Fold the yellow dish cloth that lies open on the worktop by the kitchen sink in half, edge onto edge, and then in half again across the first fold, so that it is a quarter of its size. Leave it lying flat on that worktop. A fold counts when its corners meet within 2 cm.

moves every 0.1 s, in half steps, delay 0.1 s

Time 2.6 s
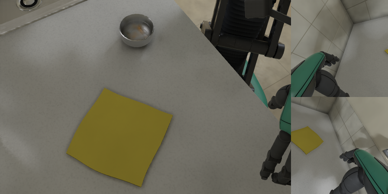C563 R456596374500600500478500403096t515488623i521606624m504606625r487607622l472604602e465604459 L553610292501600500523499597096t515512623i521394624m504394625r487393622l472396602e632597340

hold
Rm500498500
Ri498500500m500481499r500489501l500498501
Ri496500500m500456485r500458494l502476507
Ri495500500m502445462r502437467l506446496
Rm502460456r503450448l507439468
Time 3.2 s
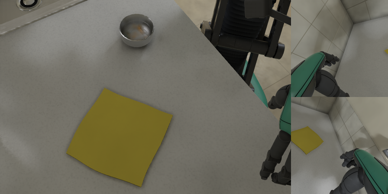C563 R456596374500600500478500403085t515488623i518605624m504572617r487576620l473589608e465604459 L553610292501600500523499597096t515512623i521394624m504394625r487393622l472396602e632597340

Ri498500500l505462455
Rl501489465
Rm500499494l500500486
Rm500500495r500501495l501500495
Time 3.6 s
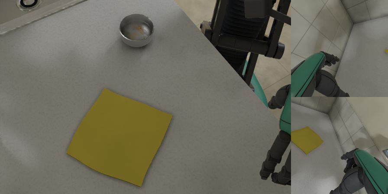C563 R456596374500600500478500403071t515488623i515605624m506543579r490540571l478538564e465604459 L553610292501600500523500597096t515512623i521394624m504394625r487393622l472396602e632597340

Rl501501497 Lm500502500
Rl500501497 Li498500500m500519499r500511501l500502501
Rr500500499l500501499 Li496500500m500544485r500542494l502524507
Li495500500m502555462r502563467l506554496
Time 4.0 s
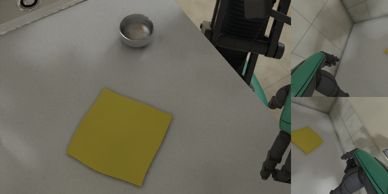C563 R456596374500600500478500403072t515488623i515605624m506544574r490541566l479539560e465604459 L553610292501600500523499597096t515512623i520394624m504407625r487401622l472398603e632597340

Lm502540457r503550448l507561468
Li498500500m502517469l505538455
Ll501511465
Lm500501494l500500486
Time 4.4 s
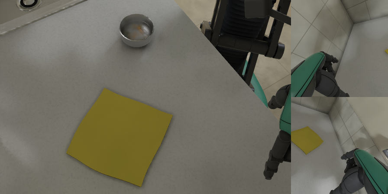C563 R456596374500600500478500403072t515488623i515605624m506544574r490540566l479539560e465604459 L553610292501600500523500597071t515512623i516395624m506456580r490460572l479463570e632597340

Li500501500m500500496r500500495l500499494
R501506489t500506501i500495501 L492504503t500494501i500506501
R504518469499502498500t500511501i500489501 L481510505501502502500t500489501i500511501
R507534447498504494500t500512501i500488501 L466520508502502506500t500488501i500514501
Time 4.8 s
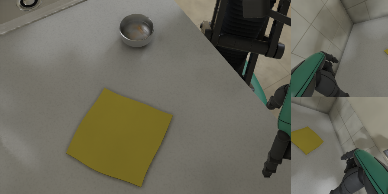C563 R456597372500600500478500403066t515491624i515602625m506544574r490540566l479539560e465604459 L551611292501600500523499597066t515509624i516399625m506456575r490460567l478461560e631597341

R509548430498504491500t500513500i500487500 L453526511503504508500t500487500i500514500
R512554420497504492500t500513500i500487500 L446532511505504509500t500487500i500513500
R513556419497504492500t500513500i500487500 L444534513503504510500t500487500i500513500
R515558421495506491500t500513500i500488500 L445536514503504510500t500487500i500505500
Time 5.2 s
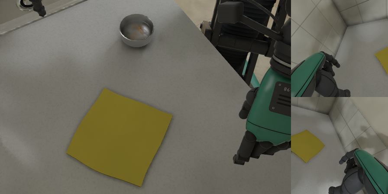C563 R459607357506600499475501403041t515508624i516584625m506544574r490540566l479539560e464600456 L541617294495600503526498597040t515492624i516417625m506456575r490460566l479461560e626599342

R515560421495506491500t500506500i500494500l500500499 L447538516503506510500i500505500
R516562422495506491500t501518497i501483497m501500497r500500497l500500498 L445542517503506510500t500498500i500504500
R517564424494506489500t500501500i500498500m501500500r499500500l500500499 L444544515503504510500t500498500
R520566427493506488500t500501500i500498500m500500501r500500501l500500501 L445546514504504512500t500497500i500505500m500500499e479510509
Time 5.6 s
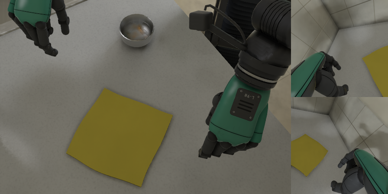C563 R463620341513599497471501404018t516523623i516569624m506544572r490540565l479539559e462592449 L529625297488599506530498595027t515483624i516424625m506456575r490460566l479461560e620604344

R522568430493508488500t499495501i499506501l500500501 L447548516504506512500t501484497i501515497m500500497r500499498l501499498e486500505
R526570435493508488500 L447554516504508515500t500497500i500503500m501500500r500499500l501500500e490496503
R528574438493508488500e501480446 L447558516505508516500t499503501i499495501m500500501e490498503
R528574448495508486500e502492450 L452560517505506516500t499508501r500500501l500500501e492502503
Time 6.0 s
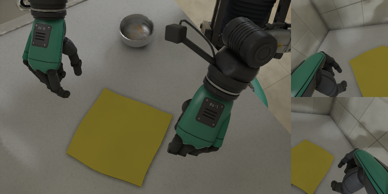C563 R468634326522597493467501406024t515520624i515574625m506543574r490540566l479539560e462583439 L517636301480597510534498594015t516475624i516432625m507456573r490460566l479461559e616605346

R528572458495508486500 L457560516505506514500e491502505
R525558470493506488500 L466552511504506512500i500499500e491500505
R522546483495506491500e503490475 L476542508503504510500e494500502
R514526492496504495500e505486484 L488526507e498500501
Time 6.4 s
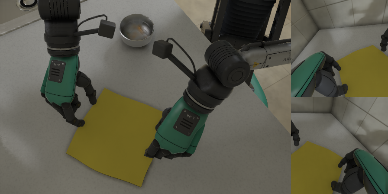C563 R474648319531595490462502407024t515520624i515574625m506543574r490540566l479539560e463582430 L508648303471595514539498592025t515481624i515426626m506456574r490460566l479461560e613605347

R506510498498502497500 L495510504501500504500
L500500500
hold
hold
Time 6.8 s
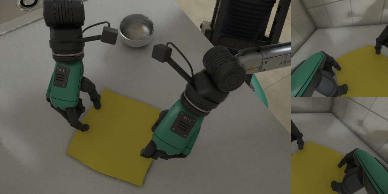C563 R475651318533594488461502408024t515520624i515574625m506543574r490540566l479539560e463581428 L507651304469594515539498592025t515481624i515426626m506456574r490460566l479461560e613605347

R501508502 L503508500500502500500
R503520500 L504522502
R504528502501502502500 L503528500500502497500
R501526502 L503526500500502497500
R501518502 L500518500500502500500
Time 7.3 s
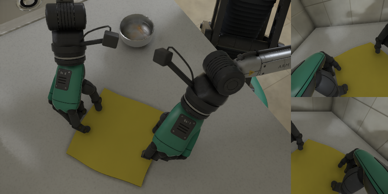C563 R475654318532594488460502408024t515520624i515574625m506543574r490540566l479539560e463581427 L508654304470594515540498592025t515481624i515426626m506456574r490460566l479461560e613607347

R500510500498500501500 L500510500
L500504500
Ri500501501 L500506500
L500508500
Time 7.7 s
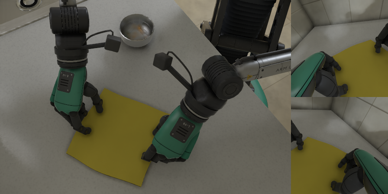C563 R476656318531594487460501408024t515519624i515574625m506543574r490540566l479539560e463581426 L508657304470594515541498591025t515481624i515426626m506456574r490460566l479461560e613608347

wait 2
Ri499500500 Li499501500
Rt500505500i500495500 Lt500495501i499506500
Li500506500
Ri500494500 Lt500495500i500506500
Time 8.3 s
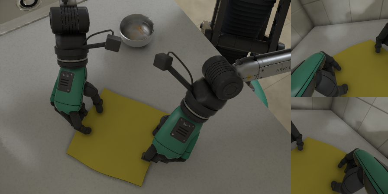C563 R476656318531594487460501408023t515520624i515573626m506543574r490540566l479539560e463581426 L508657304469594515541498591024t515480624i515426626m506456574r490460566l479461560e613608347

Rt500504500i500494500 Lt500494500i500507500
Ri500494500 Lt500494500i500507500
Rt500504500i500494500 L500504500t499494500i500507500
Rt499504500i500493500 Lt499494499i500508499
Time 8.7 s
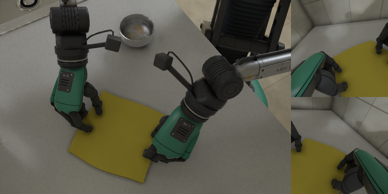C563 R476656318531594487460501408015t516525624i516567626m506543574r490540566l479539560e463581426 L508657304469594515541498591015t516475625i515433626m506456574r490460566l479461560e613608347

Rt499504500i500493500 Lt499493499i501508499
Rt499505500i500492499 Li501507500
R498504501t500506500i501492499 Lt499495500
Rt500506500i501493500 L499506498t499495500i500505500
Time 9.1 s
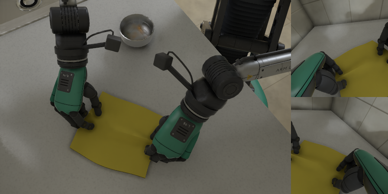C563 R476656318531594487460501408009t515527625i516560626m506543574r490540566l479539560e463581426 L508657305469594515541498591005t516469625i516442626m506456574r490460566l479461560e613608347

R498506501t500507500i501494500 Lt499494500i500506500
Rt500508499i501493499 Lt499492499i501506499
R498506501t500509499i501492498 L502506499t499491499i501507498
Rt500505499i500496499 Lt499495499i500503499
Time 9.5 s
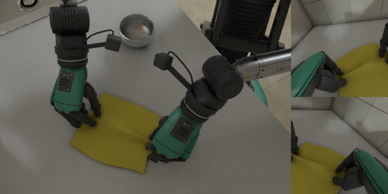C563 R476656318531594487460501408002t515531625i517554626m506543574r490540566l479539560e463581426 L508657304469594515541498591000t516466625i516447626m506456574r490460566l479461560e613608347

Rt501509498i501492498m500500499r500500499 Lt500492498i501507498m500500499r500500499l500500499
Rt501513496i502488496m500500497r500500497l501500497 Lt500487496i502512496m500500497r500500497l500500497
Rt501515495i502486495 Lt500484495i502515495
Rm500500497r500500497 L499504498m500500497r500500497l501500497
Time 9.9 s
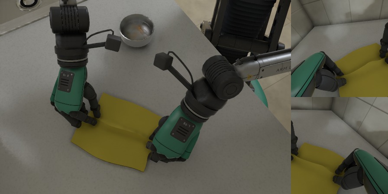C563 R476656318531594487460501408000t515534625i517552626m506544573r490540565l479539559e463581426 L508657305469594516541498591000t516465625i516448626m506456573r490460565l479461559e613608347

Rt501515495m500500497r500500497l501500497 Lm500500497r500500497l501499498
Rm500500497r500500497 Lm500500497l501499498
Rm500500497r500500497 Lm500500497r500500497l500500498
Rm500500497r500500497l500500498 L502504499m500500497l500500498
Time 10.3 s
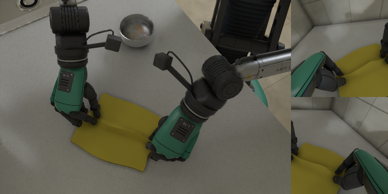C563 R476656318531594487460501408000t515533625i517550625m506544569r490540561l479539555e463581426 L508657305469594516541498591000t516465625i516448626m506456569r490460561l479460555e613608347

R498496501m500500497l500500498 L502496499m500500497r500500497l500500498
R498482501m500500497r500501497l500501498 L502482499m500500497l500499498e502476493
R501460502500502500500m500500497 L502458499500502500500m500500497r499499498l500499498e505462491
R505438504500504500500m500501498l500501499 L503436498500504500500m500499498e505462491
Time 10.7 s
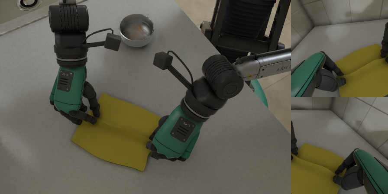C563 R475655318531594488460502408000t515534625i517550625m506544565r491540558l479539553e463581427 L508656304470594516541498591000t516464625i516448626m506456565r491460558l479460553e614607347

R513430507500510500500r499501499l500501499 L508430497498510501500r500499499l500499499e513464490
R525434513498518501500m500501499 L514434495498518501500m500499499r500499499e517466489
R536444518498524501500r499501499l500501499 L520446490498526501500
R543460520498530501500r500502499 L523460485498532501500r500499499
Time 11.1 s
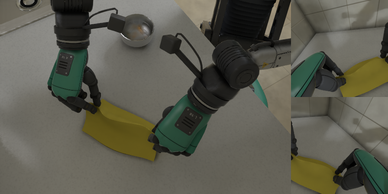C563 R478641320530594485453501412000t515534625i517550625m506545563r490541557l479541551e463579432 L509642304470594517547499588000t516464625i516448626m506455563r490459557l478458551e616599345

R547474519498534501500l500501500 L523474485498534501500r500499499e520492493
R550482519498534501500 L522482486498534501500
R552488518498534501500 L522488486497534502500
R553494517498534501500 L521494489497534502500
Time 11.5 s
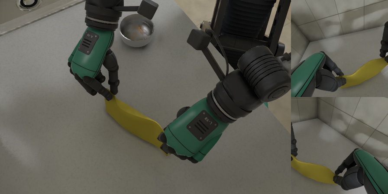C563 R487635324525594477434499425000t515534625i517550625m506545563r490543556l478542551e463577434 L514636301475594522567500575000t516464625i516448626m506455563r490458556l478458551e620597343

R552498515497532502500 L520500490498532501500
R549504515497530502500 L517504492500530503500
R543508513498526501500 L512508493500526503500
R535510509500520500500 L509512495498522501500
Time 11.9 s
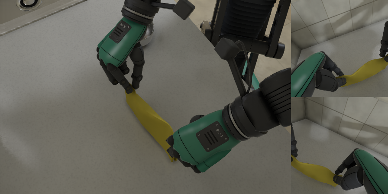C563 R498635327517594470418496442000t515534625i517550625m506545563r490543556l478542551e465571427 L518635299479594527582503557000t517464625i516448626m506455563r490458556l478458551e620599343

R521508504500512500500 L506510498500514500500
R510504503
hold
R501500502502500499500
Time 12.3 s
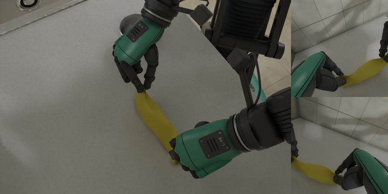C563 R502636328513594468413496451000t515534625i517550625m506545563r490543556l478542551e468568421 L520637298481594529588503548000t517464625i516448626m506455563r490458556l478458551e618600344

R500500500
hold
hold
hold
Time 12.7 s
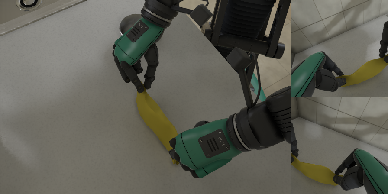C563 R502636329514594469413497451000t515534625i517550625m506545563r490543556l478542551e468568421 L520637298481594529588503548000t517464625i516448626m506455563r490458556l478458551e618600344

hold
hold
hold
hold
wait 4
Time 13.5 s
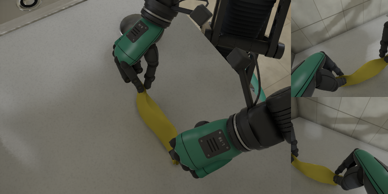C563 R502636329514594469413497451000t514534625i517550625m506545563r490543556l478542551e468568421 L520637298481594529588503548000t517464625i516448626m506455563r490458556l478458551e618600344

hold
hold
hold
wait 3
R509508505496500505500 L511508504496500505500
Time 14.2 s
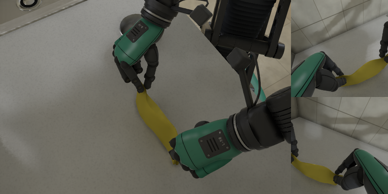C563 R502636329514594469413497451000t514534625i517550625m506545563r490543556l478542551e468568421 L520637298481594529588503548000t517464625i516448626m506455563r490458556l478458551e618600344

R521516511495500509500 L520516510495500509500
R532526516493500513500 L532526516493500513500
R537530519491500515500 L537530519491500515500
R539532521491500515500 L540536520492500516500e582536495
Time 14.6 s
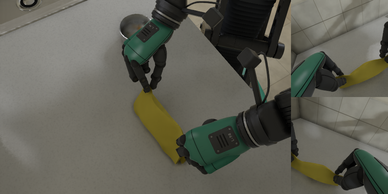C563 R507641331507593465413488451000t514534625i517550625m506545563r490543556l478542551e469567418 L524641300474594524587512548000t517464625i516448626m506455563r490458556l478458551e627605342

R539532521491500515500 L537534522494500515500e573532500
R537534519493500513500 L537534522494500512500
R537534519495500509500 L536534520496502508500
R535532519 L533532517499502506500
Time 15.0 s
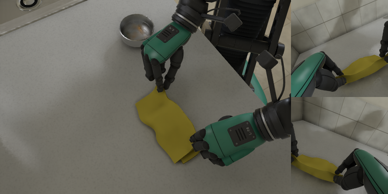C563 R514648335498592460415477452000t514534625i517550625m506545563r490543556l478542551e474567407 L532648305465592519585523547000t517464625i516448626m506455563r490458556l478458551e643613342

R532530518 L531528517500500503500
R498492497 L501498502500500500500
L502500503
hold
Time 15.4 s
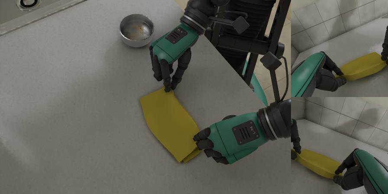C563 R516649336497591459415476453000t514534625i517550625m506545563r490543556l478542551e477568401 L533650306465592519585524546000t517464625i516448626m506455563r490458556l478458551e647615343

hold
R502500499
hold
Le495518506
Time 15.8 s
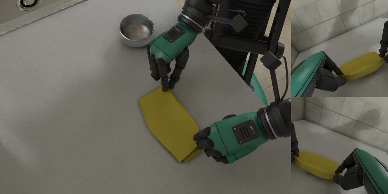C563 R516649337497591459415476452000t514534625i517550625m506545563r490543556l478542551e476567403 L533650306465592519585523546000t517464625i516448626m506455563r490458556l478458551e647615343

Le490538513
Le486548518
Le483548521
Le481546522
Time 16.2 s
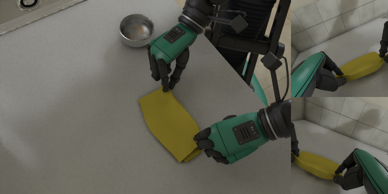C563 R516649336497591459415476452000t514534625i517550625m506545563r490543556l478542551e476567403 L533650306465592519585524546000t517464625i516448626m506455563r490458556l478458551e645621345

L500500500e483536518
Le490518510
L502498499
hold
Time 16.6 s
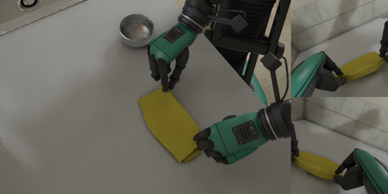C563 R516649336497591459415476452000t514534625i517550625m506545563r490543556l478542551e476567403 L533650306465592519585524546000t517464625i516448626m506455563r490458556l478458551e642628349

hold
R500500500
R505506504 L505504504502500499500
R516514508502500496500 L515514509504500495500
R521518511504500492500 L523520513505500494500
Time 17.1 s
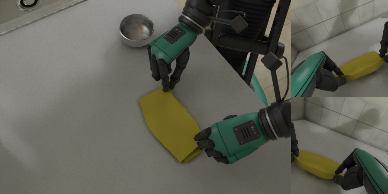C563 R517650337497591459415476452000t514534625i517550625m506545563r490543556l478542551e476568402 L534651307465592519586522547000t517464625i516448626m506455563r490458556l478458551e642628349

R521520511504500492500 L524518512505500494500
R516514511504500495500i502487495 L517514509504500495500
R508506504
hold
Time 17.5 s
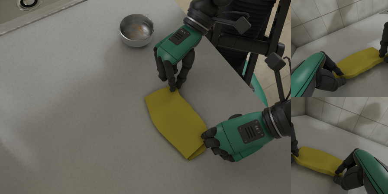C563 R521654339502592462414482452000t514534625i517550625m506545563r490543556l478542551e477569400 L538654309469593522586518547000t517464625i516448626m506455563r490458556l478458551e646630350

R500500500 L500500500
hold
Rt502513496i502490496m500500501r500500501 Lt499487496i502512496m500500501r499500500
Rt501505498i500500499m500499505r500499502l500499501 Lt499496498i501502499m500501505r500500503l501502502
Rt501496500i499513501m500499509r500499505l501499504 Lt498505499i499490500m500499507r500502508l500501504
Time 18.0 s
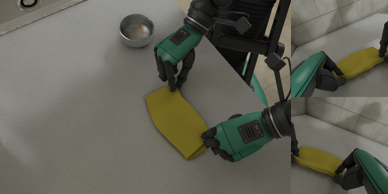C563 R521654339502592462414482452000t514535625i517551626m506545563r490543556l478542551e477569400 L538655309469593522586518547000t517464625i516448626m506455563r490458556l478458551e646630350

Rt501492500i499514500m500501508r500498505l501498505 Lt498508499i498483501m500501509r500502508l500502505
Rt501491500i499514499m500500507l500499504 Lt499508499i498482499m500501507r500501503
Rt500495500i499507499r500500502 Li499492499r500500502l500500502
Rt500499500i499502500m500499501r500500502l500500502 Lt500501500i500499499r500500502l500500502
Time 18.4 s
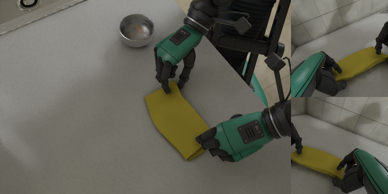C563 R521654339502592462414482452012t515527624i516566625m506544574r490541562l478540556e477569400 L538655309469593522586517547013t515472624i515432626m506456573r490460563l478461556e646630350

Rm500499500 Li500502500
R500494503500500497500t500494500i500506500r500500502l500500502 L502492499t500505500i500496500l500500502
R495484506504500495500t500488500i500511500r500500502 L503482498498500501500t500511500i500489500r500500501
R492470509505500491500t500484500i500516500 L505470494498500504500t500516500i500485500l501500501
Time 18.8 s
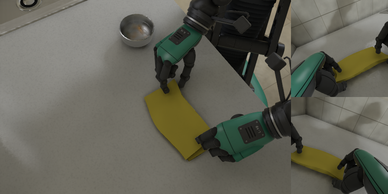C563 R521653339503593462414483452017t515524624i515570625m506543574r490541564l478540558e477569400 L538654309469593522586518547017t515475624i515430625m506456574r490460566l478461558e646629350

R490460513507500487500t500484500i500516500r500499501 L505462494496500505500t500517500i500484500
R486464508508492484500r500499501l501499501 L507464500500492503500
R479478496509480483500i500505500 L507476512504480502500t500506500
R473490485513466480500 L507488525508466501500
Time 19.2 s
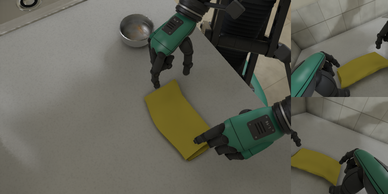C563 R519646341513594468415494448043t515507624i515587625m506543574r490540566l478539559e471568412 L540647308466592520584520551044t515493624i515413625m506456574r490460566l479461559e647628349

R469492476516456478500 L506492534510458500500
R470492470516450478500 L501492537513452500500
R474492467515448481500 L498492537512450503500
R480494465515448483500 L495494536512448503500
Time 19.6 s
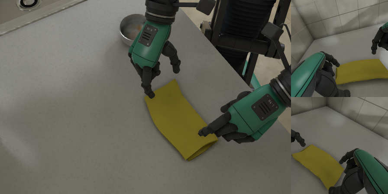C563 R514645336536592486436513424045t515506624i515588625m506543574r490540566l479539560e464574428 L540645315460590515564516575045t515494624i515412625m506456574r490460566l479461559e652631351

R484496462513446487500 L491494535514446505500
R490498460508444491500 L487496533512444506500
R494498462505444494500 L483500531510444507500
R502500466499444496500 L479502529510444507500e444522515
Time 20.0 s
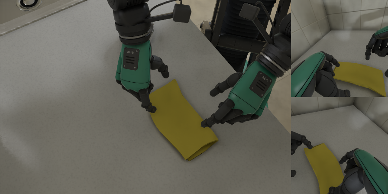C563 R512644329544589509472524407045t515506624i515588625m506543574r490540566l479539560e465573425 L538644321452587505529511595045t515494624i515412625m506456574r490460566l479461559e648636354

R507502470492444496500 L478504524509444508500e437516516
R511506471486444495500 L477506520509444508500e432516520
R512508476484444495500e508516461 L477508515507446510500e429514522
R513508480482446493500e512510463 L477510513506448511500e431510522
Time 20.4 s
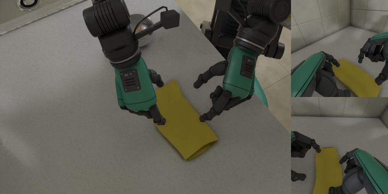C563 R513644323541589521511518402045t515506624i515588625m506543574r490540566l479539560e467576416 L533644325447584489488505599045t515494624i515412625m506456574r490460566l479461559e635641358

R515508483480452490500e509516465 L479510509505452509500
R516508488481458489500e506520475 L482508506503460508500
R512508493485466491500e507516477 L485508504502468506500e461488505
R508506497491478495500e505510484 L491508502501478504500e477484493
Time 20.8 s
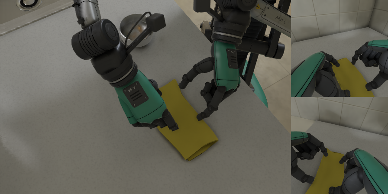C563 R516646320539589523544504410045t515506624i515588625m506543574r490540566l479539560e469579409 L529646326447581474457500590045t515494624i515412625m506456574r490460566l479461559e623642363

Re502502493 L497500500
R502500499499498498500
hold
hold
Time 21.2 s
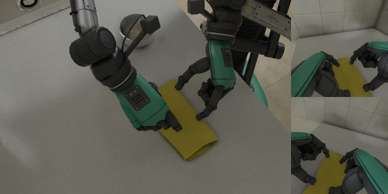C563 R516646319539589523550501413045t515506624i515588625m506543574r490540566l479539560e470580407 L528646326448580471451500587045t515494624i515412625m506456574r490460566l479461559e620640362

R496512498 L496514498e502494493
R494526495 L491530495501500502500e506490488
R495536494 L491538492e505496494
R495536494e506504485 L494538495e502504503
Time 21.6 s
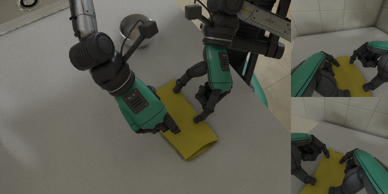C563 R515650318539589523550501413045t515506624i515588625m506543574r490540566l479539560e470581406 L527650325447580471451499587045t515494624i515412625m506456574r490460566l479461559e620639360

R498528497e507498487 L497532500502500499500e502508506
R499518498e505496491 L500520500e501506504
Re502500496 L500510500500500500500e501504502
hold
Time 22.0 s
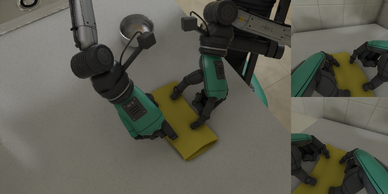C563 R515655318539589523550501413045t515506624i515588625m506543574r490540566l479539560e471582403 L527656325448580471451499587045t516494624i515412625m506456574r490460566l479461559e621640361

hold
Li499500500
R500502500
R500504500
L500504500t498500500
R500504500
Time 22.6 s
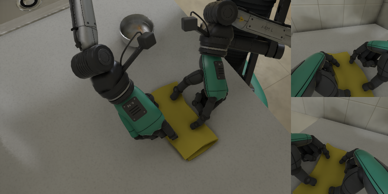C563 R515656318539589523550501413045t515506624i515588625m506543574r490540566l479539560e471582403 L527656325447580471451499587045t516494624i515412625m506456574r490460566l479461559e621640361

hold
Lt498501500
R500504500
Rt499500500i499500500
hold
Rt499503500i499497500 Lt498498500i499503500
Rt500505500i500495500 L500506500t499496500i500505500
hold
R500506500t500505500i500495500 Lt500496500i500505500
Rt499504500i500495500 Lt499496500i499505500
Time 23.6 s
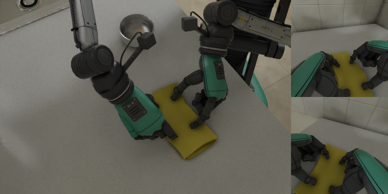C563 R515656318539589523550500413040t516509624i515585625m506543574r490540566l479539560e471582403 L527656325447580471451499587041t516492624i516415625m506456574r490460566l479461559e621640361

Rt499504500i500495500 Li499505500
Rt499504500i500495500 Lt499496500
Ri499495500 L499506498i500505500
Rt499504500i499495500 Lt499496500
Rt499504500i500495500 Li500505500
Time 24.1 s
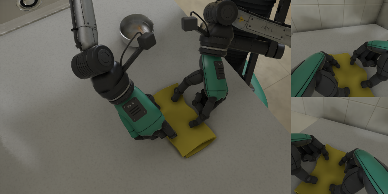C563 R515656318540589523549500413035t516512624i515581625m506543574r490540566l479539560e471582403 L527656325447580471451499587036t516489625i515418625m506456574r490460566l479461559e621640361

Rt499504500i500495500 Lt499496500i500505500
Rt499504500i500495500 Li499505500
R498506501501500502500t499504500i500495500 Lt498496500i499505500
Rt499504500i500495500 Lt498496500i499505500
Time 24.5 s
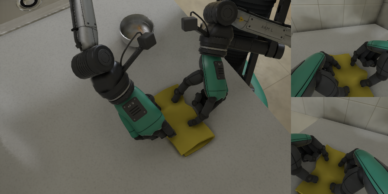C563 R515656318540589523549500413030t516515624i515577625m506543574r490540566l479539560e471582403 L527656325447580471451499587032t517486625i516421626m506456574r490460566l479461559e621640361

Rt499504500i500495500 Lt499496500i500505500
Rt499505500i500495500 Lt499495500i500506500
Ri499495500 Li500506500
Rt499505500i499495500 Lt498495500i499506500
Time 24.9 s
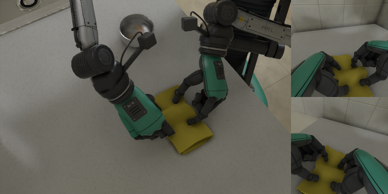C563 R515656318539589523549501413024t516518625i516573626m506543574r490540566l479539560e471582403 L527656325447580471451499587028t517483625i516425626m506456574r490460566l479461559e621640361

R500508500t499505500i500494500 Lt498495499i499507499
Rt499505500i500494500 Lt498495499i499507499
R500506500t499506500i500494500 Lt498495500i500507500
Rt499506500i500494500
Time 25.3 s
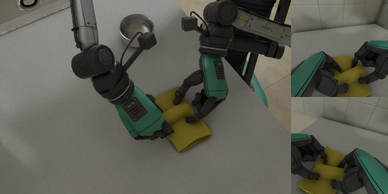C563 R515656318539589523549500413017t516523625i516567626m506543574r490540566l479539560e471582403 L527656325447580471451499587020t517479624i515430626m506457574r490460566l479461559e621640361

Rt499506500i500493500 Lt498496500i500506500
Rt499507499i501492499 Lt498494499i500508499
R498508501t499507499i501492499 Lt498494499i500509499
Rt499508499
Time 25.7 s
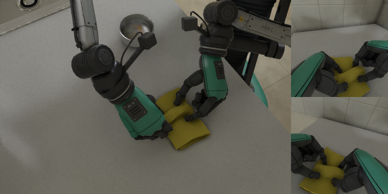C563 R515656318539589523549501413010t516527625i516562626m506543574r490540566l479539560e471582403 L527656325447580471451499587015t517476625i515435626m506457574r490460566l479461559e621640361

R498506501t499506498i500494498 L500506500t498495500
Rt500513497i502487496m500500498r500500498l500500498 Li500502499
Rt501519494i503481493m500500497r500500497 Lt498494500
Rt500520494i503481493m500500497l501500497 Lt498493499
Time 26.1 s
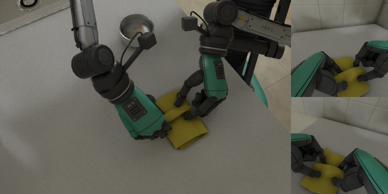C563 R515656318539589523549501413006t516529625i516558626m506543574r490540566l479539559e471582403 L527656325447580471451499587011t516473625i515438626m506456574r490460566l479461559e621640361

Rt500519494m500500497r500500497 Lt498492499
Rm500500497r500500497l501501497 Lt499493498i501506498
R499506498m500500497r500500497 Lt500487496i502513496m500500497r500500497l500500498
Rt501519494m500500497r500500497l500500498 Lt500481494i503518494
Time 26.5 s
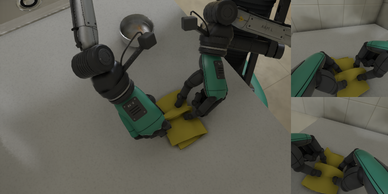C563 R515656318539589523549501413002t516531625i517554625m506543570r490540562l479539556e471582403 L526656325447580471451499587008t517471625i516438626m506456574r490460566l479461559e621640361

Rm500500497r500500497l500500498 Li502516494m500500497r500500497l501500497
Rm500500497l500500498 Li502513495m500500497r500500497
Rm500500497r499501498l500501498 Lm500500497r500500497l501499498
Lt500483494m500500497r500500497l500500498
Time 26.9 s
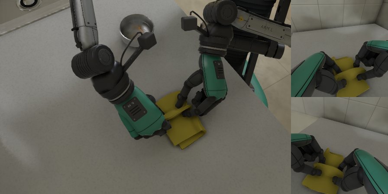C563 R515656318539589523549501413002t516531625i517554625m506543565r491540558l479540553e471582403 L526656325447580471451499587002t516468624i516445624m506456570r490460562l479460556e621640361

Rm500501498l500501499 Lm500500497r500500497l500500498
R499504498r500501499l500501499 L500502497m500500497l500500498
R500492500m500501499 L500490497m500500497r500499497l500499498
R500474500504500502500r500502499 L503474498504500502500m500500497l500499498
R500454503512504506500i503484494 L503452500512502506500
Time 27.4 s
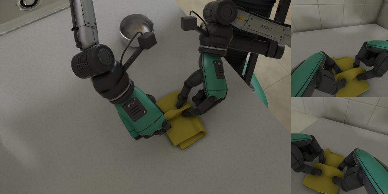C563 R515655318539589523549501413002t516532625i517554625m506545563r490541557l478541551e471582403 L526656325447580471451499587001t516467624i517445624m506456566r490460559l479460553e621640361

R500438507519508511500 L505438506520506510500m500499498r499499499l500499499e504480482
R502442516525510513500 L504444512525512513500e512474476
R501456522531512514500t500519494i500484493 L505456514529514515500r500499499e517484482
R500468526532516516500i500484493e516462495 L505470516531516514500i502512496r500499499e519492485
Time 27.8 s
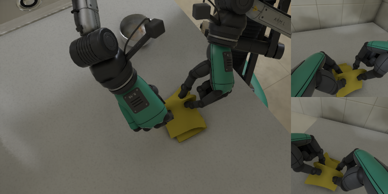C563 R515645320535588532545515412002t516532625i519554625m506545563r490543556l478542551e473573403 L527645326441579484455485588002t516467624i517446624m506455563r490459557l478458551e622637358

R498476527531518514500e512470499 L503476518533518513500e522490483
R496482528531520511500t503520493e510480500 L503482518531520511500r500499499e525486480
R499484531531520511500e507486500 L503484520530522510500t501483494i501512495e527484482
R498488534530520510500e506488501 L504488522530522510500e525484483
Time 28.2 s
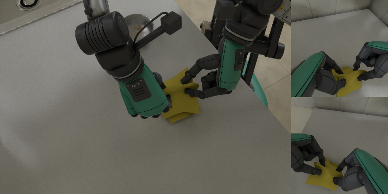C563 R514639326532582547530538413002t514531625i518553625m506545563r490543556l478542551e476566403 L527639331433574509468461586001t516467624i518447624m506455563r490458556l478458551e626634355

R498490534530520507500e504492502 L501490522532522508500t501482494e521484484
R497494535532520506500e500498503 L503494523530524507500e519484485
R498496537532522506500e498498504 L500496523529524505500e516482485
R496498538531522504500 L500496523530524502500i502511496e512480486
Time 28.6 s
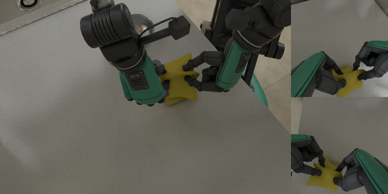C563 R514637334536572560515559420002t514532625i518553625m506545563r490543556l478542551e476565404 L527637337432565535485441579002t516468624i517447623m506455563r490457556l478458551e630631352

R498498540530522502500 L501500524531526501500e506482488
R498498540528522501500 L500500526530526502500e498490494
R498502540527524499500 L500502526528524501500e490496500
R498504540528524496500 L498504524526524498500e487492500
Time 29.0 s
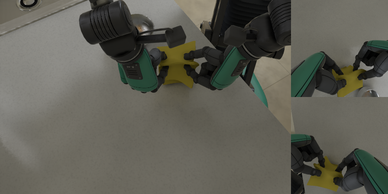C563 R514636342545560567501574433002t513532625i518552625m506545563r490543556l478542551e476563406 L527636343439553559499425566002t516468624i517448623m506455563r490457556l478458551e632628349

R496504538526520498500 L498504524525524496500e488484494
R497506532522516499500 L497506520520520497500e489488496
R498506524516512498500 L499508516514514499500
R500504513509508498500 L500504507507508500500
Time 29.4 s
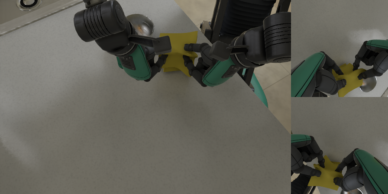C563 R514636350556547568492585448002t512531625i518552625m506545563r490543556l478542551e474564409 L527637349451542576507415551001t516468624i517448624m506455563r490457556l478458551e629626349

hold
R501500502
hold
Li502512495
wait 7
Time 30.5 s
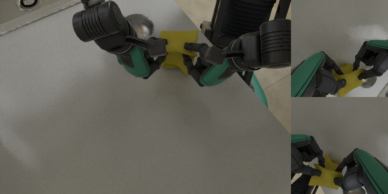C563 R514637352559544568491587452002t512531625i518552625m506545563r490543556l478542551e474564410 L527637350454540579509413549001t516468624i517447624m506455563r490457556l478458551e628626349

hold
hold
hold
hold
R497504487502500499500 L499506488503500500500
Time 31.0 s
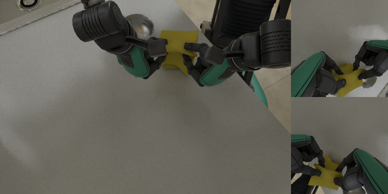C563 R514637352559544568491587452002t512531625i518552625m506545563r490543556l478542551e474564410 L527637350454540579509413548001t516468624i517447624m506455563r490457556l478458551e628626349

R495510474504500499500e507518470 L495512474504500499500
R492520460e508528464 L492518460504500499500
R490526455 L492524453
R490530455497500500500 L492530453498500501500
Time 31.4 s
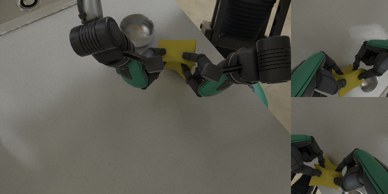C563 R513640346559542569491588453002t512531625i518552625m506545563r490543556l478542551e475567404 L526640344454538580508412546001t516468624i517447624m506455563r490457556l478458551e626625349

R491530456493500500500 L493532455494500502500
R491532459487500503500 L493532458487498503500
R491530459481500505500 L493530458480498503500
R491526459476500505500 L491526459475500504500
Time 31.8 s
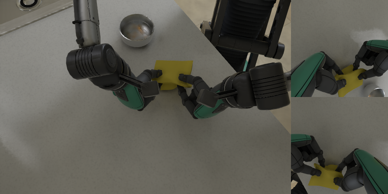C563 R511647336558547566491585448002t512531625i518552625m506545563r490543556l478542551e478572397 L524647334453542578510415551001t516467624i517447624m506455563r490457556l478458551e623623349

R491522462474500505500 L494522462474500505500
R491516469476500505500 L496516468476498505500t501482494
R495510476480500503500 L496510475481498505500
R496504485 L497506487488500501500
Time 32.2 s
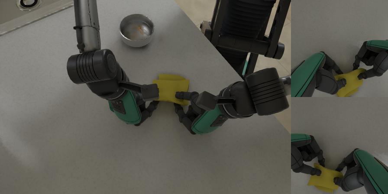C563 R509652328556559558488575435002t512532625i518552625m506545563r490543556l478542551e478573395 L523652326452553570512425565001t516467624i517447624m506455563r490457556l478458551e624623349

hold
L500500500
hold
hold
R502486506 L502486503
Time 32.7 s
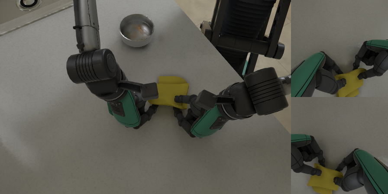C563 R509652327556561556488573432001t513532624i518553625m506545563r490543556l478542551e478574396 L523652325452555568512427567001t516467624i517446624m506455563r490457556l478458551e624623349

R503470510498500501500 L503470508
R500450510491500502500 L501450512491498502500
R497438510484500502500 L500438510482498503500
R494440502475500504500 L494440502474500505500e513476487
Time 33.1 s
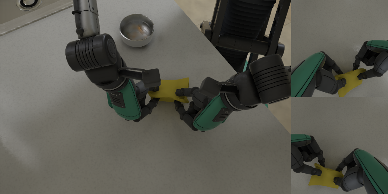C563 R509645328556564553487570429001t512532624i518553625m506545563r490543556l478542551e477571399 L523645326451557565512430570001t516466624i517446624m506455563r490457556l478458551e625622348

R488452494469500506500i501484493 L491452495469500506500e509476488
R484466489465498507500 L486466488466500506500e508482491
R485476487465498507500 L485476487465500507500
R483484485465498507500t505519494 L483482485465498507500
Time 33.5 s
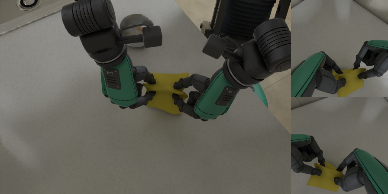C563 R507636326553577537485551415001t512533624i516554625m506545563r490543556l478542551e472566410 L520637324448569551514448584000t517466624i517445625m506455563r490457556l478458551e627617346

R481486485465498507500 L483486485465498507500
R482492486465498507500 L483492485465498507500
R481494485465500507500 L483494485463498508500
R479498486464500505500 L482496483463498508500
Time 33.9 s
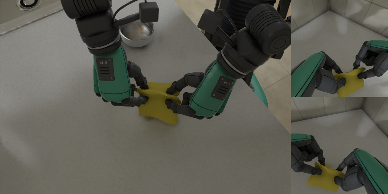C563 R503634322548586517485527405001t512534624i516554626m506545563r490543556l478542551e469568418 L516635320445577532515472595000t517465624i516445625m506455563r490457556l478458551e627616345

R479498486464498505500 L481500485465498507500
R479502486466498506500 L482502486466498506500
R482506486471498505500 L482504486469498506500
R484508489475498504500 L486506488475498504500
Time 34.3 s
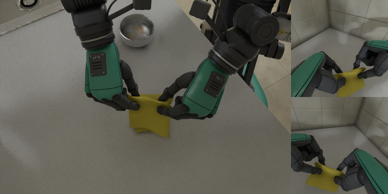C563 R499634318545589495485502401001t513534624i516555626m506545563r490543556l478542551e465573426 L512635316441580511515497599000t517464623i516444625m506455563r490457556l478458551e627617345

R488508491480500503500 L490508490480498503500e498500501
R492506496
R497502500 L499500498
hold
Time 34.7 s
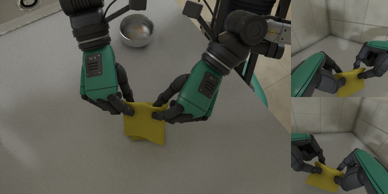C563 R497636316544589485486491401000t513535624i516555626m506545563r490543556l478542551e464576428 L510636314440580502514509599000t517464623i516444625m506455563r490457556l478458551e627617346

hold
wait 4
R500512507492500503500 L503512508493500500500
R502524516487500503500 L505524516487500503500
R503532523494500499500 L504532522494500502500
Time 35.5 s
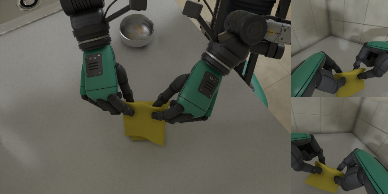C563 R497637316543589484486489402000t513535624i516555626m506545563r490543556l478542551e464577429 L510637315440580500514511598000t517464623i516444625m506455563r490457556l478458551e627618346

R504534525506500498500 L503534523507500500500
R503532523520500497500 L504532522522500496500
R503526520532500496500 L505528519532500496500
R503522518538500494500 L505522516538500494500e494498502
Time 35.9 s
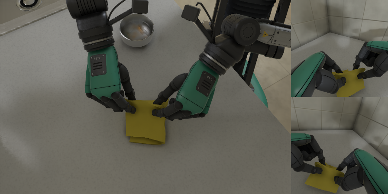C563 R497644321544589487485492401000t513535624i516555626m506545563r490543556l478542551e463579431 L511644320440580503514507599000t517464623i516444625m506455563r490457556l478458551e628622347

R504524515538500494500 L505524516538500494500e493498500
R502528516528500496500 L504526515526500495500
R501534514 L504534515513500497500
R500530513494500502500 L501530512493500500500
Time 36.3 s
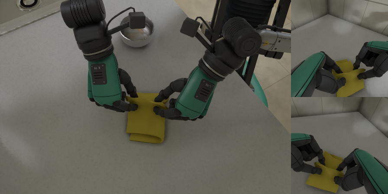C563 R498649326547588509485517403001t512534624i517555626m506545563r490543556l478542551e465576425 L512649324443579522514482597000t517464624i516444625m506455563r490457556l478458551e626623348

R500524510478500504500 L502524509477500503500
R500516507474500505500 L502516506474500505500
R501510504477498503500 L502510503478500504500
L501506502
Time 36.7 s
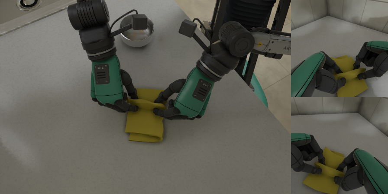C563 R498655327546589499485507401001t513534624i517555626m506545563r490543556l478542551e463579429 L512655326441580514514493599000t517464624i516444625m506455563r490457556l478458551e628626349

R500504500496500501500 L500502500496500501500
hold
R500500500 L502502499
hold
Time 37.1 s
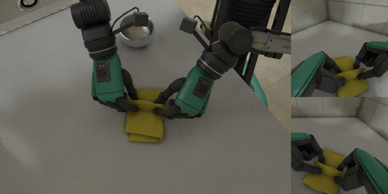C563 R498655327545589494486501401001t513534624i517555626m506545563r490543556l478542551e463580431 L512655326441580510514499599000t517464624i516444625m506455563r490457556l478458551e629627350

Lt500485495
Rt503511496i501489495m500500502r500499502l500499501 Lt499491497i501509496m500500502r500501502l500500501
Rt503499499i500503499m500500504r500499504l501499503 Lt499503500i500496500m500501504r500502506l501502505
Rt502491500i499513499m500498508r500499506l501498507 Lt498511501i499488500m500503508
Rt502490501i499514500m500499508r500499504l500499505 Lt498512501i499487500m500501508l501502506
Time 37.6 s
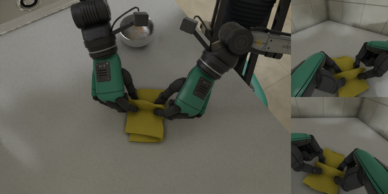C563 R498655327545589494486501401002t513533624i516557625m506545565r490542558l478541552e463580431 L512655326440580510514499599001t517465624i516442625m506455565r490459558l478459553e629627350

Rt501491501i499513500 Lt498511500i499489500r500500502l500501504
Ri499508500r500500502l500500502 Lt499507500i499493500m500499503r500500502
Rt500496500i499505500m500500502r500500502 Li499497500m500500502r500500502
Rt500495500i499506500r500500502 L498498501t499506500i500497500r500500502l500500501
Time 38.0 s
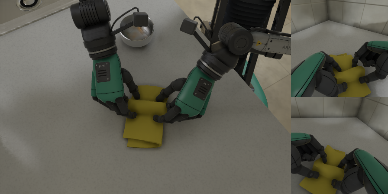C563 R498655327545589494486501401019t515523625i515571625m506544573r490541562l478539557e463580431 L512655325441580510514499599020t515477624i515429625m507456573r490459563l479461559e629627350

R500494500t500489500i499511500r500500502l501500501 L498492501t499512499i500492500r500500502
R500486500t500483499i500517499 L500486500t500518499i500487500
R500480500t500487499 L500480500t500513499i500491500r500500501
R500480500t500496500i501503500r500499501 L500480500t501503500
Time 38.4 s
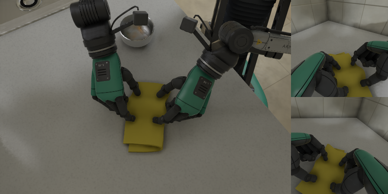C563 R498654327545589494486501401036t515512624i514583625m506543574r490541565l479539559e463580431 L512654326441580510514499599036t514489624i515420625m507457574r490459565l478461560e629627349

R500486500i501496501 L501486502t500497501
Rt500503500i500495501
Rt500502500
hold
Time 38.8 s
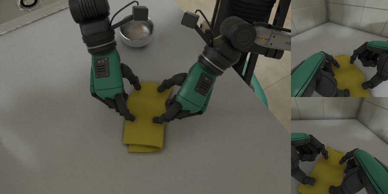C563 R498651327545589494486501401041t515508624i515585625m506543574r490540566l479539559e463580432 L512651326441580510514499599041t515492624i515416625m507457574r490459565l478461560e629626349

Lt501499500
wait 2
R503502500
R506508498498502501500
R509516498
R509518498497504500500
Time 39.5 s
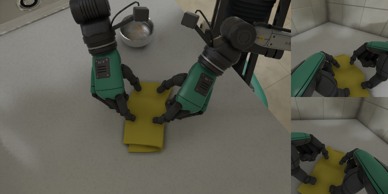C563 R499652327545589494485501401039t515509624i515584625m506543574r490540566l479539559e463580432 L512651326441580510514499599039t515490624i515416625m507457574r490459565l478461560e629626349

R506518501
R503514500497502500500
R503512500
hold
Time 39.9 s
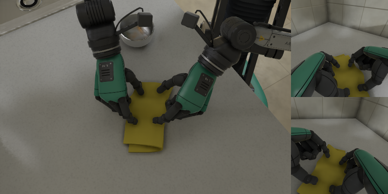C563 R500655327545589491483499401039t515509624i515584625m506543574r490540566l479539559e463579430 L512651326441580510514499599039t515490624i515416625m507457574r490459565l478461560e629626349

R500506500t499500500
R500504500 L499500498
hold
R501502502
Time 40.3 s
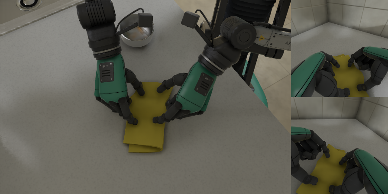C563 R500656327545589491483499401040t516509624i515584625m506543574r490540566l479539559e463579430 L512651326441580509514499599039t515490624i515416625m507457574r490459565l478461560e629626349

hold
Rt498500500
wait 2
Rt498495500i500506500
Rt498487500i500514500
Rt498484499i501516499
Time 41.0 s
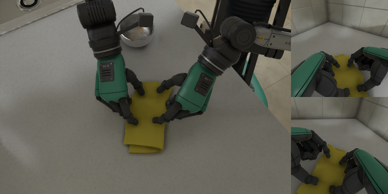C563 R500655327545589491483499401042t515508624i515587625m506543574r490540566l479539559e463579430 L512651326440580510514499599039t515490624i515416625m507457574r490459565l478461560e629626349

Rt499485499i501513499
Rt499489499i501508499
Ri500503499
Rt499508501i499492502
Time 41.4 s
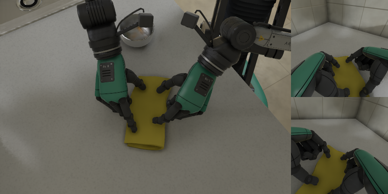C563 R500655326545589491483499401066t515492624i516603625m506543574r490540566l479539559e463579430 L512651325441580510514499599039t515490624i515416625m507457574r490459565l478461560e629626349

Rt500525502i500476503m500500497r500500498l500500498
R498502501t501540499i501462501r500500497
R498502501t501542495i502459496m500500497r500500497l500500497
Rt500526495i501476495m500500497r500500497
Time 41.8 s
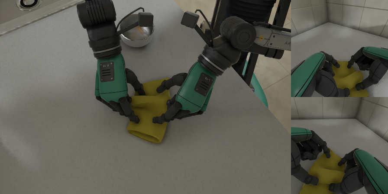C563 R500655327545589491483499401023t517520626i516573627m507543572r490540564l479539558e463579430 L512651326440580509514499599039t515490624i515416625m507457574r490459565l478461560e629626349

Rt501529490i503473489m500500497r500500497l501501498
Rt499515496i501487495m500500497r500500497l501501498
Rt499508498i500492497m500500497r500500497l500501498
Rt499503500i500496499m500500497l500500498
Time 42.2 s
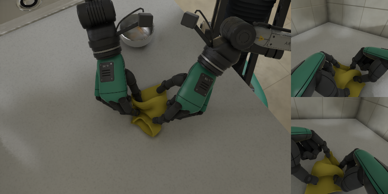C563 R500655327545589491483499401002t516535623i516561624m507544568r490540560l479540555e463579430 L512651326441580510514499599039t515490624i515416625m507457574r490459565l478461560e629626349

Rt499502500i500497499m500500497r500501497l500500498
Rt499501500i500498500m500501498r500501499l500501498
Rt499501500i500499500m500501500r499502500l500501500
Rt499500500m500500502r499501502l500500502
Ri500499500m500499504r500500503l500499503
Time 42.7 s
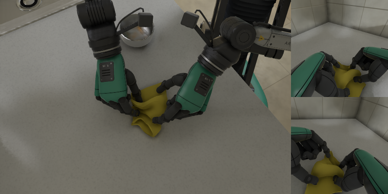C563 R500655327545589491483499401005t516534624i515563625m507544565r490541558l478541553e463579430 L512651326441580510514499599039t515490624i515416625m507457574r490459565l478461560e629626349

R500500500t499500500m500500502
Rt499497500i500502500m500500502r500500502
Rt499489501i500510501m500499503r500500502l501499502
Rt499481501i499517501m500498504r500501503l501499504
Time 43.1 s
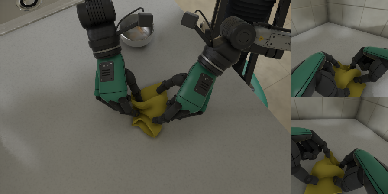C563 R500655327545589491483499401008t516531624i515564625m507544568r490541561l478540555e463579430 L512651326441580510514499599039t515490624i515416625m507457574r490459565l478461560e629626349

Rt500480500i500517500m499499504r500500503
Rt499483500i500514499m499501504l500500502
Rt499487499i500509499r500499501l500500501
Ri500506499r500499501
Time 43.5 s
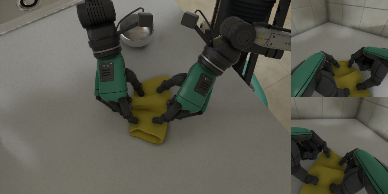C563 R500655327545589491483499401038t516511624i515584625m506543574r490541565l479539559e463579430 L512651326441580510514499599039t515490624i515416625m507457574r490459565l478461560e629626349

Ri500499500
Rt499502500i500497500
Rt500513500i501488500m500500498r500500499l500500499
Rt500523499i501481499m500500497r500500497l500500497
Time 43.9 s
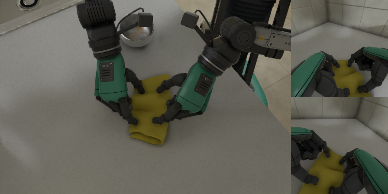C563 R500655327545589491483499401042t516507624i515585625m506543574r490540565l479539559e463579430 L512651326441580510514499599039t515490624i515416625m507457574r490459565l478461560e629626349

Rt501525497i502480497m500500497l501500497
Rt500515498i501488498m500500497r500500497
Rm500500497r500500497l501501498
Rt499500501i499500501m500500497l501500498
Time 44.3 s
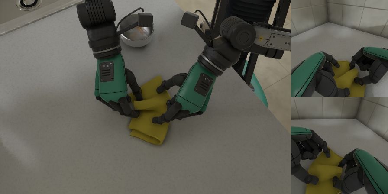C563 R500655327545589491483499401008t516531622i517564623m506543570r490540562l479539556e463579430 L512651326441580510514499599039t515490624i515416625m507457574r490459565l478461560e629626349

Rt499498501i499502501m500500497r500500497l500500498
Ri499502501m500500497r500501498l500501498
Rt499498501m500501499l500501499
Rt499498501i499501501m500500501r500501501l500500501
Rt499498501i499501501m500500503r500500502l500500502
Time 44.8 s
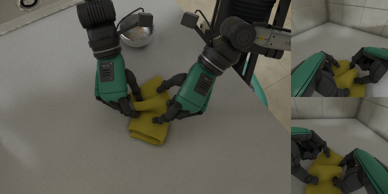C563 R500655327545589491483499401010t516530623i516566624m506544566r490541559l479540553e463579430 L512651326441580510514499599039t515490624i515416625m507457574r490459565l478461560e629626349

Rm500500503r500500503l500499503
Rm500500503r499500503
Rm500500503
Rr500500502l500500501
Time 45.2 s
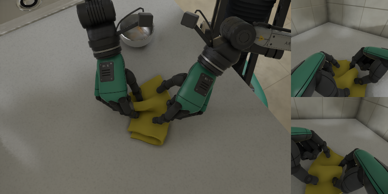C563 R500655327545589491483499401012t516529624i515568625m506543570r490541562l479539557e463579430 L512651326441580510514499599039t515490624i515416625m507457574r490459565l478461560e629626349

Rm500500502
Rl500500501
hold
R500496500t499496501i500502500r500500501 Lt500503500i500497500
R500490500t499488501i500510501m500500502l501500501
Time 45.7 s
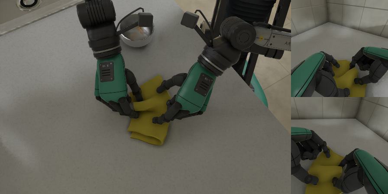C563 R500655327545589491483499401012t516529624i515568625m506543572r490541564l478539558e463579430 L512651326441580510514499599039t515491624i515416625m507457574r490459565l478461560e629626349

R500488500t499480501i500518501r500500502
R500488500t500481500i500518500l500500501
Ri500511499l500500501
hold
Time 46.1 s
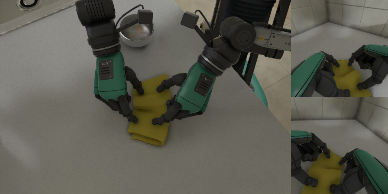C563 R500653327545589491483499401041t515509625i515586626m506543574r490541566l479539559e463579431 L512651326441580510514499599043t515493624i515413625m507457574r490459565l478461560e629626349

hold
hold
R500494500 L501496502
R501490502 L501492502
R501484502 L500488500
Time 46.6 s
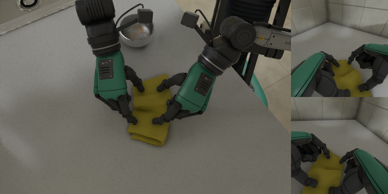C563 R500652327545589491483499401045t515506625i515588625m506543574r490541566l479539559e463579431 L512651326441580510514499599043t515493624i515413625m507457574r490459565l478461560e629626349

R500480500 L500484500
R500478500 L500484500
R500484500 L500488500
R500492500 L500494500
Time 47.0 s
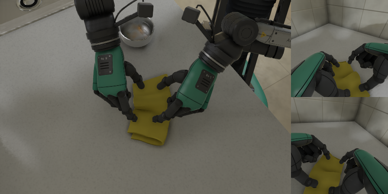C563 R500649327545589491483499401045t515506625i515588625m506543574r490541566l479539559e463579433 L512648326440580510514499599043t515493624i515413625m507457574r490459565l478461560e628625348

R500496500
hold
hold
R503500500t500501500i500499500
R504500502t500506500i500493500 L504500502
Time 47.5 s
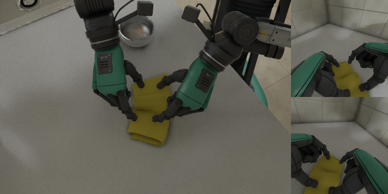C563 R500648327545589491483499401045t515506625i515588625m506543574r490541566l479539559e463579433 L512648326440580510514499599043t515493624i515413625m507457574r490459565l478461560e628625348

R505502504501498502500t500512500i500488500 L508500504500498500500
R506504505501496502500t500511500i500488500 L512502506
R509506505502494499500t500510500i500490500 L513504507500496500500
R509508505502494499500t500507500i500495500 L512506506
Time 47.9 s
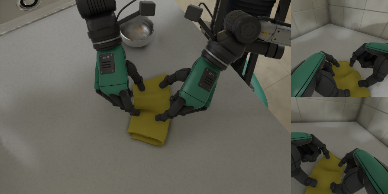C563 R501649328545589493485499401028t515517625i515576625m506543574r490541566l479539559e463579433 L514648326440580509513499599043t515493624i515413625m507457574r490459565l478461560e629625348

R508508504t500502500i500497500 L509508505500496500500
R505508504501496502500t500499500i500499500 L508508504
R504508502501494502500t501506499i501492499r500500499l500500499 L505508504500496500500
R501508502t500502500i500499500r500499500l501500500 L501506502
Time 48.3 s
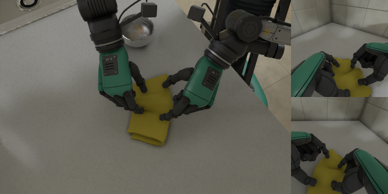C563 R502651328545589495488500401022t515520625i515572625m506543574r490541566l479539559e463579432 L515650327440580507511499599043t515493624i515413625m507457574r490459565l478461560e631627349

R500506500502498499500t500507499i500494499r500500499 L498504501
Rt499498500i499503500r500500501l500500501 L500502500
R500500500
hold
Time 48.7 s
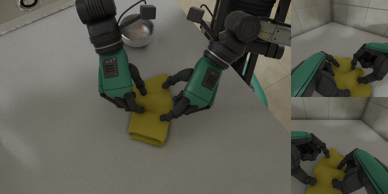C563 R502652328545589496490501401017t515524624i515569625m506543574r490540566l479539560e463579431 L515651327440580507510499600043t515493624i515413625m507457574r490459565l478461560e631627349

Rt500499500
R500500500 L500502500
R499510498500498500500 L500514497
R499518496 L499526496499498498500
R500518497 L499526496
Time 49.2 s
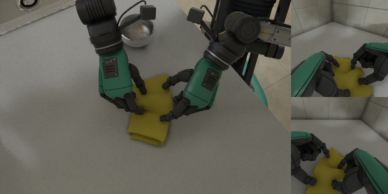C563 R502652328545589497490501400020t515522624i515571625m506543574r490541566l479539560e463579431 L515652327440580507510499600043t515493624i515413625m507457574r490459565l478461560e631628349

R502514499497500500500 L500520500
Lt499500500e504498499
R500504503500500500500 L500504500
R500502500
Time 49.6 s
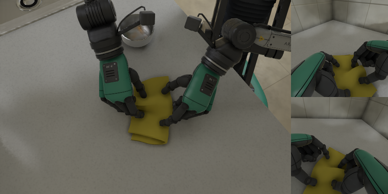C563 R502655328545589496491500400020t515522624i515571625m506543574r490541566l479539560e463580430 L516656327441580506509500600043t516493624i515413625m507457574r490459565l478461560e631629350

Rt500505499i500495499r500500499l500500499 L500502500
R500502500t500510498i501490498m500500497r500500497l501500497
Rt501512498i502488498
Ri501492499m500500497r500500497l501500497 L500502500i500501501
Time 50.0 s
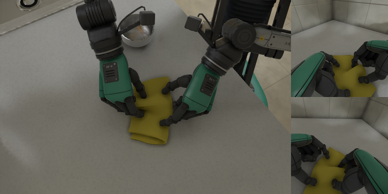C563 R502655328545589496491500400014t516526623i515568624m506543573r490541565l479539559e463580429 L516656327441580506509500600043t516493624i515413625m507457574r490459565l478461560e631628350

R500504500t499503500i500497500m500500497r500500497l501500497 L500504500
Rt499501500i499500500m500500497 Lt498501500
Rt499500500m500500497r500500497l500500498 L500506500
R498504501i500501501m500501498r499501498l500501499 Lt499496500i500502500
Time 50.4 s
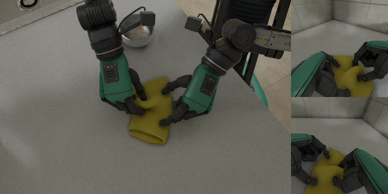C563 R503656328545589496491500400007t516531623i516563624m506543569r491540561l480539555e463580429 L516656327440580505509500600042t516493624i515414626m507457574r490459565l478461560e631629350

Rt499499501i500502501m500501500r499501499 Lt500489500i500509500m500500497r500500498l501499498
Rt499498501m500500502r500501501l500500501 Lt500483499i501516499r500500497
Rm500500503r500500502l500500502 Lm500500497l501500497
R499506498m500500503r500500503l500499503 Lt499489498i500510498m500500497r500500497l500500497
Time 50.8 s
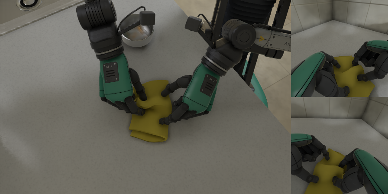C563 R502656328545589496491500400008t517531624i516564625m506544568r490541560l479540554e463580429 L516656327440580505509500600031t516484624i516421626m507457572r490459564l479460558e631629350

Lt499493499m500500497r500500497
R500504500m500500502r500500502 Lt498496500m500500497l500500498
Ri499502501m500500502l500500501 Lt498498500i499501500m500500497r500499498l500499498
Lt498500500i499500500m500499499
R500506500r500500501 Lm500500501r499499501l500500501
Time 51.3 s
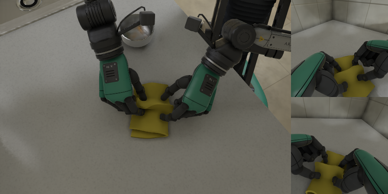C563 R502656328545589496491500400008t517530624i516564625m507543572r490541564l478539557e463580429 L516656327440580506509500600018t517476624i516428625m507457567r490459560l479460554e631629350

Ri499501500 L499506498m500500503r499500502
Rm500500501l501500501 Li500499501m500500503r500501503l500501502
Lt498501501m500500503l501500502
Lr500500502
Lm500500502r500500502
Lt498500500i499500500l500500501
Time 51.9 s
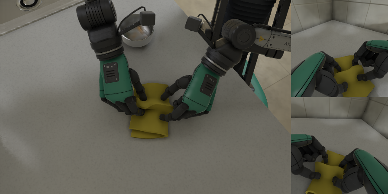C563 R503656328545589496491500400008t516530624i515564625m507543573r490541565l479539558e463580429 L515656327440580506509500600019t517476624i516428625m507456571r490459563l479460557e631629350

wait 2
Rt499503500i500497500 L500508497t498495499i500505499
Rt500509498i501492498m500500498r500500498l500500498 Lt499490498i501510498m500500498r500500499l500500499
Rt500515496i502486496m500500497r500500497 Lt500484496i502516496m500500497r500500497l500500498
Rt500515495i502486495m500500497l500500497 L500506500t500484496i502515496m500500497
Rt500512496m500500497r500500497 Lt499487497i501512497m500500497r500500497l501499498
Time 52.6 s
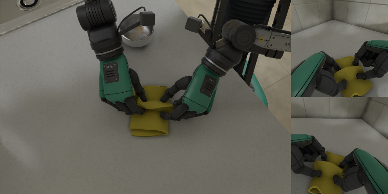C563 R503656328545589496491500400001t517535623i516559624m507543570r490541562l479539557e463580429 L516657327440580506509500600008t518469623i516436624m507456570r490459562l478460556e631629350

Ri502488496m500500497r500500497l501501498 Li501509498m500500497r500500497l501499498
Rt500511496m500500497l501501498 Lt499489497i501509498m500500497l501499498
Rt500512496m500500497r500501497l500501498 L500504497t499488496i501510497m500500497r500499497l500500498
Rm500500497l500500498 Lt499488496i501511497m500500497l500500498
Ri502488496m500500497r500501498l500500498 Lt499488496m500499498l500500498
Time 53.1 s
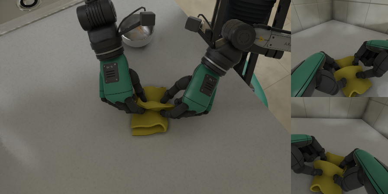C563 R503656328545589496491500400000t517536623i516559624m507544566r490541559l479540554e463580429 L515657327440580506509500600003t518466623i517439624m507456565r490459559l479459553e631629350

Rm500501498r499501498l500501498 Lm500499498r499499498l500499498
Lt499487496i501511497
Rm500501499r499501499 Lr500499499
hold
Lt499487496i502512496r500499500
hold
Li501512496
Lt499486496
R498498501 L499498498
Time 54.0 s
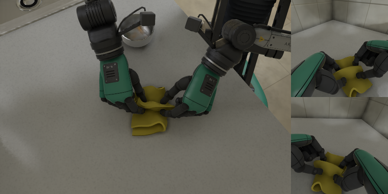C563 R503656328545589496491500400001t517536623i516559624m507545563r490543556l478541551e463580429 L516657327440580506509500600002t518465623i517441624m507455562r490457556l478458551e631629350

R498486501 L500486500502500499500i502512496
R501466502507500500500 L500468500507500500500t499486495i502513496
R502446503516500498500t500512496 L501448502516500498500t499486495
R502440506526500498500 L504440505524502499500
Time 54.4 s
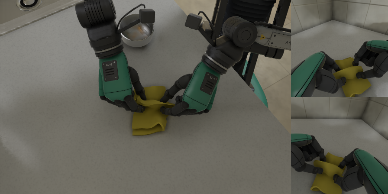C563 R502653328545589498491502400001t516536623i517559624m507545563r490543556l478541551e463579430 L515653327441580507509497600000t517463623i516443624m507455562r490457556l478458551e631628350

R505448509530502497500 L507446510530502497500i502511496
R507460515533502497500i502487496 L508460514535502496500i502511496e493478490
R507468520536502498500 L508470517535504496500t500485495
R509476521538502496500t501513496 L507478520535504496500i502511496
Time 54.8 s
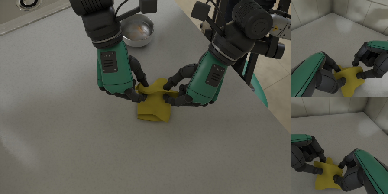C563 R503642331547587515490522403001t516536623i517559624m507545563r490543556l478541551e465573428 L516643330442578524509477597000t517463624i516444624m507455562r490457556l478458551e629623348

R507480522536504495500i501487495 L509482521536504498500
R508486524535504496500 L510484523536504498500
R510488525535502496500t501514495i501486495 L510488525535506496500t500484494i501512496
R509490528535502496500 L510492525536506495500
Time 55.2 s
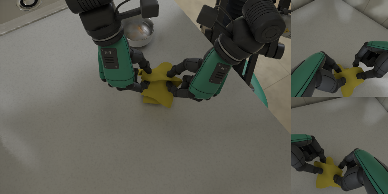C563 R505638336550579535488547412000t515536623i516558624m507545563r490543556l478541551e468568422 L518638335444570545511453587000t517464624i517444624m507455562r490457556l478458551e627623348

R510494530536504495500 L511496527536504495500i502511496
R512498531536504495500 L512498529534504494500t501483494i502511496
R510498533535504493500 L510498530534506494500
R510500533534504494500 L510500530534506494500i502511496
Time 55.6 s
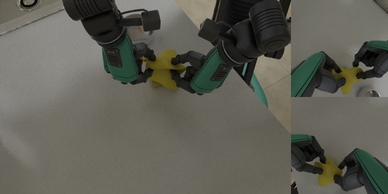C563 R507636343553566553488568428000t515536623i516558624m507545563r490543556l478541551e470565417 L520637341448558563512432572000t516464624i517445624m507455562r490457556l478458551e625624349

R510504533532504496500 L510504530534506494500
R509506531529504495500 L511506527529504495500
R507506525522504496500 L508508524522504496500
R506506518515502496500i502487495 L507506515515504496500i501511496
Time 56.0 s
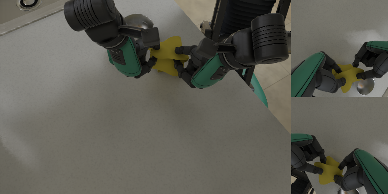C563 R510636351557551565488583445000t515536623i516557624m507545563r490543556l478541551e472565413 L522637348452543577512417554000t516464624i517445624m507455562r490457556l478458551e624626351

R503504510t502515495 L503502508
L501500502
Li502511496
hold
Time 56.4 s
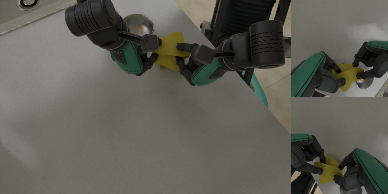C563 R510637353559545567489587451000t515536623i516557624m507545563r490543556l478541551e472565412 L523637350454539580511413548000t515464624i516445624m507455562r490457556l478458551e623627351

hold
R497506487503500500500 L499506486503500500500
R494514472504500499500 L495514471504500499500
R491524459504500499500 L493522458
R491528452 L492528453
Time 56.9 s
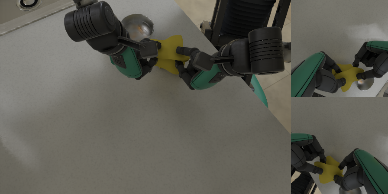C563 R510638350559544568489587452000t515536624i516557624m507545563r490543556l478541551e473566409 L523639348454537581511412547000t515465624i517446624m507455562r490457556l478458551e622627351

R491532452498500501500 L491534452498498501500
R490534455491500502500 L492536453491498502500
R490534455484500502500 L492534453484500502500
R490532455478500504500 L493532455478500504500e501488494
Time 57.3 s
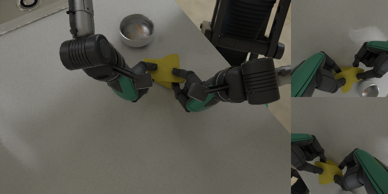C563 R508645340558545568489587451000t515536624i516557624m507545563r490543556l478541551e477570399 L521646338454539580511413548000t515465624i517446624m507455562r490457556l478458551e619625351

R491528456475500507500 L493528455474500505500t501482494
R493522458474502505500 L494524456475498504500
R493518465478502504500 L493518465478498504500
R492514473484500502500 L495514474482500503500t501482493i502512495
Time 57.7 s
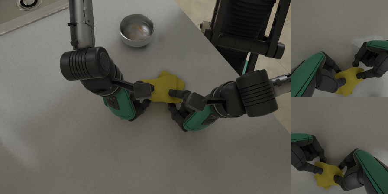C563 R506651331557557559487577438000t515536623i516558624m507545563r490543556l478541551e478573396 L519652328453550573514422562000t516464624i517445624m507455562r490457556l478458551e619623350

R496506485491500502500 L496508485
hold
hold
R500500500 Li502513495
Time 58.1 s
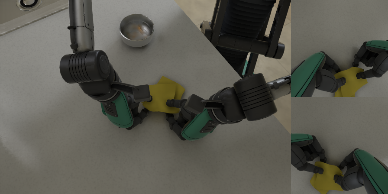C563 R506653327556562555486573433000t515537623i516558624m507545563r490543556l478541551e478573396 L518654324452554569515427567000t516463624i517445624m507455562r490457556l478458551e618622350

R500498500497500500500 L502498499498498501500
R500484500491500502500 L500484500491498502500
R497468500485500504500 L500468500484500502500
R496456501476498505500 L497456500475500504500
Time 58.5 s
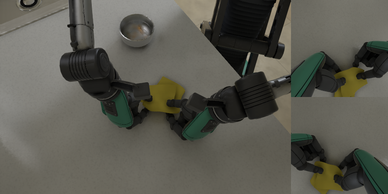C563 R506652327556563553485571431000t515537623i516558625m507545563r490543556l478541551e477573397 L518653324451556567515429569000t516463624i516445624m507455562r490457556l478458551e619623350

R494454499469498506500 L497454500469498506500
R493456498466498506500 L494456499468498507500
R492462496466498506500 L495462496468498507500
R494468495465496507500 L494468495466498506500t501483494
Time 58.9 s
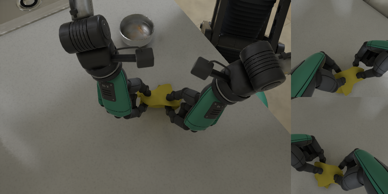C563 R504644326553575540484555418000t515537623i516558625m507545563r490543556l478541551e473568407 L517645323449566554516445582000t516463624i516444624m507455562r490457556l478458551e623621348

R494472495465496507500 L494472495466496506500
R494474495466498506500 L495476496466496506500
R492478493465498504500 L493478498465498507500
R492480493465498504500 L494480495465498507500e512492493
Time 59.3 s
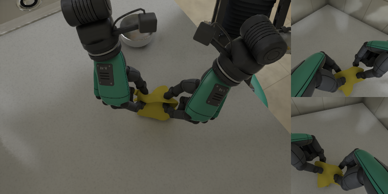C563 R503638324549585520484532407000t516538623i516559625m507545563r490543556l478541551e469568418 L516639321445576536516468593000t516462624i516444625m507455562r490457556l478458551e626620347

R492484493466498506500 L492484493466498506500
R492486493468498504500 L495486494468498504500
R495490494471498505500 L495490494471498505500t500484494
R496494495475498504500 L498494494475498504500
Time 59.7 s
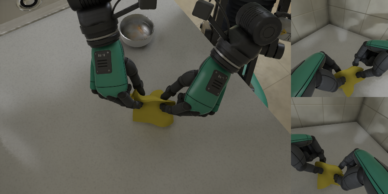C563 R501635321546589500484508402000t516538623i516559625m507545563r490543556l478541551e466571427 L514636319442580516516492598000t517462624i516443625m507455562r490457556l478458551e628619346

R498496494481500502500 L498498494481500502500
R498498497490500500500
L500498500496500501500
hold
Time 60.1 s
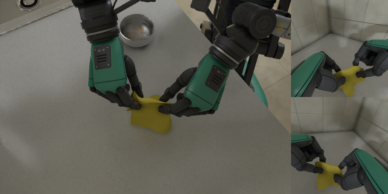C563 R501634320544589488485494401000t516538623i516559625m507545563r490543556l478541551e464574430 L513635318441580504515506599000t517461624i516443625m507455562r490457556l478458551e629619346

hold
hold
hold
hold
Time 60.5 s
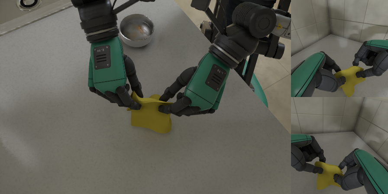C563 R500634320544589488485494401000t516538623i516559625m507545563r490543556l478541551e464574430 L513635318440580504515507599000t517461624i516443625m507455562r490457556l478458551e629620346

hold
hold
hold
hold
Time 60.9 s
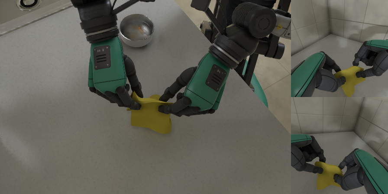C563 R500634320544589488485494401000t516538623i516559625m507545563r490543556l478541551e464574430 L513635318440580504515507599000t517461624i516443625m507455562r490457556l478458551e629620346

hold
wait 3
R503512508 L502512506
R504526515 L503526513503500500500
R503534523506500501500 L504534522507500500500
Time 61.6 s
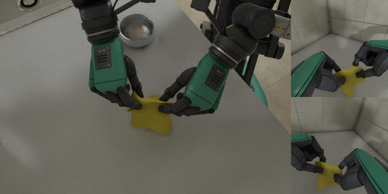C563 R501636321544589488485494401000t516538623i516559625m507545563r490543556l478541551e464574431 L514637319440580504515507599000t517461624i516443625m507455562r490457556l478458551e629620346

R504534528513500497500 L505534529513500497500
R504534532520500497500 L504536532520500497500e502512503
R506534534525500496500 L506534534525500496500
R504534532523500497500 L506534531523500497500
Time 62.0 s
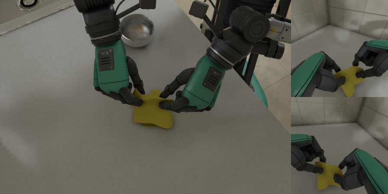C563 R502643327546589497485505401000t516538623i516559625m507545563r490543556l478541551e464576432 L514644325441580513515495599000t517461624i516443625m507455562r490457556l478458551e630624348

R504534528519500498500 L505534526519500498500
R502538516503500500500 L502538516502500499500
R501540504487500503500e496512505 L501540504486500501500
R499534498480500503500e496514511 L500534497480500503500
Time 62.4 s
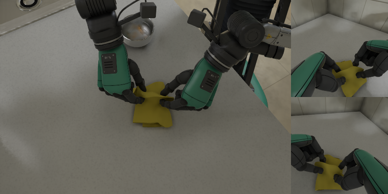C563 R502651332546589504485512402000t516538623i516559625m507545563r490543556l478541551e464576431 L515652330442579518515488598000t517462624i516443625m507455562r490457556l478458551e630627349

R499524496480500503500e498508507 L501526494481500502500
R500516497487500503500 L502518496488500501500
hold
R499502498
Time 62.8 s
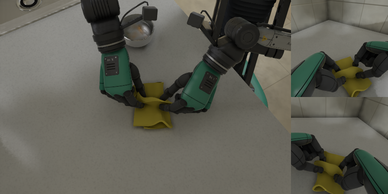C563 R502655331545589493485500401000t516538623i516559625m507545563r490543556l478541551e463578432 L515655329440580510515499599000t518461624i516443625m507455562r490457556l478458551e632630351

hold
R499498498 L499504498
R499486498 L498492497
R498468497 L496474495
R490446493499500498500 L491450492499500498500
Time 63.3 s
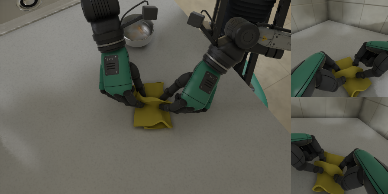C563 R502654331545589493485500401000t516538623i516559625m507545563r490543556l478541551e463578433 L515655329440580510515499599000t518461624i516443625m507455562r490457556l478458551e632630351

R484430489497500500500 L486430488497500500500e478464484
R478426484496500501500 L479426486496500501500e471458485
R473430481 L473428481496500501500
R463434475496498501500 L463434475496500501500
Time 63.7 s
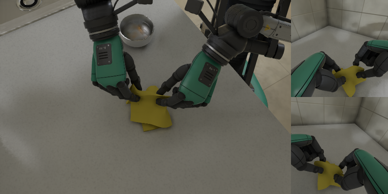C563 R499641328545589492485499401000t516538623i516559625m507545563r490543556l478541551e463579437 L512642326441580509515501599000t517461624i516443625m507455562r490457556l478458551e628624348

R458442472494498499500 L458442472494500499500
R456452469494500499500 L457452470493500500500e456456499
R456462469496500501500 L457460470e464444495
R462474474 L462472474e469442496
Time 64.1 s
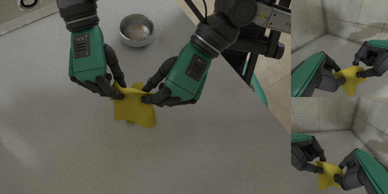C563 R491629322545589489485495401000t516538623i516559625m507545563r490543556l478541551e463576435 L504630320441580506515504599000t517461624i516443625m507455562r490457556l478458551e619615347

R469484479 L469484479497498502500e476454498
R481492489 L482492486e487474500
R493498498
R500498500497502500500 L502498499500500500500
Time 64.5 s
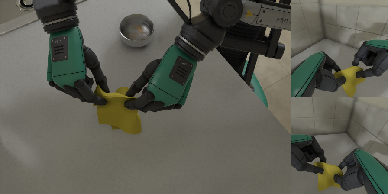C563 R484625318544589488486494401000t516538623i516559625m507545563r490543556l478541551e464575431 L497626316440580504515506599000t517461624i516443625m507455562r490457556l478458551e613606347

hold
hold
hold
hold
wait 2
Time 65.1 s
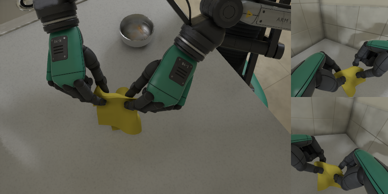C563 R484625317544589487485493401000t516538623i516559625m507545563r490543556l478541551e464575432 L497626315440580504515506599000t517461624i516443625m507455562r490457556l478458551e613606347

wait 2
R505514504496498501500 L505514504493500500500e511498494
R512530506490498503500 L512530506488500501500e523496490
R517542509487500503500 L519542508487500503500e528508491
R521544511486500501500 L523544510487500503500e528520494
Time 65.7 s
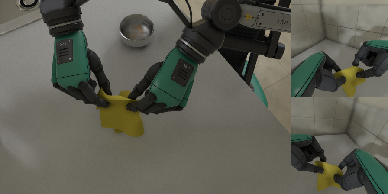C563 R486629318543588483485489402000t516538623i516559625m507545563r490543556l478541551e463577433 L499630316440580500515512598000t517461624i516443625m507455562r490457556l478458551e616605346

R528544516 L528544516493500500500
R531540521500500500500 L531538521502500499500
R532532526510500500500 L534534524510500497500
R534530527516500498500 L534530527516500498500
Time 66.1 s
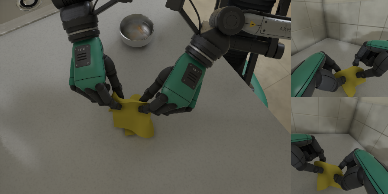C563 R491638322543588480485485402000t516538623i516559625m507545563r490543556l478541551e462580436 L504639320439580497515514598000t517461624i516442625m507455562r490457556l478458551e622610345

R533528530520500497500 L533528530522500499500
R534528532525500496500 L533528530525500496500
R532526531528500496500 L532528531529502495500e528508496
R529528528528500496500 L530528530528502496500
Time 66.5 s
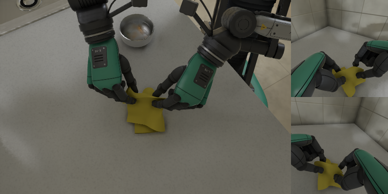C563 R499645329545589494485501401000t516538623i516559625m507545563r490543556l478541551e463578435 L511645327441580510514498599000t517461624i516443625m507455562r490457556l478458551e628614344

R522534519514500499500 L522534519513500497500
R513538507496500501500 L513538507496500498500
R503536500484500502500 L504536499486500501500
R499526498484500502500 L499528496484500502500
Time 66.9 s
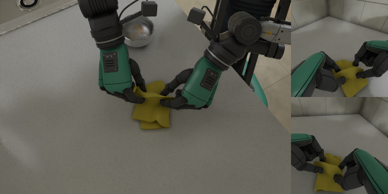C563 R503652332546589499485507401000t516537623i516558625m507545563r490543556l478541551e463576433 L515653330442580515515493599000t517461624i516443625m507455562r490457556l478458551e632617344

R499514498488500501500 L499516496488500501500
R500506497496500501500
hold
R499500498
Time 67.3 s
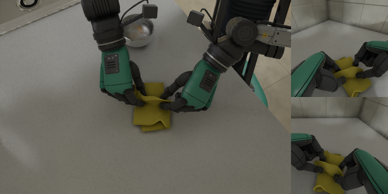C563 R502655331545589493485500401000t516538623i516558625m507545563r490543556l478541551e463578433 L515655330441580509515500599000t517461624i516443625m507455562r490457556l478458551e633619345

hold
hold
R500496500 L500498500
R500492500t501513496 L500494500
R500490500t500501500i501498500m500500502r500500502l500499501 L499492498t499498499i501503499m500500502r500501502l500501501
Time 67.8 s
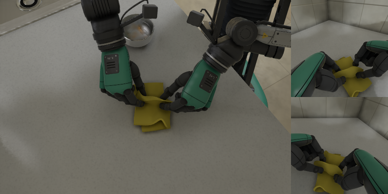C563 R502654331545589493485500401000t516538623i516558625m507545563r490543556l478541551e463577433 L515655330441580509515499599000t517461624i516443625m507455562r490457556l478458551e633619345

R500492500t499478503i499520503m499499507r500499504l501499503 L499492498t497522502i499479502m500501507r500501504l501501503
R500492500t499462501i498535501r501498508l501498507 L500494500t497539501i498464501m499501510r500503507l501502507
R500494500t499463500i499534499m500499508l500499504 L501494502t498540499i499463499r500502507l500501505
R500494500t500478498m500500505r500499505 L500492500t500524498i500480498m500500505r500501505
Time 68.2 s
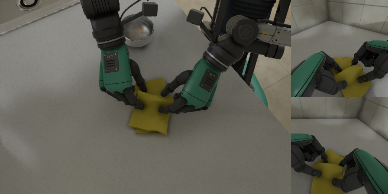C563 R502653331545589494485500401027t515519626i515577628m506544568r490541561l479540554e463578434 L515654329441580509515499599025t515480626i515423627m507457569r490459560l479460554e633619345

R500494500i501506499m500500504l500500502 L500492500t500508499r500500502l500500502
R500492500l501499503 L500492500t500501500r500500502
R500490500r500500501 L500490500
R500488500l500500501 L500488500l500500501
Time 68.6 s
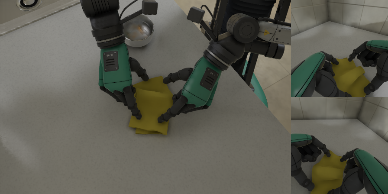C563 R502651331545589493485500401058t515497624i515596625m506543574r490540566l478539558e463578435 L515652329441580509515499599058t515503624i515403625m506457574r490460565l478460558e633618345

R501488502 L501488502e499488496
R501490502 L500490503
R500492500 L500492500
hold
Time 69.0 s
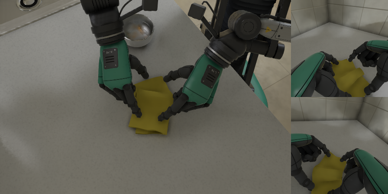C563 R502649331545589493485500401058t515497624i515596626m506543574r490540566l478539559e463578436 L515650329441580509515499599058t515503624i515403625m507457574r490460566l478460559e633616344

hold
hold
R501504494507496500500 L495504506493496500500
R501508489516490498500 L490510513487490503500
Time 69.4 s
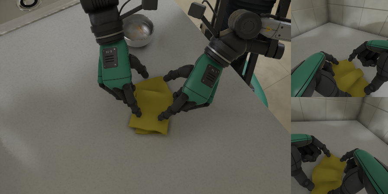C563 R502649331545589494485500401058t515497624i515596626m506543574r490540566l478539559e463578436 L515650329441580509515499599058t515503624i515403625m507457574r490460566l478460559e633616344

R503512485520486497500 L488516517481486502500
R503514488520486497500 L490518513480486503500
R501514492516488498500 L495516509482488503500
R501510494512492499500 L496512505487492503500
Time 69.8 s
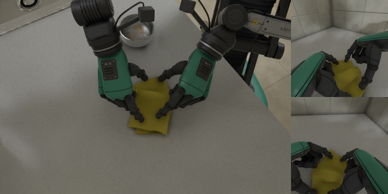C563 R503651329546588509494514401058t515497624i515596626m506543574r490540566l478539559e464575426 L513652331440580495507511599058t515503624i515403625m507457574r490460566l478460559e628619346

R502504499507496500500 L500506503493496500500
hold
R500500500
hold
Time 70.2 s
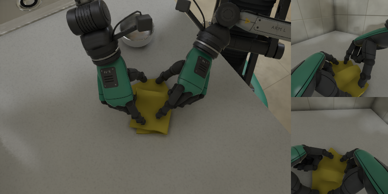C563 R503653329546587516497519402058t515497624i515596626m506543574r490540566l478539559e465575422 L513654332439579488503517598058t515503625i515403625m507457574r490460566l478460559e626621347

hold
L500502500
R501502502
R501504502 L500504500
R500504500 L500504500
R500504500
Ri499501499
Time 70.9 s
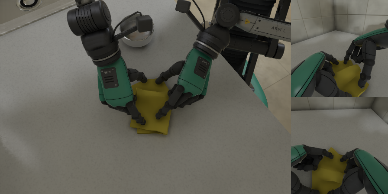C563 R503653329546587516497519402058t515497624i515596626m506543574r490540566l478539559e465575422 L513654332439579488503517598058t516503625i515403625m507457574r490460566l478460559e626621347

R498502494 L502502506
R494502489 L506502511t498500499
R492502483 L510504513
R492502483 L510504513
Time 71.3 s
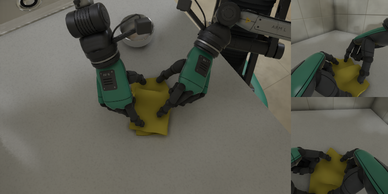C563 R502653327546587516497519402058t515497624i515596625m506543574r490540566l478539559e465575421 L514654333439579488503517598056t516501624i515403625m507457574r490460566l478460559e627621347

R492502483 L510502513t497502500
R493502485 L509502511
R495502491 Lt496502500
Ri499502500
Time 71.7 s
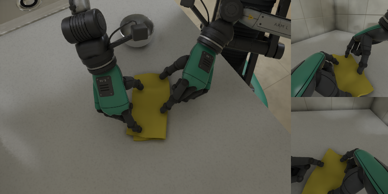C563 R501653324546587516498519402058t515497624i515595625m506543574r490540566l478539559e466576418 L515654336439579488503517598057t516502624i515403625m507457574r490460566l478460559e628622347

R500502500500500500500 Lt496502499
Lt496503499
hold
R497500500i500503500 Lt495503500
hold
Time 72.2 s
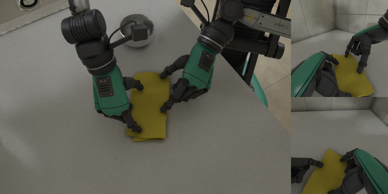C563 R501654324546587516498519402058t515497624i515595625m506543574r490540566l478539559e466576418 L515654336439579488503517598057t516502624i515403625m507457574r490460566l478460559e628622347

R500500500
R500500500
hold
R502500499
R506500498
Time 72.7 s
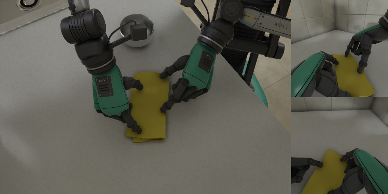C563 R501653324546587516498519402058t515497624i515597626m506543574r490540566l478539559e466576418 L515654336439579488503517598058t515503625i515403625m507457574r490460566l478460559e628622347

R511500494i499501499 Lt495502498
R517500492
R520500490 Lt496502498
R520500493i501500500 Lt496502499
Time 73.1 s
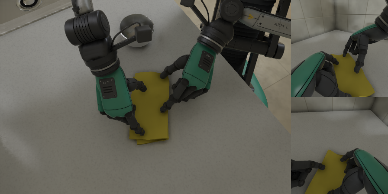C563 R503653323546587516498519402059t515497624i514597625m506543574r490540566l478539559e467575417 L515654336439579488503517599058t515503624i515403625m507457574r490460566l478460559e628622347

R515500493
R509500495i500499500
Lt496501500
hold
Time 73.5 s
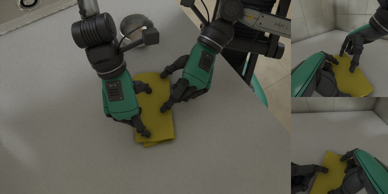C563 R506653322546587516498519402058t515497624i515597625m506543574r490540566l478539559e468574415 L515654336439579488503517599058t515503624i515403625m507457574r490460566l478460559e628622347

hold
R499490506493498500500 L502492496506498501500
R497480510486496501500i500500501 L503482490513496500500
R496480521480494500500 L506480478517494499500
R493488530477492500500 L508486468519494498500t502499500
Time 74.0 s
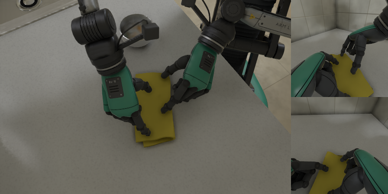C563 R505651322546588512499514401058t515497624i515597625m506543574r490540566l478539559e467575418 L516653335439579491501512599059t512504624i515403625m507457574r490460566l478460559e628622347

R493498530483494501500 L508494468517494499500t503499501
R494504522490496500500 L506500475513496500500t503499501
R499502511494498499500 L503502485
Lt501499500
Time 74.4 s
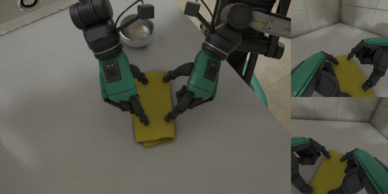C563 R504650328545589503503501400058t515497624i515597626m506543574r490540566l478539559e463579428 L517651329440580498497500600058t514503624i515403625m507457574r490460566l478460559e630621346

hold
R500500500
L502500499
L499504488499502498500e500492497
L494510479497504500500e500492497
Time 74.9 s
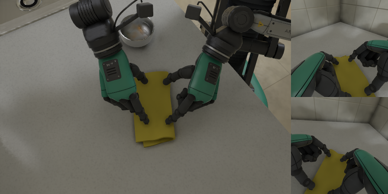C563 R504650328545589502503501400058t515497624i515597626m506543574r490540566l478539559e463580429 L517652328440580498497500600057t515502624i515403625m507457574r490460566l478460559e630621346

L494514482497504500500
L497516490
L502510496500496500500
L506504501500488500500
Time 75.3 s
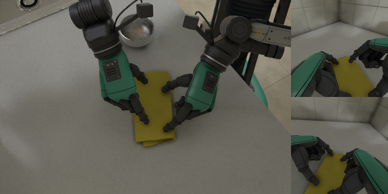C563 R504650328545589502503501400058t515497624i515597626m506543574r490540566l478539559e463580429 L516655325440580498499501600057t515502624i515403625m507457574r490460566l478460559e630620346

L510500503500482500500
L509500505500480500500
L508500504500482500500
L508500504500484500500
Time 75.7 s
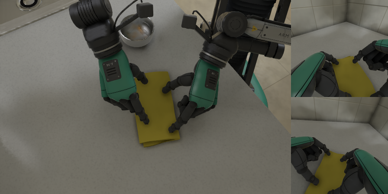C563 R504650328545589502503501400058t515497624i515597626m506543574r490540566l478539559e463580429 L518655325441580491487501599057t515502624i515403625m507457574r490460566l478460559e628622347

L506498501
L501498502500496500500
hold
L500500500
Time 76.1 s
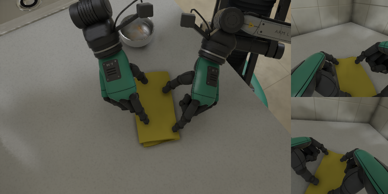C563 R504650328545589502503501400058t515497624i515597626m506543574r490540566l478539559e463580429 L519655325441580488481501598057t515502624i515403625m507457574r490460566l478460559e627623348

R499500498
R492498486506500501500 L500500500
R484498472511500501500 L497500500
R481504462516500501500 L494502499
R481512462520500500500 L494504499
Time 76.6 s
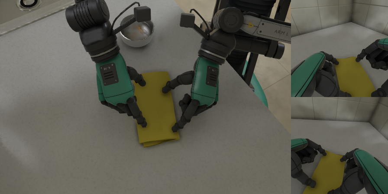C563 R502650325545589505503505400058t515497624i515597626m506543574r490540566l478539559e464578425 L519655325442580487481501598057t515502624i515403625m507457574r490460566l478460559e627623348

R488516474517502499500 L497506500
R495516486513502500500
L501502502
R500502500
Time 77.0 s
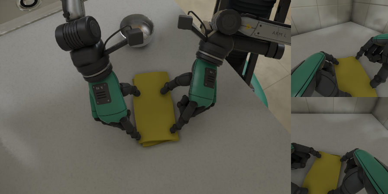C563 R500653320545588516503517401058t515497624i515597626m506543574r490540566l478539559e467577414 L518656325441580488481501598058t515503624i515403625m507457574r490460566l478460559e626623348

hold
hold
R500502500 Lt500501500
R503504500 L500502500
R504504499
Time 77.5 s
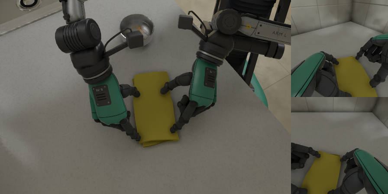C563 R500654320545588517503517402058t515497624i515597626m506543574r490540566l478539559e467577414 L518656325441580488481501598057t515502624i515403625m507457574r490460566l478460559e626623348

R508502497i500500499 L500502500
R509500495 Lt499500500
R509500495 L500500500
L500492500
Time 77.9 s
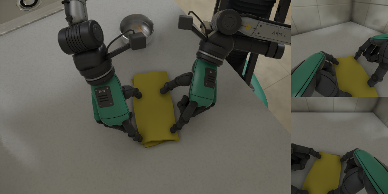C563 R501654319545588516503517402058t515497624i515596625m506543574r490540566l478539559e468577413 L518656325441580488481501598058t516503624i515403625m507457574r490460566l478460559e626623348

L500486500e498488494
L500480500t498500500
L500480500t499500500
hold
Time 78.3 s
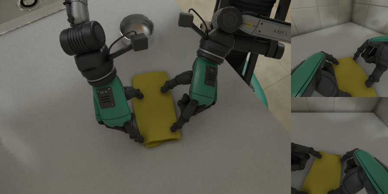C563 R501654319545588517503517402058t515497624i515596625m506543574r490540566l478539559e468577413 L518654325442580488481501598058t515503624i515403625m507457574r490460566l478460559e626622348

Lt501500500
Ri501500500 L500498500
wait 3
R502492499496496501500 L501498504500502500500
R500484497490494500500t500504500i499495500 L503498510500504500500
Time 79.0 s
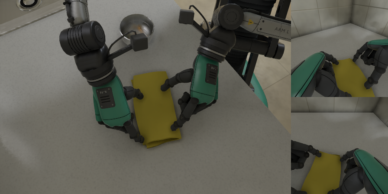C563 R501654319545588517503517402058t515497624i516596625m506543574r490540566l478539559e468577413 L518652325442580488481501598058t515503624i515403625m507457574r490460566l478460559e626621347

R500482493487492500500t500510500i499490500 L503496513501506502500
R500486490486490498500t500513500i499486500 L501496514501506502500
R499494486486490498500t500513500i500487500 L503494513500506500500
R495498481487492500500t500512500i500487500 L503496513500506500500
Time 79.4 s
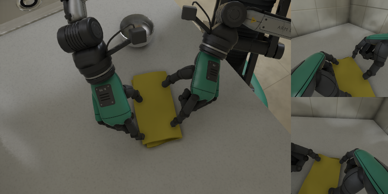C563 R501651317544589512508509401044t515506624i515586625m506543574r490540566l478539559e467579414 L518652327441580490484501599058t515503624i515403625m507457574r490460566l478460559e627621347

R497502482490494500500t500511500i500488500 L503496510500506500500
R499504486493496498500t500510500i500490500 L502498509
R501502492496498498500t500509500i500496500 L501498504500502500500
R500500497t500499500i500498500
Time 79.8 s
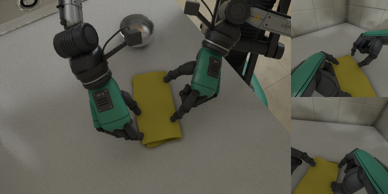C563 R501652314545589507513502401022t515520624i515571625m506543574r490540566l478539559e467582413 L519651330440580492488501599058t515503624i515403625m507457574r490460566l478460559e628622347

R500500500t501504499i501492499m500500499r500500499l501500499
Rt500502500i500498500m500500501r500499500l501500500
Rt500505499i500496499m500501500r500500499
Rt500500501i500503501m500500501r500500501l500500501
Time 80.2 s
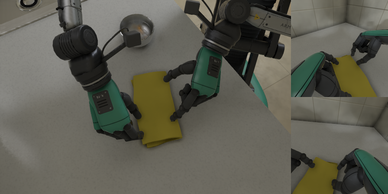C563 R501652313545589507513501401015t515524624i516565625m506543574r490540566l479539559e467582413 L519651330440580492488501599058t515503624i515403625m507457574r490460566l478460559e628622347

R500500500t500501500i500498500r500501500
R501504494498496501500t500500501i500502501
R501508489497492500500
R500514487496488498500e507510480
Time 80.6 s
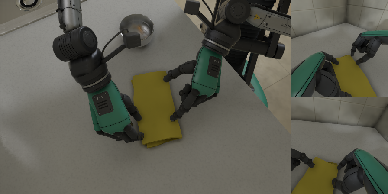C563 R501653312545589507515500401014t515526624i515567626m506543574r490541566l479539560e467582412 L519651330440580492488501599058t515503624i515403625m507457574r490460566l478460559e628622347

R500518490497488500500e510500477
R501516494496492501500e506500485
R500510497e504498489
R500506500497498500500
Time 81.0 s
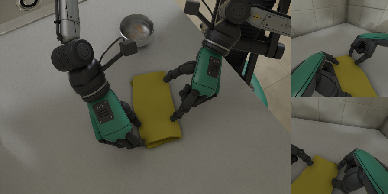C563 R501656310544589508522498403015t515526625i516568626m506543575r490541566l479539560e469583408 L519651330440580492488501599058t515503624i515403625m507457574r490460566l478460559e628621347

R500502500500498500500
Rt499500499
hold
Rt498499500
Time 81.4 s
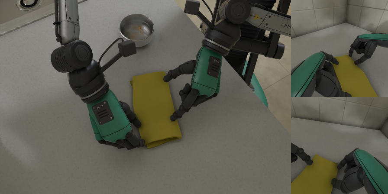C563 R501656310545589508523498403015t516525624i516568626m506543575r490541566l479539560e469583407 L519651330440580492488501599058t515503624i515403625m507457574r490460566l478460559e628622347

Rt498502500i499496500
R500502500t499504500i500494499
Rt499505500i500493500
Ri501494500
Rt499504500i501495500
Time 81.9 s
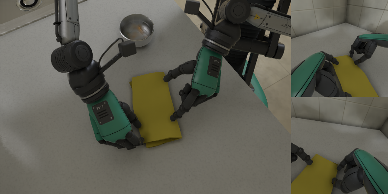C563 R501656310544589508523498403010t516528624i515563626m506543575r490541566l479539560e469583407 L519651330440580492488501599058t515503624i515403625m507457574r490460566l478460559e628622347

R502504499t499504500i501493500
Rt498505500i500494500
Rt498505500i500493500
Rt498506500i501493499
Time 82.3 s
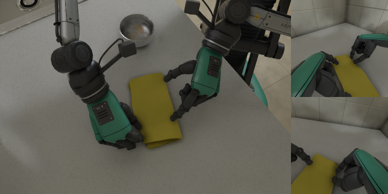C563 R501656310545589508523498403004t517531625i516556626m506543575r490541566l479539560e469583407 L519651330440580492488501599058t515503624i515403625m507457574r490460566l478460559e628622347

Rt498506500i501494499
Rt498506499i501495498
Rt498507499
Rt498507499
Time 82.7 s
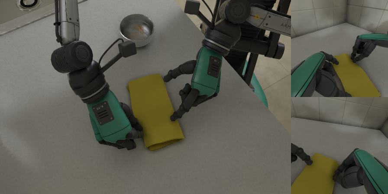C563 R501656310545589508523498403000t517537625i517549625m506543575r490541566l479539560e469583407 L519651330440580492488501599058t515503624i515403625m507457574r490460566l478460559e628622347

Ri500499500
Rt498507499
Rt498507499
Rt498507499i501495499
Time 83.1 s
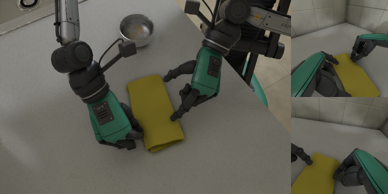C563 R501656310545589508523497403000t517540625i517552626m506543575r490541566l479539560e469583407 L519651330440580492488501599058t515503624i515403625m507457574r490460566l478460559e628622347

Rt498505498i500496499
Rt498510496i501491497m500500498r500500499l500500499
Rt499514495i502488496m500500497r500500497l501500497
Rt499515495i502487495m500500497
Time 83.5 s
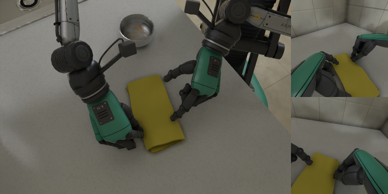C563 R501656310545589508523497403000t517541625i517551625m506543574r490541566l479539559e469583407 L519651330440580492488501599058t515503624i515403625m507457574r490460566l478460559e628622347

Rm500500497r500500497l501501497
Rm500500497r500500497l501500497
Rm500500497l500500498
Rm500500497r500500497l500500498
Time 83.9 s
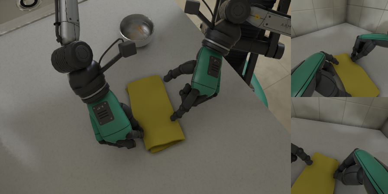C563 R501656310545589508523497403000t517541625i517551625m506543570r490541562l479540556e469583407 L519651330440580492488501599058t515503624i515403625m507457574r490460566l478460559e628622347

R500498500m500500497l500500498
R500494500m500500497r500501497l500501498
R501488502500502500500t499514495r500500498
R504482499500504500500t499507497i501495498m500500501r500500501l500500501
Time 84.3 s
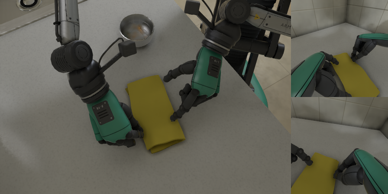C563 R501656310544589508523498403000t517541625i517551625m506543566r490541559l479540553e469583407 L519651330440580492488501599058t515503624i515403625m507457574r490460566l478460559e628622347

R508478497500506500500t499494499i499508500m500500506r500498503
R508484494500506500500t499484499i498517500m500500508r500500506l500499505
R510490493i498517500
R508496497500502500500i499511500
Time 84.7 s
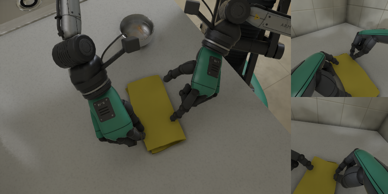C563 R502652310545589507519498402000t516536624i516558625m506543571r491539561l479539555e469581408 L519651330440580492488501599058t515503624i515403625m507457574r490460566l478460559e628622347

Rm500500501r500500502l500500502
Rr500500502
Rt500499500l500500502
hold
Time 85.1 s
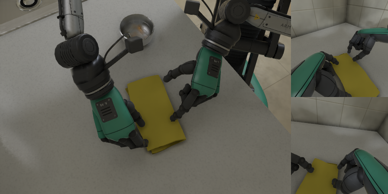C563 R503652309545589506518498402016t515525624i515568625m506543574r490540566l478539559e469580408 L519651330440580492488501599058t515503624i515403625m507457574r490460566l478460559e628622347

hold
R500496500500496500500t500494500i500506500 L500496500501496502500
R501494504500494500500t500489500i500511500 L500494500501490502500
R503494513503490500500t500484500i500516500 L498496497500486500500
R504494525503488500500t500483500i500517500 L496498495502484499500
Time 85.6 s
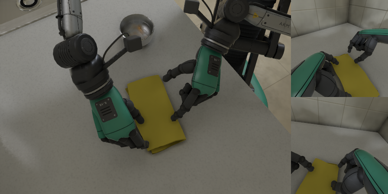C563 R503651310545589508521498402027t515518624i515576625m506543574r490540566l478539560e469580408 L519650330440580490484500599058t515503624i515403625m507457574r490460566l478460559e627622347

R503496530503490500500t500482500i500517500 L495500494502484499500
R504498535503490500500t500488500 L495502491500486500500
R504500535503492500500 L495504491500488500500
R504502532500494500500 L495506491500490500500
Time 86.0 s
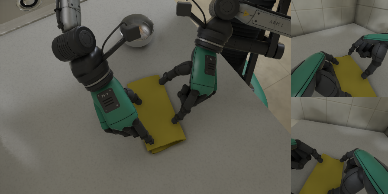C563 R504651316543589513529500404056t515498624i515596626m506543574r490540566l478539560e468580411 L518651328442580484473500596058t515503624i515403625m507457574r490460566l478460559e623622349

R505502526500496500500 L495504494501492502500
R503502520502496499500 L498504494
R501500512 L500502497500498500500
hold
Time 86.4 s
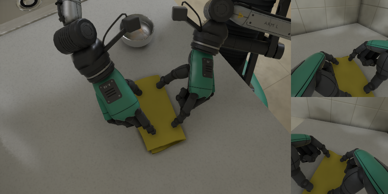C563 R504651322543589514532500405057t515497624i515596626m506543574r490540566l478539560e466580415 L517652326442580482469499595058t515503624i515403625m507457574r490460566l478460559e621623350

hold
hold
R500512500500500503500 L499512498
R499524498 L500522497499498498500
R500524500 L500522497
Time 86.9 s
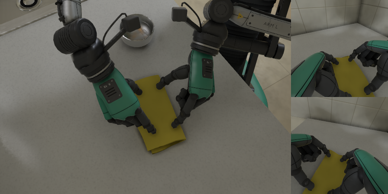C563 R504652322543589514532500405057t515497624i515596626m506543574r490540566l478539560e466581415 L517653326443580482469499595058t515503624i515403625m507457574r490460566l478460559e621623350

R502516499 L500516500
L498508501498500501500
Le500494497
R500502500 Li500501500
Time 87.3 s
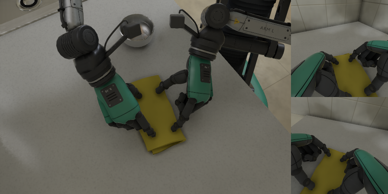C563 R504655321542589514532500405058t515497624i515596626m506543574r490540566l478539560e466582414 L517656326443580481468500595058t515503624i515403625m507457574r490460566l478460559e620625351

hold
Lt499500500
hold
L500502500
R500504500 L500504500i500501501
hold
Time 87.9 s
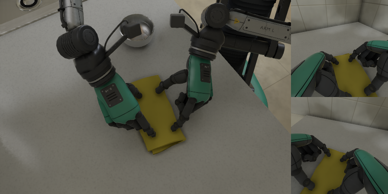C563 R504655321542589514532500405058t515497624i515596626m506543574r490540566l478539560e466582414 L517656326443580480468500595058t515503624i515403625m507457574r490460566l478460559e620624350

Rt499501500 L500504500
R500504500i499501499
R500506500 L499506498t499496500i500503500r500500499
Rt499502500 Lt500490501i500509501m500500498r500500498l501500498
Ri500501500 Lt500484501i500514501m500500497r500500497
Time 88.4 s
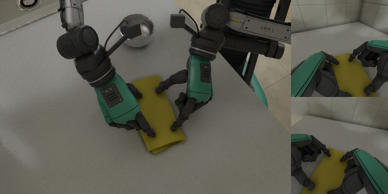C563 R504656321542589514532500405058t515497624i515596625m506543574r490540566l478539560e466582414 L517657326443580480468500595057t516502624i515404626m507457574r490460566l478460559e620624350

Lt499488501i500511501m500500497r500500497l501500497
Lt499495500i500505500m500500497r500500497
R500504500 Lt498500499i499501499m500500497r500500497l500500498
Rt499501501 Lt498501499i499499499m500500497r500500497l500500498
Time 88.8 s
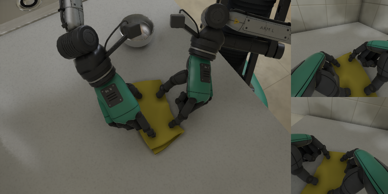C563 R504656321542589514532500405058t515497624i515597625m506543574r490540566l478539560e466582414 L517656326443579480468500595042t517491626i516413627m507456570r490460563l479460556e620624350

Rt500507500i500493500 Lr500499498l500499498
Rt500506500 Lt498499500i499501500r500498500l500499500
R500506500t500505500i500493501 Lm500500502r500499501l500500502
Rt499506500i500493500 L502506499t498500500m500500503r500500502
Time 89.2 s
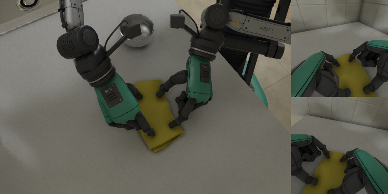C563 R504656321542589514532500405052t516501624i515593625m506543574r490540566l478539560e466582414 L517657326443579480468500595042t517492625i516412626m507456568r490459560l479460554e620624350

Rt499506500 Lr500500502l500501502
Rt499506500 Li499500500m500500502r500500502
Rt499506500i500493500 Lm500500502l501500501
Rt498506500 Lr500500502l501500501
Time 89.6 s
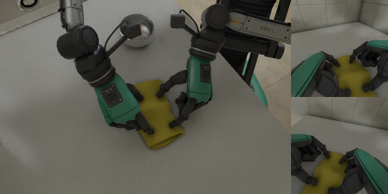C563 R504656321542589514532500405047t516504624i516588625m506543574r490540566l478539560e466582414 L517657326442579480468500595042t517492625i516413626m507456571r490459563l478460557e621624350

Rt498506500i499493500 Lt498501500
Rt498506500i499494500
Ri499494500 Lm500500501l500500501
Rt499505500
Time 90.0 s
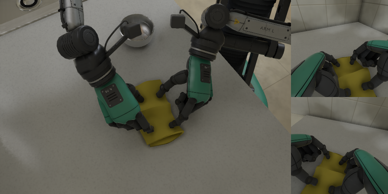C563 R504656321542589514532500405040t516508624i515583625m506543574r490540566l478539560e466582414 L517657326442579480468500595043t517492625i516412626m507456572r491459564l479460558e621624350

Rt499505500i500495500
Ri500495500
Rt499505500
Rt499505500i500495500
hold
Rt499505500i500495500
hold
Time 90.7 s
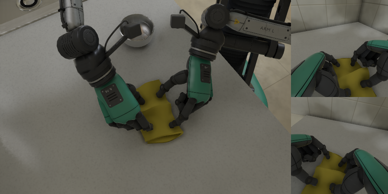C563 R504656321542589514532500405030t516514624i515576625m506543574r490540566l478539560e466582414 L517657326443579480468500595043t517492625i516413626m507457573r491459565l479460559e621624350

Rt499504500i500496500
R498504501t499505500i500496500
Ri500496500
R500506500i500495500 L500508500
Rt498505500 L500506500
Ri499495500
Rt498505500i499495500
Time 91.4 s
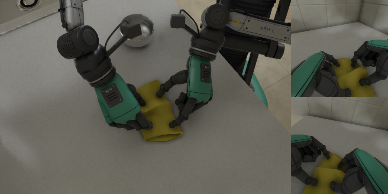C563 R504655321542589514532500405024t517518625i515572626m506543574r490540566l478539560e466582414 L517657326442579480468500595043t517492625i516412626m507457573r491459565l479460559e621624350

Rt499505500i500494500
Rt498506500i500493500
Ri500492499
Rt498507499i500491499
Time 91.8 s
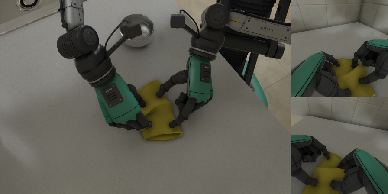C563 R504655321542589514532500405020t516521625i515570626m506543574r490540566l478539560e466582414 L517657326442579480468500595043t517492625i516412626m507457573r491459565l479460559e621624350

R498506501t498507499i500496499
hold
Rt499508499i501490498l501500499
Rt499513497i502484496m500500497r500500497l501500497
Rt500518495i503479494
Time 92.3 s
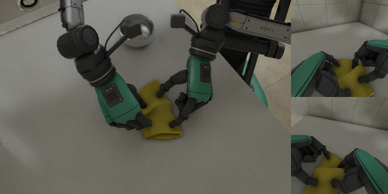C563 R504655321542589514532500405014t517525625i515565626m506543574r490540566l479539559e466582414 L517657326442579480468500595043t517492625i516413626m507457573r491459565l479460559e621624350

Rt500517495i503484494m500500497r500500497l501500497
Rm500500497r499500497l501500497
Ri502488496m500500497
R497504500m500500497r500500497l500500498
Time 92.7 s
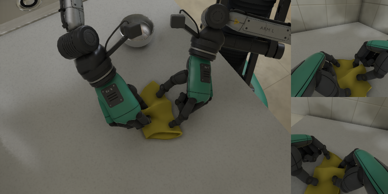C563 R505656322542589514532500405004t518532623i517557624m507543569r490540562l479539555e466582414 L517657326442579480468500595042t518492625i516413626m507457573r491459565l479460559e620624350

R497506500t499513496i502487496m500500497r500501497l500500498
Rt499514496m500500497l500500498 Lt497496500i499503500
Ri502486495m500500497r500501497l500501498 Lt498490499i500509499m500500498r499500498l500500498
Rt499515496m500500497 Lt498484499i500516499m500500497r499500497
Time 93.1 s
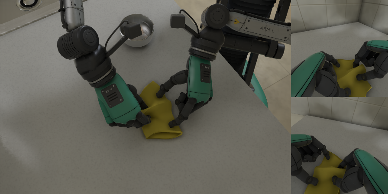C563 R504656321543589514532500405003t518532623i517556624m507544566r490541558l479539553e466582414 L517657326442579480468500595039t518490625i516415626m507457573r490459565l479460558e620624350

Rm500501498r500501498 Lt498483498i500517498m500500497l501500497
Rl500501499 L499506498t498483497i500517497m500500497r500500497
Rm500501499r499501499 Lt499485497i501516497m500500497l501499498
Rt499515495i503486495r499501499l500501499 L499506498t499488497i501513497m500500497r500499497l500500498
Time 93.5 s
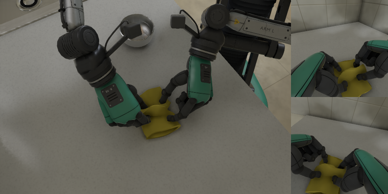C563 R504656321542589514532500405003t518532624i516556624m507545563r490542556l478541551e466582414 L517657326443579480468500595012t518472623i516432624m507456569r490459561l479460555e621624350

Lt499490498i501510498m500500497l500500498
Ri502486495l500501500 Lt499491498i501509498m500500497r500499497l500500498
Rr500501500 Lt499491498i501509498m500500497l500499498
Ri501486494 Lt499490498i501509498m500499498r500499498
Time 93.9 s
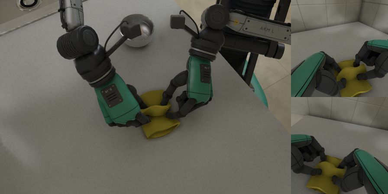C563 R504656321542589514532500405003t518532624i517556625m507545563r490543556l478542551e466582414 L517657326443580480468500595004t518466622i517438623m507456565r490458558l479460553e621624350

L499506498i501510497m500499498l500499499
Rt499516495 Lt499489497m500499499r500499499l500499499
Lt499489497i501511497
R499500498
hold
R498500501 Lt499488496i501511496
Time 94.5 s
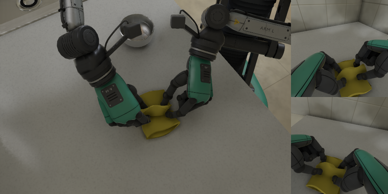C563 R504655321542589514532500405003t518532624i516556624m507545563r490543556l478542551e466582414 L517657326443579480468500595003t518465623i517439624m507455563r490457556l478458551e621624350

R498500501t499511497i502491497m500500502r500499502l500499501 Li501512496
Rt498502499i500502499m500499507r501496504l501499503
R500500500t497495501i499510501m500499506r500498508l501498507 Li501511497
Rt497493501i499511501m499499508r500499505l501499504
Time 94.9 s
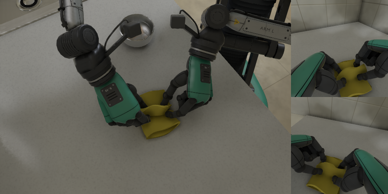C563 R504655322542589514532500405004t518532624i516557625m507544565r490541558l478541552e466582414 L517657326443579480468500595003t517465623i516440623m507455563r490457556l478458551e621624350

Rt498493501i499510501r500500503
Rt498494500i499507500r500500502l500500502 Lt500487496i502512496
Ri499505500m500500502
Rr500500502
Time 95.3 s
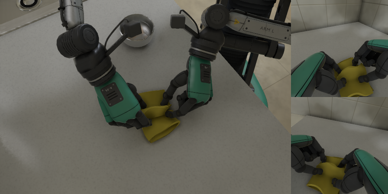C563 R504655322542589514532500405015t516526625i515568625m506543573r490540564l479540557e466582414 L517657326443579480468500595003t517466623i516440624m507455563r490457556l478458551e621624350

Rt499500500i499503500r500500502l501499502 Lt499487496
Rt500507499i500495499m500500499r500500501l501499501
R499502496t501514497i502489498m500500497r500500497l500500498
R501502492t501518495i502484496r500500497l500500497
R503502490t501513496m500500497r500500497
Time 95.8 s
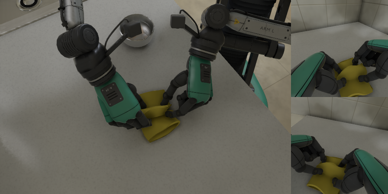C563 R504655322542589514532500405009t516530623i516565624m506543573r490540565l479539559e466582414 L517657326443579480468500595002t517465623i516440624m507455563r490457556l478458551e621624350

R501500492t500506499i500495499m500500497r500500497l501501498
Rt500503500i500499500m500500497l501501498
R500500497t500501500i500501501m500500497r500500497l501501498
Rt500501500m500500497r500501497l500500498
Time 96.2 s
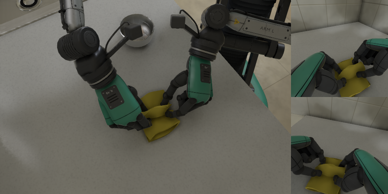C563 R505655320542589515532500405003t516534623i516561624m506543569r490540561l479540555e467582413 L517657326443579480468500595002t517465623i516440624m507455563r490457556l478458551e621624350

Rt500500501i500501500m500501498r500501498
Ri499501500m500501500r500501500l499500500
Rt500499501i499502501m500500502r500500502l500500502
R499496498m500500503r500500503
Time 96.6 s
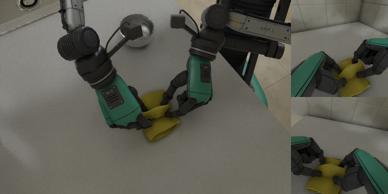C563 R505655320542589514532500405005t515533624i516563624m506544567r490541559l478540554e467582413 L517657326443579480468500595002t517465623i516440624m507455563r490457556l478458551e621624350

R499490498m500499503
R498490501t500496500i500503500m500500502r500500502l500500502
Rt500489500i500509500m500500502r500500502
R498498504t500484500i500514500m500500502l500500502
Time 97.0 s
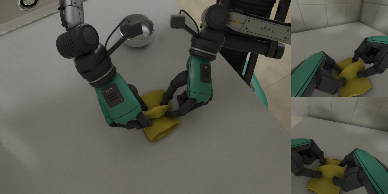C563 R505653320542589514532500405010t515530625i515566625m506543570r490541562l478540556e467581413 L517657326442579480468500595002t517465623i516440624m507455563r490457556l478458551e621624350

R498500504m500500502r500500502l500500502
Rt500492500m500500504
Ri500502500r500500502
Rl500499501
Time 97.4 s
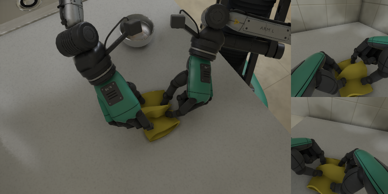C563 R504653321542589514532500405031t515515625i515579625m506543573r490541564l478540559e466581414 L517657326443579480468500595002t517465623i516440624m507455563r490457556l478458551e621624350

Rr500499501l501499501
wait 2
R499506496
R501510494t500503500i500497500
R501508494t500505500i500495500
Rt500505500
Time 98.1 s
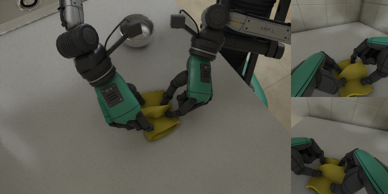C563 R505654321542589514532500405031t515515625i515578625m506543575r491540566l479539560e467581413 L517657326443579480468500595002t517465623i516440624m507455563r490457556l478458551e621624350

Rt500505500i500495500
Rt500505500i500495500
Rt500505500i500495500
Rt500505500i500495500
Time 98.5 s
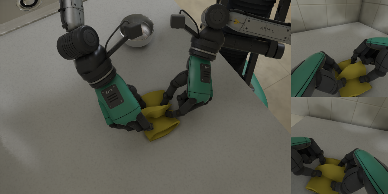C563 R505655320542589514532500405023t515520625i515572625m506543575r491540566l479539560e467582413 L517657326443579480468500595002t517465623i516440624m507455563r490457556l478458551e621624350

Rt500506500i500495500
Rt500506500i500495500
Rt500507500i500494500
Rt499507499i500494500
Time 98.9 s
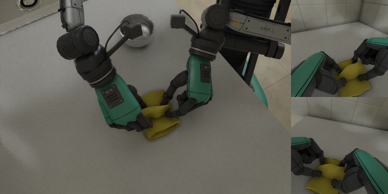C563 R505655320542589514532500405015t516525625i515567626m507543575r491540566l479539560e467581413 L517657326443579480468500595002t517465623i516440624m507455563r490457556l478458551e621624350

Rt499507499i500494500
Rt499507499i500493499
Ri501493500
Rt500506500i501494500
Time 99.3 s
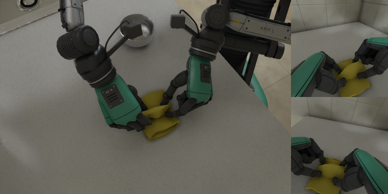C563 R505654320542589514532500405006t515530625i515561626m507543575r491540566l479539560e467581413 L517657326442579480468500595002t517465623i516440624m507455563r490457556l478458551e621624350

Rt500507500i501493500
Rt500508499i501491498
Rt500504499i502490498
Rt500510497
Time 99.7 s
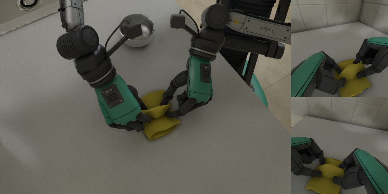C563 R505654320542589514532500405003t515532626i516557627m506543575r491540566l479539560e467581413 L517657326443579480468500595002t517465623i516441624m507455563r490457556l478458551e621624350

Rt500517495i502485495m500500497r500501498l500500498
Rt501523492i503480492r500500497
Rt501524492i503479491m500500497l501500497
Rm500500497r500500497
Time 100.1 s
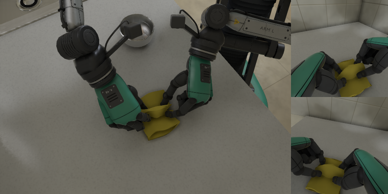C563 R505654320542589514532500405002t515532626i516554626m507543572r491540564l479539558e467581413 L517657326442579480468500595002t517465623i516441624m507455563r490457556l478458551e621624350

Rm500500497r500500497l501500497
Rm500500497
Rt500523492m500500497r499500497l500500498
Rm500500497l500500498
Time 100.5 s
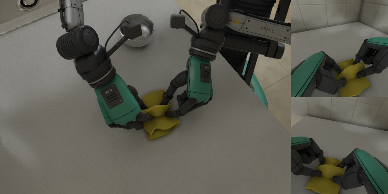C563 R504655320542589514532500405001t517533626i520554627m507544569r491540561l480539555e467581413 L517657326443579480468500595002t517465623i516441624m507455563r490457556l478458551e621624350

Rm500500497r500501497l500500498
Rm500500497r500501498l500501498
hold
R502498499m500501498r499501499
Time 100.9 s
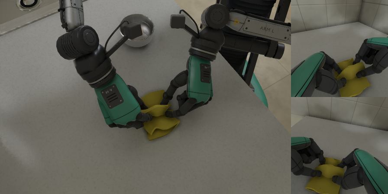C563 R505655320542589514532500405001t517533626i520554627m507544565r490540558l479540552e467581413 L517657326443579480468500595002t517465623i516441624m507455563r490457556l478458551e621624350

R502496499l500501499
Rt499515495i498487495m500500502r500500501l500500501
R500500500t498502498i496502498m500500506r500501504
Rt498492499i496514499r500499505l500499505
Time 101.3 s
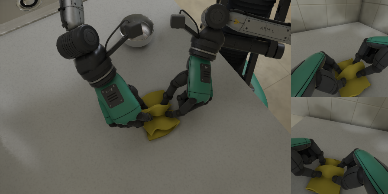C563 R505654320542589514532500405002t517533626i519555627m507544564r490541557l478541552e467581413 L517657326443579480468500595002t517465623i516441624m507455563r490457556l478458551e621624350

Rt500491499i498515499m500500506l500499504
Rt500491500i498514499m500501504r500498504
Ri499505500m500500502l500500502
Rt500499500m500500502r500500502
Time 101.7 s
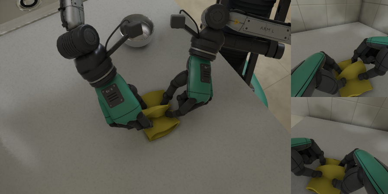C563 R505654320542589514532500405018t515524624i515570625m507544571r490540563l478539556e467581413 L517657326442579480468500595002t517465623i516441624m507455563r490457556l478458551e621624350

Rt500501500i500498500r500500502l501500502
R497500500r500501502
R494500499m500500501
Rl500500501
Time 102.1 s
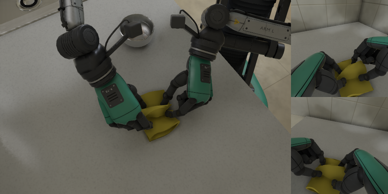C563 R505654321542589514532500405019t515523625i515570625m507544573r490540566l479539559e467581413 L517657326442579480468500595002t517465623i516441624m507455563r490457556l478458551e621624350

hold
hold
R502504499
R503512498
R503516498
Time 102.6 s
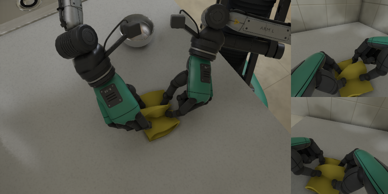C563 R504654320542589514532500405018t515524625i515570625m507544573r490540566l478539559e467581413 L517657326442579480468500595002t517465623i516441624m507455563r490457556l478458551e621624350

R500514497
hold
hold
hold
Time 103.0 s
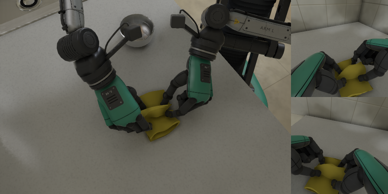C563 R504656320542590514532500405018t516523625i515569625m507544574r490540566l478539559e467582412 L517657326442579480468500595002t518465623i516441624m507455563r490457556l478458551e620624350

R500506500t499501500i500501501
hold
hold
Rt498502499
hold
Ri499502500
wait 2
Rt499504500i500495500
hold
Ri500494500
R500506500t499504500i500494500
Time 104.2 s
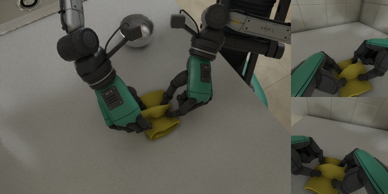C563 R504655320542590514532500405015t516525624i515567626m507544574r490540566l478539559e467582413 L517657326442579480468500595002t518465623i516441624m507455563r490457556l478458551e621624350

Rt499504500i500494500
Rt499505500i501493500
Rt499506500i501492500
Ri501491499
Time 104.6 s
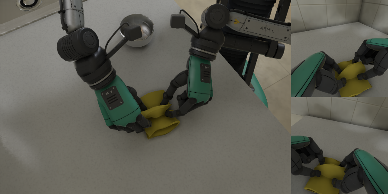C563 R504655320542590514532500405012t516526625i515562626m507544574r490540566l478539559e467582412 L517657326442579480468500595002t517465623i516441624m507455563r490457556l478458551e621624350

Rt499507500i501490499
Rt500505499i501493498
R501506502t500512497i502487496m500499499r500500499l500500499
Rt500519494i503481493m500500497r500500497l501500497
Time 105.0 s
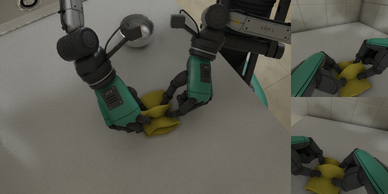C563 R504655320542589514532500405007t516528626i516557627m507544574r490540566l478539559e467582412 L517657326442579480468500595002t517465623i516441624m507455563r490457556l478458551e620624350

Rt501522493i504479492
Rm500500497r500500497l501501497
Rm500500497r500500497l501500498
Rm500500497r500500497l500500498
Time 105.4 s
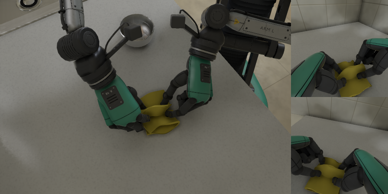C563 R505655320542590514532500405003t516529625i516552626m507544570r490540563l479540556e467582413 L517657326442579480468500595002t517465623i516441624m507455563r490457556l478458551e621624350

Rt501522493m500500497r500500497l500500498
Rm500500497r500500497l500500498
Rm500500497l500501498
Rm500500497r500501498l500501498
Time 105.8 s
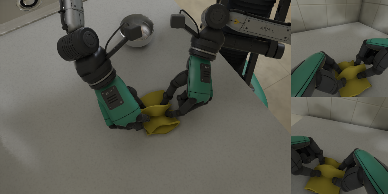C563 R505655320542590514532500405003t516529625i516552626m507544566r490540559l479540553e467582413 L517657326442579480468500595002t517465623i516441624m507455563r490457556l478458551e621624350

Rr500501498
R500498500m500501498l500501499 L499500498502500499500
R500486500503500500500r500501499l500501499 L502486499
R501468504510504503500 L502470499508504501500t499486495
R502450509519508505500r499501499 L502452503519510505500
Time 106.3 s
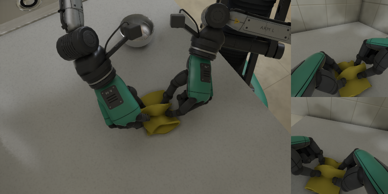C563 R504654320542589515531501405003t516530625i516552626m507545563r490541557l478542551e467581413 L517656326443580481468500595002t517465623i516441624m507455563r490457556l478458551e620624350

R504448515525512506500r499501499 L506448508526514508500
R506458518529514508500 L509458511529516508500
R506472521530516507500r500501499 L509472511530516507500i501512496e524494492
R503478520530516507500 L507480512532516506500e522496493
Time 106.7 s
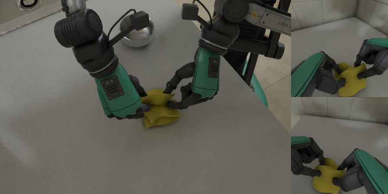C563 R505645323540588526523517404003t515529625i517551625m507545563r490542556l478542551e469573413 L518646328438579499476483596002t516465623i516441624m507455563r490457556l478458551e624622348

R501484524532518506500 L505484514531518504500
R502488526532518506500 L507488515531518504500
R505490526532516503500 L507488515531518504500
R505492526531516501500 L507492515530518502500
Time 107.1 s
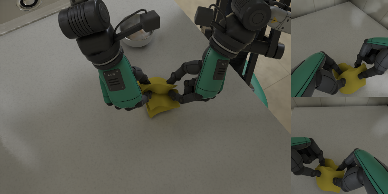C563 R505641329541582540510539409003t514529625i517551625m507545563r490543556l478542551e472565411 L519643332437574524489461591001t515465623i516442623m507455563r490457556l478458551e628622347

R504494528531518501500i503483493e507494492 L505494516531520501500t501485495
R502494529530518500500e502500496 L505496519530520500500
R502498532532518498500 L505498519532518498500
R504498532532516498500t503523493i502482492 L505498519530518497500
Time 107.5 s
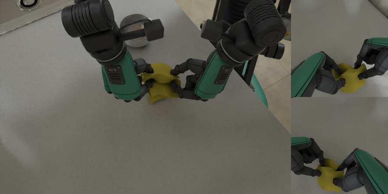C563 R506639335546572551498559419003t513529625i518550625m507545563r490543556l478542551e474563410 L520641336441565548501441581001t515465623i516443623m507455563r490457556l478458551e628624348

R504502532530516497500i502482492e498508497 L506502521530520497500
R503502533529518495500e491516502 L504502522529520495500
R503504533529518495500t504524493 L503504520529518495500
R504506532528516494500 L503504520526518495500
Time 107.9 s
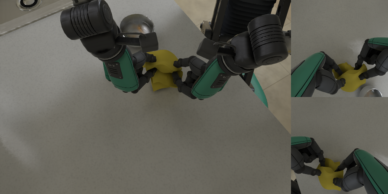C563 R507639342555559559489575435003t513529625i518550625m507545563r490543556l478542551e473564410 L521641342450553568510425565001t515465623i516443623m507455563r490457556l478458551e625624349

R504508528524514495500 L503506518522516496500
R503508523519512495500 L502508516518512497500
R501506517512508496500 L503508510512508496500
hold
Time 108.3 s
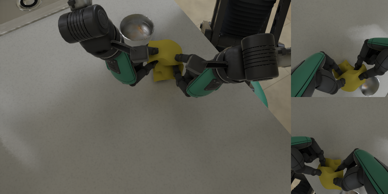C563 R508640348564547562486585450003t512530625i518550625m507545563r490543556l478542551e473565410 L522642346460542581514415551001t514465623i516443623m507455563r490457556l478458551e621624350

R500500503502500499500 Li502511497
L502500499500500500500
Lt502485495
Lt502484495i502512496
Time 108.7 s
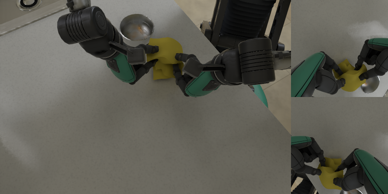C563 R509641349565544562486587452003t512530625i518550625m507545563r490543556l478542551e473566410 L522642347462540583514414548001t514465624i517444624m507455563r490457556l478458551e620624350

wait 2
Lt502483494i501513495
hold
R499494496 L499494496
R496484485500498500500 L496486488
R490476470498496501500 L492478473498498501500e493468488
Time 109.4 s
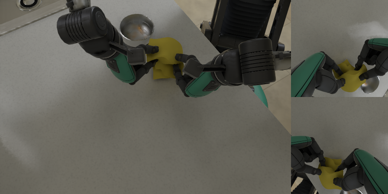C563 R508640348565545562486587452003t512530625i518550625m507545563r490543556l478542551e473566410 L522641346462540583514413548000t514465624i516444624m507455563r490457556l478458551e620624350

R485476454496494501500e513510467 L486476455496494501500e493448480
R482480441496494501500e514520456 L483480442496492501500e490440480
R478486436496494501500 L481486439494492502500e486440485
R478492436496492501500 L479490440494492502500e481442492
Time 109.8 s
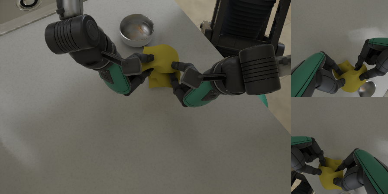C563 R505635338562547563487585449003t512530626i518550625m507545563r490543556l478542551e476567403 L519637336458542581512415551000t514465624i516444624m507455563r490457556l478458551e618614347

R480494437493492500500e527532444 L479494440493492500500e473442498
R481498439493494500500e528538448 L482498441493494500500e466450506
R482500443494496502500e534534449 L482500443494494502500e463456514
R487500457496496501500 L486502453494496502500
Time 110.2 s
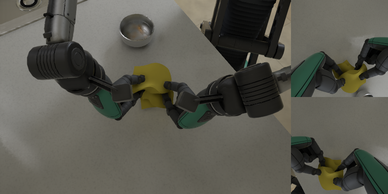C563 R501635325559550564489583445003t512530626i518550625m507545563r490543556l478542551e482573392 L515636324454545577511417555000t514464624i516444624m507455563r490457556l478458551e612603347

R493502475496498501500t504524492 L489502463493496500500
R497502490e504514492 L494504479
Re497510500 L498500491
R498498501
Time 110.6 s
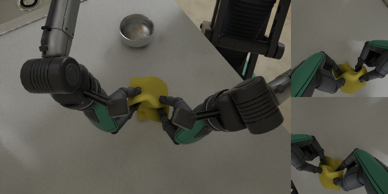C563 R499635319557552563489581443003t512530626i518550625m507545563r490543556l478542551e486577386 L513637317452547574510419558000t514464624i516444624m507455563r490457556l478458551e605598350

hold
hold
hold
hold
hold
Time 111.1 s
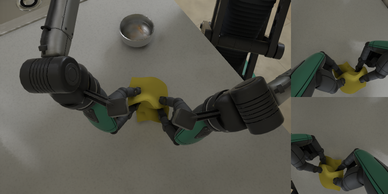C563 R499635319557552563489581443003t512530626i518550625m507545563r490543556l478542551e486578386 L513637317452547574510419558000t514464624i516444624m507455563r490457556l478458551e604598350

hold
R500506507497498500500 L501506504498500501500
R501516514496498501500 L501516512494498502500
R500524523491498502500 L501526522491496502500e547520476
R501530527488496501500 L502530529488496501500
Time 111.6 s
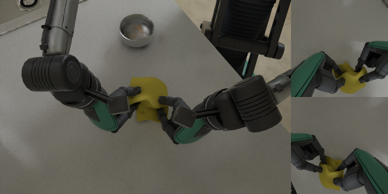C563 R499637321557553563490580441003t512530626i518550625m507545563r490543556l478542551e484577388 L512639318452548573510420560000t514464624i516444625m507455563r490457556l478458551e608600349

R500532533485494504500i502481491 L504530535484496502500
R501530534482494503500 L504530538482496503500
R502524532480496503500 L503526533480496503500
R502520526475496504500 L502522526475496504500
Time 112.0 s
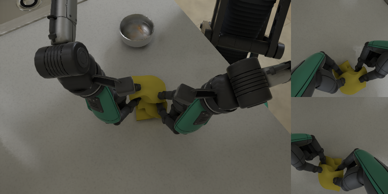C563 R499644327554561559490574433002t513530625i518550626m507545563r490543556l478542551e476576397 L513645325449555566509427568000t515464624i516444625m507455563r490457556l478458551e618604345

R502516516470496503500i502480491 L501516517471496505500
R500512507465496504500e476492554 L501512512468496504500
R498510504465496504500e481492550 L500510507465496504500
R499510506465496504500 L499510506465496504500e515484493
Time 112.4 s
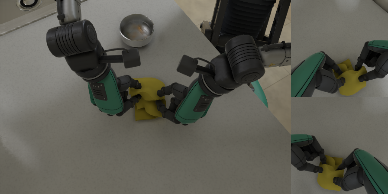C563 R499648330551573546491558419002t513531625i517552626m507545563r490543556l478542551e470575409 L513650328446566552509443582000t515463623i516443625m507455563r490457556l478458551e625604343

R499510506465496504500 L499510506465496504500
R498508504465496504500 L501506504465496504500
R500508503465498504500t504522493 L501508504465498504500
R501508502464498502500 L500508503465498504500
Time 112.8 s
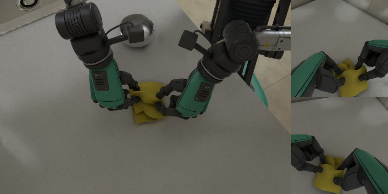C563 R499650330547584527492535407002t513532625i516552626m507545563r490543556l478542551e466576420 L513652328443575532508466594000t516462623i516443625m507455563r490457556l478458551e627602342

R500508500464496502500 L500508503467496503500
R498508501467496503500 L498508504468496502500e491498502
R500508503474498502500 L498506504471498502500i503515494e491498502
R500506503478498501500 L498506501477498503500
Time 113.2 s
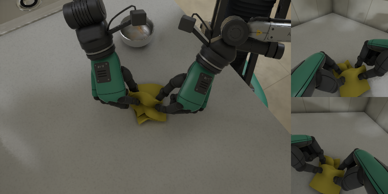C563 R499652329545589506494511401001t514533625i516553626m507545563r490543556l478542551e463582430 L513654328441580512506490599000t516461623i516442625m507455563r490457556l478458551e627601342

hold
R500506500496500501500 L500504500
L500502500500500500500
L499502498
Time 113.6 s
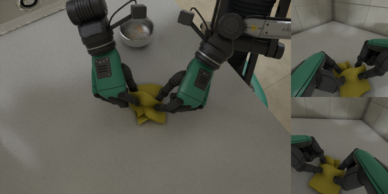C563 R499653329545589498494500400001t514533625i516553626m507545563r490543556l478542551e462584433 L512655328440580503506500600000t517461623i517442625m507455563r490457556l478458551e626602342

R500502500
R500498500502500499500 L499496498
R500492500i504478491 L499492498t500487496i502515494
R500492500t502511497i502489496m500499503r500499502l500499501 L499490498t499496499i500506497m500500502r500500502l500501501
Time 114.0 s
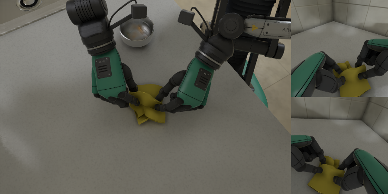C563 R499652329545589498494500400001t514533625i516553626m507545563r490543556l478542551e462584433 L513654328440580503506500600000t517461623i517442625m507455563r490457556l478458551e626602342

R500492500t501492500i499512501m500499506r500498506l501499503 L500490500t498514501i499489500m500500505r500502506l501502503
R501492502t501480500i498528500m500497508r500497507l501497506 L500492500t499527501i499478500m500503508r500502505l501502505
R503490500t501477500i499528498m500499508r500499507l501498507 L500492500t499528501i499476500m500501508r500502507
R500490500m500499504 L500492500
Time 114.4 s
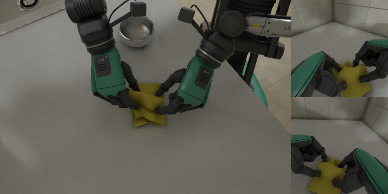C563 R499651329545589498494501400021t515521625i515572627m507542570r490540562l479539555e462584434 L512652328440580503506500600022t515478624i515427625m507457569r490459561l479460555e626601342

R500490500t500494500i500506499m499501503r500501503 L500490500t500506500i500495500m500499504l500500502
R500490500t500499500l500500501 L500488500
R500488500r500500501 L501488502t500499500r500500501l500500502
R500488500i500499500 L501488502i500501500l500500502
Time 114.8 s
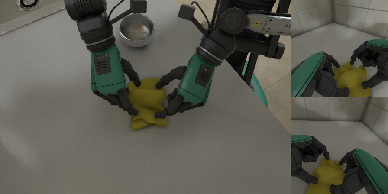C563 R499649329545589498494501400037t515511625i515583625m506543574r490541566l479539559e462584435 L512650328440580503506500600038t515489624i515417625m507456574r490460565l478461557e626600342

R500490500 L500490500
R500494500
L500498500
hold
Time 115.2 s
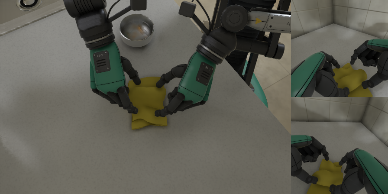C563 R499647329545589498494501400037t515511625i515583625m506543574r490540566l479539559e462584435 L512649328440580503506500600037t515489624i515418625m507456575r490460566l478461559e627600342

hold
R500500503496506501500 L499498498506506498500e502488499
R498498504490512503500 L498496497514512495500
R496496508485516504500 L496494495518518494500
R496498511485520504500 L492494496521520494500
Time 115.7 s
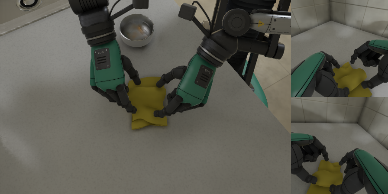C563 R499647329544590491489496401037t515511625i515583625m506543574r490540566l479539559e462585437 L512649328442581512511494599037t515489624i515418625m507456575r490460566l478461559e627598341

R494500512484520505500 L488494494522522493500
R491502512484520505500 L485494494524522495500
R490504513482520503500 L484496495524522495500
R489506516482520503500 L484500495522522493500
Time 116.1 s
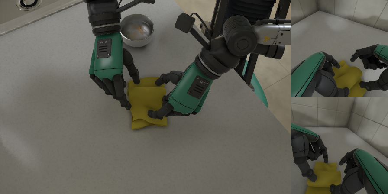C563 R497647331539589475475484405037t515511625i515583625m506543574r490540566l479539559e462592446 L510648328449579534526477594037t515489624i515418625m507456575r490460566l478461559e626597341

R489508516484520505500 L485502497522522493500
R490512513485520504500 L486506495522522493500
R490516510488516504500 L486510495519518495500
R493518508490512503500 L489516499513512497500
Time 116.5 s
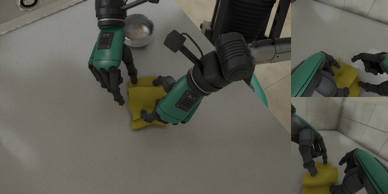C563 R495649334532586460462473412037t515511625i515583625m506543574r490540566l479539559e464601455 L507648327460574554538460583037t515489624i515418625m507456575r490460566l478461559e620600343

R496518505e503508510 L493516500506506498500
R498516504 L497514500
R500510503 L500508500
hold
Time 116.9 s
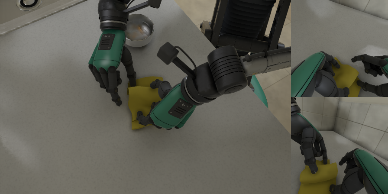C563 R494652334530585456459469414037t515511625i515583625m506543574r490540566l479539559e465603457 L505651327463572559541456580037t515489624i515418625m507456575r490460566l478461559e615603346

hold
L499500498
Rt500500499
L500500500
hold
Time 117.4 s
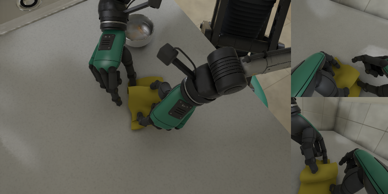C563 R494652334530585456459469414036t515512624i515583625m506543574r490540566l479539559e465603457 L505652327463572558541456580037t515489624i515418625m507456575r490460566l478461559e615603346

Rt499499500
R500502500 L500502500
L499504498
R499502506 L497504490
R500502510 L495502481
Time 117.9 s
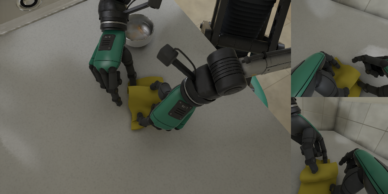C563 R494653335530585456459469414036t516512624i515583625m506543574r490540566l479539559e464603457 L505652327463572558541457580036t515489624i515419625m507456575r490460566l478461559e615603346

R501502517 L492502470
R501502522t498498501 L492500463i500499500
R500502520t498497501 L491500462i500498500
R501502517 L490500465
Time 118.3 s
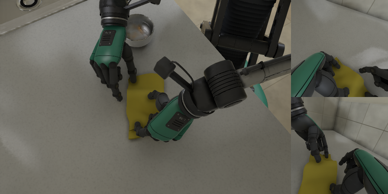C563 R494653338530585456459469414034t516513624i515583625m506543574r490540566l479539559e466607461 L504652320463572558541456580036t515489624i515419625m507456575r490460566l478461559e610604348

R501502512t498496500 L491500469
Rt498495500 L495500474
L498500484i499497500
Rt497494500 Li500499500
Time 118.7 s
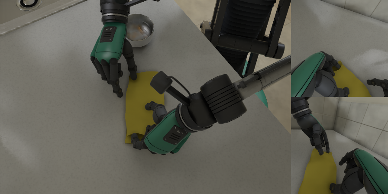C563 R494653340530585456459469414034t516513625i515583625m506543574r490540566l479539559e468608464 L503652314463572559541456580037t515489624i515417625m507456575r490460566l478461559e603603352

Li500501500
Rt497494499
hold
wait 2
L501492504
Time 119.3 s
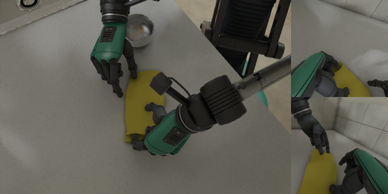C563 R494653340530585456459469414037t515511624i515583625m506543574r490540566l479539559e468608464 L502652314463572558541457580037t515489624i515418625m507456575r490460566l478461559e602603352

L500484510
L499486518
L498494527e522494486
L498506524
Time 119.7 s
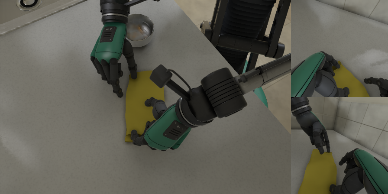C563 R494653340530585456459469414037t515511624i515583625m506543574r490540566l479539559e468608464 L502650317462572558541457580037t515489624i515418625m507456575r490460566l478461559e605602351

L501514514
hold
Rt497496500
L500500500
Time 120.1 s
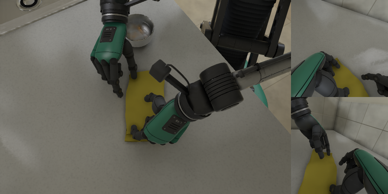C563 R494653340530585456459469414037t515511624i515583625m506543574r490540566l479539559e468608464 L502652319462572558541457580037t515489624i515418625m507456575r490460566l478461559e607603349

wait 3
Rt498497501 L500502500
hold
hold
Rt498497500 L499502496
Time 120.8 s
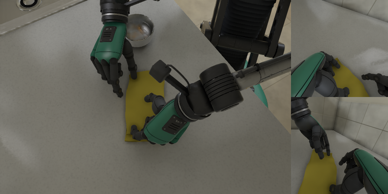C563 R494652340530585456459469414037t515511625i515583625m506543574r490540566l479539559e468608464 L502652319462572558541457580037t515489624i515418625m507456575r490460566l478461559e607603349

L500502493
Rt498497499 L499502488i500499501
L499500486
L499502486
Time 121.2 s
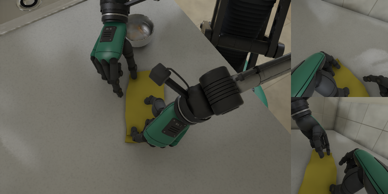C563 R494653340530585456459469414036t515511625i515583625m506543574r490540566l479539559e468608464 L502653318463572558541457580036t515489624i515420626m507456575r490460566l478461559e606603350

L499502488i499497500
L500502493
Li499496499
Li499495499
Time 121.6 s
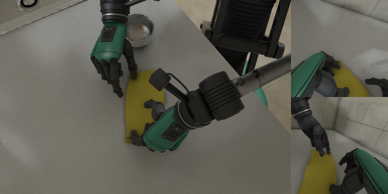C563 R494653340530585456459469414036t515511624i515583625m506543574r490540566l479539559e468608464 L502653316463572558541457580036t515489624i515420626m507456575r490460566l478461559e604603351

hold
Li499495500
hold
L500498500
L500492503
L500486507i500496500
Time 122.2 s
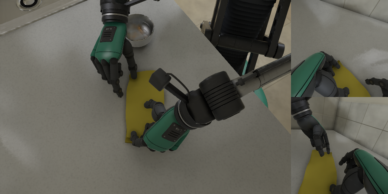C563 R494653340530585456459469414036t515511624i515583625m506543574r490540566l479539559e468608464 L502653316462572558541457580037t515489624i515418625m507456575r490460566l478461559e604603351

L499488521
L498496530i501500500
L498508524i500503500
L500514513i500503500
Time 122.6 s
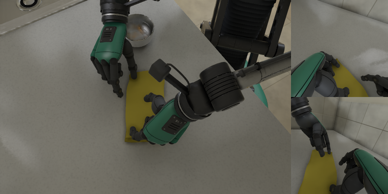C563 R494653340530585456459469414037t515511624i515583625m506543574r490540566l479539559e468608464 L502651320462572558541457580038t515489624i515414625m507456575r490460566l478461559e607602349

L501512504
Li500501500
hold
hold
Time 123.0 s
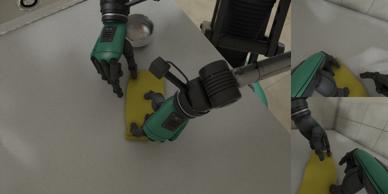C563 R494653340530585456459469414037t515511624i515583625m506543574r490540566l479539559e468608464 L502653321462572558541457580037t515489624i515418625m507456575r490460566l478461559e608603349

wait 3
L499500496
L498502491
L499502486i499499500
Rt498498500 L499500483
L499500483i499497500
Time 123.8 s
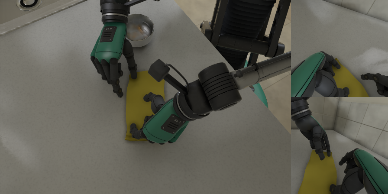C563 R494653340530585456459469414037t515511624i515583625m506543574r490540566l479539559e468608464 L502653320463572558541457580036t515489624i515420625m507456575r490460566l478461559e606603350

L498502484
L498502484i499496500
L499500488500500500500i499495500
hold
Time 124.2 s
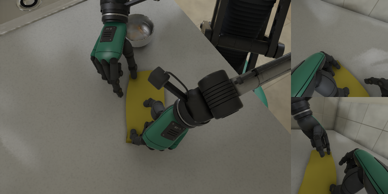C563 R494653340530585456459469414036t515512624i515583625m506543574r490540566l479539559e468608464 L502653316463572558541457580035t515489624i515420625m507456575r490460566l478461559e603603352

Li500495500
Li500495500
Li500495500
R499500498 L499498498
R499490496503496500500 L503488500496494501500i499495500
R500482490507490500500t498494500i500503500 L509478508490488503500t500503500i499492500
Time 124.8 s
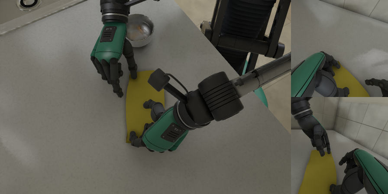C563 R494652340530585456459469414036t515511624i515583625m506543574r490540566l479539559e468608464 L502652316463572558541457580036t515489624i515418625m507456575r490460566l478461559e603603352

R506478478513482497500t499491500i500506500 L520478520481482505500t500506500i500490499
R511482469516478495500t501495500 L529484531478478507500i500496500
R512488463516476495500t502499500 L532494536478476507500i500501500
R510496464518476497500 L530500540478476507500i500503500
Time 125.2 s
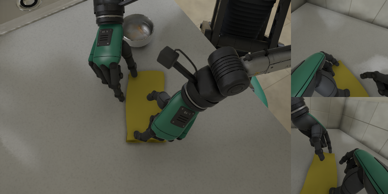C563 R495649336536587467469478408046t514504624i515588625m506543574r490540566l479539559e464600456 L505649319454577544532468589046t515493624i515408625m507456575r490460566l478461559e617600344

R510502467518476497500 L526506538478476507500e536474488
R508506471516478495500 L524510532478476507500
R505506476516478495500 L518510524479476506500
R504506482515480496500 L512508519481478505500
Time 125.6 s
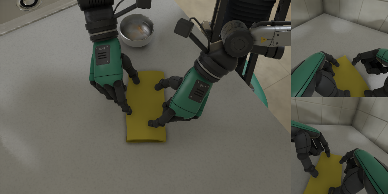C563 R497650330542589485485490402046t515505624i515588625m506543574r490540566l479539559e461590442 L511650325444580521516486598046t515495624i514411625m507456575r490460566l478461559e626595341

R504506489512484496500e504474459 L507508512484482505500
R504504495508488497500e504480472 L503506508488488504500
R502500499504494499500 L501502504494494502500
L500500503497498500500
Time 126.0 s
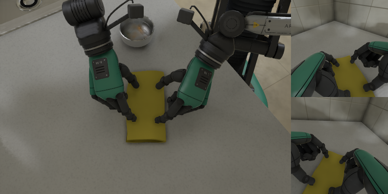C563 R498651328545589498497499400046t515505624i515588625m506543574r490540566l479539559e462584433 L512652327440580504503498600046t515495624i514411625m507456575r490460566l478461559e625596342

L500500500
hold
R500502500 L500502500
R503512498500498500500 L501514502500498500500
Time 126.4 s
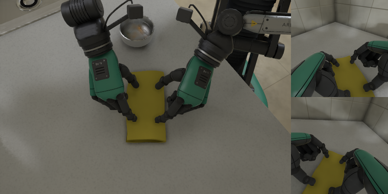C563 R498651328545589499497500400046t515505624i515588625m506543574r490540566l479539559e462584432 L512652327440580502502499600046t515495624i514411625m507456575r490460566l478461559e624597342

R504520495 L501524504
R502520496500498500500e503492485 L500524503498498501500
R500516500e503490490 L500516500
Re501498494
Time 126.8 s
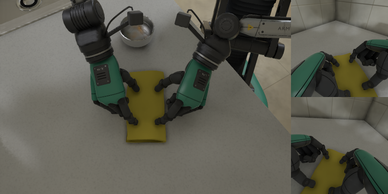C563 R499655327545589500499500400046t515505624i515588625m506543574r490540566l479539559e462583430 L512656328440580501501500600046t515495624i515411625m507456575r490460566l478461559e624599342

hold
Rt499501500 L500502500i500501500
hold
Ri500499500
R500504500 L500504500502500499500i500501501
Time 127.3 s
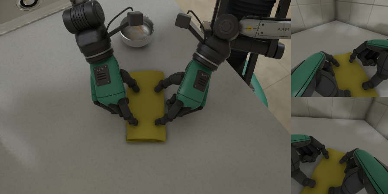C563 R499655327545589499499500400046t515505624i515589625m506543574r490540566l479539559e463583429 L512656328440580501501500600046t516495624i515412625m507456575r490460566l478461559e624600342

R500506500 L500506500
L500506500502500499500t498500500
Rt499504500i500496500 Lt499496500i500503500
Rt500505500i500495500 Lt499495500
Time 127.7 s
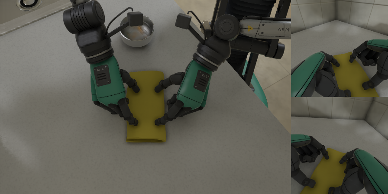C563 R499655327545589499499500400046t515505624i515589625m506543574r490540566l479539559e463583429 L512657328440580501501499600046t516495624i515412626m507456575r490460566l478461559e624600342

Ri500494500
R500506500t500505500i500494500 Lt499495500i500504500
Rt499505500i500494500 Lt498495500i499504500
Ri500495500 Li499504500
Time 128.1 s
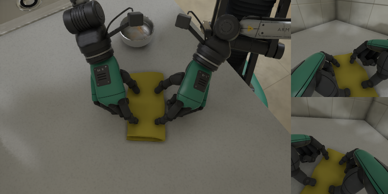C563 R499656327545589499499500400040t516509624i515584625m506543574r490540566l479539559e463583429 L512657328440580501501499600041t517491624i516414626m507456575r490460566l478461559e624600342

Rt499505500i500495500 Lt498495500i499504500
Ri500495500
Rt499504500 Li500504500
Rt498504500i499495500 Lt499497500i500504500
Lt499496500i500504500
Rt499504500i500495500 L499506498i499505500
Rt499505500i500495500 Lt498496500
Ri500495500 Lt498496500i499504500
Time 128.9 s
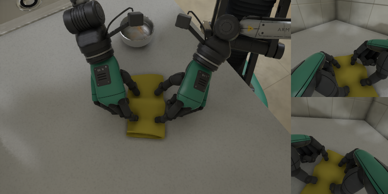C563 R499655327545589499499500400030t516514624i515576625m506543574r490540566l479539559e463583429 L512657327440580501501499600033t517486624i516419626m507456575r490460566l478461559e624600342

Rt499505500i500495500 L498506501i499505500
Ri500495500 Lt499496500i500505500
Rt499505500i500495500 Li500505500
Ri499495500 Lt499496500i500506500
Rt498505500i499495500 Lt498496500
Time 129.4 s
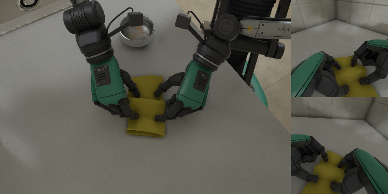C563 R499655327545589499499500400024t517518625i516571626m506543574r490540566l479539559e463583429 L512657328440580501501500600028t517483625i515422626m507456575r490460566l478461559e624600342

Rt498505500i499494500 Lt498495500i499506500
R500506500502500499500t499505500i500493500 Li499507500
Rt499506500i501493500 Lt498495499i499507499
Rt499506500i501492500 Lt498495499i500508499
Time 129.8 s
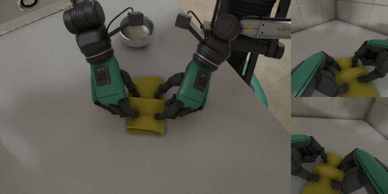C563 R499655327545589499499500400017t516523625i515566626m506543574r490540566l479539559e463583429 L512657328440580501501500600022t517479625i515427626m507456575r490460566l478461559e624600342

Rt499506499i501492499 L500506500t498495500i500507500
Rt499507499i501491499 Li500505500
Rt499505499i500496499 Lt498496500i500506500
R498504501t499509498i501490497m500500499r500500499 Lt498494499i500508499
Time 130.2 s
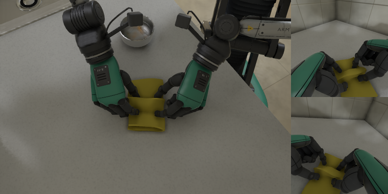C563 R499655327546589499499500400011t516526625i516561627m506543574r490540566l479539559e463583429 L512656328440580501501500600016t517476625i515434626m507456575r490460566l478461559e624600342

R498506501t500516496i502483494m500500497r500500497l500500498 Lt498493499
Rt500521494i503479492l501500497
R500504500m501500497r500500497 Lt499495499i501506499
Rm501500497r500500497l501501497 Lt499489497i502513496m500500497r500499498l501500499
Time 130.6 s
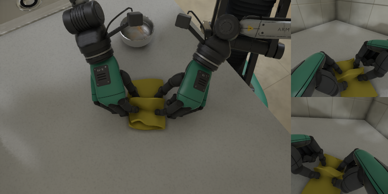C563 R499655327546589500499500400006t516528624i516556625m506543572r490540564l479539558e463583429 L512656328440580501501499600012t516474625i515437626m507456575r490460566l478461559e624600342

R500506500i503484494m500500497r500500497 Lt500482495i503519494r500500497l501500497
Rm500500497r500500497l500500498 Lt500481494i503519493m500500497r500500497
Rm500500497r500500497l500500498 Lm500500497r500500497l501500497
Rm500500497l500500498 Lm500500497r500500497
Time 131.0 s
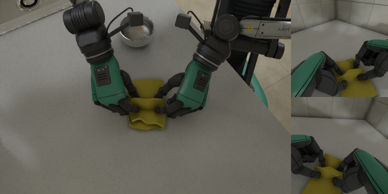C563 R499655327546589500499500400006t515529624i517556625m506543568r490540560l479540555e463583429 L512657328440580501501499600007t517471624i516443625m507456572r490460563l479461557e624600342

Ri502483493m500500497r500501498l500501498 Lm500500497r500500497l500500498
Rm500500497r500501498 Lt500483495i503516494m500500497r500500497l500500498
Rm500501498l500501499 Lm500500497l500500498
Rr499501499l500501499 Lm500500497r500499497l500499498
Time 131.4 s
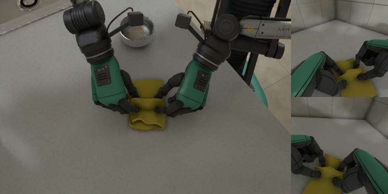C563 R499655327546589500499500400005t515529624i516556625m507544564r490541558l479540552e463583429 L512657328440580501501499600006t517471624i516443625m507456568r491460560l479460554e624600342

R497502500m500501499 L499502498t499482495m500500497
R497490500r500501499l500501499 L497490500503500500500m500500497l500499499
R500474500504500499500r500502499 L497472500506500501500m500499498r499499499l500499499
R502454503513502500500 L500452503513502500500i502516494
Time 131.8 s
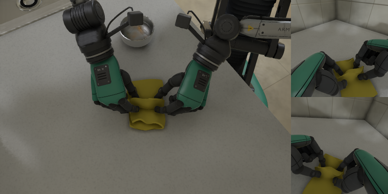C563 R499655327546589500499501400004t514531624i516555625m507545563r490542556l478542551e463583429 L512656328440580502501499600005t517470624i517443625m507456564r491459557l479459552e624600342

R506442508523502500500t503516495 L502442509522504499500t500484495i502516494r499499499l500499499e512468496
R508446514530504500500 L504446512529504498500r500499499
R509456518533504497500 L507456515533504497500t500484495i503516494r500498499
R507468522536504498500i503484493 L508468517536506498500
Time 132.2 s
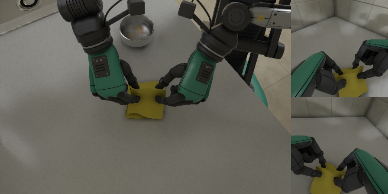C563 R500644329546588512497515401003t513532624i516554625m507545563r490543556l478542551e464577428 L512645330440579514503485599003t516468624i516444625m507455563r490458556l478458551e626594341

R507474522536504498500 L506476518536506498500i503516494
R508482524536506498500 L506482521536506498500t501482494
R510486525536506498500t504517495 L507486522536506498500i502516494e506504498
R509488528535504496500 L508490524536508498500
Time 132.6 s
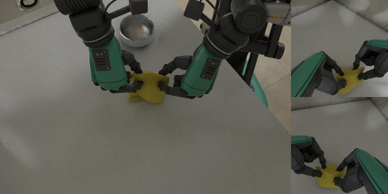C563 R501639335548582532493539408003t512531624i516553625m507545563r490543556l478542551e466571424 L514640334442573536506460591003t516469624i518446625m507455563r490457556l478458551e629595341

R509492528535504496500 L508492527535508496500
R509494528535506496500i503485494 L509494528535506496500t501481494i500516493
R512498531535506496500 L508496530535506496500
R510498533536506495500 L509498528535508496500t501480494
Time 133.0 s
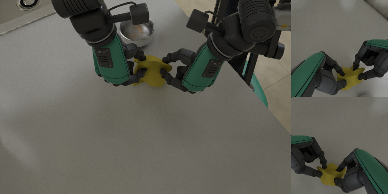C563 R503636341552570549491561421003t512531624i517553624m507545563r490543556l478542551e468568419 L516638341446563556508438578003t516469625i521447625m507455563r490457556l478458551e629597341

R510500533536504495500i501485494 L509502531536508495500
R510504533534504494500 L509504531534506494500
R509506531529504495500 L508506527529506495500
R508506527524504495500t505519495i501485494 L507508522525506496500
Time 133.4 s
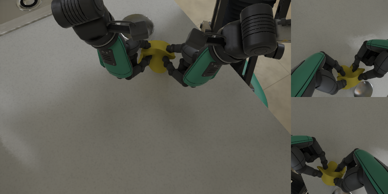C563 R505636349556554563490579440002t512531624i519551625m507545563r490543556l478542551e470567415 L518637348450548572509420560002t516469625i523448625m507455563r490457556l478458551e628602341

R506506521518502497500 L505508519518504497500
R504506512510500497500t504519494 L503506510509502498500
R501502504504500499500t503518494
hold
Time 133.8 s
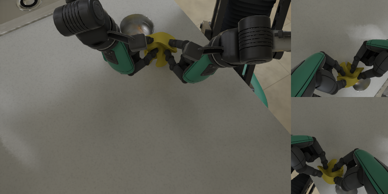C563 R506637353559544568491587451000t513534624i528550625m507545563r490543556l478542551e471567413 L519638352453539579509413548002t515469625i523448625m507455563r490457556l478458551e627605342

L500500500
Ri492487494
hold
Ri493486494
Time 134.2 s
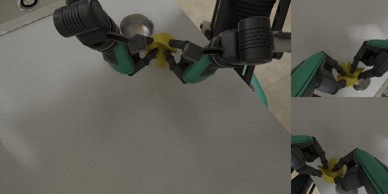C563 R506637353559544568491587451000t512534624i526550625m507545563r490543556l478542551e471567413 L519638352453539579509413548002t515469625i523448625m507455563r490457556l478458551e627605342

Ri496484493
Ri499482493
Rt508518495i500482492
Ri499482492
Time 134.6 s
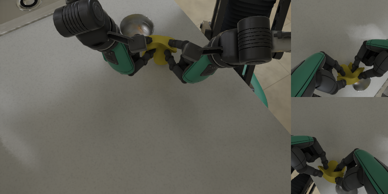C563 R506637353559544568491587451000t509534624i521551626m507545563r490543556l478542551e471567413 L519638352453539579509413548002t515469625i523448625m507455563r490457556l478458551e627605342

Rt508520494i501481492
hold
R500500500
Rt508521494i501481492
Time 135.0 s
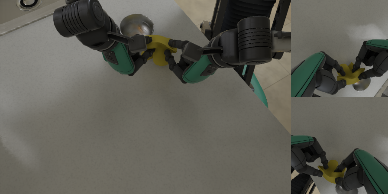C563 R506637353559544568491587451000t509533624i520551626m507545563r490543556l478542551e471567413 L519638352453539579509413548002t515469625i523448625m507455563r490457556l478458551e627605342

hold
hold
Rt509523493i503481491
hold
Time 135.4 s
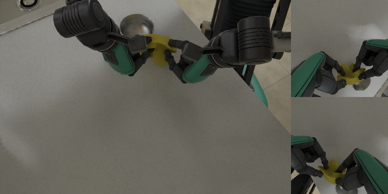C563 R506637353559544568491587451000t507533624i517550625m507545563r490543556l478542551e471567413 L519638352453539579509413548002t515469625i523448625m507455563r490457556l478458551e627605342

hold
Ri502479491
hold
hold
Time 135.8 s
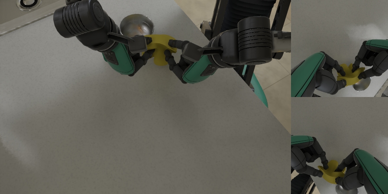C563 R506637353559544568491587451000t508534624i518552626m507545563r490543556l478542551e471567413 L519638352453539579509413548002t515469625i523448625m507455563r490457556l478458551e627605342

hold
hold
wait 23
R497506490502500499500 L499506486503500500500
R495514474504500499500 L496514472504500499500e488500504
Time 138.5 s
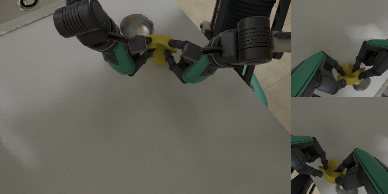C563 R506637353559544568491587451000t508534624i518551626m507545563r490543556l478542551e471567413 L519638352453539579509413548002t515469625i523448625m507455563r490457556l478458551e627605342

R491522459 L494522459e484500505
R491528452 L492528450
R491534452496500501500 L491534449497500500500
R489532453491500502500 L491532449493500500500
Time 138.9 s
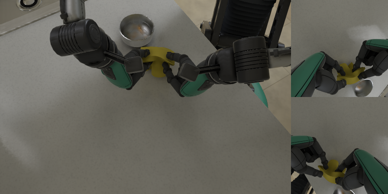C563 R505641346559542569492588453000t508534624i518551626m507545563r490543556l478542551e474569404 L517642345454538580509412547002t515469625i523448625m507455563r490457556l478458551e624606343

R490532455484500502500 L493532452485500504500
R490530455478500504500 L493532452478498504500
R491526456474500505500 L493528452474498505500
R491524459475500504500 L493522455475498504500
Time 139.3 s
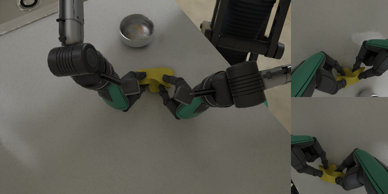C563 R503648336558550564490583445000t508534624i518551626m507545563r490543556l478542551e477573398 L516649334453544577510417554002t515469625i523448625m507455563r490457556l478458551e620607345

R490518465478500504500 L494518462478500504500
R492514473484500505500 L494512472482500503500t501480493
R495506484490500503500 L498506484i497516493
hold
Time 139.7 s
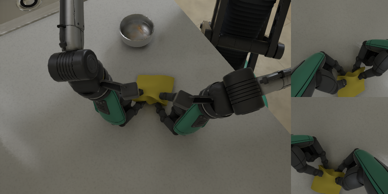C563 R502653328556560557488574433000t508534624i518552626m507545563r490543556l478542551e477575396 L514654326452554569512426566002t516468625i523447625m507455563r490457556l478458551e619607345

hold
L500500500i493514493
Li493514494
Li496515493
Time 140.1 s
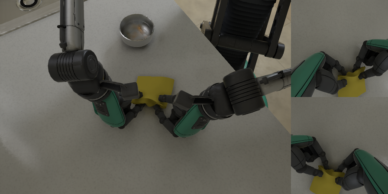C563 R501653327556561555488572432000t508534624i518552626m507545563r490543556l478542551e477575396 L514654326452555568512427567002t516468625i524448625m507455563r490457556l478458551e619607345

Li501517493
Lt503480494
R498498501 L503498500
R499490506504500499500 L502490506504500499500
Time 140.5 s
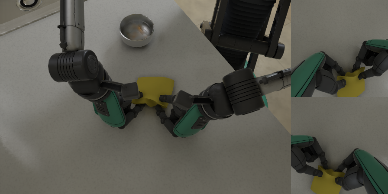C563 R501653327556561555488572432000t508534624i518552626m507545563r490543556l478542551e477575396 L514654326452555568512427567002t514468625i521448626m507455563r490457556l478458551e619607345

R501480512509500498500 L503480510509500498500t502479493i498517492
R503474518513500497500 L505474516513500497500
R504470522515500496500 L506472521516500498500
R503474520513500497500 L506474521513500497500
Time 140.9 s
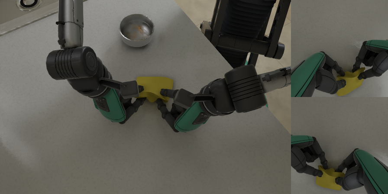C563 R502649330557557559489577437000t508534624i518551626m507545563r490543556l478542551e477574397 L514650328452551572511422562002t514468625i521448626m507455563r490457556l478458551e619606345

R502480519510500497500 L505480516510500497500e503490498
R501488512 L505488509e500492497
L502496503503502500500e502496499
hold
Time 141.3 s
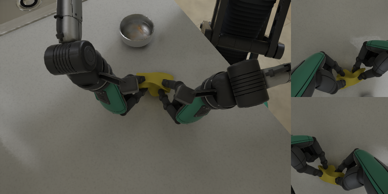C563 R503645333558552562489581442000t508534624i518551626m507545563r490543556l478542551e477572398 L515646331452547574510419558002t513468625i521448625m507455563r490457556l478458551e619605344

hold
hold
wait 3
R497506490497498502500 L500506487497500500500
R496514478491498502500 L497514477491500502500
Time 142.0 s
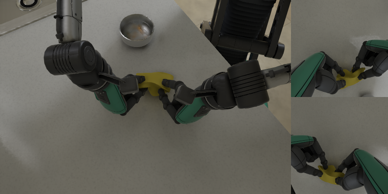C563 R503646333558552562489581442000t508534624i518551626m507545563r490543556l478542551e477572398 L515647331453546575511419557002t513468625i521448625m507455563r490457556l478458551e619605344

R494522472487500503500 L496524472485500504500
R492528473482500503500 L496530472482500503500
R497530482482500503500 L498530481484500502500
R498526491487500503500 L500526490487500503500
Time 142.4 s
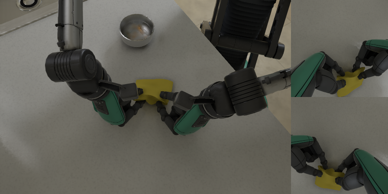C563 R501651327557560557488574434000t508534624i518551626m507545563r490543556l478542551e478574396 L514652326452553570512425565002t514468625i521448626m507455563r490457556l478458551e618606345

R499514498 L502516496
R500506500496500501500
hold
hold
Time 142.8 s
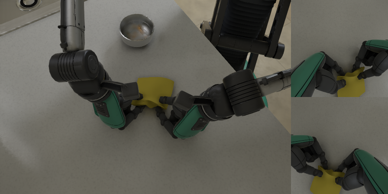C563 R502654326556563554488571431000t508534624i518552626m507545563r490543556l478542551e477575397 L514655325451555567513428568002t514468625i521448626m507455563r490457556l478458551e619607345

R498500501t508521493i502480491 L500502500
Rt508515496i501488495m500500502r500499502l500499501 Lt502485495i498511495m500501502r500501502l500501501
Rt507502499i498503499m500499506r500499504l501498505 Lt501497498i496497499m499501507r500501504l501501503
Rt507493500i497515500m500497509r500496507l500499506 Lt501505500i496487500m499500508r500504507l501502507
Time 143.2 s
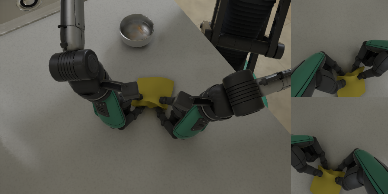C563 R501654326556563554487571431000t508534624i518554626m507545564r490543557l478541551e477575397 L514655325451555567513428568002t513468625i518447626m507456564r490457557l478459551e619607345

Rt507492500i498513499m500499509r500498507l501498507 Lt502506500i497486500m500499507r500502508l500501504
Rt504493500i498511498m500499504r500499505 Lt502506500i498488499m500499503r500501505
Rt501496500i499504499m500501502r500501503 Lt501503500i499495500m500500502r500499503l500500502
Rt500499500i500501500r500500502 Lt500501500
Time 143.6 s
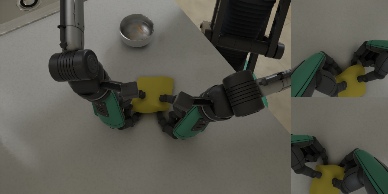C563 R501654327556563554488571430014t516526624i515568625m507543573r490540565l479539559e477575397 L514655325451555567513428568015t515474624i515434625m506455572r490460565l478460556e619607345

R499500498t499501500i500499501 L502500499t499499500i499497501r500500501
R492500499 L508500497497500500500t500499500m500501501l500500501
R485498497498500501500 L514498492t500499500
R478496497i500499500 L520496487496500501500
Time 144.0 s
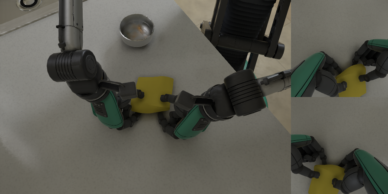C563 R500654326556563554487571430014t515526624i515568626m507543574r490540566l479539559e477576397 L515655324451556567513429569014t515474624i515433625m506456574r490460566l478460559e619607345

R472494496496500501500 L523494485494500502500l501501501
R470496493 L523494485494500502500
R470494493496500501500 L522492483496500501500i500501500
R472494494496500501500 L521492484496500501500
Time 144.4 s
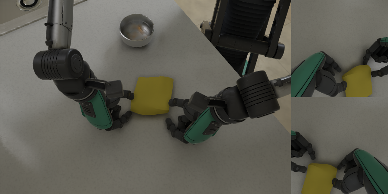C563 R494653325556565552487569429014t515526624i515568626m507543574r490540566l479539559e476577397 L519654321451558565513432572015t515474624i515431626m506456574r490460566l479461560e624607343

R476494495496500501500 L517492487496500501500
R486498498
L503498498
hold
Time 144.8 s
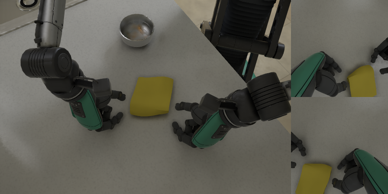C563 R490652324556566551487567427014t515526624i515568626m507543574r490540566l479539559e476577397 L522653319450560563514433573014t515474624i515432626m506456574r490460566l479461560e628606342

hold
R497496502497502500500t500497500i500502500 L497492502493504498500t500503500i500498500
R491492505494502499500 L492482503485506494500
R483490508493504498500 L486472508475510491500t500502500
R479490509490504497500 L483468511470512490500e483456498
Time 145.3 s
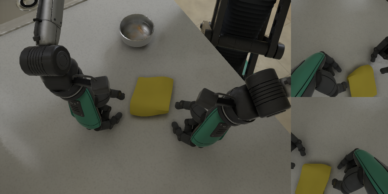C563 R489652324556567549486566426017t515524624i515569626m507543574r490540566l479539559e475577399 L522652319453564561514437576017t515476624i515431626m506456574r490460566l479461560e627604342

R479488509489504496500 L481468512467510490500
R479488509489504496500 L480470513465508491500
R479488509489504496500 L479472516464508492500
R479490511486504495500 L480474520465508494500
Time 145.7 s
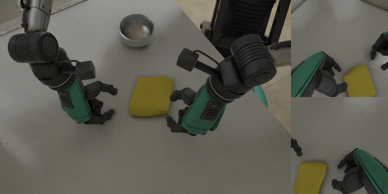C563 R485650325559568542486561422018t515523624i515570626m507543574r490540566l479539559e472577404 L518646320462579548516455588018t515476624i515430626m506456574r490460566l479461560e623596342

R480490513486504495500 L480478523464506495500
R480490513486506495500 L481482525463504498500
R480490513486506495500 L481484527463504501500
R481490515486504495500 L482486529464504502500
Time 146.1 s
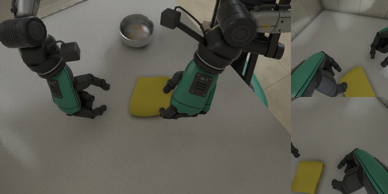C563 R481648327563570533485553417018t515523624i515570626m507543574r490540566l479539559e468578412 L514642324467591527519479596018t515476624i515430626m506456574r490460566l479461560e620589343

R480490513485504497500 L485492529464502502500e486474508
R481492515485504497500 L488496530464502505500e486476508
R479492516484504495500 L490498533463504508500
R481492517484502495500 L493502533466504511500e490506503
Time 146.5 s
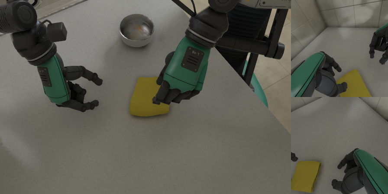C563 R476646330566571524484544412018t515523624i515570626m507543574r490540566l479539559e465580420 L511640329466594503522505598018t515476624i515430626m506456574r490460566l479461560e617584344

R482492516484502495500 L496504534467504513500e494526499
R484494515484502495500 L500508536468506514500e496538498
R482494516484504495500 L504508535468506517500e500542497
R483494518484504495500 L508510537469508519500e502534499
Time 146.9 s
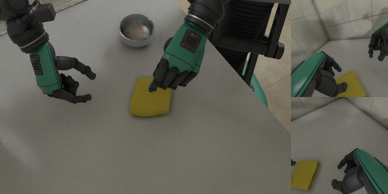C563 R472645333569571514483534408018t515523624i515570626m507543574r490540566l479539559e463584428 L509640335458589481523531592018t515476624i515430626m506456574r490460566l479461560e616588345

R485496519482502496500 L511516537469510519500
R485496519482502496500 L515518536470510520500
R485498519484502495500 L521520537473512521500
R485496517484502495500 L524520535474514522500e512532496
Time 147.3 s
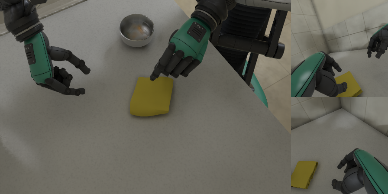C563 R469644336571570503482523404018t515523624i515570626m507543574r490540566l479539559e462587437 L511642342444576465523554581018t515476624i515430626m506456574r490460566l479461560e617594344

R488496517485500497500 L524520532477514520500e519546495
R491498515485500497500 L525520529481514517500e525552496
R493498510488500497500 L521516521484512515500e524542499
R495500509493500498500 L517512515489508511500e520530500
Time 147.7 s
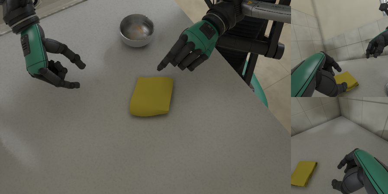C563 R466643339573568495482512402018t515523624i515570626m507543574r490540566l479539559e461591443 L515646349431560460522570568018t515476624i515430626m506456574r490460566l479461560e620602343

R496498505496500498500 L509506508e510516500
L504504502498502501500
hold
L500500500
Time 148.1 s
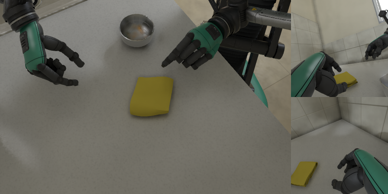C563 R465643340574567492482508402018t515523624i515570626m507543574r490540566l479539559e462592445 L517647351426555460521574563018t515476624i515430626m506456574r490460566l479461560e623606343

L497498500
L486502495503500500500e502518503
L474504490506500498500e500530507
L463508485508500497500
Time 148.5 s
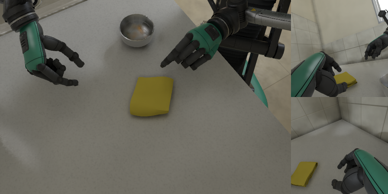C563 R465643340574566492482508402018t515523624i515570626m507543574r490540566l479539559e462592445 L516647351426555461521574564018t515476624i515430626m506456574r490460566l479461560e623607344

L458510485510500497500
L459514483512500496500
L465514484512500496500
L477514487510500497500
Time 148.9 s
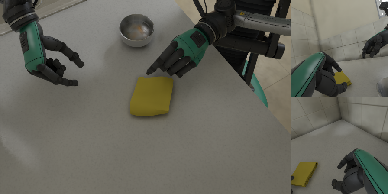C563 R465643340574567492482508402018t515523624i515570626m507543574r490540566l479539559e462592445 L508650348428560465523569569018t515476624i515430626m506456574r490460566l479461560e620611346

L485510491509500498500
L494506495
hold
hold
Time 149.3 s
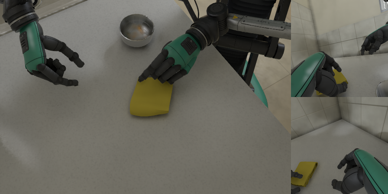C563 R465643340574567492482508402018t515523624i515570626m507543574r490540566l479539559e462592445 L504653346429563468524564573018t515476624i515430626m506456574r490460566l479461560e618613347

hold
L500500493
L497500487e499492498
L497498482
L495496484
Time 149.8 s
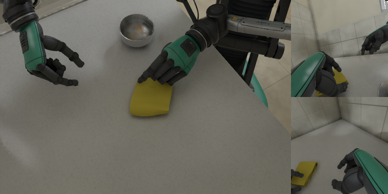C563 R465643340574566492482508402018t515523624i515570626m507543574r490540566l479539559e462592445 L504653344429563468524564573018t515476624i515430626m506456574r490460566l479461560e618612346

L496498485
L496496485
hold
hold
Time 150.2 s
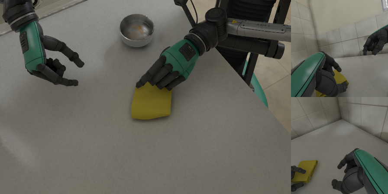C563 R465643340574566492482508402018t515523624i515570626m507543574r490540566l479539559e462592445 L503652341429563468524564573018t515476624i515430626m506456574r490460566l479461560e618611346

hold
L502496499
L500492497
L500490493
L497492490
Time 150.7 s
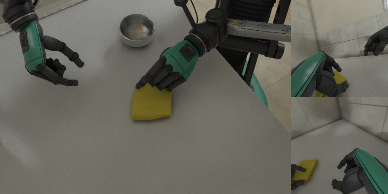C563 R465643340574566492482508402018t515523624i515570626m507543574r490540566l479539559e462592445 L503651340429563468524564573018t515476624i515430626m506456574r490460566l479461560e619611346

L495494484
L497494482
L497494482e498490497
L496496485
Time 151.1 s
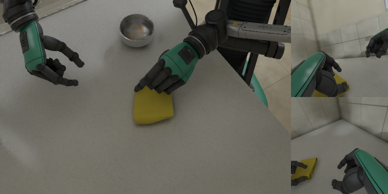C563 R465643340574566492482508402018t515523624i515570626m507543574r490540566l479539559e462592445 L502650337429563468524564573018t515476624i515430626m506456574r490460566l479461560e619610346

L498498491
hold
hold
hold
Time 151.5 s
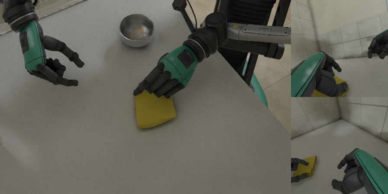C563 R465643340574567492482508402018t515523624i515570626m507543574r490540566l479539559e462592445 L502650335429563468524564573018t515476624i515430626m506456574r490460566l479461560e619609345

R515496483504498502500 L498498507505498496500
R530490467508496504500 L498498514511498494500
R546486452513494507500e499464450 L499496521515498491500
R557488443516494508500e503454435 L500496523519496488500e496490501
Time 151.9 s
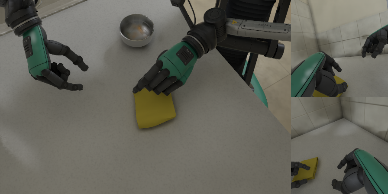C563 R469642336573568496484512402018t515523624i515570626m507543574r490540566l479539559e461590441 L501650337431566471525560576018t515476624i515430626m506456574r490460566l479461560e618609345

R565490440519494508500 L498494524521494489500e488488501
R563496441520492510500 L500500523525494486500e494506502
R567500443521490511500 L499498521526496485500e498518504
R570508446524490512500 L501502522528496484500e499528508
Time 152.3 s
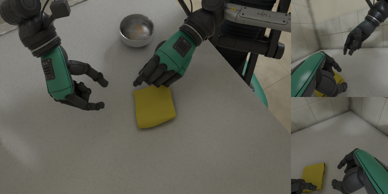C563 R483640324568572510488525404018t515523624i515570626m507543574r490540566l479539559e463581426 L501649342438576480527544586018t515476624i515430626m506456574r490460566l479461560e617608346

R570518454525490513500 L502506519532494483500e493520508
R567524459525490513500 L504508515534494482500e489502506
R556534472527490512500 L503514510534494482500e485496504
R547536479527490512500 L501516504533494480500
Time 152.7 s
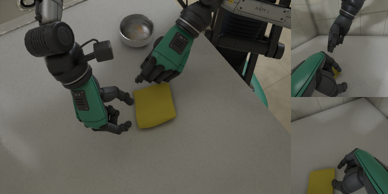C563 R497645316560574529493542409018t515523624i515570626m507543574r490540566l479539559e471574407 L502651347449586497527519594018t515476624i515430626m506456574r490460566l479461560e616611347

R533538490524490512500 L502520499531494481500
R522534496520490510500e527516454 L500518497526496485500
R511526501516494508500e519518473 L502516496520496490500
R505516504511496504500 L500512497512498493500
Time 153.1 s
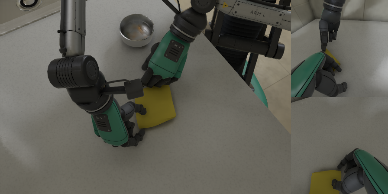C563 R503653314552572546495556417018t515523624i515570626m507543574r490540566l479539559e479576393 L503656347459590514524496597018t515476624i515430626m506456574r490460566l479461560e613611348

R501508504
L500500500502500499500
R500500500
R500500500501500502500
hold
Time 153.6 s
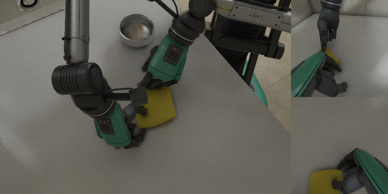C563 R503654315550571549495559419018t515523624i515569626m507543574r490540566l479539559e481577391 L503657347461590518523491597018t515476624i515431625m506456574r490460566l479461560e612612349

R500500500500500500500 Li500499500
hold
R500500507 L500500497
R500500513 L500500493
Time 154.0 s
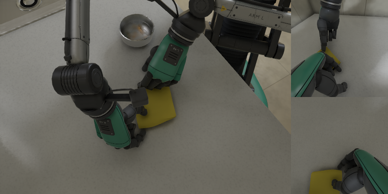C563 R503654315550571549495559419018t515523624i515569626m507543574r490540566l479539559e481577391 L503657347461590517523491597018t515476624i515430625m506456574r490460566l479461560e612612349

R498500517i500501500 L500500490
R498500517 L501500492
R498500517 L502500493
R500500513i499501499 L501500494
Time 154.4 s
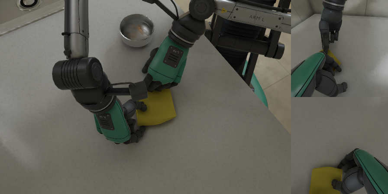C563 R503654318550571549495559419018t515524624i515569626m507543574r490540566l479539559e479576394 L503657345461590517523491597018t515476624i515431625m506456574r490460566l479461560e612612349

R500500507
R500500503i499502500
Rt500501500i500501500 Li499498500
Rt501507499i501495500m499500499r500500499l500500499 L500500500
Rm500500497r500500497l501500497
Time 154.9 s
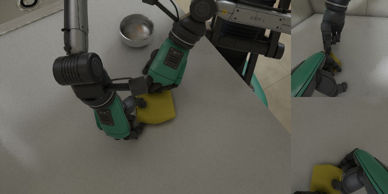C563 R502654320550571549495559419018t515524624i515570625m507543574r490540566l479539559e478576395 L503657345461590517523491597018t515476624i515431625m506456574r490460566l479461560e613612349

R500500503i501495499
R499498506m500500497r500500497l501500497
R499498508i500499500m500500497r500500497l500501498
R500498507r500501498
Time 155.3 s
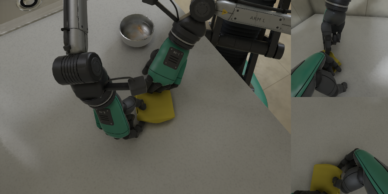C563 R502654320550571549495559419010t516530623i516566624m507543571r490540563l479539556e478575396 L503657345461590517523491597018t515476624i515430625m506456574r490460566l479461560e613612349

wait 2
Rt499499500
Ri499500500m500500501r500500501l500500501
R500500500t499498501m500500502
R501500494i500501501r500500502l500500502
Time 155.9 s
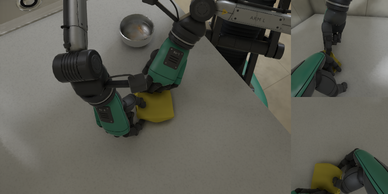C563 R502654321550571549495559419010t515529623i515566625m507543569r490540562l479540555e477575396 L503657345461590517523491597018t515476624i515430625m506456574r490460566l479461560e613612349

R501498489i500501500m500500502
R502496483m500500502l500500502 Li500498501
R504494479t500501500i500499500r500500501
R504492479
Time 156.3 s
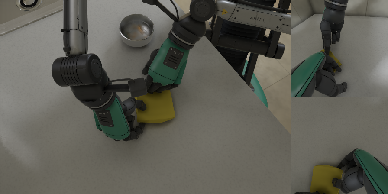C563 R502654318550571549495559419012t515528624i515567625m507543571r490541563l478540558e478576394 L503657345461590517523491597018t515476624i515430626m506456574r490460566l479461560e613612349

R501488482m500500501
R493486490493502498500r500500501
R484482499488504494500 Li499498500
R470476508480506490500t500495500i500503500m499500502r500500502l500500501
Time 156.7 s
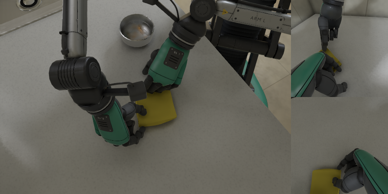C563 R502651315551572547495557418011t515529624i515567625m507543572r490540564l478540558e480576393 L503657344461590517523491597018t515476624i515430626m506457574r490460566l479461560e613612349

R461472512476506488500
R470482510483504491500m500501502
Rl501499501
hold
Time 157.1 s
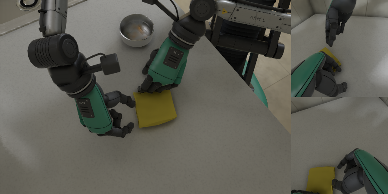C563 R496647317557574535496546411017t515524624i516570625m506543574r490540566l478540559e473576402 L503657345461590517523492597018t515476624i515429626m506457574r490460566l479461560e613612349

R502500499 L502500499i500499500
R490496503496502498500 L502494506494500499500
R476492511491502495500 L502488516487500500500
R463490518487504493500 L505480526476500501500i500500499
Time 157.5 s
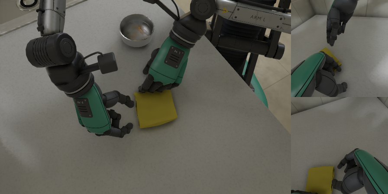C563 R495647317558574534496544410018t515524624i515570625m507544575r490540566l479539560e473577403 L504656345461591515523494597018t515476624i515429626m506457574r490460566l479461560e613612348

R456490521484504492500 L515476529468500502500i500501500
R453490521481506492500 L524476525466500501500
R456492521483506491500 L528478516465498504500e506506498
R460492520484504492500 L531482511465498504500i500501500e511522501
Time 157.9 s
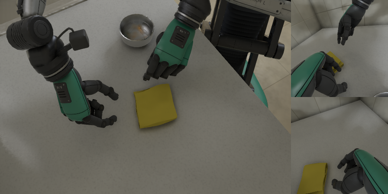C563 R486645320564574522495533406018t515524624i515570625m507544575r490540566l479539560e468580412 L507651349460592494523516596018t515476624i515429626m506457574r490460566l479461560e612609348

R461494522485504494500 L536484508465498504500e516526501
R461494522487504493500 L540486502465498504500e520524500
R463498524485504491500 L540490500465498504500e524528499
R464496522485504491500 L541492494464498505500e525518496
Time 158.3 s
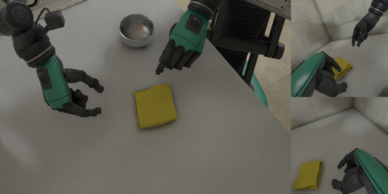C563 R478643324569572513494523403018t515524624i515570625m507544575r490540566l479539560e464583420 L514648350458586471521541589018t515476624i515430626m506457574r490460566l479461560e616614348

R464498525487504493500 L544496491465498507500e525504490
R465498524487504493500e495508529 L541500488468500507500e527494489
R469498522487504493500 L539500488470500508500e525492490
R473498518488502494500 L531502488476500508500e521492491
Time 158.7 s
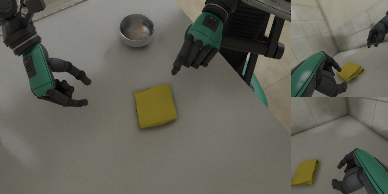C563 R470643329573568503492514401018t515524624i515570625m507544575r490540566l479539560e462587427 L523646347454574451518562576018t515476624i515430626m506457574r490460566l479461560e621615346

R482502516492502496500 L524504489482500506500
R489500509 L514502492490502503500
R495500504
L502500499
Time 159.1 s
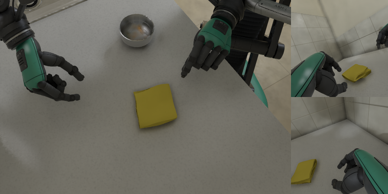C563 R467643331574567499490509401018t515524624i515570625m507544575r490540566l479539560e462588431 L527646345451566443517571569018t515476624i515430626m506457574r490460566l479461560e625614345

hold
hold
L493502500
L483506498500502503500
L475512497498506507500
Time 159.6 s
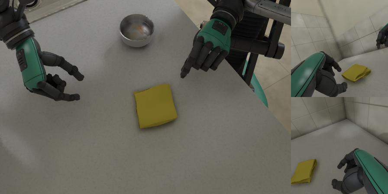C563 R467643331574567499490509401018t515524624i515570625m507544575r490540566l479539560e462588431 L526647345451566444517571569018t515476624i515430626m506457574r490460566l479461560e625614345

L469516496497508510500
L469518496497510510500
L472518494497510510500
L478518491496510511500
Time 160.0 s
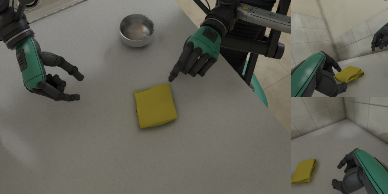C563 R467643331574567499490509401018t515524624i515570625m507544575r490540566l479539560e462588431 L520650344443562446516573566018t515476624i515430626m506457574r490460566l479461560e623616346

L484516489496510511500e500502500
L493512488498508507500e503496498
L501504484
L504502482
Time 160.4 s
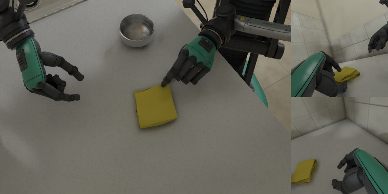C563 R467643331574567499490509401018t515524624i515570625m507544575r490540566l479539560e462588431 L517653342437557448515576564018t515476624i515430626m506457574r490460566l479461560e623617347

L504500482
L503500485
L503500488
L501500492
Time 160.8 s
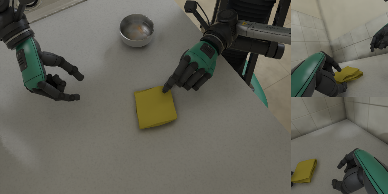C563 R467643331574567499490509401018t515524624i515570625m507544575r490540566l479539560e462588431 L517653338437557448515575564018t515476624i515430626m506457574r490460566l479461560e624617346

hold
L500498500
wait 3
L500498497
L501496494
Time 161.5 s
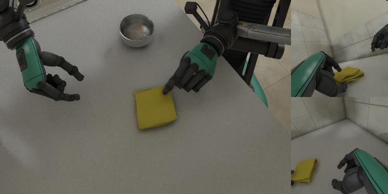C563 R467643331574567499490509401018t515524624i515570625m507544575r490540566l479539560e462588431 L517653337437557448515575564018t515476624i515430626m506457574r490460566l479461560e625616346

L501496494
L502496496
hold
hold
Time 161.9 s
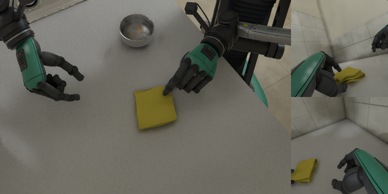C563 R467643331574567499490509401018t515524624i515570625m507544575r490540566l479539560e462588431 L518653336437557448515575564018t515476624i515430626m506457574r490460566l479461560e625616345

L500496510502498499500
L502494519504494495500
L511486527504492492500e490494500
L521478527504492492500e493488498
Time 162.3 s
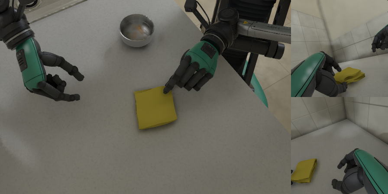C563 R467643331574567499490509401018t515524624i515570625m507544575r490540566l479539560e462588431 L518652338439559447515574565018t515476624i515430626m506457574r490460566l479461560e625616346

L525476523502492493500
L524480515502494493500
L515488506
L506496501
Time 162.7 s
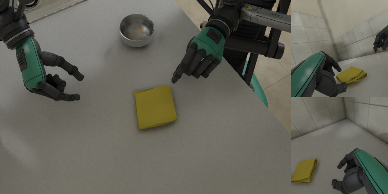C563 R467643331574567499490509401018t515524624i515570625m507544575r490540566l479539560e462588431 L523648343445563446516572568018t515476624i515430626m506457574r490460566l479461560e625614345

hold
hold
L492504499501502502500
L482508496504504505500
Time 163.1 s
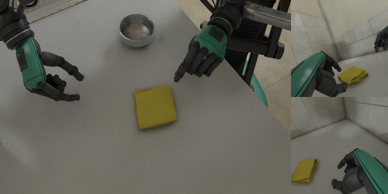C563 R467643331574567499490509401018t515524624i515570625m507544575r490540566l479539560e462588431 L523648343445564446516572568018t515476624i515430626m506457574r490460566l479461560e625614345

L477512493505506506500
L477514493505508506500
L481512492505508506500
L489510489505506506500
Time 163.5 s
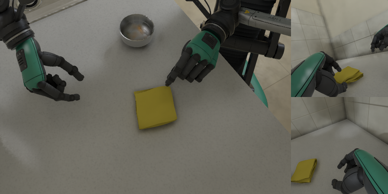C563 R467643331574567499490509401018t515524624i515570625m507544575r490540566l479539560e462588431 L518650342440563450516570569018t515476624i515430626m506457574r490460566l479461560e625616346

L496506485
L501502482501502502500e506492495
L503498480
L504498482
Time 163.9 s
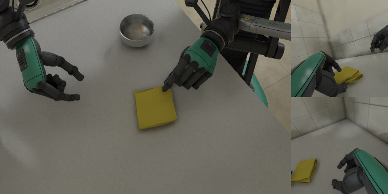C563 R467643331574567499490509401018t515524624i515570625m507544575r490540566l479539560e462588431 L517652338437562453516569570018t515476624i515430626m506457574r490460566l479461560e626616345

L502500483
L502500483
L503498485
L503498488
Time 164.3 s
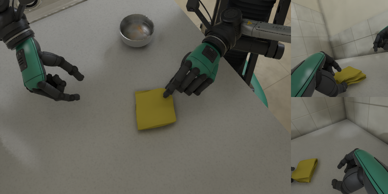C563 R467643331574567499490509401018t515524624i515570625m507544575r490540566l479539560e462588431 L518652335437562453516569570018t515476624i515430626m506457574r490460566l479461560e627615344

hold
L500500500
L497500510
L493500518501502502500
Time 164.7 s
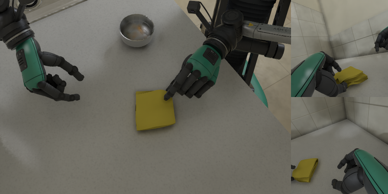C563 R467643331574567499490509401018t515524624i515570625m507544575r490540566l479539560e462588431 L518652334437562453516569570018t515476624i515430626m506457574r490460566l479461560e628615344

L484500528501506502500e484500505
L472500532502508503500e475500507
L462500529502508503500e470504510
L457504523502508503500e469508512
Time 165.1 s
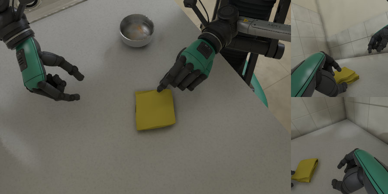C563 R467643331574567499490509401018t515524624i515570625m507544575r490540566l479539560e462588431 L513652339434562457518569571018t515476624i515430626m506457574r490460566l479461560e625615345

L453504514502508503500e469506512
L454504505504508502500
L458504495504508502500e484514512
L466504486502508503500e496522511
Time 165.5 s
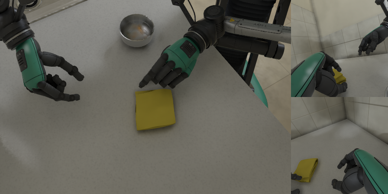C563 R467643331574567499490509401018t515524624i515570625m507544575r490540566l479539560e462588431 L503653342431562462521567571018t515476624i515430626m506457574r490460566l479461560e618617348

L480506480502508503500e504516505
L493504480501506502500
L500502487
hold
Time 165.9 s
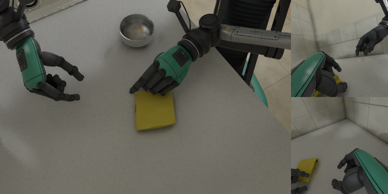C563 R467643331574567499490509401018t515524624i515570625m507544575r490540566l479539560e462588431 L499654338429561466523567571018t515476624i515430626m506457574r490460566l479461560e618619349

hold
hold
R516492488504498502500t500494500i500505500
R535486476509496505500t500493500i500506500
R555484463515496509500 L502498499
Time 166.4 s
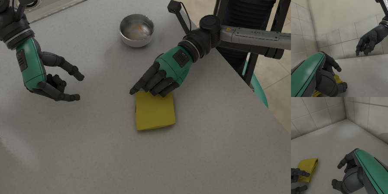C563 R468643331574567500491510401019t515523624i515571626m507544575r490540566l479539560e462588430 L499654338428561466523567571018t515476624i515430626m506457574r490460566l479461560e618619349

R565486457520496510500 L502498496
R571490455523494510500
R571498455524492512500
R571508458525492513500 L502498499
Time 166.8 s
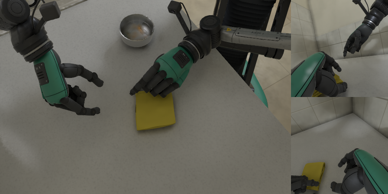C563 R480640323570571512494523403027t515517624i515576626m507544575r490540566l479539560e464582421 L500654337428561466523567571018t515476624i515430626m506457574r490460566l479461560e619619349

R572518462527492515500 L502498496
R568528468531492517500
R560536474531492517500 L502500496
R545538483529492515500 L503498498
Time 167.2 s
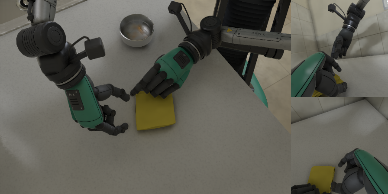C563 R495644316560574531496541409027t515517624i515576626m507544575r490540566l479539560e472576404 L500654337429561466523567571018t515476624i515430626m506457574r490460566l479461560e619619349

R530536492525494513500 L503498498
R516528498517496509500
R507520502510496507500e513514480 L500500500e500498500
R501510502505498504500
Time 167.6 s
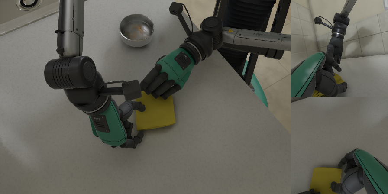C563 R502651314552572547496557418027t515517624i515576626m507544575r490540566l479539560e480576392 L500654336428561466523567571018t515476624i515430626m506457574r490460566l479461560e620619348

hold
hold
hold
R500498503 L500498497
R499498506 L499498496
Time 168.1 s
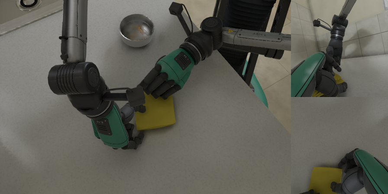C563 R502653314550571549495559419027t515517624i515576626m507544575r490540566l479539560e481578391 L500654336428561466523567571018t515476624i515430626m506457574r490460566l479461560e619619348

R499500508 L501498494
R500500510 L501500494
R499500508 L501500494
R499498506 L502500496
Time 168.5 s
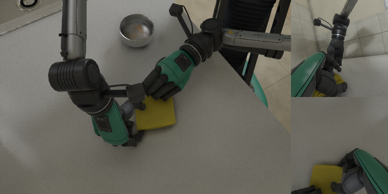C563 R502653316550571549495559419027t515517624i515576626m507544575r490540566l479539560e480577392 L500654335429561466523567571018t515476624i515430626m506457574r490460566l479461560e620619348

L502498499
L500498500
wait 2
R501500502 L500500497
hold
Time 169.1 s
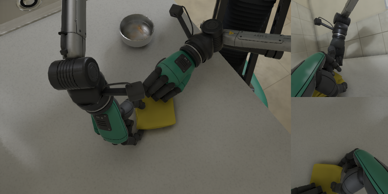C563 R502653317550571549495559419027t515517624i515576626m507544575r490540566l479539560e479577393 L500654334428561466523567571018t515476624i515430626m506457574r490460566l479461560e620619348

R500498503 L501498494
L501498494
L501500494
L502500496
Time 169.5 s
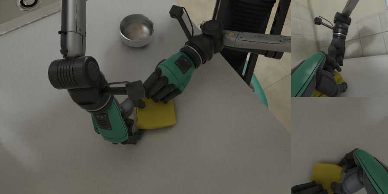C563 R502653317550571549495559419027t515517624i515576626m507544575r490540566l479539560e479576393 L500654333428561466523567571018t515476624i515430626m506457574r490460566l479461560e620619348

hold
hold
hold
L500498500498488501500
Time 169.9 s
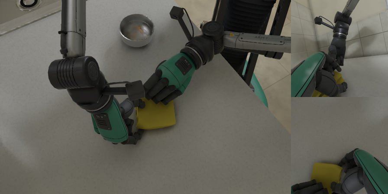C563 R502653317550571549495559419027t515517624i515576626m507544575r490540566l479539560e479576393 L501654333428561466523567571018t515476624i515430626m506457574r490460566l479461560e620619348

L501498502498474501500
L502500506498466501500e468544534
L502500506497466500500e469554542
L504500505497468500500e469550544
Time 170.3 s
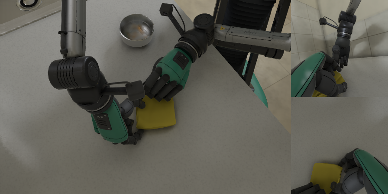C563 R502653317550571549495559419027t515517624i515576626m507544575r490540566l479539560e479576393 L501654333435560453510568573018t515476624i515430626m506457574r490460566l479461560e616623352

L504500505500472500500t500497500i500503500e469540542
L501502504501478502500t501494499i501507499r500500499e477532535
L501504504503486500500t501487497i502513497m500500497r500500497l500500498
L500504503508494501500t501483495i502517495l501500497e496518518
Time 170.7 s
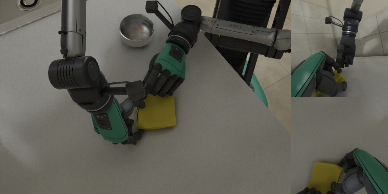C563 R502653317550571549495559419027t515517624i515576626m507544575r490540566l479539560e479577393 L502654333445560442497567574012t515472624i516434625m506457574r490460566l479461560e611632360

L501502502513498500500t501486496m500500497r500500497
R501500502 L501504502516500501500i501508498m500500497r500500497l501499497
L500502500514500502500t501493498m500500497r500500497
L500502500508500501500t501492498i501507498m500500497r500500497l500500498
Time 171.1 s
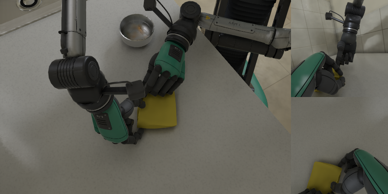C563 R502653317550571549495559419027t515517624i515576626m507544575r490540566l479539560e479576393 L502655334446565447495560580000t516462622i517445623m506456569r490460562l479460556e610635362

Li501508498m500500497r500500497l500500498
Lt500493498i500506498m500500497l500500498
Lt500496499i500503499m500500497r500499497l500499498
R499496498 Lt500499500i500500501
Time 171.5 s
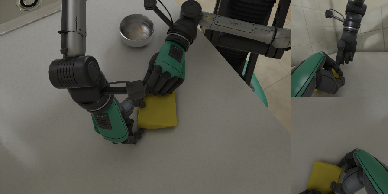C563 R502653317550571549495559419027t515517624i515576626m507544575r490540566l479539560e479576393 L502655334445566449495559581000t516462622i516445623m507456566r490460559l479460553e611635362

R489482489496502498500 Lt500501501i500499501m500499499r499498499l500499499
R477466483489504496500 Lt500502501i500498501m500499501r499499501l500500501
R456460496478506491500 Lm500500503r500499503l500500502
R437460513470510488500 Lt500502501m500501504r500500503l500501503
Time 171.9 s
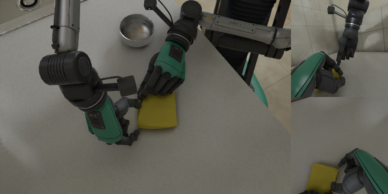C563 R499648314552573544495554416027t515517624i515576626m507544575r490540566l479539560e479576394 L502655334445566449495559581000t516463623i516442625m507455565r490458558l478459553e611635362

R426468529467512483500 L498500501t499502501i499500500m500501504r500501503l501501503
R425478540467510483500 Lm500500503r500501503
R425488547467508483500 Lm500500503l501500502
R427494549467508483500 Lt500501500r500500502
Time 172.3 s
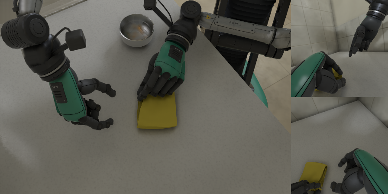C563 R484642320564574522493534406027t515517624i515576626m507544575r490540566l479539560e468579411 L502655334445566449495559581001t515465624i516441625m507457570r490459562l479461556e611635362

R431502551469508483500 Ll500500502
R438504548473506485500e484528565 Lm500500501r500500501
R452506539479504489500e491518545 Lr500500501
R465504527484502492500 Lm499500501
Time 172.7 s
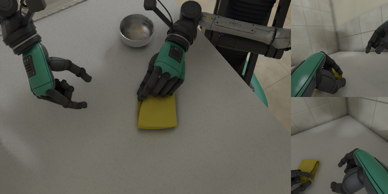C563 R470642329572569503491514401027t515517624i515576626m507544575r490540566l479539560e462586427 L502655334445566449495559581001t516465624i516441625m507457571r490459564l479461558e611635362

R483502513
R495502504498500497500 Lm500500501
R500500500
Li500500501
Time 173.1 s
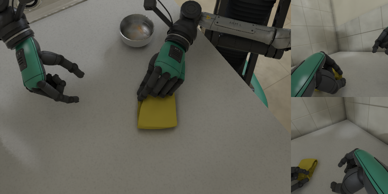C563 R467643331575567499491508401027t515517624i515576626m507544575r490540566l479539560e462588431 L502655334445566449495559581001t516465624i516441625m506457572r490459564l479461558e611635362

L500498500r500500501
L496492498t500503501i500498500m500500501l500500501
L494482495
L494474495t499509500i499492499m500500501r500501501
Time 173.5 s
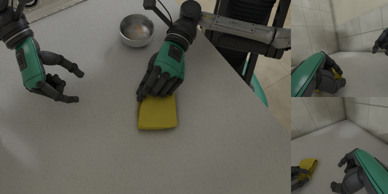C563 R466643331575567499491509401027t515517624i515576626m507544575r490540566l479539560e462588431 L501654334445566449495559581003t515467624i516440626m507457573r490459565l479461559e610635362

L497468500t499509500i499491500
L513458513499502496500t500507500
L534454527494504489500
L564466537488508484500
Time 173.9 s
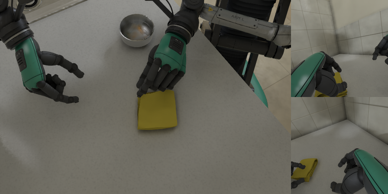C563 R466643331575566499491509401027t515517624i515576626m507544575r490540566l479539560e462588431 L502646335446567449497559581016t515475624i515431625m507457574r490460566l478461559e610633361

L583482542484510482500e564498466
L589500537484512482500e571496468
L582514531483510485500e569498475
L564520521487508490500
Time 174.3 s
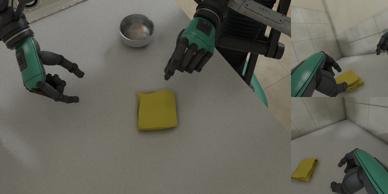C563 R467643331575567499491509401027t515517624i515576626m507544575r490540566l479539560e462588431 L519643343451568445510567573017t515476625i515431625m507457574r490460566l478461559e622633355

L545520513491506492500
L523512507
hold
L500502500
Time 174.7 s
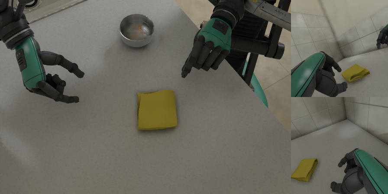C563 R467643331575567499491509401027t515517624i515576626m507544575r490540566l479539560e462588431 L527646345452567443516570569017t515476625i515431625m507457574r490460566l478461559e632633353

hold
R503498498501500502500 Lt500496500i500503500
R514496489506500505500 L494500502500498500500t500495500i500505500
R530494477513498507500 L485500504500496503500t500498500i500501500
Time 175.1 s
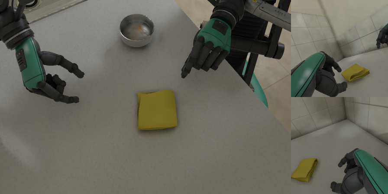C563 R467643331574567499491509401027t515517624i515576626m507544575r490540566l479539560e462588431 L527647345452567443516570569015t515474625i515432625m507457574r490460566l478461559e632633353

R546492465520496510500 L476500505500494503500t500494499i501505499
R556492455525494513500 L469502506501492504500t500498500i500502500
R563494451529494515500 L465502504499490506500t500494499i500506499e453504518
R566496452529492515500 L461504502499490506500t501490497i502511497m500500497r500500497l501500498
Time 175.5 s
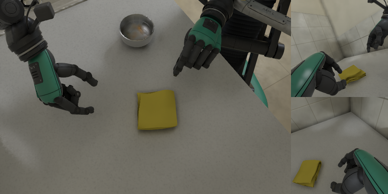C563 R477642324568572513493524403027t515517624i515576626m507544575r490540566l479539560e464583423 L521647346453566441511570570008t515469624i515436625m507457574r490460566l478461559e626635355

R569502455529492515500 L460508500499490506500t500502500i500499500m500500501r500499500l500500501e458516530
R570508459528492514500 L459512499500492507500r500500501e460528540
R572516462527490515500 L455514491500490507500r500500502e463530546
R572526470527490515500 L453518485499490508500e461524548
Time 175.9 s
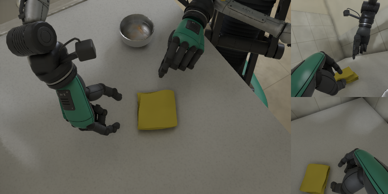C563 R491643316559574532495543410027t515517624i515576626m507544575r490540566l479539560e472576405 L513649346455564438503571570007t515469624i516437625m507457574r490460566l478461560e616638361

R565536483524490512500e541508438 L457522477499492508500e464512535
R552540495519492508500e525518458 L466522468499494506500
R532536506511496504500 L478518469498496504500
R516526511504498502500 L490512475
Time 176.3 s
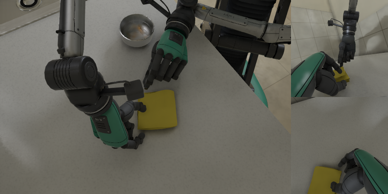C563 R503650313551572547497557418027t515517624i515576626m507544575r490540566l479539560e480576392 L505654340456561435495571570009t515471624i515436625m507457575r490460566l478461560e608641369

R505512509 L497504487
R501502504500500500500
hold
hold
R498500501 L501500494506500501500
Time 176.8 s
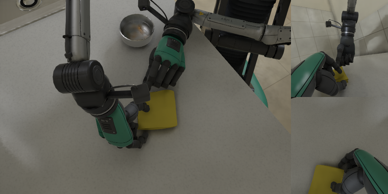C563 R504653315550572548497557418027t515517624i515576626m507544575r490540566l479539560e480577392 L504655337455560434495572569009t515471624i515436625m507457575r490460566l478461560e608640369

R500500503 L500500490511500501500
R501498504 L500498487511500501500
R501498504 L501498489508500501500
L503500490506500501500
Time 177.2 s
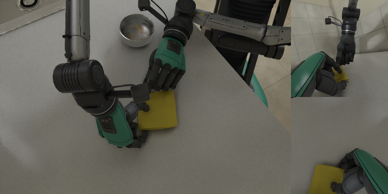C563 R504653315550572548497557418027t515517624i515576626m507544575r490540566l479539560e480577392 L504655336455564438494568573009t515471624i515436625m507457575r490460566l478461560e608641368

L501500492t500499500
L500500493t500494499i500505499m500500498r500500499l501500499
L501500494t500489497i501510497m500500497r500500497l501500497
L500498497t501488497i502511497m500500497
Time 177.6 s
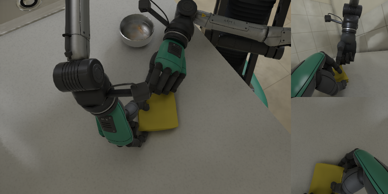C563 R504653316550572548497557418027t515517624i515576626m507544575r490540566l479539560e480577392 L504655334455565439494566575008t515469624i515437625m507457574r490460566l478461560e609640368

Lt501494499i501505499m500500497r500500497l501500497
Lt500499500i500500501m500500497r500500497l501500498
R500500500 Lt499501501i499499501m500500497r500500497l500500498
Ll500500498
L502500499t500503501i500497501m499500500r500499500l501500500
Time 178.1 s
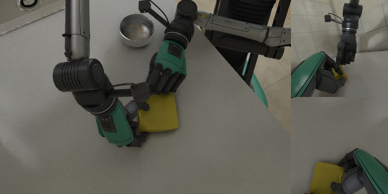C563 R504653316550572548497557418028t515517624i515576626m507544575r490540566l479539560e480577392 L504655333455565439494566575000t516463623i516443624m507457569r490460561l479460556e609640368

Lt500507501i499493501m499500502r500500503l500500502
Lt500509501i499491501m500501504r500500504l500500503
Lr499500504l500500503
Lt500504500m500500502l500500502
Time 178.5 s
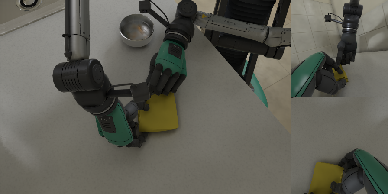C563 R504653315550572548497557418028t515517624i515576626m507544575r490540566l479539560e480577392 L504655333455565439494566575007t515469624i516437625m506457571r491460563l479460557e609640368

Lm500499502l500500502
Lt500502500i500499500r500500501
Lt500502500
L500498500t500503501
L499498498
L500498497
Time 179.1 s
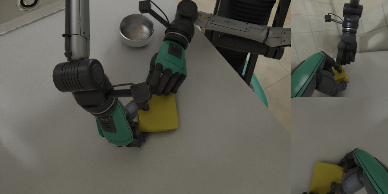C563 R504653315550572548497557418028t515517624i515576626m507544575r490540566l479539560e480577392 L504655333455565439494566575012t515472624i515433625m507456574r490460566l479461560e609640368

L500498497
L500498497
L500498497
Lt499501500
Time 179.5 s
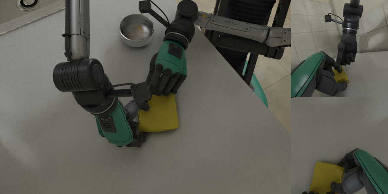C563 R504653316550572548497557418028t515517624i515576626m507544575r490540566l479539560e480577392 L504654333455565439494566575014t515474625i515433625m507456574r490460566l479461560e609640368

hold
hold
R500500500488500501500 L502500499
R500502497476500501500 L500502497
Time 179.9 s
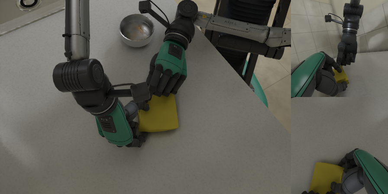C563 R504653315550572548497557418028t515517624i515576626m507544575r490540566l479539560e480577392 L504654332455565439494566575014t515474625i515433625m507456574r490460566l479461560e609640367

R500502497468500502500 Lt500500499
R500502497468500502500 Lt499500499
R501502494474500502500
R501502492480500500500
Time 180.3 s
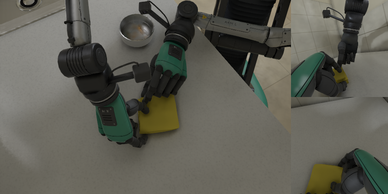C563 R504654314549581531496538408028t515517624i515576626m507544575r490540566l479539560e475576400 L504654332455565439494566575014t515474624i515433625m507456574r490460566l479461560e609640367

R501500489487500500500 Lt500500501
R501500489491500502500
R502500486 L500500500
R501500489
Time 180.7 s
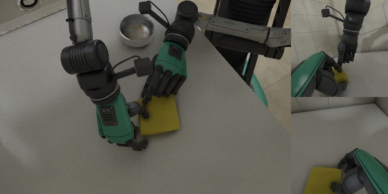C563 R504654311549584524496529405028t515517624i515576626m507544575r490540566l479539560e473577402 L504654332455565439494566575013t515473624i515433625m507456574r490460566l479461560e609640367

R501494492502502499500
R501488494503502498500
R501480494506500498500
R500476497507500500500
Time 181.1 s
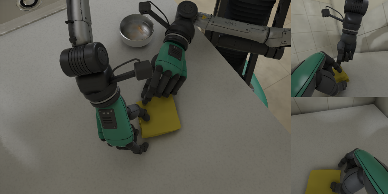C563 R504653310550583525496531405028t515517624i515576626m507544575r490540566l479539560e474577401 L504654332455565439494566575013t515472625i515433625m507456574r490460566l479461560e609640367

R500482497506500501500
R500492500
hold
Lt500502500
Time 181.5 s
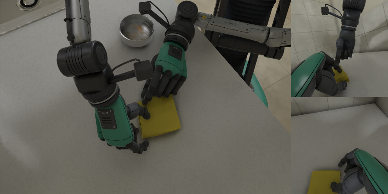C563 R504650309550582528496534406028t515517624i515576626m507544575r490540566l479539560e475575399 L504654332455565439494566575013t515472625i515433625m507456574r490460566l479461560e609640367

L500498500503500500500t500498500i500503500
R504504499507498500500 L500494503513498500500t500495500i500505500
R506506498516496498500 L499490508524496502500i500505500e492486496
R505510496520496500500 L497490520530498502500t500498500i500502500e490478490
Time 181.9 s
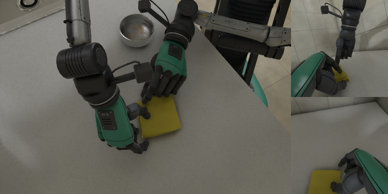C563 R505650310550581531497537407028t515517624i515576626m507544575r490540566l479539560e476576398 L504654333455569443493561579008t515470625i515436626m507456574r490460566l479461560e609640368

R504512499520498500500 L495494526532500503500t501493498i501507498m500500499r500500499l500500499e491480489
R502514503514500499500 L495500526532500503500t500498499i500503499m499500500r500499500l500501500e491484489
R502510506510500500500 L496502518530500502500t500496499i500504499e495484486
R499506506506500501500 L499506508524500502500t499500500i500501500e500486487
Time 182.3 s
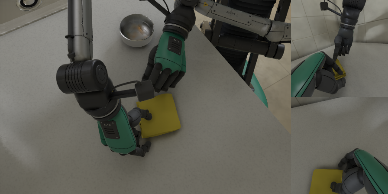C563 R505653310550576541498548413028t515517624i515576626m507544575r490540566l479539560e480578392 L503654338453579459491541591001t516465623i516442624m506456574r490460566l478461559e607636366

R501506504 L502508499520500500500t500502501i500498501
L504506492513500500500t500505501i499495501e504488489
L503502488508500501500r500501500e506484485
L502498486503500500500e505484484
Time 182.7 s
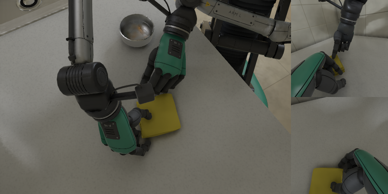C563 R505654311549576543498550413028t515517624i515576626m507544575r490540566l479539560e480578391 L503655338453583469490530595005t515468624i516439625m506456574r490459566l478461560e607634363

L502500486e503486485
L502500486496500498500e502484486
L501498489494500499500e503484488
L501498492494500499500
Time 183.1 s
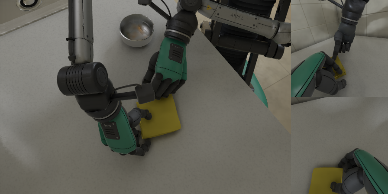C563 R505654311549576543498550413028t515517624i515576625m507544575r490540566l479539560e480578391 L504655335453583469491530595007t515469624i515439625m506456574r490460566l478461560e608631360

L502500493496500501500
hold
hold
hold
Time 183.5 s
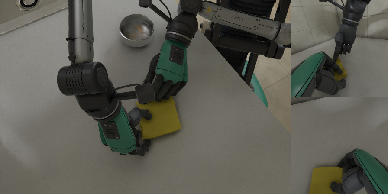C563 R505654311549576543498550413028t515517624i515576625m507544575r490540566l479539560e480578391 L504655334453582467490533594007t515469624i515439625m506456574r490460566l478461560e608629359

hold
L499498498486500498500
L499498498472502496500
L500498497466500496500
L502500496468500497500
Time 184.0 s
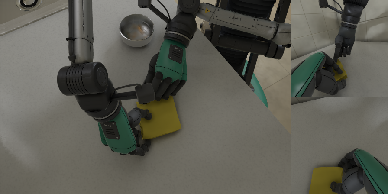C563 R505654311549576543498550413028t515517624i515576625m507544575r490540566l479539560e480578391 L504655333454578457492545589007t515469624i515438625m506456574r490460566l478461560e608629359

R500498503 L501500494470500498500e497514512
L502500493476500498500e501524517
L501500492484500499500
L503500490492500499500e503514508
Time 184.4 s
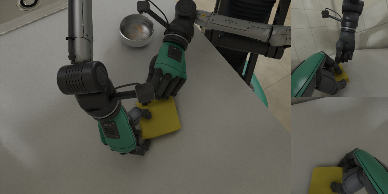C563 R505653311549576543498550413028t515517624i515576625m507544575r490540566l479539560e480578392 L504655331456569443493561579007t515469624i515438625m506456574r490460566l478461560e607631361

L501500489
L503502490
L501500492498500501500
R500500503 L502500493
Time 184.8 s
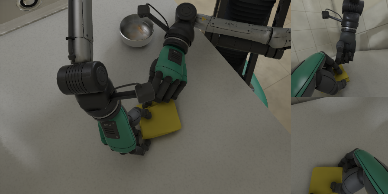C563 R505653311549576543498550413028t515517624i515576625m507544575r490540566l479539560e480578392 L504655329456568441493563577007t515469624i515438625m506456574r490460566l478461560e608633362

hold
hold
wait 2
R500498497497500500500 L500498497513500500500t499500500
R500498497492502499500 L501498494524500502500
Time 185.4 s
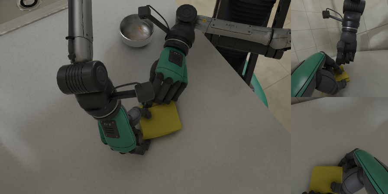C563 R505654311549576543498550413028t515517624i515576625m507544575r490540566l479539560e480578392 L505655328456567441493563577007t515469624i515438625m506456574r490460566l478461560e608633362

R500500497487502500500 L501500494528500504500
R500502497486500501500 L500500497528500504500e505492491
R500500497483500501500 L502500496522500503500e502484486
R500500497480500500500 L502498496516500501500
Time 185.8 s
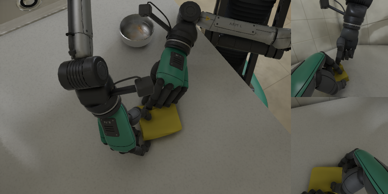C563 R505654310550579537498543410028t515517624i515576625m507544575r490540566l479539560e478578394 L505655328454576454492548588007t515469624i515438625m506456574r490460566l478461560e609633361

R502502499483500501500
R502502499486500501500 L500500500503500500500e499494496
R501500494490500500500 L500500500
R501500489
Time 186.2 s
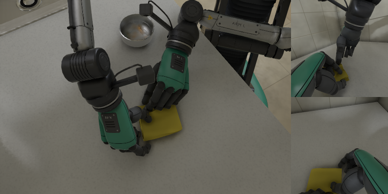C563 R505654309549583527498532405028t515517624i515576625m507544575r490540566l479539560e475578399 L505656327454579460491541591007t515469624i515438625m506456574r490460566l478461560e610631360

R503500488
R501498489
R501492492503500500500
R501488494507500500500
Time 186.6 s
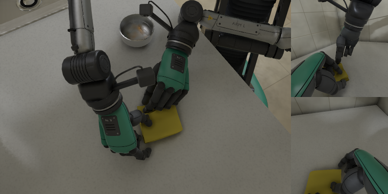C563 R506654307549583525498530405028t515517624i515576625m507544575r490540566l479539560e476578397 L505655327454579460491541591007t515469624i515438625m506456574r490460566l478461560e610631359

R502480496508500501500
R502476499508500501500
R500482500
R501492502502500499500
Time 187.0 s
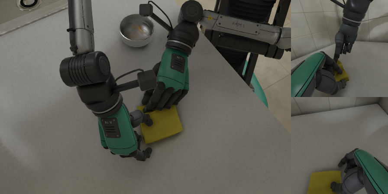C563 R506651306549582529498535406028t515517624i515576625m507544575r490540566l479539560e478577395 L505655327454579460491541591007t515469624i515438625m506456574r490460566l478461560e610631359

R501498502
hold
hold
R500500500 L500496503
L500494507t500503500i499496500e496488495
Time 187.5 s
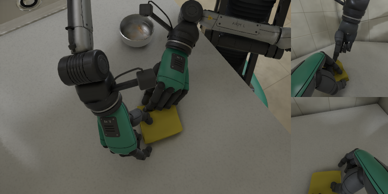C563 R506650306549582530498536407028t515517624i515576625m507544575r490540566l479539560e478577395 L505655327454579460491541591007t515469624i515438625m506456574r490460566l478461560e610631359

L498488517t500507500i499492500e494488495
L498484524i500492500e493492498
L507476532495504496500
L519468538488508494500
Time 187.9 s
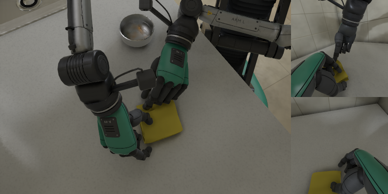C563 R506650306549582530498536407028t515517624i515576625m507544575r490540566l479539560e478577395 L504654330454579460491541591015t515474624i515432625m506456574r490460566l478461560e609629359

L536470538481512492500
L547474532475514491500
L555482526473516491500
L558488523474516492500e554486469
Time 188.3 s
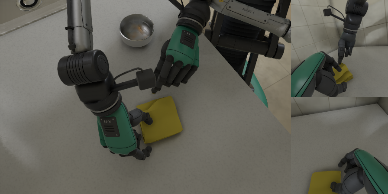C563 R506650306550582530498536407028t515517624i515576625m507544575r490540566l479539560e478577395 L511647338454576453500553585018t515476624i516430625m506456574r490460566l478461560e614628355

L557496519477516493500
L554500514478514494500
L546506510481510495500
L535508506486506495500
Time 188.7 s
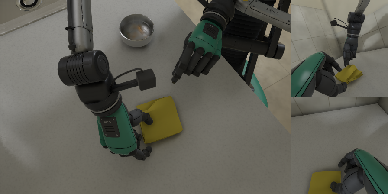C563 R506650306550582530498536407028t515517624i515576625m507544575r490540566l479539560e478577395 L523645342452569446513566574018t515476624i516430625m506456574r490460566l478461560e626626349

L518506504493504498500
L506502501
hold
hold
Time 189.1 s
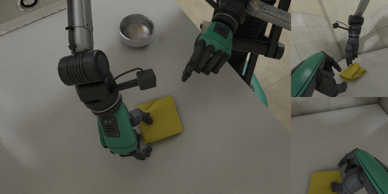C563 R506650306549582530498536407028t515517624i515576625m507544575r490540566l479539560e478577395 L527646343451567443516571569018t515476624i516430625m506456574r490460566l478461560e631626348

R496496505492500499500t500498500i500503500
R495490509482500499500t500492500i500509500
R494488515476502498500t500488500i500512500
R495490516477502500500
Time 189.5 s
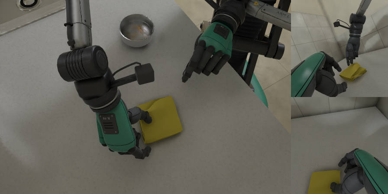C563 R505649307550583525498530405032t515515624i515579626m507544575r490540566l479539560e475576399 L527647342452567443516570569018t515476624i516430625m506456574r490460566l478461560e631626348

R497494515480500500500
R500498513483498501500
R500504510490500500500
R498506507494500499500
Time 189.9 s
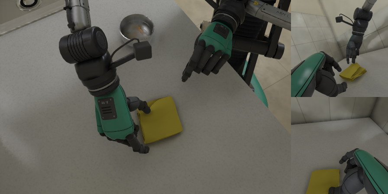C563 R505648310550586512498515401046t515505624i515588626m507544575r490540566l479539560e470577407 L527647343452567443516571569018t515476624i516430625m506456574r490460566l478461560e631626348

R497508502494500499500
R500512500
R500514500
R500514500
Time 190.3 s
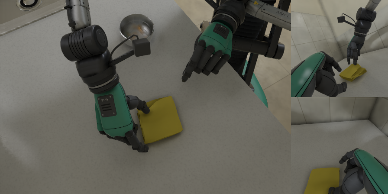C563 R504650310550586508498511401046t515505624i515588625m507544575r490540566l479539560e469578409 L527647343452567443516571569018t515476624i516430625m506456574r490460566l478461560e631626348

R500514500
R501510502
R501508502
hold
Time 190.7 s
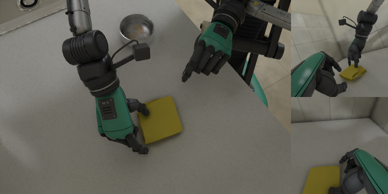C563 R504653310550586509498511401046t515505624i515588625m507544575r490540566l479539560e469579409 L527647343452567443516570569018t515476624i516430625m506456574r490460566l478461560e631626348

R500496500
R500488500
R500478500
R500472500
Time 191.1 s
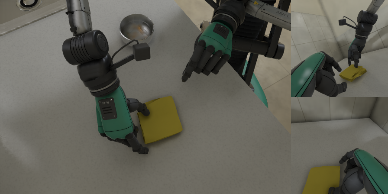C563 R504652310550586509498511401046t515505624i515588625m507544575r490540566l479539560e469579409 L527647343452567443516570569018t515476624i516430625m506456574r490460566l478461560e631626348

R500478500
hold
hold
hold
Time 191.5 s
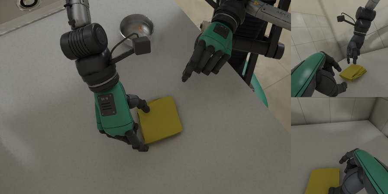C563 R504648310550586509498511401046t515505624i515588625m507544575r490540566l479539560e469578410 L527647343452567443516571569018t515476624i516430625m506456574r490460566l478461560e631626348

R480490507499502496500
R459480516497504490500
R434476528496506485500
R417478536497506482500
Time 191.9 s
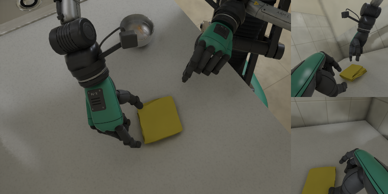C563 R499646312554584506496510401046t515505624i515588625m507544575r490540566l479539560e467579413 L528647342452567443516570569018t515476624i516430625m506456574r490460566l478461560e631626348

R409484542497506480500
R411490545498506481500e486518544
R417494543498506484500e490510533
R428496538496504485500
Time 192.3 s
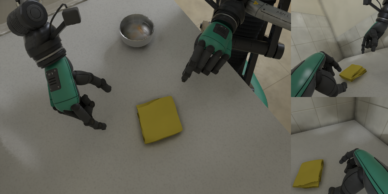C563 R480642320565576502492509401046t515505624i515588625m507544575r490540566l479539560e463584423 L527646343452567443516571569018t515476624i516430625m506456574r490460566l478461560e631625348

R443500531499504488500
R459500522500502493500
R479500511
hold
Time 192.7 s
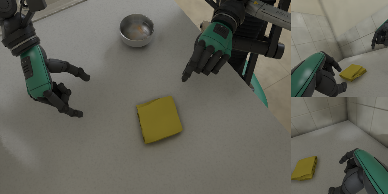C563 R469642326570571499491508401046t515505624i515588625m507544575r490540566l479539560e462587427 L527647343452567443516570569018t515476624i516430625m506456574r490460566l478461560e631625348

R501498502500500500500
hold
R503498498t500504500i500498500 L498500501t500497500i499502500
R518496484507500502500t500509500i500492500 L488498501501496502500t500495500i499504500
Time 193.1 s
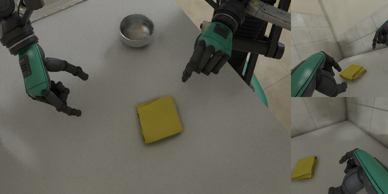C563 R469642326571571499491508401046t515505624i515588625m507544575r490540566l479539560e462587428 L527647343452567443516571569018t515476624i516430625m506456574r490460566l478461560e631625348

R537494466515498506500t500513500i500488500 L478498501500494503500
R559492449521494511500t500511500i500489500 L464500500501490504500t500496500i500505500e453504514
R575496440525494516500t500504500i500496500m500500499r500500499l500500499 L455502497502488506500t500496500i500505500
R585500440526492518500t500498500i500499500r499500500l500501500 L448504495500486507500i500505500e444522533
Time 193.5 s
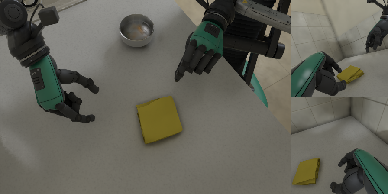C563 R478641319566574509493519402027t515518624i515576626m507544575r490540566l479539560e464583420 L522647342453566441511570570010t515470624i515434625m506457574r490460566l478461560e625626350

R587508446525492516500t500502500i499498500 L445510491500486507500i500503499l501499500e449536545
R587518453524492515500t500505499i500493499r500500499l500500499 L445516484502488509500t501492498i501509498m501500498r500499498l501499498e453544551
R586530461520492513500t500501500i500498500m500500501r501500500l500499500 L446520476502488509500t500499500i500501500m500500501r500499500l501500500e457542553
R577540476516492511500t500501500 L454524467502490509500t500502501i500498501m500500501e463526544
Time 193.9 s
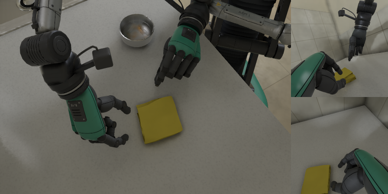C563 R496644309557578527495536407023t515520624i515572625m507544574r490540565l479539559e473576402 L510649339456564437500570572001t515465623i516442624m506457573r490460565l479461559e614633359

R560544492512492509500t500497500i500505500r500500501l500500501 L465526461500492507500i499495501r500500501l500500501e469506529
R534538504506496505500t500498500 L479520463499494506500t500504500i499497500
R516528511 L494514472
R505516509500500500500 L499506486
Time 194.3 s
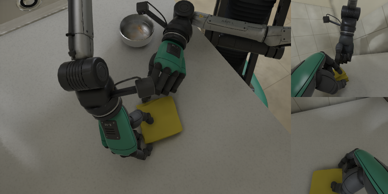C563 R507653308551578535497542409027t515518624i515576625m507544575r490540566l479539560e480576393 L504654332457562435493569572007t515469624i515438625m506456575r490460566l479461560e607636365

hold
hold
hold
R500498503503500500500 L502500496501500502500
L501500492506502501500
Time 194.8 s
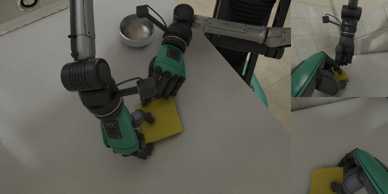C563 R507654309551578535497542409028t515517624i515577625m507544575r490540566l479539560e479577393 L504655330456562435493569572008t515470624i515438625m506456575r490460566l479461560e607636365

R501498504506498501500 L501500489511502501500
R501498504 L501500489517500502500
R499498506503500500500 L501500489516500501500
R498498504503500500500 L503500490510500500500
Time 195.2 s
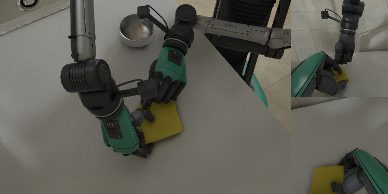C563 R507654310551577538498545411028t515517624i515577625m507544575r490540566l479539560e480576392 L504655328455567441492563578008t515470624i515438625m506456575r490460566l479461560e608636364

L503498490
R501500502 L501500492
L501498492
L501498494
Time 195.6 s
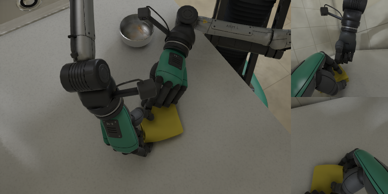C563 R507654310551577539498546411028t515517624i515577625m507544575r490540566l479539560e480576392 L504655326455569443492560579008t515470624i515438625m506456575r490460566l479461560e609636364

L501498494506500501500
L501500494511500501500
L501500494517500502500e503492490
L502500496517500502500
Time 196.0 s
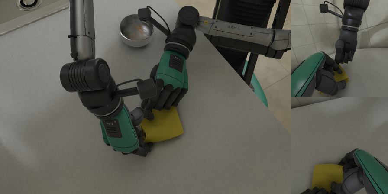C563 R507654310551577539498546411028t515518624i515577625m507544575r490540566l479539560e480576392 L504655325455572447492556582008t515470624i515438625m506456575r490460566l479461560e609636364

L502500496511500501500
L502500499504500499500i500498501
Li500497501
hold
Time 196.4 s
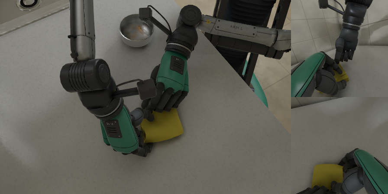C563 R507654310551577539498546411026t515519624i515577625m507544575r490540566l479539560e480576392 L505655325454575452492550586008t515470624i516438625m506456575r490460566l479461560e610635362

R500498500t500497501 L500498500497500500500i499497500
R499496496494502499500 L498498501489500499500e496494498
R500490490489502499500 L498498504479500499500
R501486484480500500500t499498500 L499498506473500498500
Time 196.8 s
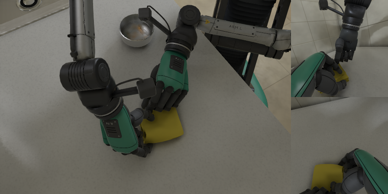C563 R507653309551578537497544410028t516517625i515577625m507544575r490540566l479539560e480576393 L505655325455572448492555583009t515470624i515437625m506456575r490460566l479461560e609634362

R500482480476500501500t500500499 L499500508473500498500i500500501
R497484477471500502500t500501499 L500500507476500498500i500501500
R497490477471500502500t500501500 L499500506479500499500
R498500481474500500500
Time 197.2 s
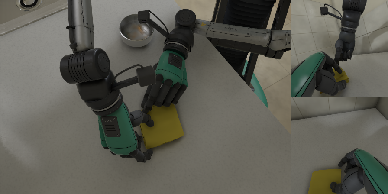C563 R506650305550583522498527404028t515517624i515577625m507544575r490540566l479539560e477576396 L505655326456562435493569572009t515470624i515436626m506456574r490460566l479461560e608634363

R497506487480500500500
R497510492487500500500
R498512497493500500500
R500514500
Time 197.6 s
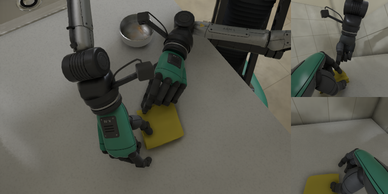C563 R506652302551585512498515401028t515517625i515577625m507544575r490540566l479539560e475578399 L504654326456560433493572569008t515470624i515437625m506456574r490460566l479461560e608634363

R500512500497500500500
R500510500
R500508500
hold
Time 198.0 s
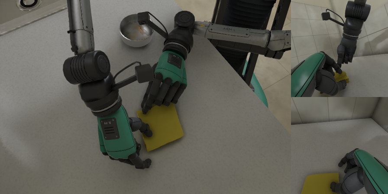C563 R506654301551586511498514401028t516517625i515577625m507544575r490540566l479539560e474580399 L504654326456560433493572569008t515470624i515437625m506456574r490460566l479461560e608634363

hold
hold
Rt499501499 L502500496
L502500493499498498500
L503500490
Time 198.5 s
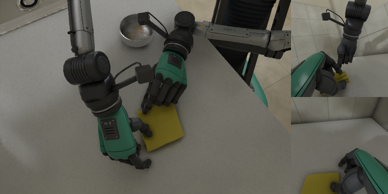C563 R506655301551586511498514401028t516517624i515577625m507544575r490540566l479539560e474580399 L505655326456560433493572569008t515470624i515437625m506456574r490460566l479461560e608634363

Rt499501500 L503500490
L502500493
L501498494
hold
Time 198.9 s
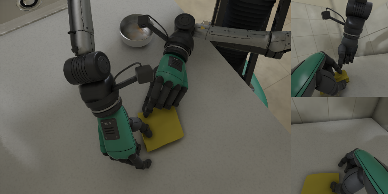C563 R506655301551586511498514401028t515517624i515577625m507544575r490540566l479539560e474580399 L505655324457560433493572569008t515470624i515437625m506456574r490460566l479461560e608634363

L500500497
hold
hold
Rt498501501 L502498499511502501500
L502498496524502505500
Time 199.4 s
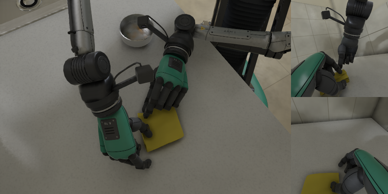C563 R506655301551586511498514401028t515517624i515577625m507544575r490540566l479539560e474580399 L505655323457561433493572569008t515470624i515437625m506456574r490460566l479461560e608634363

L501500494531502504500
L500500493532500503500e505494491
L501500494530500502500e502482483
L501500494524500502500e503476480
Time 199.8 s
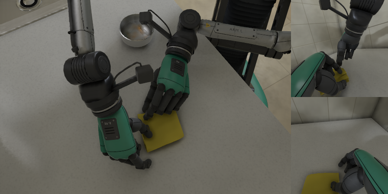C563 R506654301551586511498514401027t515518625i515577625m507544575r490540566l479539560e474580399 L505655323454572448492555583008t515470624i515437625m506456574r490460566l479461560e610634362

Rt499500499 L501500494518500501500e502478483
Rt499499499 L500500497513500500500i500499500
hold
hold
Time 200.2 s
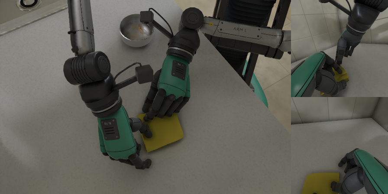C563 R506655301551586511498514401027t515518624i515577625m507544575r490540566l479539560e474580399 L505655322454578457491544589008t515470624i516437625m506456574r490460566l479461560e610630358

hold
Rt499499500 L499500498506500501500e500490493
L499500498513500500500e500484490
L500500497516500501500e501484489
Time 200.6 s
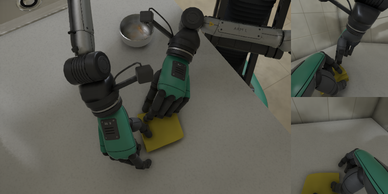C563 R506655301551586511498514401027t515518624i515577625m507544575r490540566l479539560e474580399 L505655322453579459491542590008t515470624i516437625m506456574r490460566l479461560e610629358

L500500497514500502500t500495499i500504499m500500499r500500499l500500499
R500496500 L500500497511500501500t501491498i501508498m500500497r500500497l500500497e501486492
R500492500t499499500 Lt501489497i501510497
R500488503 Lt501492498i501508498m500500497r500500497l501499497
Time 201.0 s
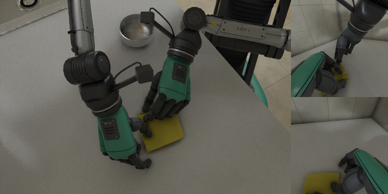C563 R506654301551586511498514401027t515518624i515577625m507544575r490540566l479539560e474580399 L505655322453581466491533594003t516466623i516441624m506456572r490460564l479461558e611627356

R500488507 L500502500502500499500t500496499i500503499m500500497r500500497l501499498
R500488510 Lt500499500i500501500m500500497l501499498
R500490510t501500500 Li500500501m500500497r500500497l500500498
R499494506 Lt499500500i500499500r500499498
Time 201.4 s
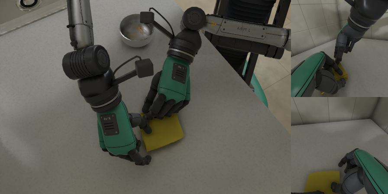C563 R506652303551586510498514401028t514517624i515577625m507544575r490540566l479539560e474579400 L505656322453582467491532594001t516465623i516442624m506456569r490460561l479460555e611626356

R500498503 Li500498500r500499500l500500501
Li500498501m500500501r500499502
Lt500501501i499498501m500500502r500500502l500500502
Lm500500503r500501502l500501502
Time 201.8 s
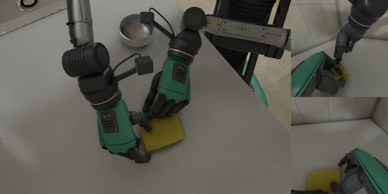C563 R506651303551586511498514401028t515517624i515577625m507544575r490540566l479539560e473578401 L505656322453582467491533594001t515465623i516441625m506456568r490459561l479460555e611626356

Lm500500503r500501502
R492496503500502497500 Lt500504501i499495501m500500505r500501504l501501503
R473488511498502494500 Lt500504500i499494501m500501503r500500502
R447480523496504488500 Li499494501m500500502r500500502l500500502
R425476537495506484500 Lm500500501
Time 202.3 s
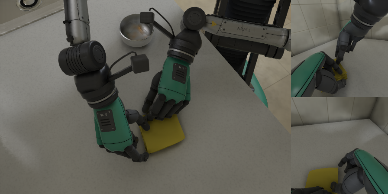C563 R503650304552585510497513401028t515517624i515577625m507544575r490540566l479539560e472579403 L505656322453582467491533594006t515469625i515438625m506457573r490460565l479461559e611626356

R412476550495508481500
R409478555495506481500
R411482555497506482500 Li500499500
R419486552498506484500
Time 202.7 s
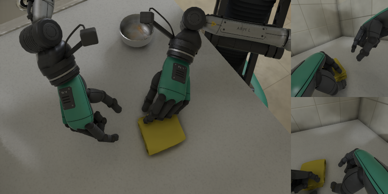C563 R486645313563578504494510401028t515517624i515577625m507544575r490540566l479539560e465584416 L505656322453582467491533594009t515470624i515435626m506457574r490460566l478461559e611626356

R431488545497504487500 Li500500499
R448492535498502491500e495500524
R465494524500502493500e499494511 Li500501500
R484496512
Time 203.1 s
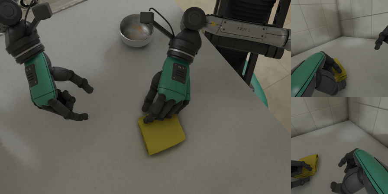C563 R472642322570572500491509401028t515517624i515577625m507544575r490540566l479539560e463586424 L505656322453582467491533594009t515470624i515435625m506457574r490460566l478461559e611626356

hold
Li500501500
Li500502500
L500498500
L500496500
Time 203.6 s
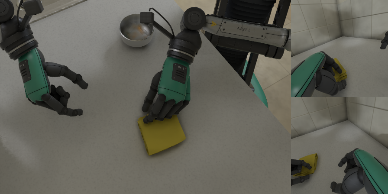C563 R470642324571570500491509401028t515517624i515577625m507544575r490540566l479539560e463586425 L505656322453582467491533594009t515470624i515436626m506457574r490460566l478461559e610626356

L500494500
L500490500e501492494
L500486500e501488492
L500480503e500484490
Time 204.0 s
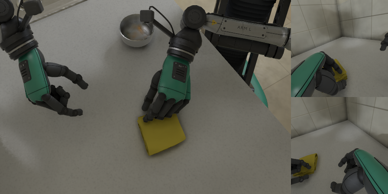C563 R470642324571570500491509401028t515517624i515577625m507544575r490540566l479539560e463586425 L505654322453582467491533594008t515470624i515437626m506457574r490460566l478461559e610625355

R500498500 L501480504498502501500e500482490
L502482506492504499500
L505486509486506495500
L512486516481510495500
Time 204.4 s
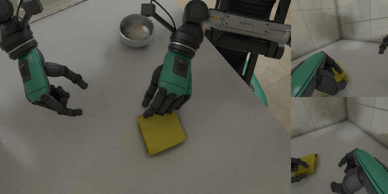C563 R470642324571570500491509401028t515517624i515577625m507544575r490540566l479539560e463586425 L505651323453581465493536593008t515470624i515437626m506457574r490460566l478461559e611622353

L520484520475512494500
L530486525472514494500
L539488531472514494500
L552490535472514494500e546490477
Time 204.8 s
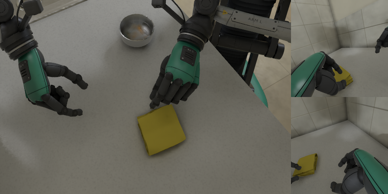C563 R470642324571570500491509401028t515517624i515577625m507544575r490540566l479539560e463586425 L510647327453576455503552585008t515470624i515437626m506457574r490460566l478461559e615621351

L559492538474512495500e549486478
L561494536475512494500
L556496533481510495500
L545500526486508495500
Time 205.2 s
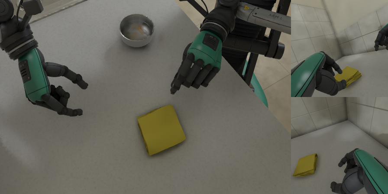C563 R470642324571570500491509401028t515517624i515577625m507544575r490540566l479539560e463586425 L522645335452569446513567573008t515470624i515437626m506457574r490460566l478461559e625619346

L531500517490504497500
L513500507
L504500502
hold
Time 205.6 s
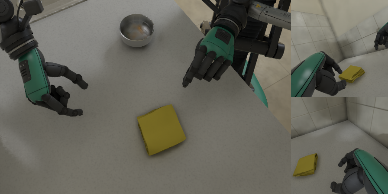C563 R470642324571570500491509401028t515517624i515577625m507544575r490540566l479539560e463586425 L527645338451566443516571569008t515470624i515437626m506457574r490460566l478461559e631618345

hold
R497490502t500495500i500505500 L504486505t500504500i500495500
R491478505t500489500i500511500 L507472510t500510500i500490500
R486466508t500487500i500513500 L513458513t500515500i500485500e505480491
R482460509t500490500 L517452515t500517500i499483500e507476490
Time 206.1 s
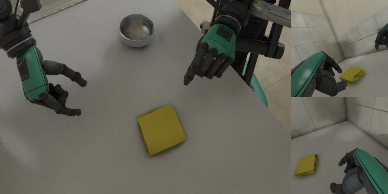C563 R469640324571570500491509401035t515513624i515582625m507544575r490540566l479539560e463586425 L528643339451567444516570569014t515474624i515432626m506457574r490460566l478461559e631618345

R482460509 L518450517t500518500i500482500e507478492
R485464509 L515454516i500488500
R489472506 L511464511
R491480505 L509474508
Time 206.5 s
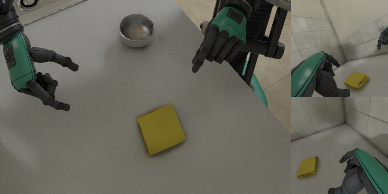C563 R465632326571570500491509401049t515503624i515590625m507544575r490540566l479539560e463584427 L531633342451567444516570569046t515494624i515411626m506457574r490460566l478461559e633613343

L504486505
L501494502
hold
hold
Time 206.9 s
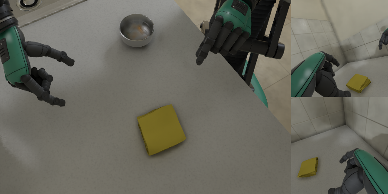C563 R464630326571570500491509401050t515502624i515590625m507544575r490540566l479539560e463583427 L532629343451567444516570569049t515497624i515410626m506457574r490460566l478461559e633613343

hold
hold
hold
hold
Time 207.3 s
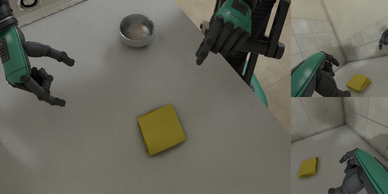C563 R464630326571570500491509401050t515502624i515590625m507544575r490540566l479539560e463583427 L532629343451567443516570569049t515497624i515410626m506457574r490460566l478461559e633613343

hold
hold
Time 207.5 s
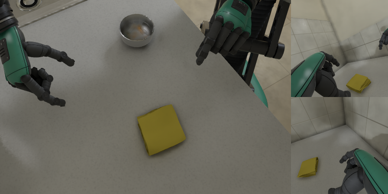C563 R464630326571570500491509401050t515502624i515590625m507544575r490540566l479539560e463583427 L532629343451567443516570569049t515497624i515410626m506457574r490460566l478461559e633613343

hold
hold
R500498500
done
